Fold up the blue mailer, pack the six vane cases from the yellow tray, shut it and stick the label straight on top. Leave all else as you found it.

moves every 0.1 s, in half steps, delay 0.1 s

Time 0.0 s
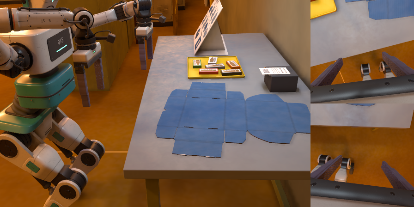C527 R441622507499600500481500402128e370550482 L483631608500600500481500402128e455583675

hold
E510502
E535508
E569516
E598523
E613526
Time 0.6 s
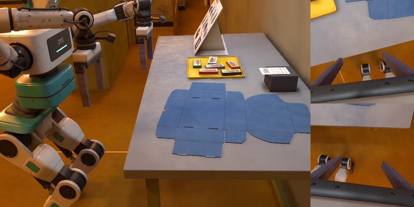C527 R441622507499600500481500402128e370550482 L483631608500600500481500402128e455583675

E609525
E587520
E553512
hold
hold
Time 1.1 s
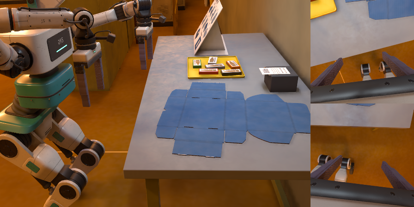C527 R441622507499600500481500402128e370550482 L483631608500600500481500402128e455583675

hold
hold
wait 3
R500492500e500492500 L500492500e500492500
R500480500e500480500 L500480500e500480500
R500466500e500466500 L500466500e500466500
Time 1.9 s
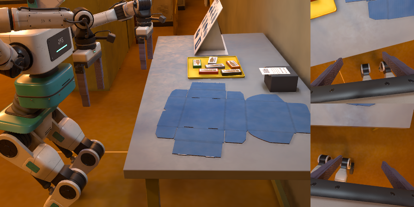C527 R441622507499600500481500402128e370549482 L483630608499600500481500402128e455583675

R500456500e500458500 L500458500e500458500
R500448500e500454502 L500448500e500454498
R500448500e498456502 L500446500e500454498
R500454500e500458502 L500454500e500456498
R500462500e500460500 L500464500e500460500
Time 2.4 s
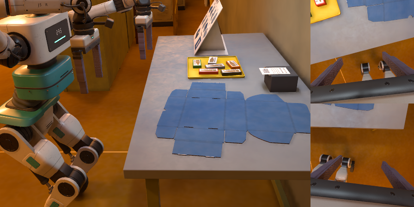C527 R441609507499600500481500402128e370538482 L483618608500600500481500402128e455571674

R500464500e500460500 L500464500e500462500
R500462500e500462500 L500462500e500462500
R500460500e500462500 L500460500e500462500
R500462500e500462500 L500462500e500460500
R500464500e500462500 L500464500e500462500
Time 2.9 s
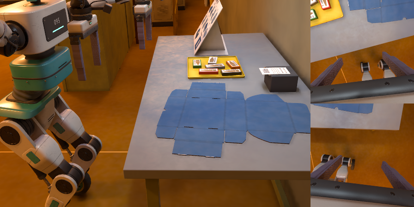C527 R441598507499600500481500402128e370527483 L483607608500600500481500402128e455560674

R500464500e500462500 L500464500e500464500
R500462500e500462500 L500462500e500462500
R500464500e500462500 L500462500e500462500
R500468500e500464498 L500468500e500464502
R500478500e502468496 L500478500e502470504
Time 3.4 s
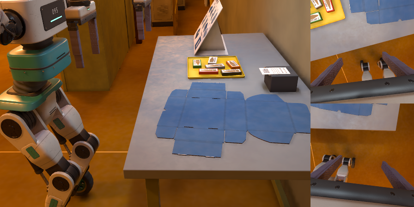C527 R441588507499600500481500402128e370516483 L483596608500600500481500402128e455550674

R500490500
R500498500
hold
hold
hold
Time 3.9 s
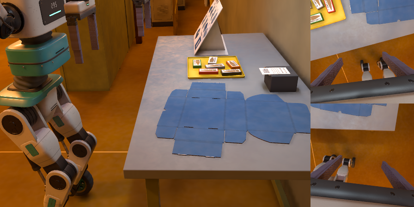C527 R441585507499600500481500402128e371512482 L483594608500600500481500402128e455546675

hold
B506500494
B518500483
B533499470
R504504496 B545498460
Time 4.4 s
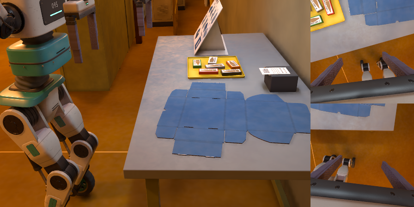C527 R441584505500600500479500402128e371512481 L486593605500600500479500402128e460546672

L504502496 B553498452
B558497447
B559497445
R500500498 L500500498 B557497446
B552498451
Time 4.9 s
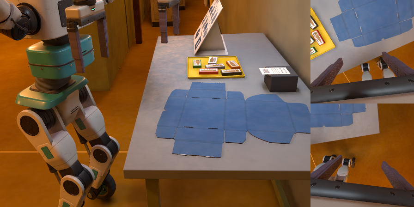C527 R450585482499600500461500408128e376512472 L513593572500600500461500408128e499546643

B544498460
B532499470
R499498502 L499498502 B519499482
R499498504 L497496505 B508500496
B509500513
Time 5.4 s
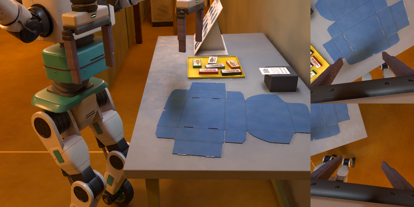C527 R454585465499600501449500414128e379513465 L528594545499600501449500414128e524546617

B520501531
L506504500 B532501546
R508504498 B540502556
R504500501 L502502502 B541502557
B537502551
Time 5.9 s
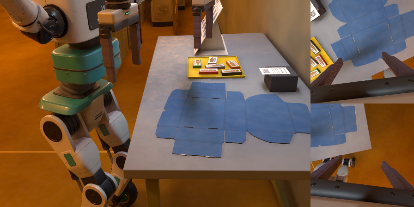C527 R480585466499600500460500408128e406512457 L543593556500600500461500408128e530546627

B527501538
B514500520
R494498498 L496498498
R492498498
L498498498
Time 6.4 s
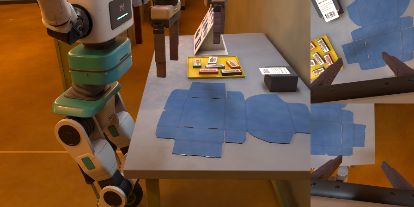C527 R504585470499600500471500404128e432512452 L557593567499600500472500404128e535546636

hold
hold
hold
hold
hold
L496504494498500502500
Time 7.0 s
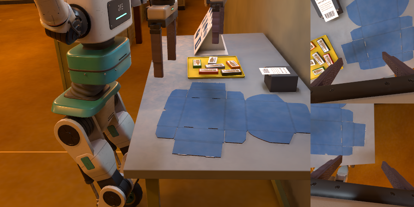C527 R503585470499600500471500404128e431512452 L556593566500600500472500404128e534546635

L489508487494498504500
L481512479492498504500e500502502
L474514472489498509500e500500502
L464516464485496513500e500504506
L455518457483494515500e500508508
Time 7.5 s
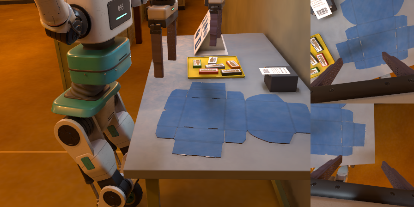C527 R503585470499600500471500404128e431512452 L552596562495600494473493404128e535547635

L445520451481492519500e500510508
L434518444479490523500e502514504
L424514441478488527500e502516506
L416510439476484534500e501514510
L410504437476480540500e501514510
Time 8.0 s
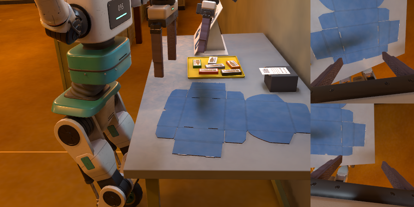C527 R503585470499600500471500404128e431512452 L536600547478594475485471405128e535549637

L404494438477476546500e501516512
L402484438479472551500e501520514
L404474440481468557500e501522512
L408466443484464561500e499520516
L419460447490460567500e499518518
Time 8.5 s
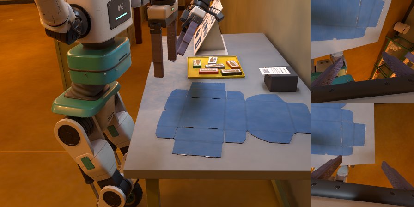C527 R503585470499600500471500404128e431512452 L510598530451570448525455414128e535554639

L433456450494458572500e499522514
Re500498500 L449456451501454576500e499524512
L469460456507450582500e499524512
Re498494498 L487468459513446585500e499518512
Re502502500 L508484461521444589500e498520508
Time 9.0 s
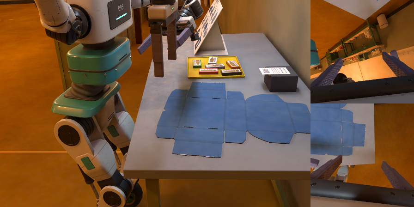C527 R503584470499600500471500404128e431512452 L494586515444530423579490439128e535558643

L524496464530442592500
L534516470536442594500
L541534475542442592500
L541546481543444586500
L537554488545448579500e502482472
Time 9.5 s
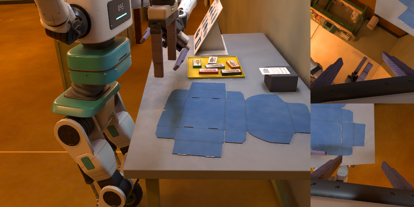C527 R503585470499600500471500404128e431512452 L501588507475519405568573497128e535560642

L530558496545450573500e502476468
L524562507544450567500
L517562515544450561500
L509562523545452555500
L502560534545452551500e496456462
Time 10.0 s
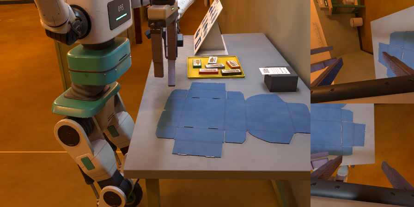C527 R503585470499600500471500404128e431513452 L509605507498549413495587549128e536553634

L497560544545450545500e494456462
L493556553544450539500e492458462
L488550559542452535500e490462467
L484544563542456529500e488462467
L482538567542458526500e488468469
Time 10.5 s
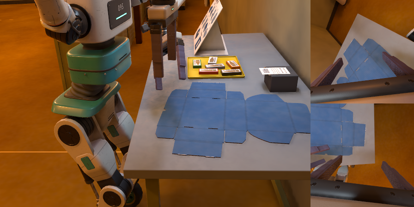C527 R503585470499600500471500404128e431512452 L507621520505581441436548561128e534542624

L480530569539460522500e488472473
L478524569537462516500e488474475
L478516565535466512500e488476475
L480510559531470510500e489478479
L483506553529472508500e489480483
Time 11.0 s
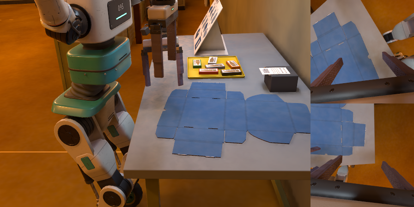C527 R503585470499600500471500404128e431512452 L501628539504597475410514542128e531535617

L485504549524476507500e489484485
L484502541520482505500
L488500533516486503500
L491500523512488501500
L495500514508492502500
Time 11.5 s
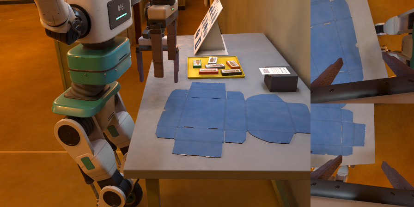C527 R503585470499600500471500404128e431512452 L497629551501600496403502523128e529531614

L496500508
L500500502502500500500
L500500500
hold
hold
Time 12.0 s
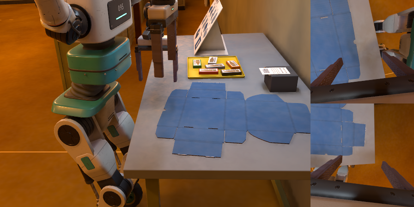C527 R503585470499600500471500404128e431512452 L496629553501600500402500520128e528530613

hold
R500500496
R497500490502502498500
R493500482504504496500e482506493
R490502475504504496500e476506493
R490504471506504496500e473512490
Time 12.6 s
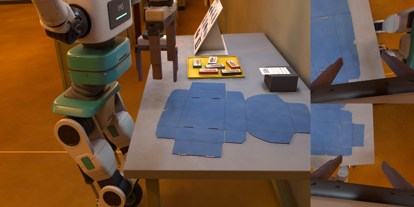C527 R502585467501600502469502405128e429513451 L496629553501600500402500520128e528530613

R488506465508504494500e467518486
R485508459509506491500e459522484
R481512457511506491500e457526485
R479518459513504491500e455532483
R480526461513504489500e455540483
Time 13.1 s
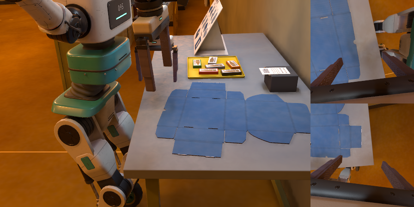C527 R498587457509599512466514407128e419519447 L496629553500600500402500520128e529530613

R480532465515504489500e455548481
R482540471517500487500e459554480
R487548479519498487500e461558482
R491554489521496487500e469568482
R498560502523494485500e477576481
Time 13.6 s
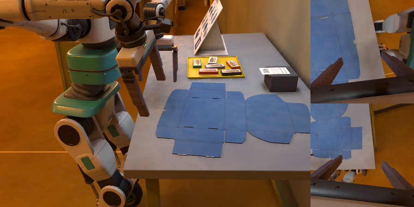C527 R494598449521593529468534412128e407533441 L496629553500600500402500520128e529530613

R507566516523490483500e485578483
R516568531521486483500e497582484
R527568544521482483500e509582485
R538566558521478481500
R548560567519474479500e537586490 Le500500500
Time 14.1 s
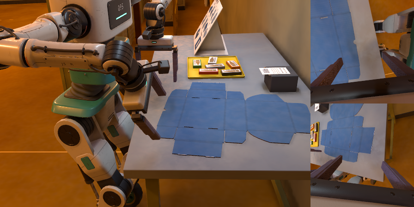C527 R498617456529580552488557419128e404556437 L496629553501600500402500520128e529530613

R557554577517470477500e552582493
R569542584512468473500e568570496
R573536586508466473500e578556499
R577526587502464472500e588546505
R577520587498464472500e597534510
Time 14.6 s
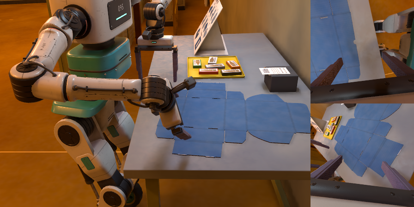C527 R516629479527565571527566430128e421577435 L496629553501600500402501520128e528530613

R573516588494462474500e599516514
R567510584490462473500e599500516
R563504578486462473500e595488520
R559502573482464475500e590480525
R552502563478464475500e588472529
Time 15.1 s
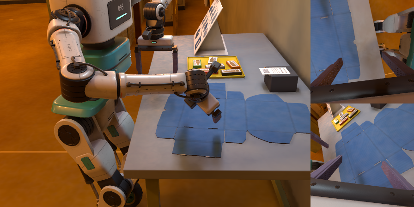C527 R535633502515565574566549443128e448580440 L496629553501600500402501520128e528530613

R547502553477466477500e576462529
R543498543477468477500e572458532
R538496534477470479500e564452532
R536496524477472481500e554454533
R533494516477476483500e546456531
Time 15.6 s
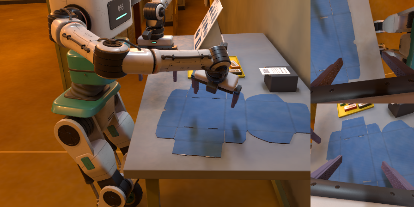C527 R547632515508578562590522461128e470570449 L496629553501600500402501520128e528530613

R531494510479480485500e536456528 L500500500
R526494504481482485500e528462524
R522492501483484487500e521466521
R518494499485488491500e519478519
R514496499490492495500e513480515
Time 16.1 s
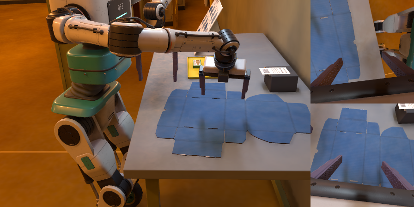C527 R555631517509587549597503477128e479559457 L496629553501600500402500520128e529530613

R508496500494496496500
R504498500496498498500
hold
hold
R500500500
hold
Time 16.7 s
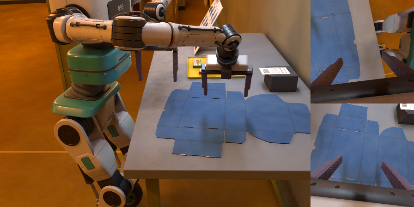C527 R556630517509589545598500480128e481556459 L496629553501600500402500520128e528530613

R500514502 L500500500500500500460
R502538506 L500500500500500500460
R507564512 L500512498500500500460
R509580517 L500530494
R509580515e515540519 L501550488500500502460e502524472
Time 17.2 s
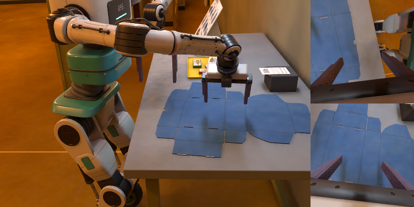C527 R557640519509589545598500480128e483561461 L496631553500600500402500520113e529531613

R507566512500500498500e509530515 L501566484500500502460
R502552506e507524512 L501572484500500500460
R500540502 L499568486500500500460
R500528500 L499558490498500500460
L502550496498500498477
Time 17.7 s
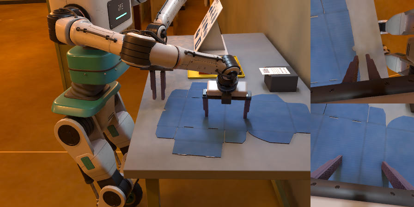C527 R558654521509588546598500480128e486569465 L496649549499600501402499520013e530540603

L504540500
L502528498
R500518500 L508516498
L520506497
L530502494
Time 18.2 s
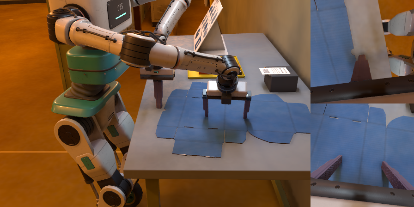C527 R558654521509588546598500480128e486570465 L497656549500600500402500520000e530546600

L526502494
L518498497
L518494495
L514492495
hold
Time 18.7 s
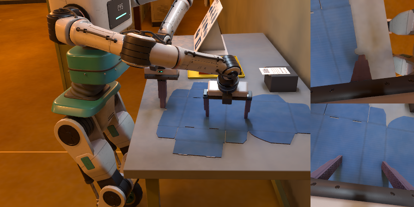C527 R559654521510588546598500480128e486570465 L500656548499600501402499520000e531547602

hold
hold
L510492495
L510484495
L512480495
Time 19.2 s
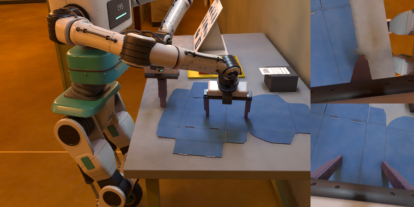C527 R559654521510588546598500480128e486570465 L500655548499600501402499520000e531546603

L514476495
L518466493e497474510
L523458491e497470514
L531454488498500498500e499472522
L541452487
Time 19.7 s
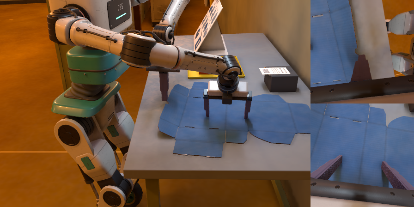C527 R559654521510588546598500479128e486570465 L502647548499600501402499520000e531542605

L553456485
L561464484
L569476482
L573490482
L571508482e504512502
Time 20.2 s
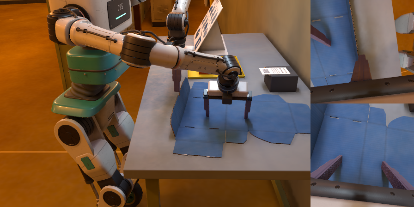C527 R559654521510588546598500479128e486570465 L516637545499600501402499520000e531539611

L565522484e504518494
L555536487
L543544489
L530546494
L514546497
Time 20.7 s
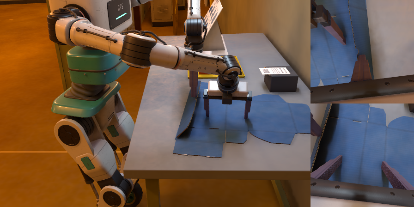C527 R559654521510588546598500479128e486570465 L531644542500600500402500520000e533545610

L504546500
L496552502
L494556502
L488552505
L473526516e500500502
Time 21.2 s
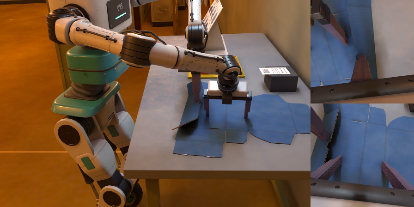C527 R559654521510588546598500479127e486570466 L533648541503600500402503520000e533549609

L454498531e501482520
L439488558e502472540
L451482575
L457492587
L466502592
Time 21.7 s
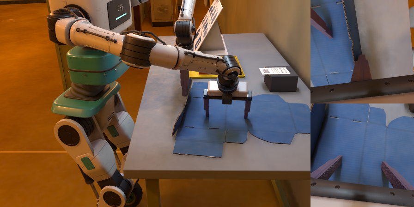C527 R559654521510588546598500480128e486570465 L521645554501600500402501520000e533542617

L482508595
L500510594e495492580
L519512583e493500581
L534512564e495524578
L546508535502496500500e497526552
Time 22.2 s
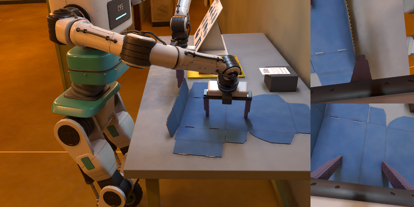C527 R559654521510588546598500480128e486570465 L520648578500600500402500520000e532540639

L555502509502488500500
L559500484502480500500
L562502468502476500500
L555502453500472500500
L540500439500472500500
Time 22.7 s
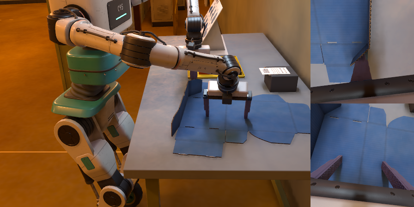C527 R559654521510588546598500480128e486570465 L535648577499600501400499504000e533545643

L520500433500472498500e508500437
L502500430500472498500e506500434
L484502435498472498500e502502440
L469502444498474500500e499500446
L457500457500476500500
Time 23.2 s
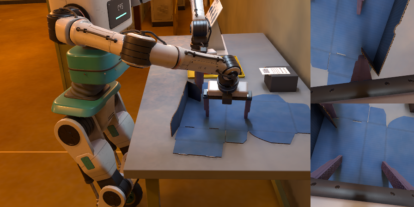C527 R559654521510588546598500480128e486570465 L536648559500600501403500477000e535546627

L454500469500478500500
L457502483498482500500
L465502490498488500500
L480500497500494500500
L492500498500498502500
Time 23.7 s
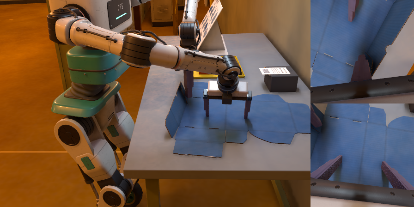C527 R559654521510588546598500480128e486570465 L526648553500600500408500461000e534545618

hold
hold
L521502511500490500500
L543502521500478500500
L566500534500466500500e502498538
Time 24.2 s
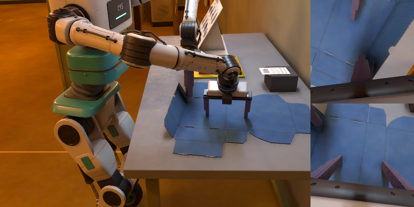C527 R559654521510588546598500480128e486570465 L528648554500600500410500456000e534545619

L581500543500458500500e503500542
L587500545500454500500e503506542
L587504547500452500500e500506540
L589506549500454500500e500508534
L589504547500456500500
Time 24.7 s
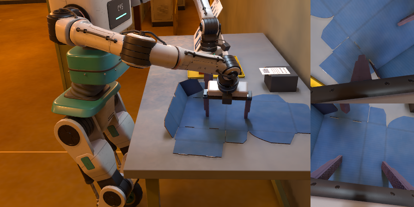C527 R559654521510588546598500480128e486570465 L550648566500600500436500423000e535546630

L589506549500456500500
L589506547500456500500
L583506543502460500500
L570508536502466498500
L545522521500478498500e502514496
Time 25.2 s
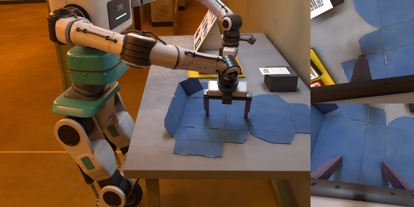C527 R559654521510588546598500480128e486570465 L573649579499600500472500404000e535551636

L523534509500490498500e503514488
L510534501
L504524498
L499512488500500500500
L495504480
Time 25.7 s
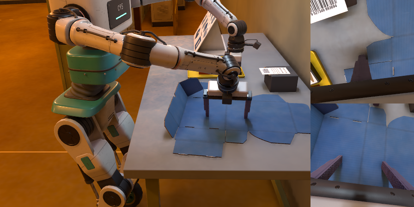C527 R559654521510588546598500480128e486570465 L578656581500600500479500402000e536555634

L495502480
L497500484
L497496484
L497492484
L497488484
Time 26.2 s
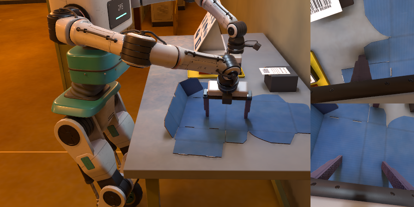C527 R559654521510589546598500480128e486570465 L577656579500600502479501402000e536556632

L497484484
L497482484
L497478482
L495470478
L494462472
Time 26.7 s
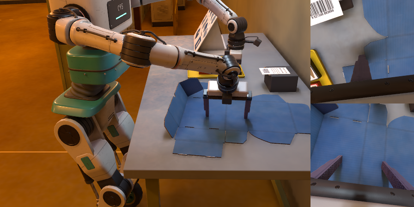C527 R559654521510589545598500479128e486570465 L577651578500600502479502402000e536554632

L492458464
L489458457e495474484
L487464449
L486474443
L484486437
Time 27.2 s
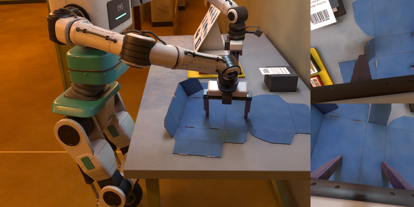C527 R559654521510588546598500479128e486570465 L575639569500600501479501402000e535548628

L484498433
L486512435
L486524441e495516448
L489536449e493518450
L492546460
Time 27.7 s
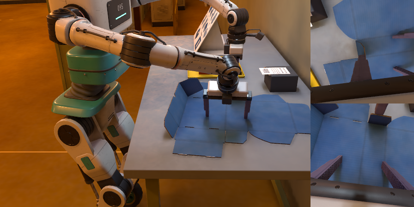C527 R559654521510588546598500479128e486570465 L571639551500600500479500402000e535549615

L495550476
L500552492
L502548500
R496514500 L502538502
R492496496 L502532504
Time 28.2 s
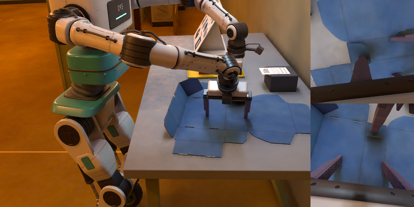C527 R559654521510588546598500479128e486570465 L570651547499600500479500402000e534557607

R487476489498502500460 L502522504
R491462477498512502460 L502494506
R494462466496522506460 L503472514
R497480456495536510500e487464481 L508454530
R499496446491548515500 L509448546
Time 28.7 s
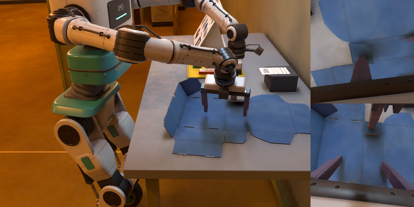C527 R557647515512590542594502467120e482565460 L571650549499600500479500402000e534557609

R498502442489554517460 L508464558e505462554
R498504438489558519460 L502484566500500500540e504468558
R498504436489560519460 L481498555500500494540
R498504436489560519460 L460506535497500490540
R496502436489558519471e507476510 L445510515497500486540
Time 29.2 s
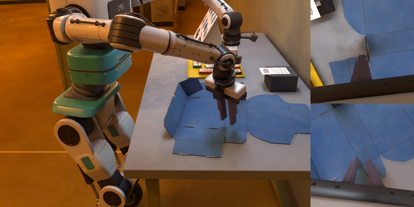C527 R556648498515596525563510423018e480556458 L569644564503600499479500402004e535547625

R496504436489558519500e507484510 L444512501497500484540e498488526
R496502436487560517500e506496508 L458514476497500484540e500500502
R494504436487560519500e509498511 L477516455497500484540
R494502438489558519500e513506513 L489516447497500486540
R494502442489554517500e513512513 L495516448497500488533
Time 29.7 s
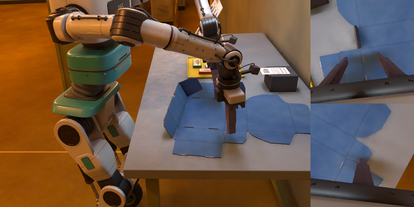C527 R555648481507599507509507401000e482553460 L558647558518598496479500402105e534544627

R495502456491542513500e513510513 L498522460497500490500
R496500470493530508500e511504511 L499524476498500494500
R497500484496516504500 L499516490
hold
hold
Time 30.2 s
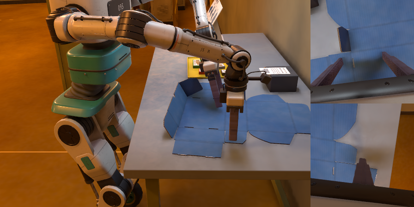C527 R554648472500600500479500402000e484555463 L558652551524597495479500402128e534546618

hold
R502522498 L502514496500500498500
R502540496 L502528494e504528496
R502540498 L502532496500500500500e506538502
R502526500 L502524500e504528506
R505514510 L502524500e504524500
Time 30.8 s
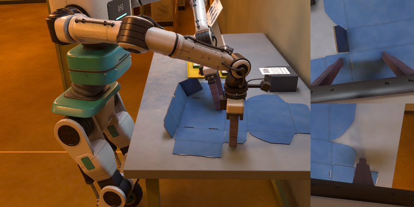C527 R554655472500600500479500402000e485559464 L558655550525597495479500402128e535550618

R507508518 Le502514500
R507504520
R505502516
R504498508
R504494506
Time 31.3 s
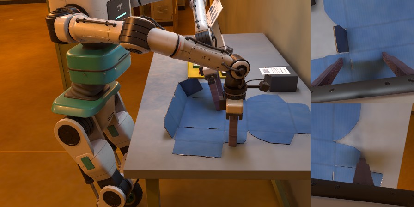C527 R555656475500600500479500402000e487560466 L558655550525597495479500402128e535551618

R504490506 L500524500
R504486506
R504482508
R504478508
R507470512
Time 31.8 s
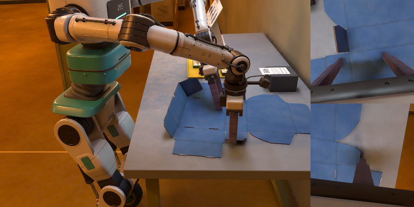C527 R555653475500600499479499402000e486558465 L558655550525597495479500402128e535551618

R507464518
R510458527
R514456535
R515460547e513474521
R517468555e516476527
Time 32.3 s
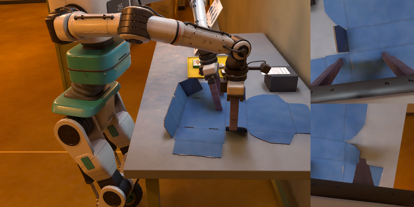C527 R556642480500600499479499402000e487553466 L558655550525597495479500402128e535551618

R518482561e520484533
R518494563e522496535
R518506561
R516518557
R513532551
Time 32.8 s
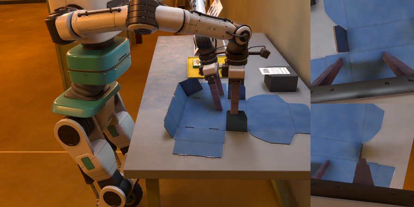C527 R560638497500600500479500402000e492550475 L558655550525597495479500402128e535551618

R511540541
R510542525
R507544512
R504542502
R502540496
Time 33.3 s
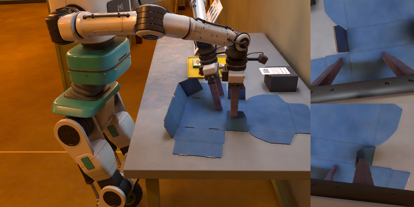C527 R562647507500600500479500402000e496556482 L558655550525597495479500402128e535551618

R502534494e504512506
R502522494
R500498492
R497474484
R496454470
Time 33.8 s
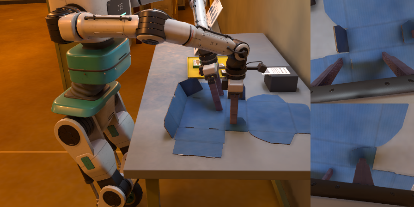C527 R561653505500600500479500402000e496559482 L558655550525597495479500402128e535551618

R491450456
R480466439
R468486430500496502500e467478448
R442500439500480502500e454476437
R419506455500464502500e439476428
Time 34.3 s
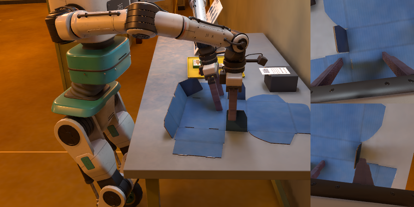C527 R556643492500600500481500402000e489551470 L558655550525597495479500402128e535551618

R401508462500454502500e427478424
R392510465500448502500e415494421
R390510465500446502500e409508425
R392512469500446502500
R395510484500446502500e413518447
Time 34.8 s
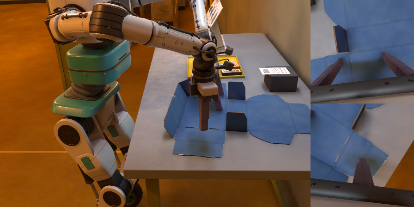C527 R529644481500600500524500403000e468548449 L558655550525597495479500402128e535551618

R396510500500446502500e417522457
R400512510500448504500e428514468
R409512516500452504500e439518478
R429508512500462502500e447524483
R450506509500474502500e461518488
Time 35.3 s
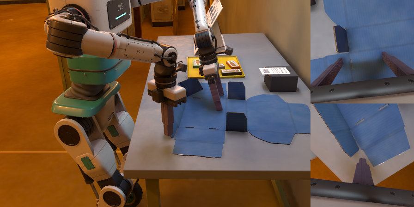C527 R501646480500600500568499427000e446552437 L558655550525597495479500402128e535551618

R474504504500486502500
hold
hold
hold
hold
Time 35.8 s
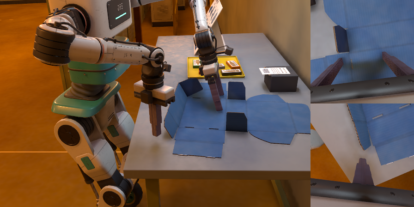C527 R494647481500600500577500436000e440555436 L558655550525597495479500402128e535551618

hold
R504504498
hold
hold
hold
R508504534500486500500
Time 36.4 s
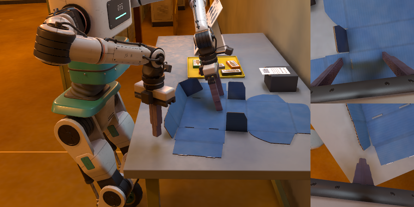C527 R494647481500600500577500436000e440555436 L558655550525597495479500402128e535551618

R518506563500474500500
R538506558500472500500
R554504537500476502500
R561502510502484500500
R564502492504492498500e527496512
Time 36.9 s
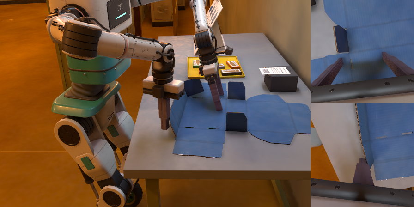C527 R503648493500600499588500453000e455554441 L558655550525597495479500402128e535551618

R568502490508492498500e525498513
R574502499510490497500
R571500518510490497500
R562500536510488495500
R549502551510488495500
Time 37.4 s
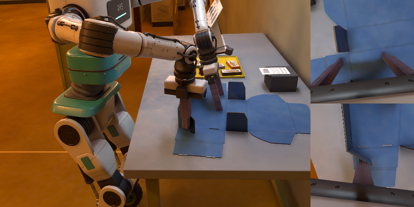C527 R521648495501600507592502461000e464555445 L558655550525597495480500402128e535551618

R534502560508490496500
R512502565506490498500e531502522
R498502564504490498500e525492520
R481502557502492498500e517494515
R471502546502492498500
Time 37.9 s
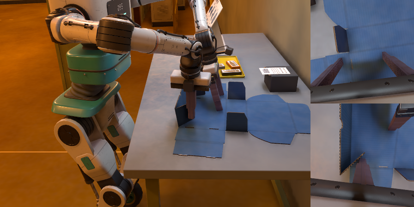C527 R525648511503599513596501471000e474556452 L558655550526597495480500402128e535551618

R470500532502492498500
R475502518500494500500
R498502492
R522502467498498502500
R539504444496498502500
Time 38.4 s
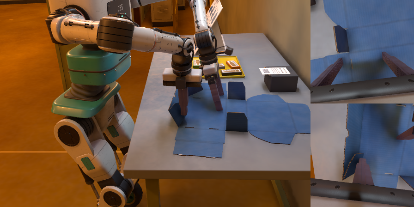C527 R520648515503599512597500476000e474555452 L558655550526597495480500402128e535552618

R550504431496496502540
R553504425496496500540e498498498
R558502426494498500540
R566502438492498502540
R575504449492498504540
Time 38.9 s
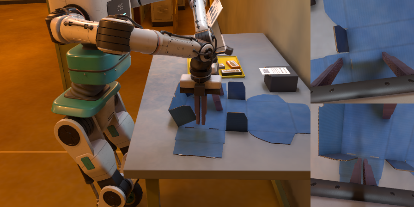C527 R534648497502600508598500479017e474556452 L558655550526597495480500402128e535551618

R582502459492500504540
R580502467490500505540
R569504484492500504540
R554506503494500502540
R536506526496500500521e531504542
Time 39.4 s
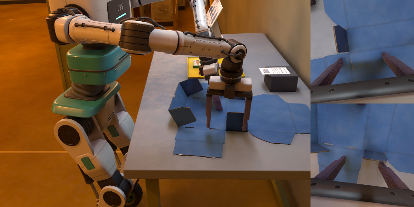C527 R554648489496600502598504479117e486561465 L558655550525597495480500402128e535551618

R518506539e520498529
R502502528498500500500e507494514
R489496513500500502500
R488484505500500504500
R488476503502500506500
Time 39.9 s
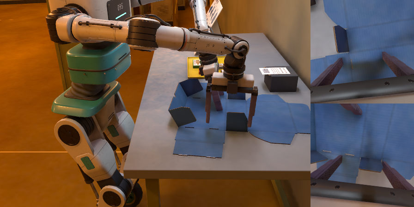C527 R555647495496600500598504479128e490561471 L558655550525597495479500402128e535551618

R482472505502500508500
R474468506503500510500
R468466508503500510500
R462468508503500510500
R455472511e485476481
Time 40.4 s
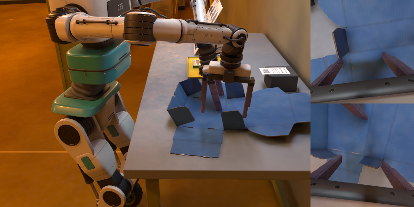C527 R550638497491600501597509479128e489556469 L558655550525597494478500402128e535551618

R451482511e479474477
R447494511
R447500511
R447508511
R447514511500500508500
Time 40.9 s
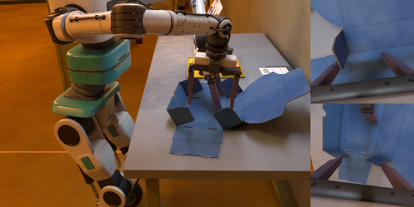C527 R539631499492600501597508479128e482549461 L558655550525597494478500403128e535551618

R448522509
R454528507502500508500
R470536504502500504500
R484542501500500500486 L500522502
R494542500500500504500 L496506506500496498500
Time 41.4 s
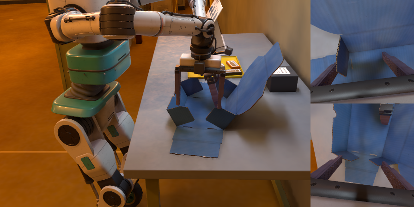C527 R530633501497600500598503479127e476548455 L558655550526596494478500403128e535551618

R500540500503498510470 L489492513498496494500
R502540500 L474488534498498492500
R502538500503500512486e519512515 L463492548497498490460
R502542500503498510500e517514511 L461502549500500494460e501496542
R506540500502498506500 L466506538500500498460e502502534
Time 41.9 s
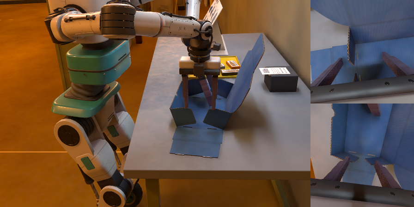C527 R532635501500600499598500479081e476548456 L551653558533594492479499402128e535547624

R504542500 L481508521
L496510506502500502460
L502508500502500502460
L504506498500500502460
L504504498500500502460
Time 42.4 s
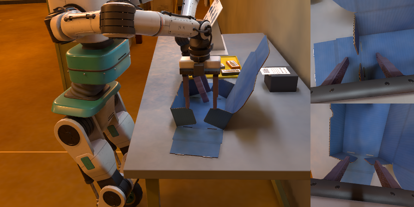C527 R533634502503600498598497478081e476548456 L546654562534594492479500402088e535548628

L504504498500500502460
L504504496502500500460
L506504498502500500460
L506504498500500502460
L504504498500500502476
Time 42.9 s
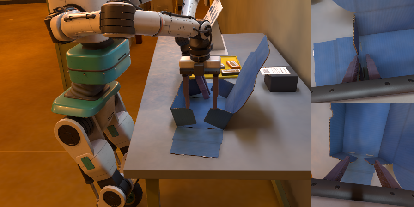C527 R533634502503600498598497479081e476548456 L547654562533594493479500402013e535548628

L504504498
R496544496
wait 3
L506506498
L506508498
hold
L504508498
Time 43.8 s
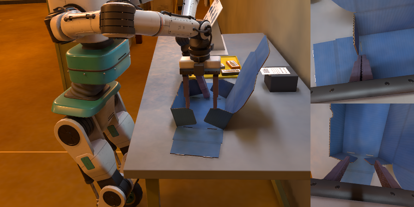C527 R533634502503600498598496479081e476548456 L546654562533594492479500402002e535548628

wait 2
L504502496500498500540
L504498496500498500540
L506496496500498498540
L506498496500500500540
L506502496500500500540
R496544496503498512491 L504506500500498500528
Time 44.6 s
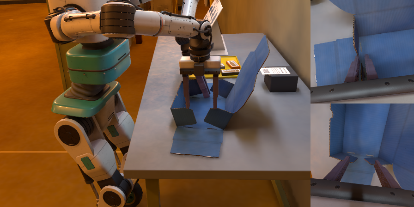C527 R533634502503600498598497479081e476548456 L547653562533594493479500402028e535548628

R496542496
L504504498500500502500
R496538496505500512500
R496538496505500512492
hold
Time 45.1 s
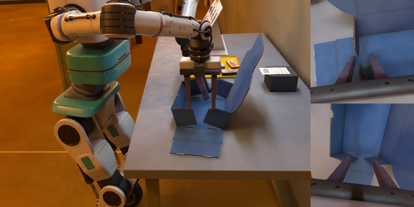C527 R533635502502600499598497479062e477548456 L547653562533594493479500402045e535548628

R498532496
hold
R498534496502500508493
hold
R498530496
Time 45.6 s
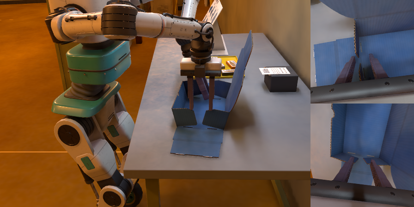C527 R533636502501600499598499479054e477549456 L547653562533594493479500402045e535548628

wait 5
L504506498
hold
hold
hold
L504510498
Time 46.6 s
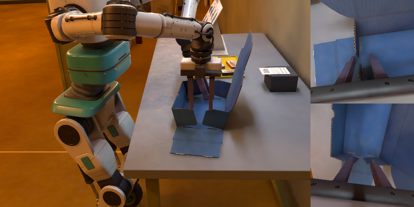C527 R533636502500600499598499479054e477549456 L547654562533594493479500402045e535548628

L504514498500500500460
L504510500500500500460
L504506498500500500460
L504506498500500502460
L504506498500500502478
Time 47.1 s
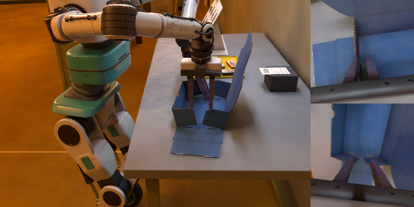C527 R533636502500600499598499479054e477549456 L547655562533594493479500402011e536549628

hold
hold
hold
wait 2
R498526496
R496504494500500504500
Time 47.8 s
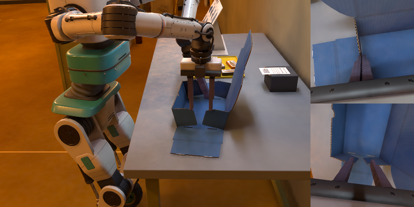C527 R533636502500600499598499479054e477549456 L547655562533594492479499402002e536549628

R493484490500500502540
R496480494502500502540 L502506498
R498488498502500502540
R500498500500500500540
R502502500500500500540
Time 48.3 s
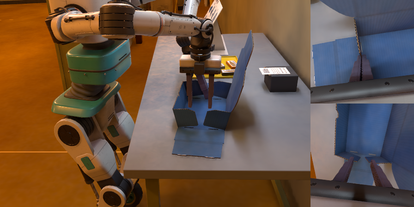C527 R532633500500600500598500479066e475548455 L547655562533594493479500402002e536549628

R502502500500500500540
R500502502500500500523
L500506500500500500500
hold
hold
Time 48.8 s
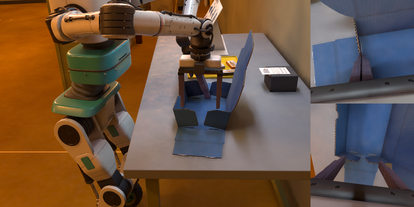C527 R532633501500600499598500479117e475548455 L547655562533594493479500402002e536549628

hold
hold
R502504500 L500506502
R500518498
R500530498
R500522500
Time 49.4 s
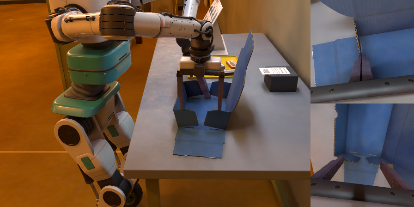C527 R532635500500600499598500479118e476548455 L547655562533594493479500402002e536549628

L500506500500500500524
hold
hold
hold
hold
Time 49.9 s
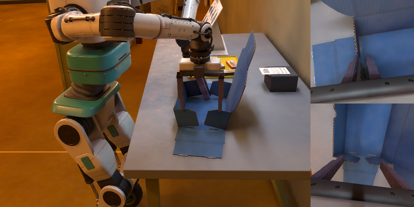C527 R532636500502600499598498479118e476549455 L547655561533594493479500402026e536549628

hold
hold
hold
R496514500500500506489
R496518500
R496520500502500506476
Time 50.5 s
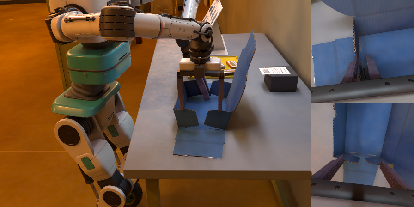C527 R532636501501600499598498479118e476549455 L547655561533594492479500402026e536549628

R496524500
R496524502500500506477
R496524502500500506500
R496522502
hold
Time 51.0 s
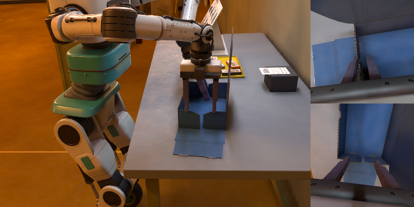C527 R532637501500600499598500479081e477550455 L547655561533594492479499402026e536549628

hold
hold
L500506498500498502474
L498506496
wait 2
R496522500502498504500
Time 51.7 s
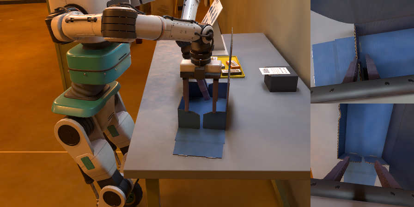C527 R532637501500600499598500479081e477550456 L547655561533594493480500402012e536549627

R496520500 L502506494500500500500
R496502494502500504500
R493484486502502506489e492490494
R491476477504514506500e481486487
R488476471508526506468e473490480
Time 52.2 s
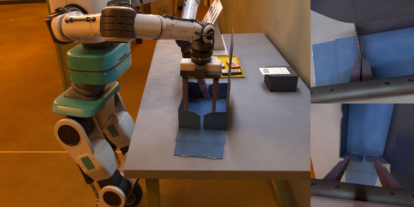C527 R531635499498600500597502477082e476549455 L547655561533594493480500402002e536549627

R486486463512540507500
R483490453513550509460
R481492449515554509477
R481490447515556509477
R483492445515558511500e454508473
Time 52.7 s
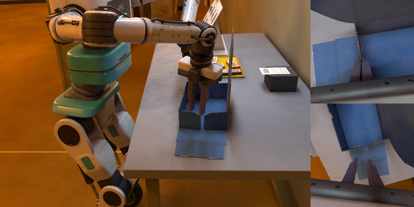C527 R527631487494599514578514439018e466550447 L547655561533594493480500402002e536549627

R487496445515558511490e456506477
R488502443515556509500e459512478
R490508436515556509500e459514480
R494514432515556509500e465514484
R498518430515556509500
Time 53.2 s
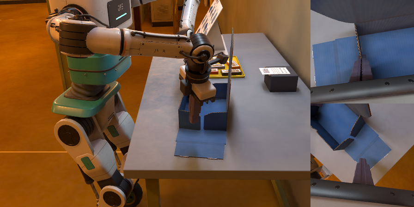C527 R523631470497595531533531411000e453553440 L547655561533594493480500402002e536549627

R500520430515556511500
R500518434515554509500
R501514446510544507500
R500510460506530506500
R501506480504516502500
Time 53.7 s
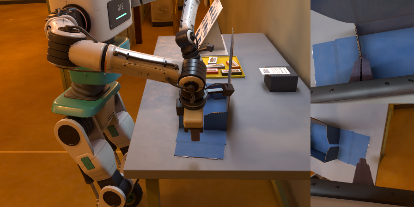C527 R523635454507590543486543411000e446558437 L547655561533594493480500402002e536549627

hold
hold
hold
hold
hold
R498500502
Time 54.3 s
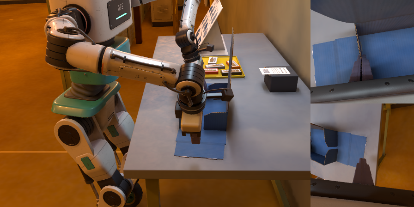C527 R523636452508590543482544412000e445558437 L547655561533594493480500402002e536549627

hold
hold
hold
R504522498 L500506502492500502500
R506546498502498500500 L500504502486500503500
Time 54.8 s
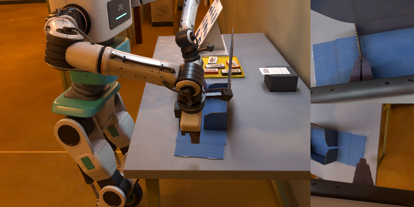C527 R523636452509590543482544412000e445558437 L547655561533594493480499402002e536549627

R506558506504498500500 L500502502486500503500
R505558512504500500500e518520503 L500502502490500503500e500500526
R503552516e516512505 L500502502494500502500
R505540520502502498500
R505520524
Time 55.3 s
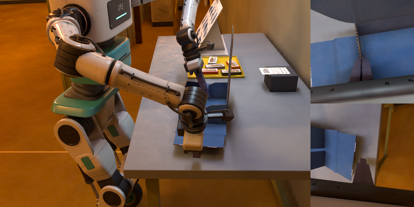C527 R524651455508588546483547413000e450563438 L547655561531594484480490403002e535550634

R506500526506500500520
R505474522516500497500 L500502500500498500500
R503456516526500494540 L500504500502498500500
R503452514532500492540 L500504500506500500500
R506456528536498492540 L500504498508500500500
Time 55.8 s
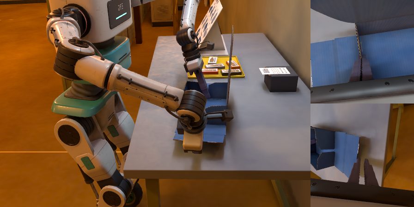C527 R525646460511581558484559421023e449565438 L547655561532594486480492402002e535550633

R508464532536500494540 L500506498508500500500
R510470537532500494528 L500506498508500500500
R513478549522500495500e496526502 L500506500508500500500
R514484561514500497500e492522500 L498508502510498499500
R514490571508500498500
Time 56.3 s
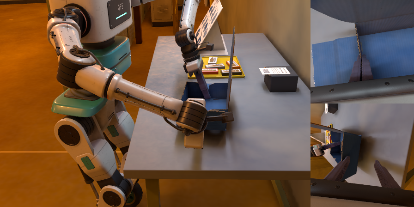C527 R527638471515562577488579439080e449571439 L547654561534594490480497402002e536549629

R517496577506500498500
R517502573
R516502569500498502503 L500508502
R516494567
R514484565498500500493e514488501
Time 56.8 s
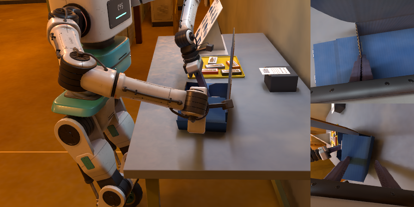C527 R531636491515559579489581442080e449573439 L547655561534594493481500402002e536549626

R514484561496500500500
R511490553488500503482
R506506538462500504500
R501518520436500506489
R501522510426502507500e551414523
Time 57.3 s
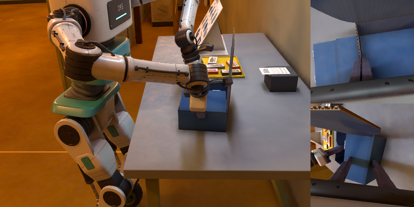C527 R533635504514575565487566426058e454568440 L547655561534594493480500402002e536549626

R502524508426504503493
R502528500430506494500
R500530498435508486495
R499540488441510478500 L498508500500500502500
R499548484448512473500
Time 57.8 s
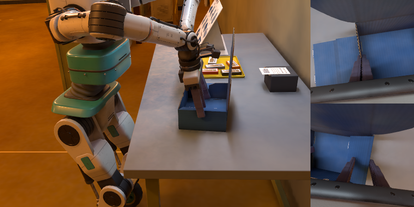C527 R533641505523597503482507402046e470546451 L547655561534594493480500402002e536549627

R499546482460512470500e548532535
R499542482472510470500e531556516
R499534484484506473500e510560497
R501522488493502478460e493556484
R499508488497500488460
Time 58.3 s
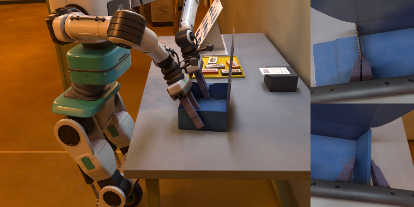C527 R533651501547584475473487405046e480554458 L547655561534594493480500402002e536549627

R495500486498502496460
R495500484496502500460
R497502488496502502490
R504504492500500502492
R503506490504500502493
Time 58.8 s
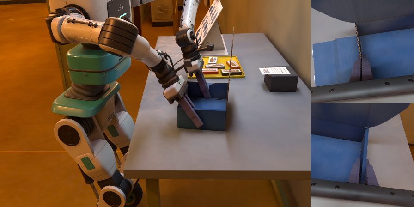C527 R532650501553582481477493403012e475557453 L547655561533594491479499402002e535549628

R502508492504498502493e481516485
R502504500508494500481e471522478
hold
R500500496500500500500 L500506500
hold
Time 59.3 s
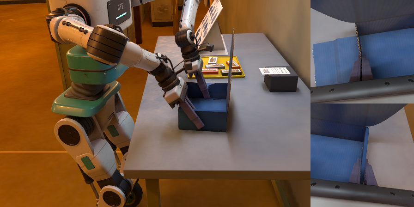C527 R533651500554583489480500402009e468560447 L547655561534594493480500402002e536549626

hold
hold
hold
L500506502500500502528
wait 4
L502506504
hold
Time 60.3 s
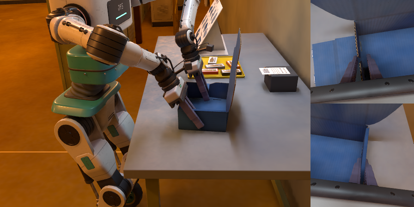C527 R532651500554583489480500402009e468560447 L546655560533594493480499402030e536549626

hold
L498492506
L491470509502500498500
L482438505500500496500e491458513
R500500500 L472414506500500496500e485440517
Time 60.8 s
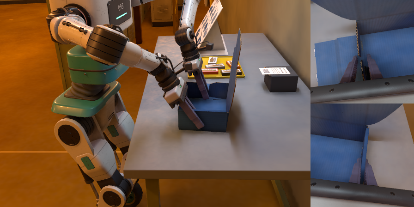C527 R533651500554583489480500402009e468560447 L545652561533594493480500402030e535547628

L470408500498500496503e481438515
L474420494e483448511
L484442469496500506489e490472499
L496466432493502516500e501496480
L504480402489504523477e508518461
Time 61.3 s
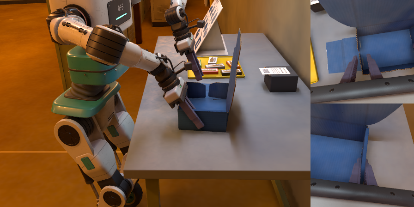C527 R533651500554583489480500402009e468560447 L539631559534594491480497402032e531534631

L509486383486506527500e509530451
L508488375484506529467
L506492375484504527500
R500500500500500500508 L503502380485504523500
L501512386485502519500
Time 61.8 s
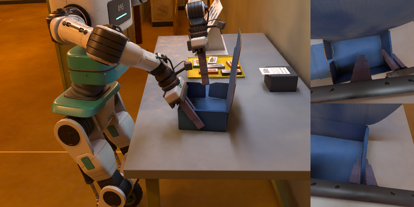C527 R533651500554583489480500402009e468560447 L541626528509597478479480404000e533543616

L500518394485502517500e487548427
L498520404487500515500
L498526428491500511500
L498538462494500504500
L501542486
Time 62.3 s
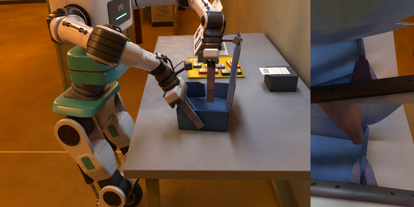C527 R533651500554583489480500402009e468560447 L540631501493594468482467407000e530557596

L502534496
L502524500
L502528500
L502534500
L504538500
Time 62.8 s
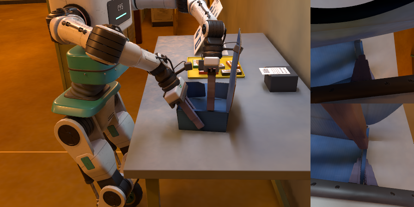C527 R533652500554583489480500402010e467560447 L540636499493594465482465408000e529561595

L504540500
hold
L504540502
hold
hold
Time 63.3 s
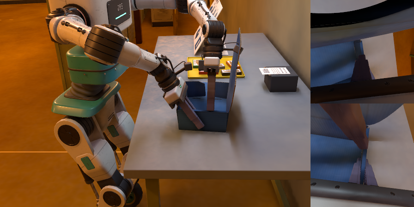C527 R533652499554583490480501402009e467560447 L540636499492593464482464409000e530561595

hold
hold
hold
L504516502
R500500502498500500490 L504492502
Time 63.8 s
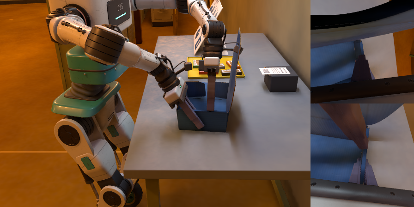C527 R533652499554583490480501402009e467560447 L540636499492593464482464409000e530561595

R500502500 L504464508e500468506
R500504500 L505444522
L509460556500500500500
L515484587
L519494613e529484612
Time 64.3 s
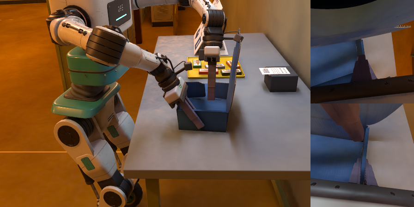C527 R533652500554583489480500402009e468561447 L541628505493594466482465408000e532555601

L520496625498500502500e522486625
L518498631e510492630
L516500633e498498628
L518498633e486498627
L520496633500502502500e476502624
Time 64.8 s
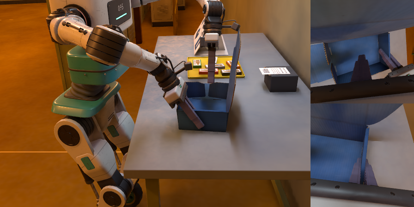C527 R533651500554583489481500402009e468560447 L546627538493593464482464409000e535552635

L518498633e465506620
L520500631500500502500e457510613
L520506625498500502500e452518601
L517514617e447516591
L515522609498500500500
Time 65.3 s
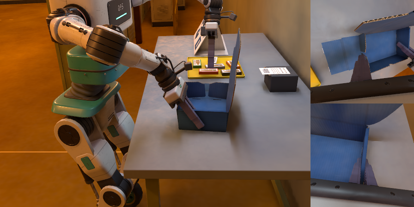C527 R533652500554583489481500402009e468560447 L551626574492592462482461409000e525554667

L514528601496500502500
L512534595494500502500
L511534589496500502500
L510528571498500502500
L507518548498500500500
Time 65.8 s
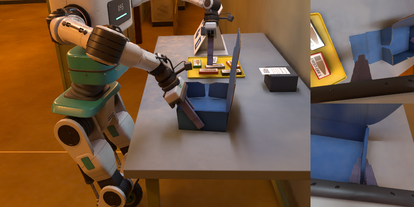C527 R533652500554583489481500402009e468560447 L554634602491590458483457411000e510560685

L503510524
hold
L502500500
hold
hold
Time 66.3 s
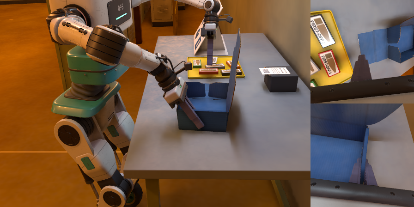C527 R533652500554583489480500402009e468560447 L555636609491590457483456412000e507562688

hold
L500498500
hold
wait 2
R500504498506500500500 L498522494498500500500
R500502496512500497500 L497546488496500502500
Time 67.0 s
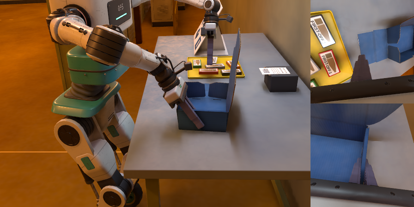C527 R533652500554583490481500402009e468560447 L555636608491590457483456412000e507561688

R500500496514500497500 L497558488496500502500e515506489
R500500498512500497500 L497560488496500500500e511508489
L497552486
L495542482
R502500500502500500500 L495520478498500500500
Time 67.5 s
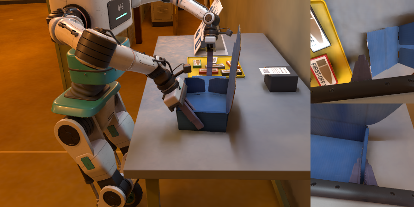C527 R532651499556583497481509402009e462561444 L554651605490588454483453413000e510565685

L494500474494500500520
R500500500500500500500 L497474478484500503500
R500500500496500500500 L497454484474500506540
R500500502494500502500 L495450484466500508540
R500502504492500502500 L495458480464500508540
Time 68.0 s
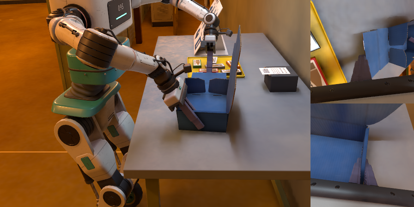C527 R533651499555583496481508402009e462561444 L553646599488580442485440421001e509566686

R500502504490500503500 L494464470466500506540
R500504504492500502500 L494470462470500506540
R500504504494500502500 L491478450478500505528
R500504502496500500500 L486484439486500503500
L484490429492500500500e523500481
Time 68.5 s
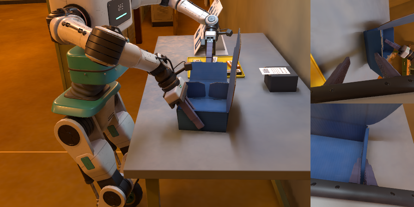C527 R533652499554583489480500402009e467561447 L551638589484561423488421440080e508569687

L483496425496500500500
L485500427498500500500
L486502429
L486492431500500500503
L488484435502500500493
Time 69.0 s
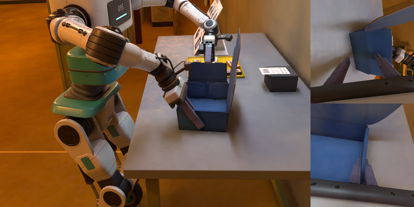C527 R533652500554583489480500402009e467561447 L547636569484559421489419442080e515571680

L488482439504500500500
L487488445510500497486e533474458
Re510502505 L488504461533500490500e544430439
R500504502498498500500 L491516477555500481491e551392411
L495520488567498476500e545374383
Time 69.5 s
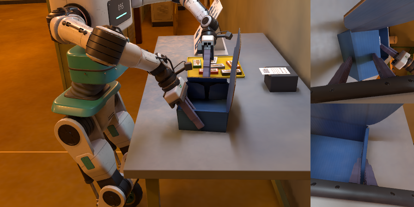C527 R533652499554583489480500402009e467561447 L544635556487573433485432428059e524563669

L498520492568496472493
L502526498564494466500e517412353
L502528502556492461495e507452359
L504540508547488455500e502484368
L507556512541488451500e500516370
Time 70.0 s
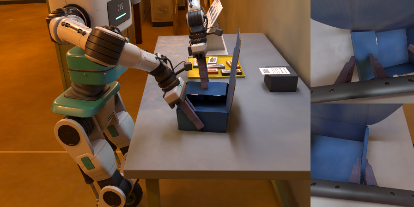C527 R532652499554583488480499402009e467561447 L544639555518597485479489403046e532536633

L509572517531488456500
L513574519520490461500e498550406
L509534513506494466500e503550452
L501522510498498474460e509552483
L500512508497500484460e506532496
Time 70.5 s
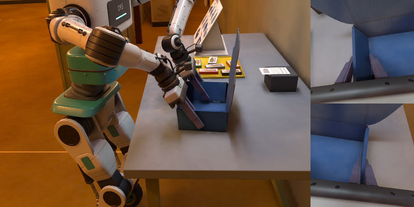C527 R533652499554583489481500402009e467561447 L545651559553585505489513402046e532543608

L501502510498500494460e502510504
L498498504498500498490e502500508
L500500500502496500491
L506502502504496500493
L506504502500500502494e505512514
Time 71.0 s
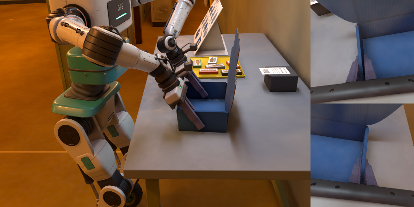C527 R533652498554583490483500402009e466561446 L544651560556583497485506401011e534546612

L506504502498502502495e510524529
L502504500496504502495e508522530
L500502498498502502500
hold
hold
R502504502500500500521
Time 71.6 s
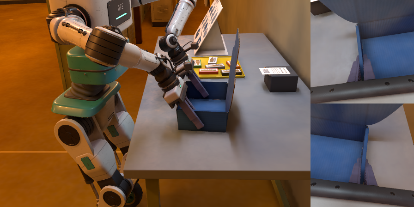C527 R532652499554583489481499402009e467561447 L545651560555583490482500402008e535550621

hold
hold
hold
hold
hold
R498490500500502502500
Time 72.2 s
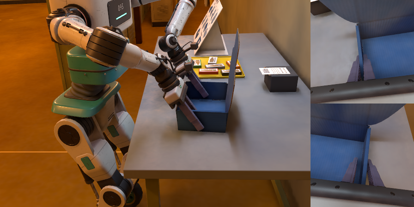C527 R533652500554583489481500402030e467561447 L545651560555583490481500402008e535550620

R492470500502500508500e496470500
R484446501503500514500e488448495
R476424499503500520500e480436495
R474418506505500524503e480436499
R483428517507500524500e490448505
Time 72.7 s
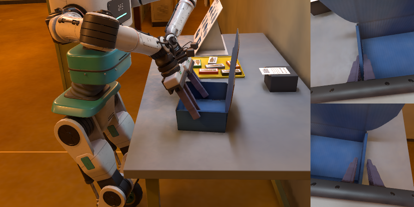C527 R528638500544589491481500402030e465551446 L545651560555583490481500402008e535550620

R502448534511498519488e511464515
R526470565517496519500
R546482589521496519475
R556486603523494519500
R557488607523494519478
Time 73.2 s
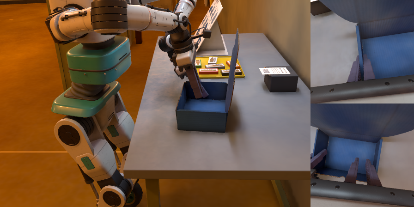C527 R534627516526596505483510402011e471543452 L545651560555583490481500402008e535550620

R553494607523496517500e566516564
R551502605523498515500 L500502500500502502509
R546510601521498511500
R540516596519498509500
R535520586517500509500
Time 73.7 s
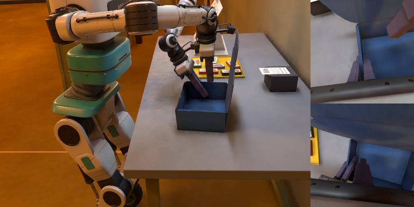C527 R547627545510596526483527405000e489550471 L545651560555583489481500402008e535550621

R530526568512500507500e531532556
R518536539508500502500e518526533
R509540511
R502534500
R502526498500500500500
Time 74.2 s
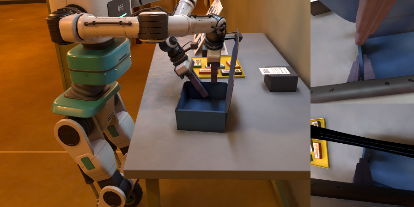C527 R552635558506594534482534408000e496559483 L545651560555583489480500402009e535550621

R500530498
R500536496
R500540496 L500502500500500500500
R500540498
hold
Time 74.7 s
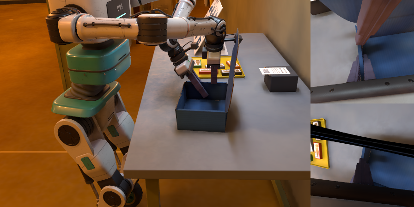C527 R552636558506593535482536408000e496560482 L545651560554583488480499402009e535550621

R500540496
hold
hold
hold
hold
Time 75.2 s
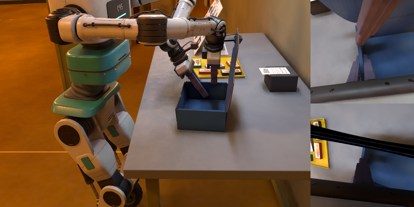C527 R552636558506593535482536408000e496561482 L545651560554583488480499402009e535550622

hold
R500516492 L500502498502500500490
R499490486
R494460474496498500500e491470483
R488432465496494496514e484456471 L502500502
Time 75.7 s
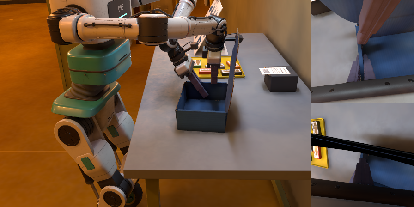C527 R552634556505594534482534408000e496560482 L545651560555583489481500402009e535550621

R476440435490480495509e471456454 L507488512
R462458410486468493517e462464442 L512478525e503492546
R453466393481460489500e452468431 L521480545e503510580
R449470383479456487518e441472427 L528490562e498518594
R451470383479454487500e436478430 L530500566e492524597
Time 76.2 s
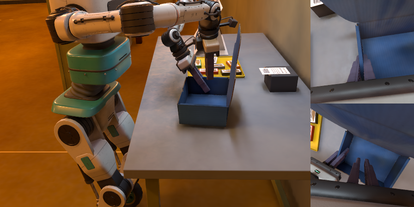C527 R543620534506597524510523403025e487549468 L548648568554583489480500402009e536550630

R453472387481452487508e432484436 L526506561e490534591
R460478400485452487500e432492442 L519514543e490532561
R467486420489450485507e433502448 L511520523500498500521e496530532
R476492441495450480500 L507514510
R483498457501450480507
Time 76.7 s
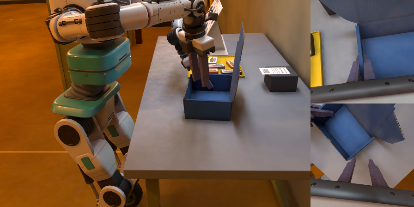C527 R533614507513598516555506416042e468546449 L553651580554584489481500402009e533557650

R486500465503450482500
R486502469503450480508 L498498500
R486500469503450480500 L492478500500500506500
R486500469503452480506 L486454503503500512500
R486500471505454480500e451516483 L482430505505500518500
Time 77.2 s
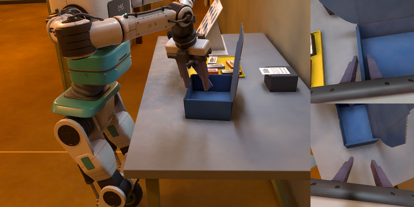C527 R529614497522594527587494451063e452553440 L552648580552585490481500402030e532556652

R486502473505456482503 L481418509505500522504
R489500479503466486500 L487424517503500524500
R493500486502476492500 L498442532505498522511
R498500494500488496500 L520466561505498522500e466482560
L541488588503498522511e456500575
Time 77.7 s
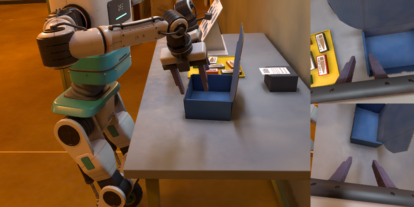C527 R526614492524589538597483481066e442557436 L550629586534594493481500402045e526544661

L554500603503494522500
L561510606505492522504
L570522598505490522500
L579532585503486522500
L583540573503484522500e522512475
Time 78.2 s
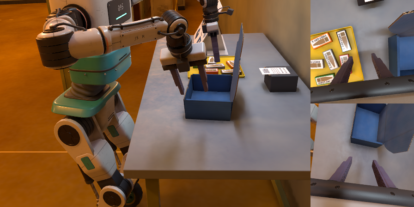C527 R526614492524589538597482481066e441557436 L566632613513599497488499401060e517548677

L580546559503484518500
L565538542503486512500
L542526525502490508500
L523512511
hold
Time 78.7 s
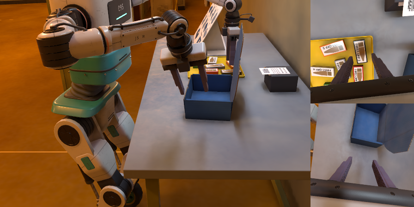C527 R526614492524590538597482481066e441557436 L582641626499600499501499400060e524552669

hold
L500500502
L500504502502500500505
L500520500
L500538500500500500506
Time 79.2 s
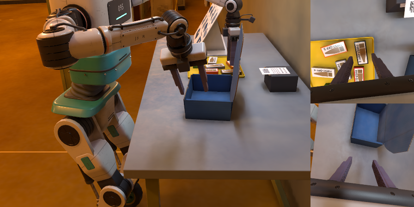C527 R526614492524590538597482481066e441557436 L583642626499600500501500400060e524553668

L502546500
L502546500
L500540500
L500530500502500498470
L500516500
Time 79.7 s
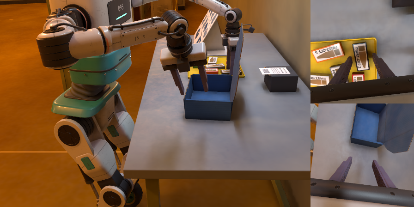C527 R526614492524590538597482481066e441557436 L583653626499600500501500400066e526558666

L500508500500500500500
hold
hold
hold
hold
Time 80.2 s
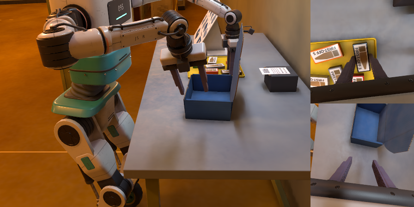C527 R526614492524590538597482481066e441557436 L583654626499600500501500400043e526559666

hold
L500498500
L500478500500500500490e496480502
L498452498e493472508
L483434489500504500500e489470515
R500500500 L464428476500508500500
L441432460500512500500
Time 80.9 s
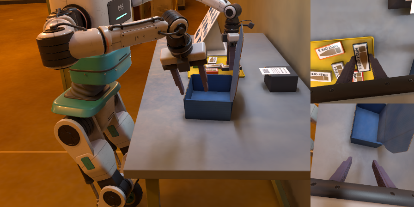C527 R526614492524590538597482481066e441557436 L581646625500600500500500400043e525554668

L422438443500516502500
L419446427500518502500
L426454412500516502500e509468475
L442470397500510502500e525468446
L455484387500506502500e536478426
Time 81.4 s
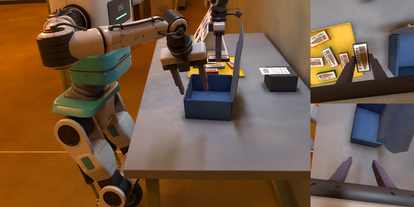C527 R526614492524590538597482481066e441557436 L563629608500600500485500401043e522545669

L463496380e539486411
L468500378498502500500e534490404
L470500378498502500500e528494400
L471500380e522500396
L473502385498502500500e514502401
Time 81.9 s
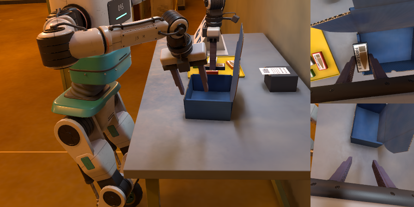C527 R526614492524590538597482481066e442557436 L553628575500600501482501402043e532541644

L476502397e506504409
L483500423e500502434
L489500449
L494502474
hold
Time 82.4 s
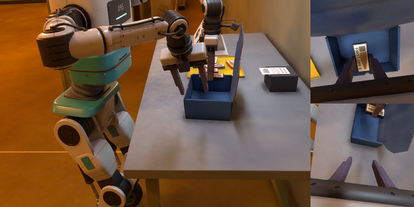C527 R526614492524590538597482481066e442557436 L548628550499600501481501402043e534542622

hold
hold
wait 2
L500498502
hold
hold
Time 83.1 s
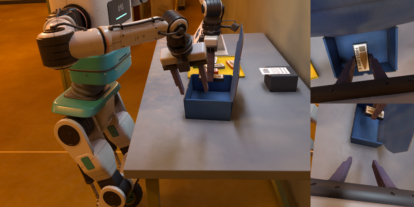C527 R526614492524590538597482481066e441557436 L547628550499600500481500402043e534542621

hold
L494518496500502500500
L490542495
L492566494
L496578496
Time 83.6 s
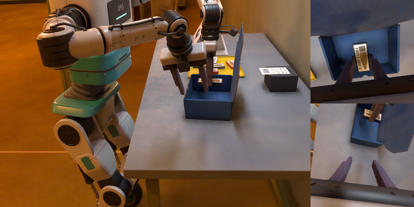C527 R526614492524590538597482481066e441557436 L546634549499600500480500402043e534544620

L498580498e505538484
L500574500
L500554500
L498536500500500498514
L500516500
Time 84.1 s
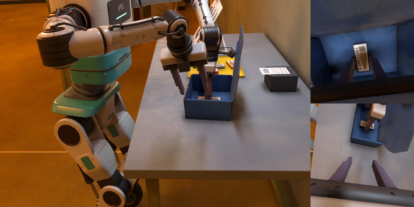C527 R526614492524590538597482481066e441557436 L546653549499600500480500402043e536555617

L500504500500500500500
hold
hold
hold
L500496500
L500474500
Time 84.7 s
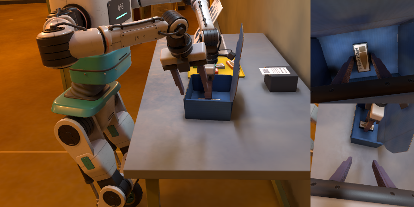C527 R526614492524590538597482481066e441557436 L545655549500600501480500402057e536556616

L500448500
L500416500e495450512
L500398504e493442516
L503406522500502500500e494452534
L507428548500504502503e493458555
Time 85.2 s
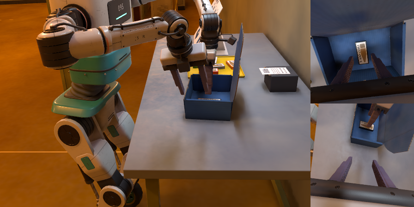C527 R526614492524590538597482481066e441557436 L546637549500600500480500402057e535546620

L511460583500508502500
L515486613500512500505
L516500629500514500500
L516500635502514502500e473506618
L516500633502512502500e463506614
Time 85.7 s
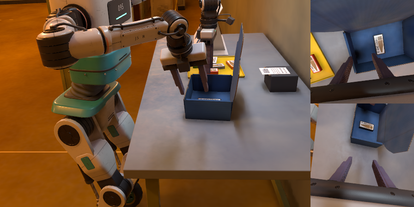C527 R526614492524589538597482481066e441557436 L549627574500600499472499404062e532541645

L514500633502514500504e453512611
L512502636502522500500e444518606
L508502632502532500500
L502498624502548500500
L495500617502562500500
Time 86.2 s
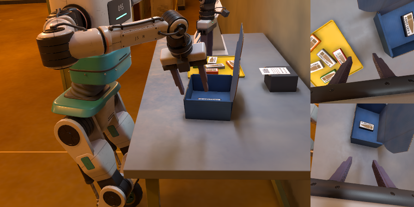C527 R526614492524589538597482481066e441557436 L551627610500600499454499411066e517546676

L493506609504568500500
L490516603504570500500
L490530601502570500500
L490540601502568500500
L490542597502566500500
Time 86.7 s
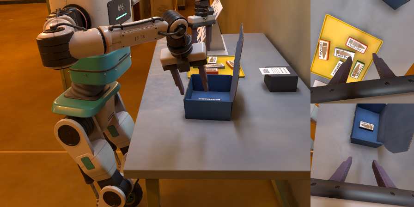C527 R526614492524589538597482481066e441557436 L549631640501600499410500456066e496557695

L492540591502562500500
L492534571502550500500
L495522546502534500500
L499510522502516500500
L500504506502504500500
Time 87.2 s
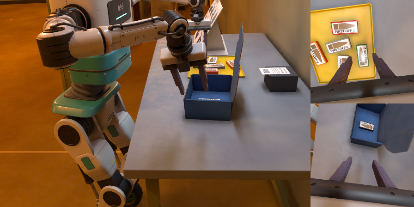C527 R526614492524590538597482481066e441557436 L546640662500600499400500505066e483564701

hold
hold
hold
hold
L500518504
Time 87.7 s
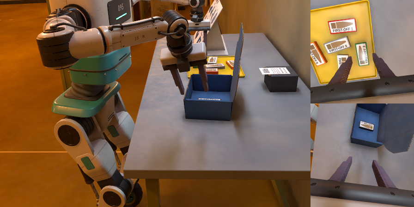C527 R526614492524590538597482481066e441557436 L546641662500600500400500507066e483564701

L500538506
L500548506500498500500
L500548504
L498540502
L500530500500500500470
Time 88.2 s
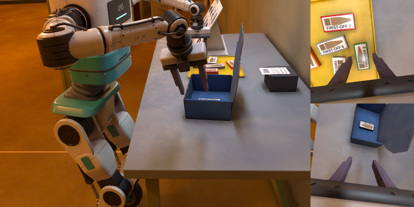C527 R526614492524590538597482481066e441557436 L546651664500600500400500506066e484564700

L500518500
hold
hold
hold
hold
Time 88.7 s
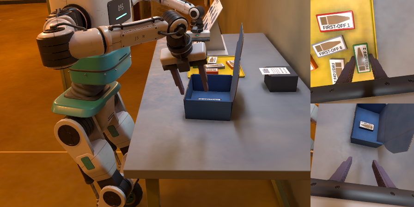C527 R526614492524590538597482481066e441557436 L546655664500600500400500506043e485564700

L500494500
L500476500
L502454498500498498490
L503438484500488500500
L504434466500476502500
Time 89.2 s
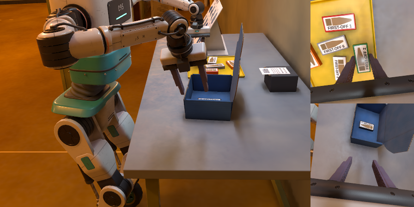C527 R526614492524590538597482481066e441557436 L546648663501600500400501504043e483564701

L506440440500460502500
L511448417500446500500
L510450407500440500500
L510452405500438500500
L510460405498436500500
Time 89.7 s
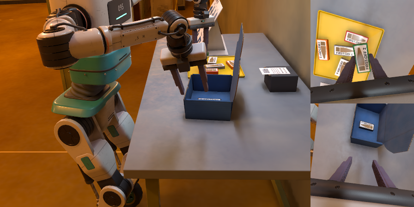C527 R526614492524590538597482481066e441557436 L549632643500600501408501460043e494559696

L512472403498434500500e567464450
L510486401498434500500
L508496397500436500500
L503502388498446500500
L499502378498458500500
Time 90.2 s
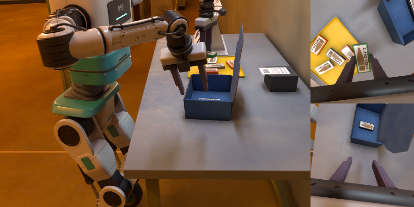C527 R526614492524590537597482481066e442557436 L552627615500600501448501415043e513551681

L492502376498470500500e562482404
L486504377498482500500e552482405
L484502377498488498500e544488401
L480502377498490498500e538496394
L480502377498490500500e529498390
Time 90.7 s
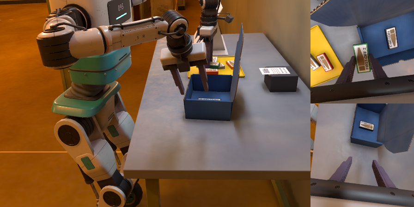C527 R526614492524590537597482481066e442557436 L549628581500600501468501405043e530546655

L483500379498490500500e519496391
L483500379498492498500e511500387
L483498379498492498500e501502390
L485500385498492500500
L488502397498492500500
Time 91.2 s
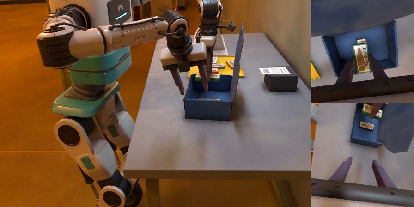C527 R526614492524590537597482481066e442557436 L544628547499600501476501403043e535546623

L491502420498494498500
L495500446498496498500
L499500476
L502498494
hold
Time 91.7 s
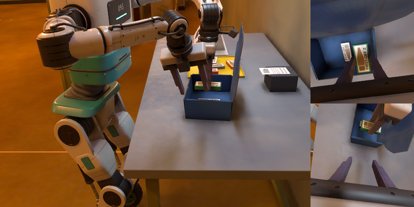C527 R526614492524590538597482481066e441557436 L542629531499600500481500402043e532549604

hold
L500520506
L498542508
L498566506e504528496
L500580504e501532488
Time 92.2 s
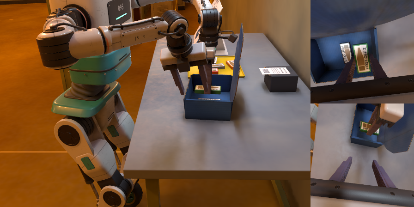C527 R526614492524590538597482481066e441557436 L542635532499600500480500402043e533552605

L500582500e500538492
L500572500
L500552500
L500534500500500498515
L500516500500500500514
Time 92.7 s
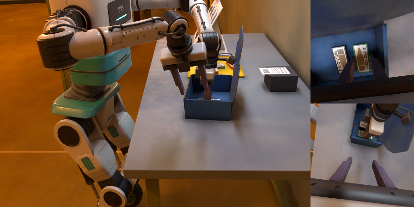C527 R526614492524590538597482481066e441558436 L542654532499600500480500402043e533561603

L500504500500500500500
hold
L500496500
L498474500
L498448500
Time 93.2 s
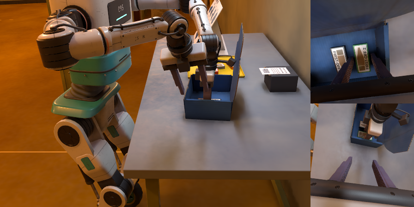C527 R526614492524590538597482481066e441558436 L542654532500600500480500402057e533562602

L500420500
L500402502e501446512
L503406518500498500500e502442526
L506426540500496500505
L517460575502492502500
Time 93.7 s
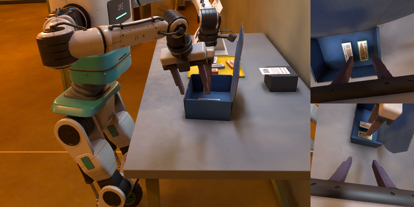C527 R526614492524590538597482481066e442557436 L542631535501600500481500402057e533550607

L524484605502490502504
L526496623500490502500e507486614
L526498627500490500500
L526500627502490500500
L528500627502490502503
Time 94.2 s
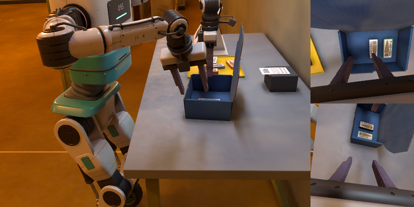C527 R526614492524589538597482481066e441557436 L548627565500600500490500400061e534545635

L526500627502490502500e471502608
L526502627502488500504e462502603
L526500627502486500500e456508599
L526498629502482502500e450510593
L526496627502468502500
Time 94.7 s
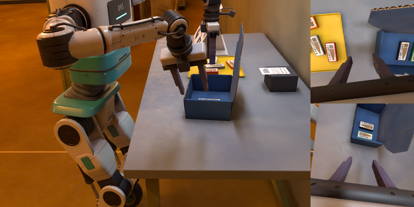C527 R526614492524589538597482481066e441557436 L555627600500600500502500400065e525547665

L524498625502454500500
L523498619502442500500
L521502611502436500500
L520512605502434500500
L520520603502434500500e460514535
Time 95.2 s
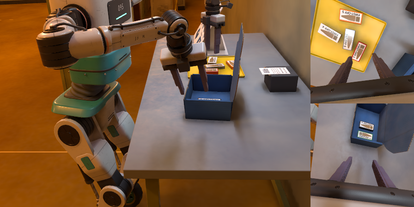C527 R526614492524589538597482481066e441557436 L561627633500600499550500414065e509552685

L518532603502434500500e462512530
L518538605500434500500
L518542603500436500500
L518540595502442500500
L514530571502456500500
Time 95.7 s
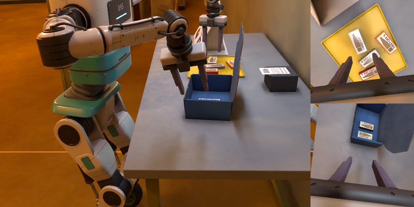C527 R526614492524590538597482481066e441557436 L566637662499600499592500460065e499557693

L511520547502470500500
L505508522502484498500
L502502506
hold
hold
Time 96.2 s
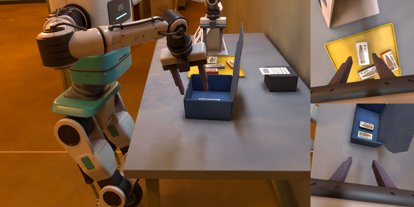C527 R526614492524590538597482481066e441557436 L568641671500600500598500479065e498559694

hold
hold
L500520496
L502540494
L502550496
L502548496
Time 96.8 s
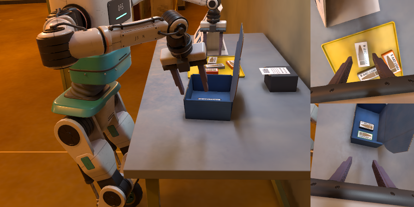C527 R526614492524590538597482481066e441557436 L568646670500600500598500478065e499559693

L500540498
L500530500498500500471
L500516500
hold
hold
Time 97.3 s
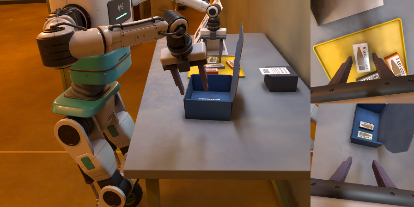C527 R526614492524590538597482481066e441557436 L568655670499600499598500478061e501561692

hold
L500500500
L500496500
L500476500
L500454498500502500490
L497440484500510500500
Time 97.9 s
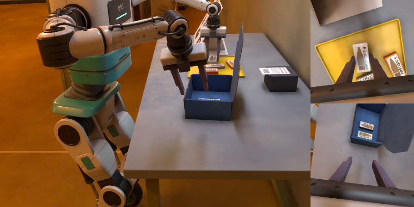C527 R526614492524590538597482481066e441557436 L568651670500600499598500478043e501561692

L492436464500522500500e494482500
L486442441502538502500
L485450417502552502500
L482456405500560502500
L482456401498564500500
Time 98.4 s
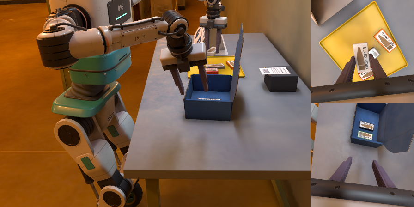C527 R526614492524590538597482481066e441557436 L565636654500600501585501447043e501557692

L482460401498564500500
L480468401500562502500
L480480401500562502500e544478459
L482490399498562500500e543476455
L480498395498560500500e547480447
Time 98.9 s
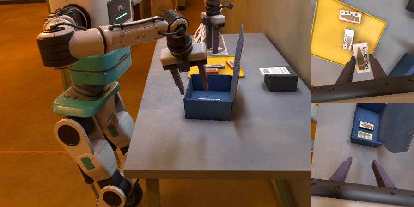C527 R526614492524590538597482481066e442557436 L560627627499600501539501408043e511552684

L479504387498556500500e550484437
L477506383500544500500e552484427
L477504383500534500500e549488421
L477502383498526500500e545490415
L477502381498520500500e541494409
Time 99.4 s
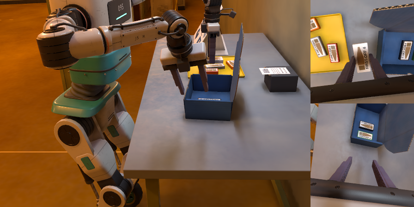C527 R526614492524590538597482481066e442557436 L554628595499600501495501400043e525547665

L479500387498516500500e533494410
L480500399498514500500
L483500425498512500500
L489500451498508498500
L494500474
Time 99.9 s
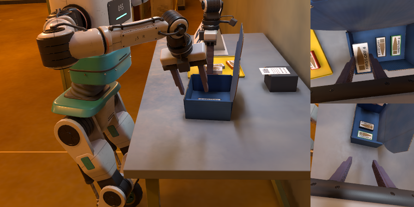C527 R526614492524590538597482481066e442557436 L549629569499600501481501402043e534546641

hold
hold
hold
L500520504
L502542504
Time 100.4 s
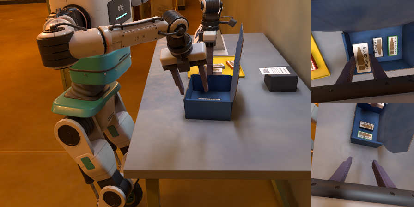C527 R526614492524590538597482481066e441557436 L549629567500600500481500402043e534546639

L502566504e506524492
L502578502
L500580500
L500572500500500500500
L500552500
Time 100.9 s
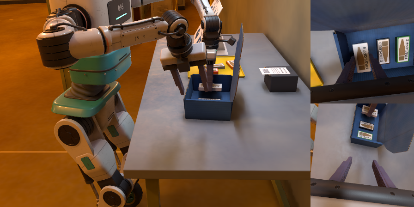C527 R526614492524590538597482481066e441557436 L549649568500600501481501402043e536554637

L500534500500500500515
L500516500500500500514
hold
L500500500
hold
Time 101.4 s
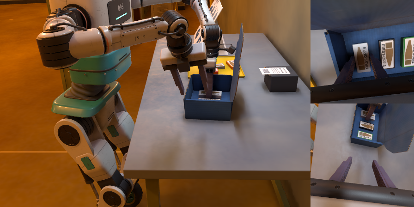C527 R526614492524590538597482481066e441557436 L549655567499600501481500402056e536559636

hold
L500496500
L500476500
L500450500
L500422500e495456512
L502404502e493448512
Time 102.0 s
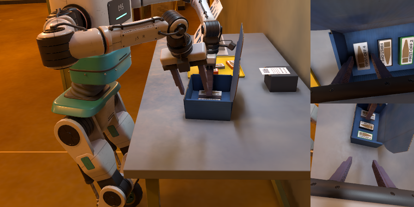C527 R526614492524590538597482481066e441557436 L549649568499600501481500402057e536557637

L503406516e489452525
L508424536500500500503e486462541
L516454567500498500500
L524480595500496500506
L527496613
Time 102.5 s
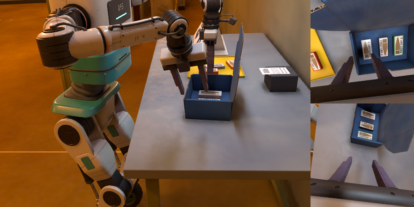C527 R526614492524589538597482481066e441557436 L551628576500600500481500402057e532546647

L528500623502498502508e460506595
L530500622502494502500e455508587
L533498618502492500500e455512577
L537500620502490500500e456516567
L543504618502484500500e457514557
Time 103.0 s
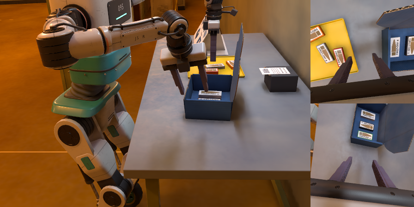C527 R526614492524589538597482481066e441557436 L559627608500600500486500401065e521548672

L543520612502482500500
L543536606502482500504
L540548596502482500500
L535552584500484500500
L526542565500488500497
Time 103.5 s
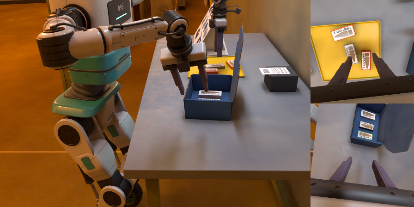C527 R526614492524590538597482481066e441557436 L570634639499600500502500400069e511554684

L519528543502492498500
L509512519502496498500
L502504504
L502500500
hold
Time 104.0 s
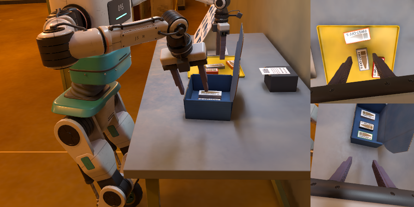C527 R526614492524590538597482481066e441557436 L574641649499600500509500400066e510557685

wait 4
L500500498
hold
hold
hold
L498518500e502498498
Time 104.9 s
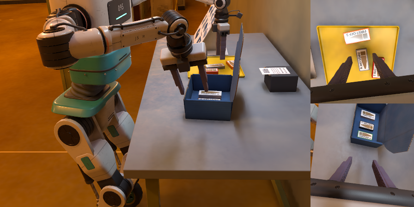C527 R526614492524590538597482481066e441557436 L574641649500600500509500400066e510557685

L498538500500498500500e508502494
L498548500
L498548502
L498540502
L498530500500500500470
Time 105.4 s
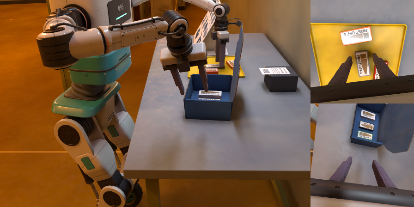C527 R526614492524590538597482481066e441557436 L574652649499600500510500400066e512559684

L500516500
hold
hold
hold
hold
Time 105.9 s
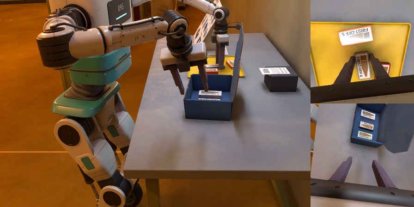C527 R526614492524590538597482481066e441557436 L574655649499600500510500400043e513560683

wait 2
L500496500
L500476500500500500490
L498452496
L491434481500504500500
L484426461500508500500
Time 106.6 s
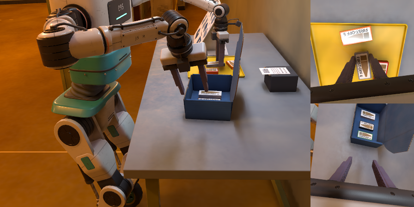C527 R526614492524590538597482481066e441557436 L573649649500600500510500400043e511559684

L474424433500512500500e504472494
L467430412500516502500e515466481
L462442398500520502500
L459456390500520502500
L459478386500518502500
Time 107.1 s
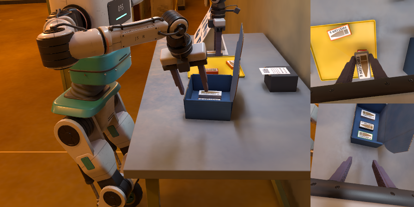C527 R526614492524590538597482481066e441557436 L566630629500600500497500400043e513552681

L463496382498516502500
L472502377498510500500e550484425
L478502375498506500500e549482413
L482500375498504500500e544484405
L486500375498502500500
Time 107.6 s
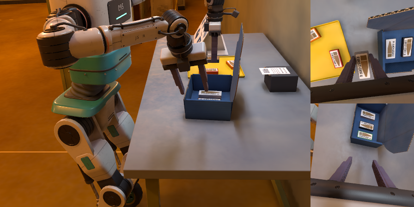C527 R526614492524590537597482481066e442557436 L558628596500600501484501401043e526547662

L486500375498502500500
L484502377498504500500
L487500383e515502393
L487500393500502498500e506500401
L491502416e499502426
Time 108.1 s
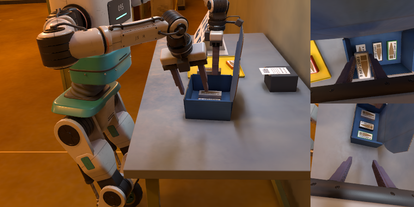C527 R526614492524590537597482481066e442557436 L554628562499600501482501402043e535547633

L495502444
L498500474
hold
L502500500498502500500
hold
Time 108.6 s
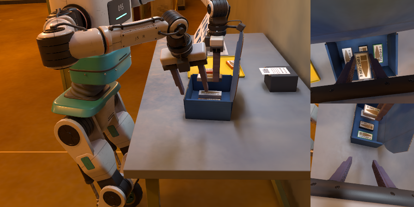C527 R526614492524590538597482481066e442557436 L553628549500600501481501402043e535547620

L500498502
hold
L500504500
L502528498
L502554498
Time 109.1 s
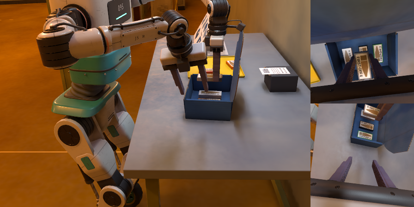C527 R526614492524590538597482481066e441557436 L553629549500600500480500402043e535548620

L500578498
L500588498e503542488
L500572500e502534492
L500546500500500500514e500520496
L500522500
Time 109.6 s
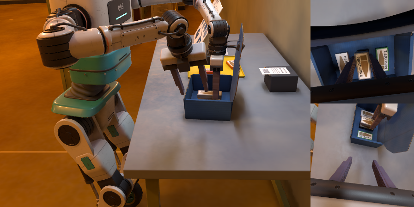C527 R526614492524590538597482481066e441557436 L553648548499600501480500402043e536558618

hold
L500500500
L500496500
L500478500
L500454500
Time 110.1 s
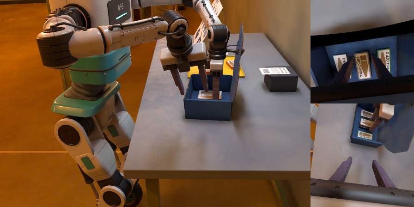C527 R526614492524590538597482481066e441557436 L553651548499600501480501402057e536559617

L500426502
L500410506
L501420524e496454532
L503440550500500500503e497462550
L507468582e497476580
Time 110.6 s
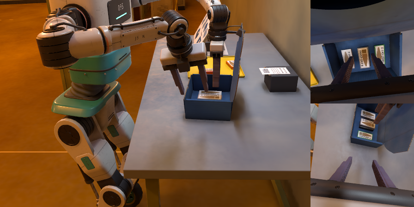C527 R526614492524590538597482481066e441557436 L553632550500600500480500402057e535549622

L508490606500498500505e492488601
L507500618e487500607
L507500620502500502503e479504608
L509500620e470504604
L507500622e462504601
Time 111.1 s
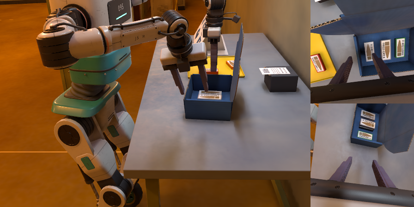C527 R526614492524589538597482481066e441557436 L555627579500600500481500402064e532546649

L507504620500498500500e456510595
L509512618500496500500e449516591
L507524616502496502500e451520577
L505534610502494502505
L504544600502492500500
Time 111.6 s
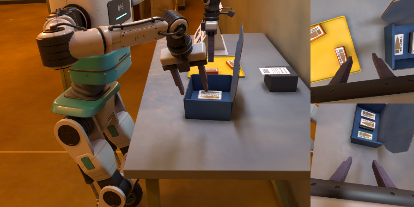C527 R526614492524589538597482481066e441557436 L556630612500600499483499401064e518550675

L504548590502492500500
L502538568
L503526544502496500497
L501512522
hold
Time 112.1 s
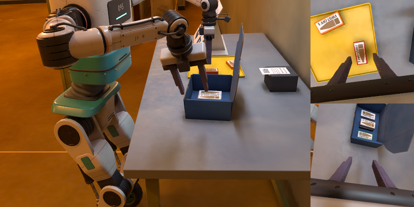C527 R526614492524590538597482481066e441557436 L557640633500600500489500401069e508556687

hold
hold
hold
hold
L500520498
L500540496
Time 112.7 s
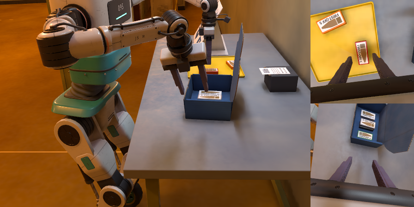C527 R526614492524590538597482481066e441557436 L557641634500600501489500401066e507556687

L500548496
L500546498
L500540500e508504494
L500530500498500500470e506502496
L500516500
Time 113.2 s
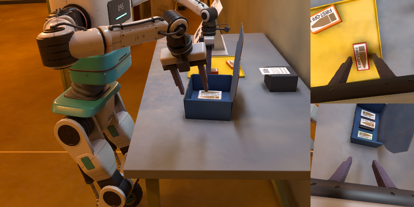C527 R526614492524590538597482481066e441557436 L557653633499600501489501401066e510559685

hold
hold
hold
hold
L500496500
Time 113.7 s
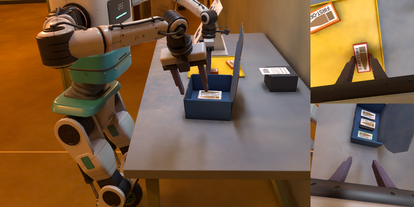C527 R526614492524590538597482481066e441556436 L557655633499600500489500401043e510559685

L500476500
L500452496500500500490
L499432480500502500500
L499422458500504500500
L500424428502506500500e534468464
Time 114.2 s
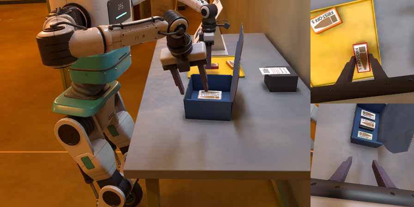C527 R526614492524590538597482481066e441556436 L557645631500600500489500401043e509557686

L498434402502508500500e549464445
L495448388500508500500e554464431
L489460382498506502500e553468423
L483476381e551476415
L477492379e547484409
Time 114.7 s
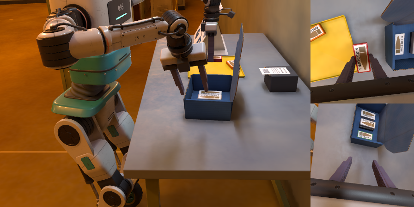C527 R526614492524590538597482481066e441557436 L556629605500600501482501402043e522548670

L476500377
L476502377498502498500
L476502377
L475500379e519494391
L474500377e511496387
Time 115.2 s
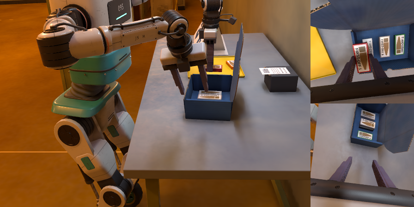C527 R526614492524590537597482481066e442557436 L550628571500600501481501402043e533546643

L479500379e503504386
L479502385498502500500e495510390
L480500395e488512401
L485500421e487512427
L491500448e489506453
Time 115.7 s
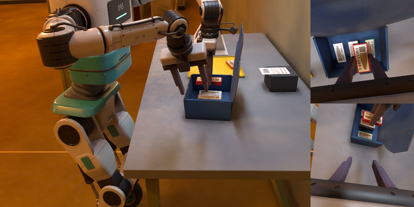C527 R526614492524590537597482481066e442557436 L544628539499600501481501402043e534547611

L497500476
hold
hold
hold
hold
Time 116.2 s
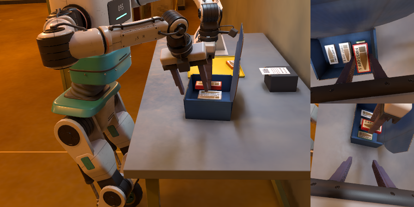C527 R526614492524590538597482481066e441557436 L542629532500600500481500402043e532548605

hold
L500526494
L499556490
L500578492
L500586498
L500572500e499534490
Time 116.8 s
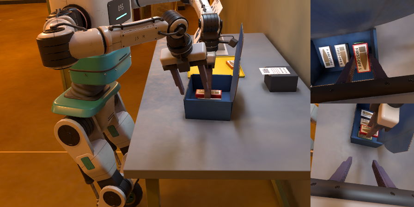C527 R526614492524590538597482481066e441557436 L542639530499600500481500402043e532554603

L500548500500500500514
L500522500
hold
hold
hold
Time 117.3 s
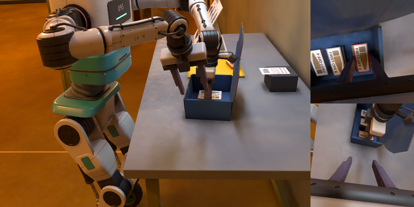C527 R526614492524590538597482481066e441557436 L542651530499600500481500402053e532560601

hold
L500496500
L500476500
L500452502
L500424504
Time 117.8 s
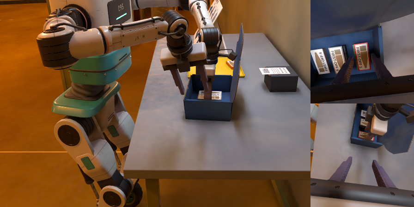C527 R526614492524590538597482481066e441557436 L542647530499600500481500402057e532559601

L500406508e499444516
L506420530500502500500
L512446557500504500505
L521474589500506500500
L527492613502508500504
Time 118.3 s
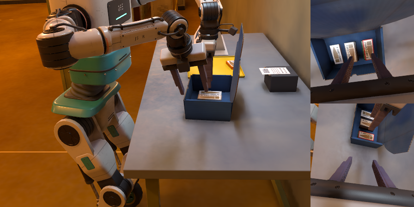C527 R526614492524589538597482481066e441557436 L544628540500600499479499402057e533547611

L530500622502508502500e505492612
L528502625502508502506e497496610
L528500625502508502500e487498613
L530500622502508500507e479502610
L530500622502508500500e472508604
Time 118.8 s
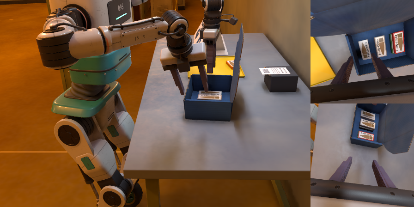C527 R526614492524589538597482481066e441557436 L552627574500600500471500404061e533545642

L530500622502510502503e466506596
L534500624502514502500
L538500622502518500500
L545496615502530500500
L555494611502546500500
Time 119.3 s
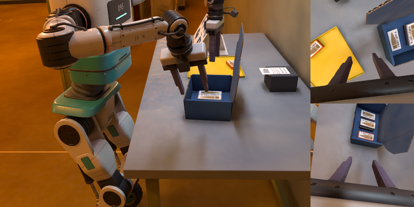C527 R526614492524589538597482481066e441557436 L561627608500600500457500410065e523549669

L562502602502558500500e478510531
L566512596502564500500e487508517
L570524592502564498500e495510508
L570538590502564498500
L565544586502562498500
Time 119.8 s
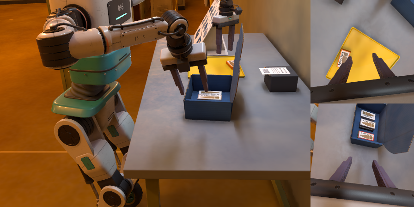C527 R526614492524590538597482481066e441557436 L578630636500600500416500446065e517552678

L561542578500558498500
L548532559500544498500
L532524538502530498500
L517512517502516498500
hold
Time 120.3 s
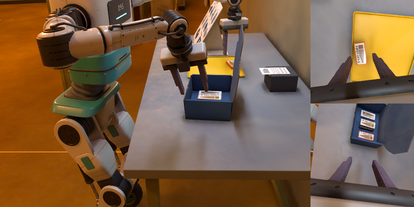C527 R526614492524590538597482481066e441557436 L590639653499600500401499485065e520558675

hold
hold
L502520500
L504540502
L502550500500502500500
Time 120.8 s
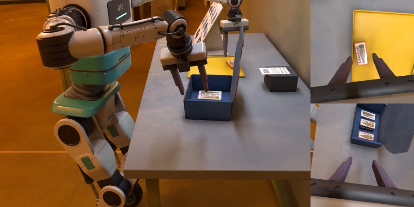C527 R526614492524590538597482481066e441557436 L591642653500600500401500485065e520559674

L502548498
L502540500e507508492
L500530500500500500470
L500514500
hold
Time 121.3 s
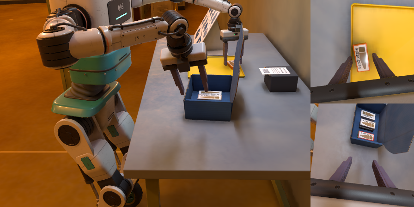C527 R526614492524590538597482481066e441557436 L591653653500600500401500486065e522563672

hold
hold
hold
hold
hold
L500496500
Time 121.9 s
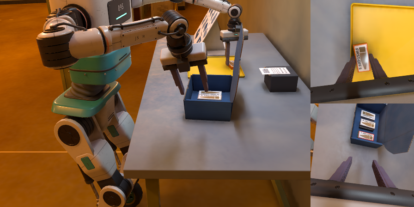C527 R526614492524590538597482481066e441557436 L591653653500600500401500486043e522563672

L500478500
L500456498500498500500
L491440485500490500490
L476434469500478500500
L459436446502462500500
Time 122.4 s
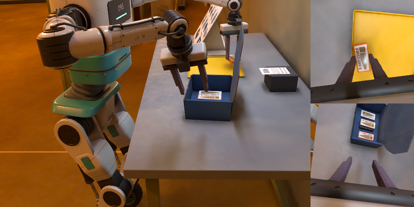C527 R526614492524590538597482481066e441557436 L589643650500600500402500481043e521560674

L443444425500448500500
L437450414500440502500e490470507
L432454410498436502500
L432466408498436502500
L432480408498438502500
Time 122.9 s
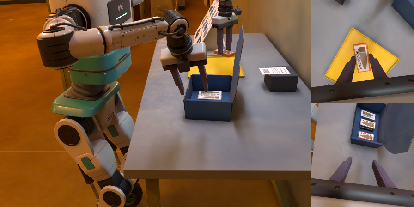C527 R526614492524590538597482481066e441557436 L574628629501600501425502434043e517552678

L434494402498440504500e520484471
L437502394498446502500e529482456
L447506389500458502500e537486442
L459506386498470502500e542488425
L467504384498478500500e541490415
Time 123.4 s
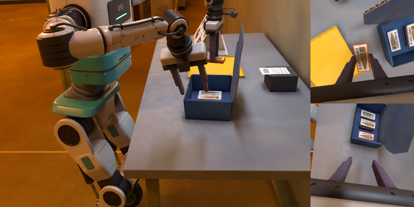C527 R526614492524590538597482481066e442557436 L558628600500600501464501407043e524548668

L469502384498484500500e537492412
L471502390498486500500e531494410
L476502401498488500500e523498414
L483502425498490500500e514498433
L489500451498494500500
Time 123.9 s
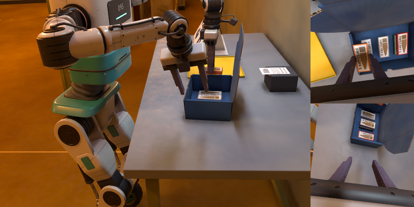C527 R526614492524590538597482481066e442557436 L550629570499600501478501402043e533546643

L495500476
L498500492
hold
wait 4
L500500502
hold
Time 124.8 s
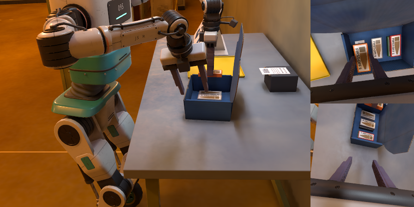C527 R526614492524590538597482481066e441557436 L549629566499600500480500402043e534546638

hold
hold
L502524506500498500500
L503552510
L500574508
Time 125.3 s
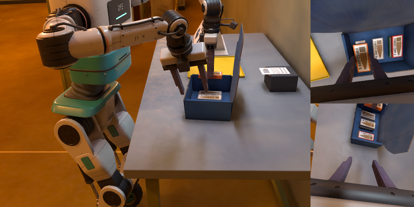C527 R526614492524590538597482481066e441557436 L550633567499600500481500402043e534547638

L500580502
L500566500e505530486
L500544498500500498514e503518488
L500520500e502510494
L500504500
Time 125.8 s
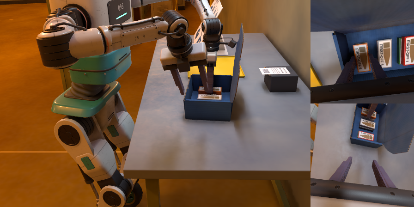C527 R526614492524590538597482481066e441557436 L550649567500600501481501402043e536556636

hold
hold
hold
L500496500
L500476500
L498450500
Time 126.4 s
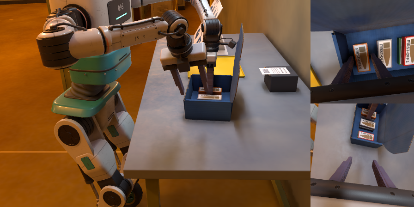C527 R526614492524590538597482481066e441557436 L550649567500600500481500402057e536556636

L498424500
R502496502 L498414504500500500496e491454515
R513480511496500498500 L499434516497500490500e488456529
R527460520490502497500 L494462532497500478487
R544438533486504495500 L491482549494500466500
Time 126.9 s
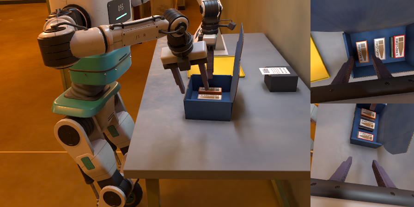C527 R527612492524590537596482481066e443556436 L549631568503600499481500402057e534546641

R557422543484506493500 L489492557491500458483
R561412546481506491500e575438542 L493504549492500462500
R563410546479506491500 L500520534494500472500
R563412546479506491500 L513544515497500484500
R565414546481506491500 L522562501500500494500e511530489
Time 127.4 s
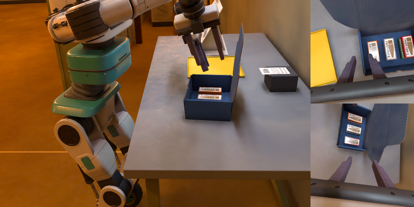C527 R542591504532593520594472480066e461542446 L547630581536593493481500402040e528544657

R565422552481506491500 L524562495500500496500e513528483
R564434558479506489500 L518548495500500498460e509524489
R562460564477506489500e556452593 L508526500e506514494
R560484568479506489500e554464595 L502508500
R550496559483506491500
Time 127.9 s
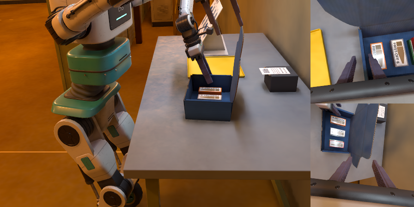C527 R559572520540592500590461481066e479527469 L552644581539592493481500402040e531550654

R537502542488504493500
R519502521
R506502508
hold
hold
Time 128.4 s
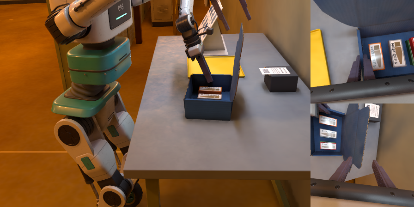C527 R568572530544589490588455483066e486524483 L552644581539592492481500402008e531550654

hold
hold
R510518497
R518540495
R518552495
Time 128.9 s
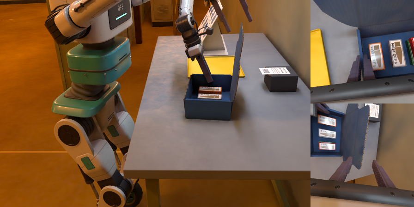C527 R569574529544589491587455483066e486525483 L552644581539592492481500402008e531551654

R512554497
R508558498e508518496
R506558498500502500460 L500500500500500498500
R506548500500500500460
R502538500500500498460
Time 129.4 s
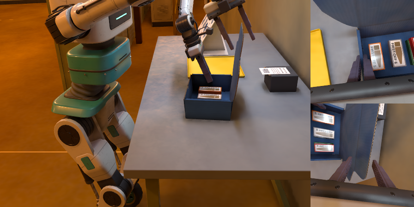C527 R572590529544589490587455482066e489532482 L552644581539592492481500402008e531550654

R490520501498500494460
R478506505497500488471
R476504505497500484500
R478504503495500478500
R484500501494500468497
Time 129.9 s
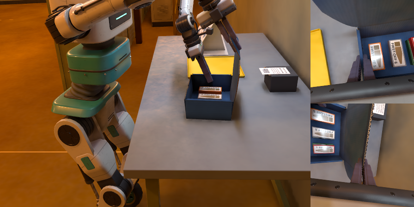C527 R568594530553584488583446484004e488533478 L552644581539592493482500402008e531551654

R488504499492500460500
R494504498489502455504
R498506498489502449500e506504506
R498506498487500445500
R494506498487500445500
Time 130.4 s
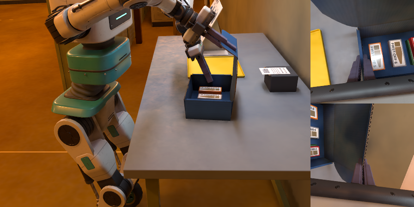C527 R565595530583554482552416490002e486532475 L552644580539592492481500402008e531550654

R494506498489502451500
R496506500489502455500
R496504500492500464500
R498502500495500478527e515518523 L500500502502500500532
R500500500500502506500
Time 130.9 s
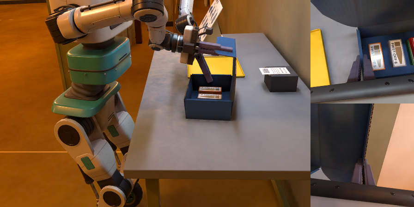C527 R563596530597514480514401497014e493542482 L552644580539592492481500402008e531551654

R502498498506502532515 L500496502
R504496492511500549500 L492478502
R505496484512500561510 L482454503500502500500
R504494472514500567500e449448455 L474434506
R499494458516500567500 L475426510502506502500
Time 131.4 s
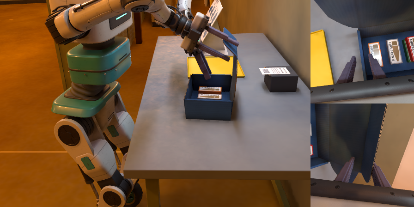C527 R564595528584551481551414491050e487534476 L550637581539592492481500402040e530548656

R496496438516500561500 L497440516506522506500
R495502424514500557500 L523458523510538507503
R495510418514500559500 L544468529513552511500e469488550
R493516420514498561500 L554468535515562513505e473492544
R492526434514498559500 L556468537515564511500e480498531
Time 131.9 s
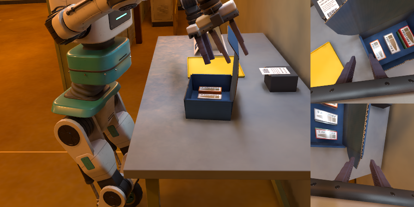C527 R564595508540591490589458481050e479531466 L554623587530595488450505414045e523542667

R491534448511500555500 L554470535515560511500e491500515
R491532458509500548500 L554470537515562511500e502500496
R496524464506500538500 L558468537515566511504e509498485
R497516478503500524500 L558466537517568511500e518496471
L554466535517566511500e524494458
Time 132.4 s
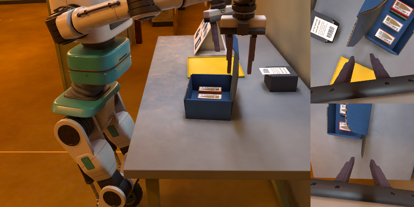C527 R562603496496600500598504480050e491541478 L569614598510599488409505459049e521541669

R500500496 L549466511517564511500e530490438
L541462477515562509500e537486414
L532466460512552507500
L524474460510538505500
L513486475506522504500
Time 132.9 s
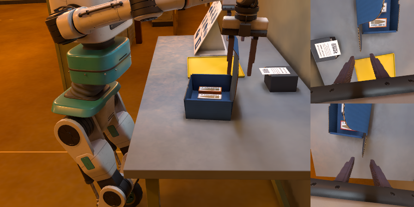C527 R562603496495600500598505480050e492542480 L581604595496600499401496513049e529539651

L503496490502508500500
R500500500
hold
hold
hold
R503514518 L493514482
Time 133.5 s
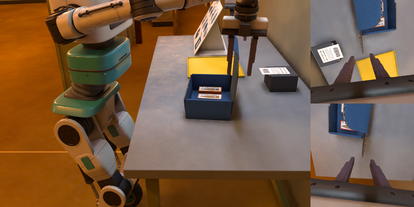C527 R562603496495600500598505480050e492542480 L582603593495600501402495519049e531539645

R504528536502498502500 L484528463500500502500
R505534542 L481532457500498504500
R506530536500498502460 L484528463500498502460
R503516522500498502460 L491516479500500500460
R500504508500500500460 L496506494500500500460
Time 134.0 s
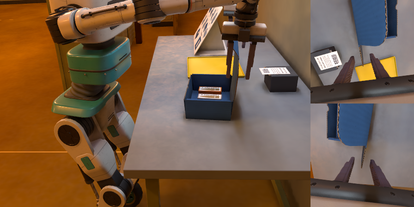C527 R563610503493600500598507482050e495545484 L578609585494600502402494518049e533541640

hold
R500500500500500500475 L500500500500500500470
hold
R500500500 L500500502500500500497
hold
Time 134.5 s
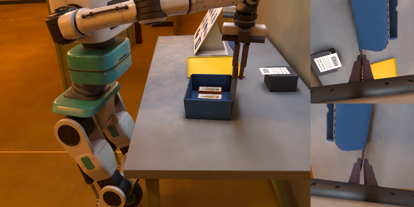C527 R563610505493600500598507482010e495546484 L578610584494600502402494518003e533541640

R500500500500502500500 L498500500500498500504
R496498500500514500500 L496500500502486500500e496490500
R490498503498528500500 L490500501502472500500
R484498505496546500500 L484500501502456500500
R481498509496558500500e489484483 L478498499504442500500
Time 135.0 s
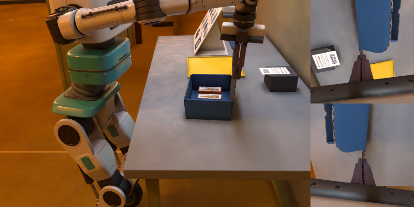C527 R562610505493600501596507472003e494545483 L577610584494600502400494507002e532540640

R479498513496566500500e487482483 L476498495504434498500
R479496517496572498500e487480483 L473498492502430496500
R481496521498574496500e485482481 L475498487500428496500
R485496525502574492512e481480477 L477496483496426494513
R488496531511572487500e474480466 L477496477486428493500
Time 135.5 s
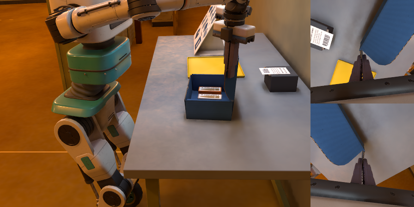C527 R556610509496600500561503421003e491540477 L570610583496600501415497448003e530536644

R490496537519570485527e465484456 L476494469478432493527
R494496540527568484500e465492454 L478494463470434496500
R499496542531564486500e467498458 L486492461464436498500
R504494534533552488500e467504458 L492494468464446500500e481504549
R506494526533540488500 L496496474464458502500e483508547
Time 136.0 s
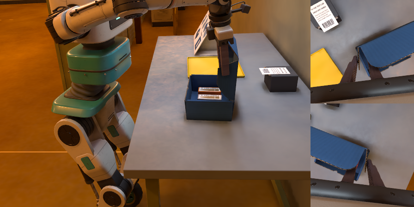C527 R554609519514598516501516401031e482537466 L565609574507598480463484408030e526534654

R507496520531528488500 L499496478468472502500
R507496518527516490500 L501496482472484500500
R507496516520510493500 L501498482478490501500
R505494512512506495500 L501494488486494503500
R498474496502490496500 L498474504496510498500
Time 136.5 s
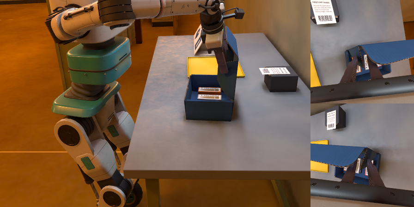C527 R556608524529589535479542411031e475540457 L565608569514589457487459410030e522538665

R489452481494474496504 L497452520504526492504
R488444469492476498500 L502444530508524494500
R494454460494490506505 L508450536508510502505
R503470458499514516500 L518470539507488516500
R509486457503536524510 L526486538506466526505e500486492
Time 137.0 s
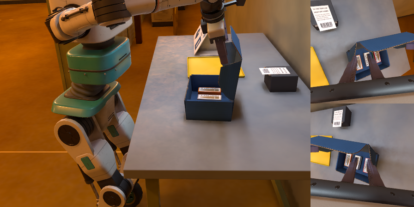C527 R554597518525590536491540409030e472538455 L565597574511590457476461411035e520537668

R513492453508548530500 L530494538504452530500e501484488
R515492451510552531505 L532492538504446532505
R515496453508552532500e517490523 L532494536504446532500
R516504459508550530506 L530504530506450530506
R519528477506542526500 L527530516506460528500
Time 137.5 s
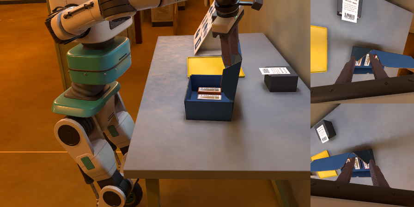C527 R558594506515593534443536426045e476536460 L573594585502593463527464411045e521534665

R521556491503532522504 L522554499505470524504
R520560499503522518500 L520558493505478516500
R516546503503514512500 L514546493503484510500
R506524504500508506500 L506524496500492506500
R502508502
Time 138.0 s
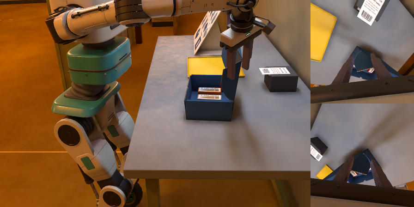C527 R563605503506594535419525447055e485542467 L579605586493594466556476421055e526538658

hold
L498498500500500498500
L500500500
hold
hold
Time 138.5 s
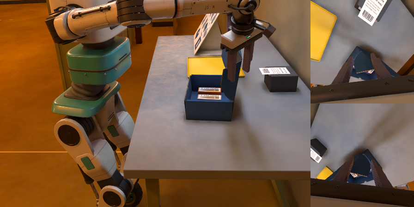C527 R563606503506594534418524448055e485543467 L579606585493594466557476422055e527539657

hold
hold
R500498498
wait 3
R503508522 L495504482e501490488
R507514542500498500500 L490510463500498500500e507492478
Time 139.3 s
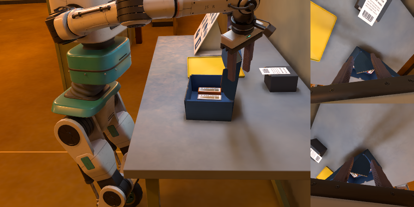C527 R563606503506594534418524448055e485543467 L579606585493594466557476422055e527539657

R503514552 L485512451e509496475
R495510552 L479514453500498500500
R483508549e496486500 L471512458
R475508542500500498500 L468508466
R466512528500500494500 L462508476500500498500
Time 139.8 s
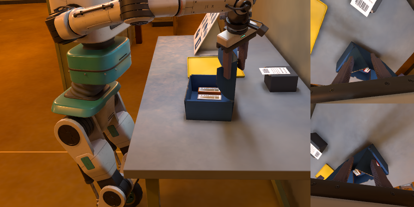C527 R561609517506594534419524447055e487542470 L573610573493594467558476422055e528537652

R457516517500500492500 L461508486498500496500
R451520511499500490500 L460512496498500494500
R450524509500500492497 L460514504497500490500
R452532509500498494509e468492472 L458518507497500490500
R456538509498498494500 L458522507498500492500
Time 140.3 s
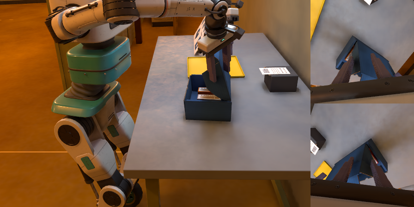C527 R550614521514593533421531447055e478539460 L562613571500594466557472422055e525535657

R458542509 L462526506498500494500
R458544507 L464530506498500494500
R462544504500498506500 L464532504e495516520
R468540504500500508500 L466532504
R482526503 L470532506500500504500
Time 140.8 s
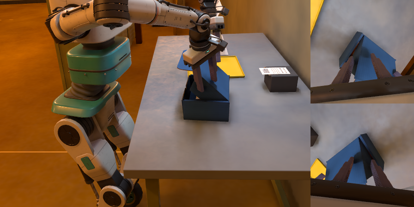C527 R540624522516593533422532447056e473539455 L552622573505593465555468423055e522537664

R492510498498496504490 L474530506500500508500
R498482492496488500490 L484520503
R499458488492478496490
R495438486488466493500
R489434487484454493481e494470508
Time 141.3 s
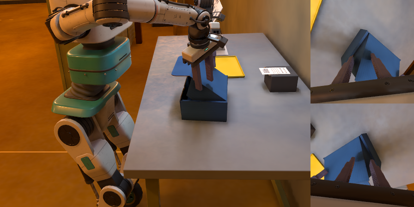C527 R537620521512594530429530436045e472539455 L548626574502593464556469423055e523539665

R486450499479442491500e503468518 L498504502
R481472515475436489476
R479484521475434487500
R479486523475432487468
R479486523475432489500e514478527 L498504500502500502497
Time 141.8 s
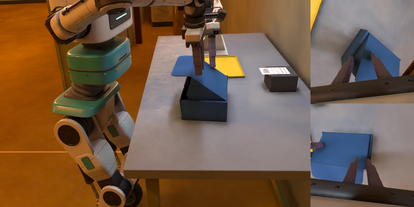C527 R533609523509598516480518404016e473532459 L548626574502593464556469423055e522539665

R482484525475434489494e512474527 L498504500502500502496
R482486525477434487500e509478523 L498504500500500500509
R480488525477434487495e507480524
R480490531475434487500e510480527 L500502500502500502500
R478496541475434489500e516482535 L500502500502500502490
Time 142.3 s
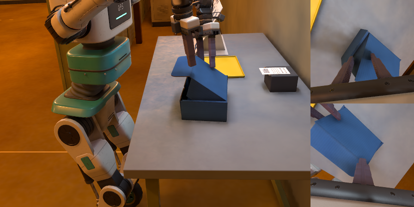C527 R527605530516599500543493410000e476526466 L547626574502593464556469423054e522539666

R477502551477434489500e519482541
R476508560477434487500e521482549
R476510564477434487500
R476510564477436489500 L500502502500500500509
R479510555481446491500
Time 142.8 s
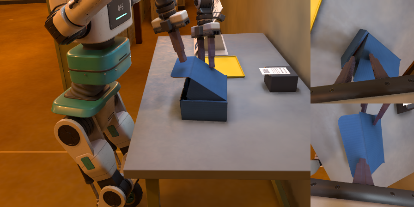C527 R520607545530595493585469458000e481521479 L547626574502593465556470423046e523539665

R484508541486458493500
R491504523492476496500
hold
R500500500502500500500
L500500498500500500497
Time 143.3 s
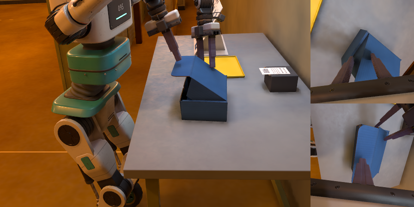C527 R518608552537593492591463485000e485520487 L547626574501593465556470423056e523540665

hold
L500500498500500500496
hold
L500502500500500500503
hold
R500502500
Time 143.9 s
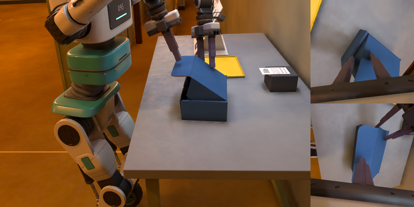C527 R518608552537593493591463484000e484520487 L547626574502593464556470423052e523539665

R498514498
R496526498e504502508 L500500502500498502500
R494532498 L501496518500486508500
R496532500 L504494534501474514506
R496530500 L504494540501462518500
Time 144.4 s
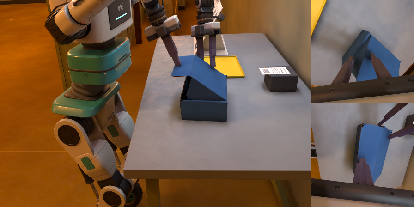C527 R517614552537593493591463484000e485520488 L548626577500594465562472427061e522540667

R498526500 L502498538501454522504
R498522500 L497508524499452524500e491528525
R496518500 L495518512499452524504e499530514
R496516500 L494522508501454524500
R496514500 L494522502501460520500
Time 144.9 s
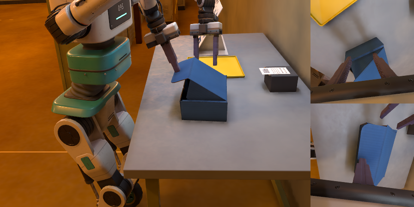C527 R516620552537593493591463484000e488523489 L547628584495593464592490461069e519544673

L494530494501470514500
L495538486501480510500
R500502500 L497538484500490506500
L497532484498496502500
R506512500 L500518492498498500500
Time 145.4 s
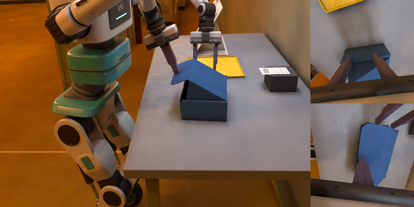C527 R515621552537593493591463484000e489524490 L546637581493593463598500482069e521547670

R514524499
R522528497
R526526496
R530524494
R532522494
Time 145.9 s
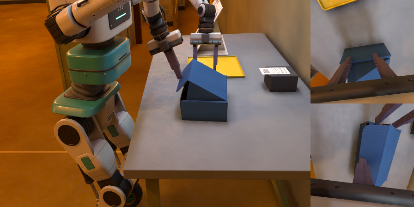C527 R519627551536593493592463484000e491528490 L546637581493592462598500482069e522548670

R522526497
R512532497
R506530500
R502524500e507508512
R502516500
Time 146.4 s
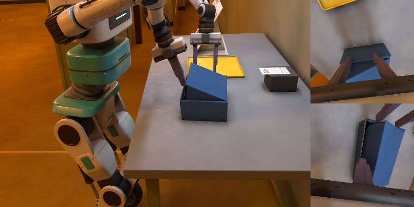C527 R522634551536593493591463484000e493533491 L546637581493592462598500482069e522548670

hold
hold
hold
R486490503
R470478502500502500500 L498506500
R473468484506512502500 L500488504
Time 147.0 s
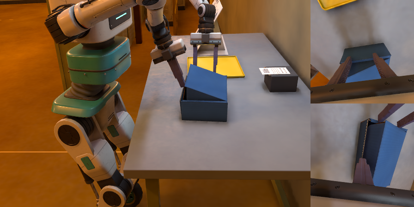C527 R520634551536593493591463484000e493532492 L546637581493592462598500482069e522548670

R482462461512522505500 L500464506
R492454436519532511500 L502438502502500500500
R497448420523540513500 L502430498506500500500e494464494
R501446414527546514500 L502446474512500501500e514456459
R501444412525546515500 L503468446518500501500e533456420
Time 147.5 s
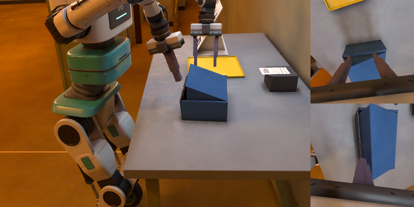C527 R516623538529596498586473458000e482528472 L546626581493593464598500483069e520543671

R503446416523546515500 L502484428522500501500e540460395
R505454424523548513500 L499494426522502501500e535466384
R513468443519550513500 L498502434520502501500e525478392
R518484463513552513500 L495510446516500499500
R523496479509554515500e506494506 L490526471510500499500
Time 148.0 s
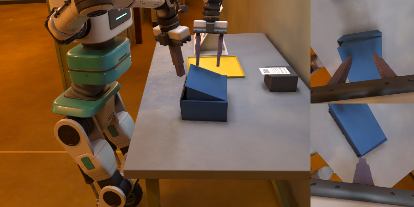C527 R518610517518598510560497420000e462531451 L547621564492598483598505482069e529533644

R525502488509554515500e515492513 L485540491
R526504492507554514500 L484546501
R526504492507554514500 L486546503
R525504490509554513500 L490542503
R525506490509554513500 L494536502
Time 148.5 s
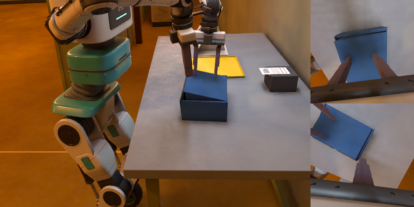C527 R524610514509599511511510401000e466530454 L543631560492599487598506483069e532536636

R525506490509554513500e515498511 L496530502
R526504492509552511500 L496520502
R528502496507552512500 L496492502
R526506502507554514500 L498466504500500502503
R525506513507556512500 L515446509496504496500
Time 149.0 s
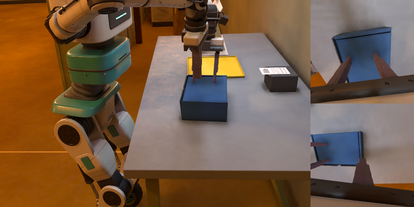C527 R531611512503599516459516410000e470531457 L542635560493599487598505483069e532538636

R523506521505554510500e519492523 L529446520491512489493
R522508527503554510500e522488529 L552466535483522477500e480488571
R522508529503556510500e522490529 L575486550476528467484
R522508529502556508500e520492527 L586492557474532464500
R522508529504554508500e520494527 L586492559474534464486
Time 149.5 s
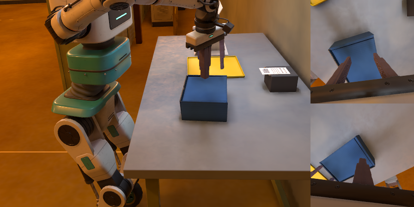C527 R538613518502598519418512445000e476529464 L554625568506597475594486469064e527535652

R522508529505554510500e520494529 L584494557474534464500
R522508529503556510500 L584494555474532462494
R522508529503554510500 L583490553474532462500
R520506525504550508500 L579488551474532464494
R517506519504540506500 L575488551476530465500e469570544
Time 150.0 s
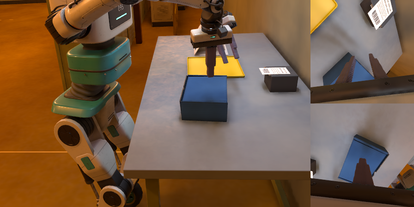C527 R544615526503598520400504494000e482528473 L577622584526580446568445451044e516549678

R513504513502528504500e510510507 L571488550478530465500e476572530
R506502508500516504500e508514500 L567490552478530465495e485568515
R502502504500506502500 L567490550476530465500e498566498
L563490546478526467497e507562486
R500500500 L550492535482522473500
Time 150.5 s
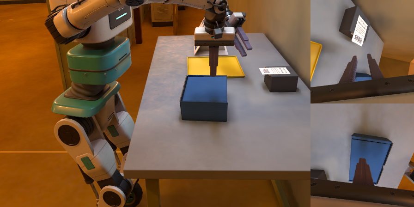C527 R547616529503598521402500518000e485530475 L596619598529556423532418452033e510568685

L534494524487516481500
L515496511
hold
hold
hold
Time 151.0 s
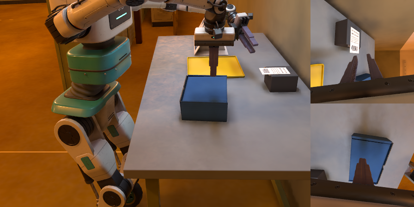C527 R547616530504598521402500518000e485530475 L603618604527544414514410458030e514575680

hold
L502520494492500496500e500528494
L503542490482500493500e499556484
L505562488473500492500e496580470
L509568483471500492500e503594448
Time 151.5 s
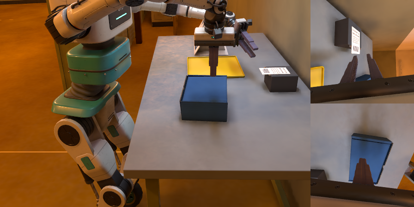C527 R547616529504598521402500517000e485530475 L604624603528535411511406466030e513581679

L508560473478500493500e506582440
L512540463486500495500e510556441
L513524457492500496500e513536449
L513518455e513524455
L514512459498498500500e514518461
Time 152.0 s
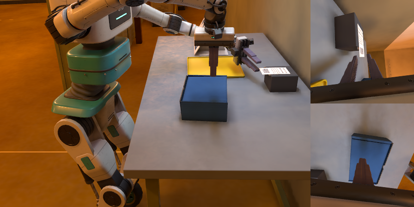C527 R547616529504598521402500517000e485530475 L607636594529519406506402482030e516600664

L510508465496498500500e510514467
L507506480e505510480
Le502504492
hold
L498500500502500500470
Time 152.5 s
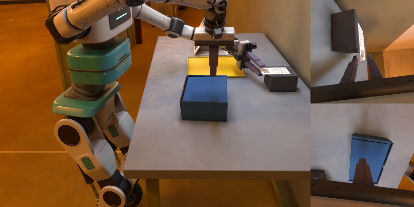C527 R547616529504598521402500517000e485530475 L609638588529517406506401484030e518603656

hold
L500500500500500500500
hold
hold
hold
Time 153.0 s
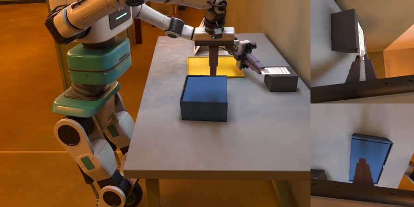C527 R547616529503598521402500517000e485530475 L609638588529518406506402483003e518603657

L500500500500500502500
L500490500501500514500
L500476500500500526500e502490508
L500464500498500526500
L498460500497500522500
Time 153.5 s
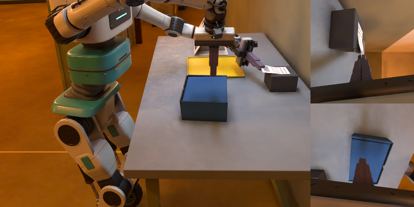C527 R547616529503598521402500517000e485530475 L609634588527519406518403485000e518602657

L500452502495498514500
L500446500492498504500
L500436500491498491500
L494434498491500481500
L475450483493502482500
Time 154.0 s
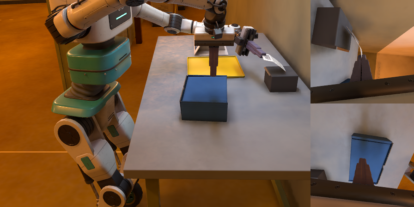C527 R547616529503598521402500517000e485530475 L609619588528515405522403491000e517599663

L452474467495502486500e468510536
L429490452495504490500e456522537
L412496441498506492500e452532527
L410498437498506492500e455528523
L410496437498506492500
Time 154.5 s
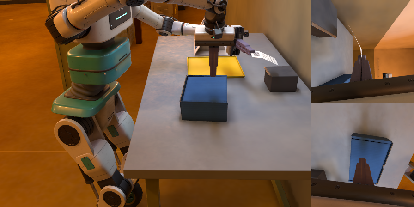C527 R547616530503598521402500517000e485530475 L591613576526509404511401494000e507604671

L408498438498506492500
L408498438498506492500
L408498440498508492500
L408498445498506494500
L405500458498504496500
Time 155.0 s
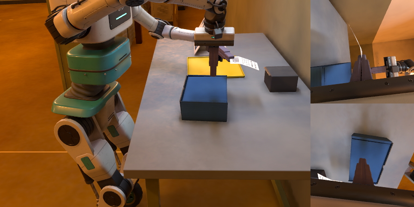C527 R547616529503598521402500517000e485530475 L567613558522505403503400496000e498608676

L402502472498504496500e467502522
L399502486e460498529
L402506496498502500500e452498529
L412514501496502500500e445508521
L426524503496502498500e442520510
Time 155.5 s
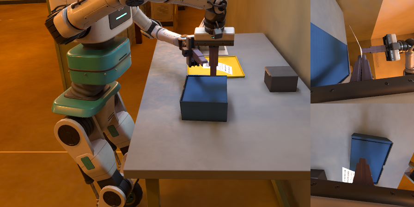C527 R547616530503598521402500517000e485530475 L540614553520503402501400497000e487609682

L454534499496502498500
L480540497496500500500
L494528498498500500500
hold
hold
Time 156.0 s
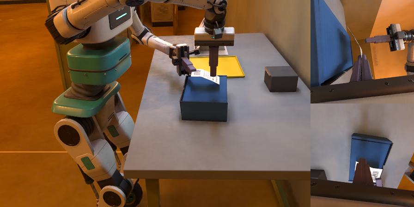C527 R547616529503598521402500517000e485530475 L531622553520500402500400500000e475616681

hold
R505512516496500500500 L504518498506500502500
R508524532492500500500 L508534496512500503500
R513534543490500503500 L508540498514500503500
R517538547488500503500 L504538498514500503500
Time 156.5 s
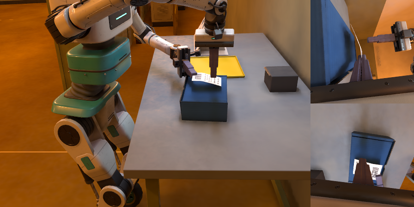C527 R548619534503598517402500517000e487531479 L532626552520506402502400494000e478614681

R517542551488500501500 L502530498512500501500
R517540549488502501500 L500524500508500502500
R512540535492500500500e521518553 L500514500504500502500
R507538522
R503532510500500498500
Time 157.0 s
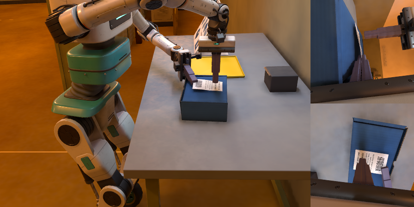C527 R552630546501600508402500517000e496536496 L532633552520514403503401487000e483611682

R500528502
R500524500
R500520500 L500500500500500500514
L498498500500500500512
L498496500
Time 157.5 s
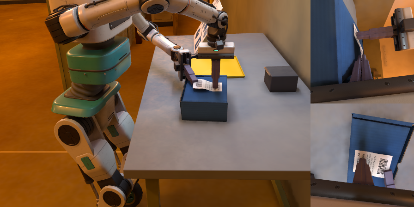C527 R552636547502600508402501518000e497540498 L533633552520514403503401487000e483611682

L498496500
L496496502502500500500
L497498520506500502500
R500512500 L494496538510500501500
L491492551514500503500
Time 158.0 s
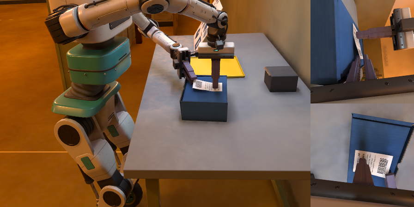C527 R552636547502600508402501518000e497540498 L532632555520517403504401484012e484608684

R500508500500500502520 L491484557516502503512
R498492498 L494468560518504503500
R492474500500500500527 L494450562520506505531
R476468503 L494436559522508503500
R458478509e483462489 L497428554524508503540
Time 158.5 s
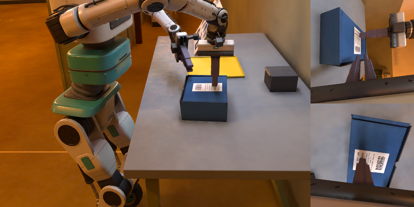C527 R551632547502600507402500518004e497538497 L529623571516534408507406466018e486581697

R449492511e483464489 L501424548524508503539
R446502509e485472489 L502426540522510503529
R460516506 L502442530518508503500e482452501
R478528505 L503460520512506503500e488478503
R492532502 L505478510506504502500e496494502
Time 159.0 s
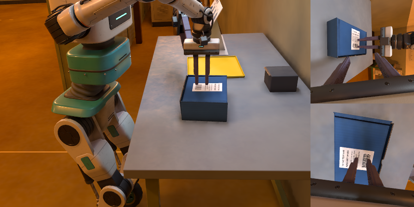C527 R539633549502600507402501518027e493531494 L529604583509554416506416447080e482552700

R496528500
R498516500
R498508500500500502508
R498486498 L502502500
R498460492502500502520
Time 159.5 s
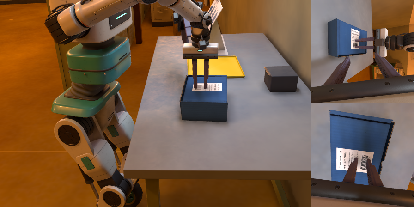C527 R538636549502600507402500518027e494532495 L529603583507555417506416445080e482551700

R492436474504500500500
R487430453506500500514
R482436431508500500500e447464423
R475442415510500499513e436472412
R473446412512500499500e430486406
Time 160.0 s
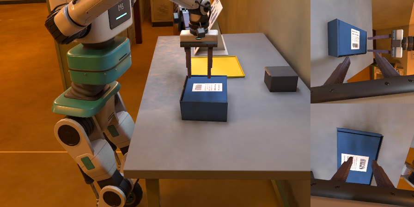C527 R535619537503599513402501518072e486524482 L529603584507555417506416446080e482551700

R475450415512500499506e431496414
R480460431508500500500e442500435
R485472451506500500500e459502458
R492486474
hold
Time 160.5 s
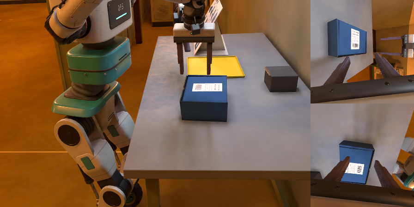C527 R529608518505597522402501518080e469523461 L529603583507555417506416446080e482551700

hold
hold
hold
hold
hold
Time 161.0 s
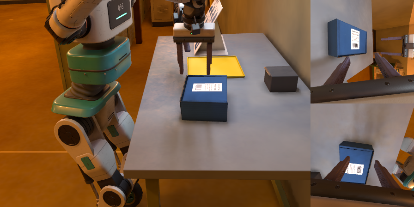C527 R529608518504598521402500518080e468523461 L529603583507555417506416445080e482551700

hold
hold
hold
hold
hold
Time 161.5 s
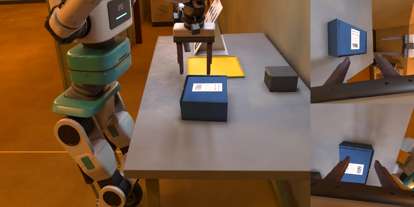C527 R529608518504598521402500518080e468522461 L529603583507555417506416445080e482551700

done
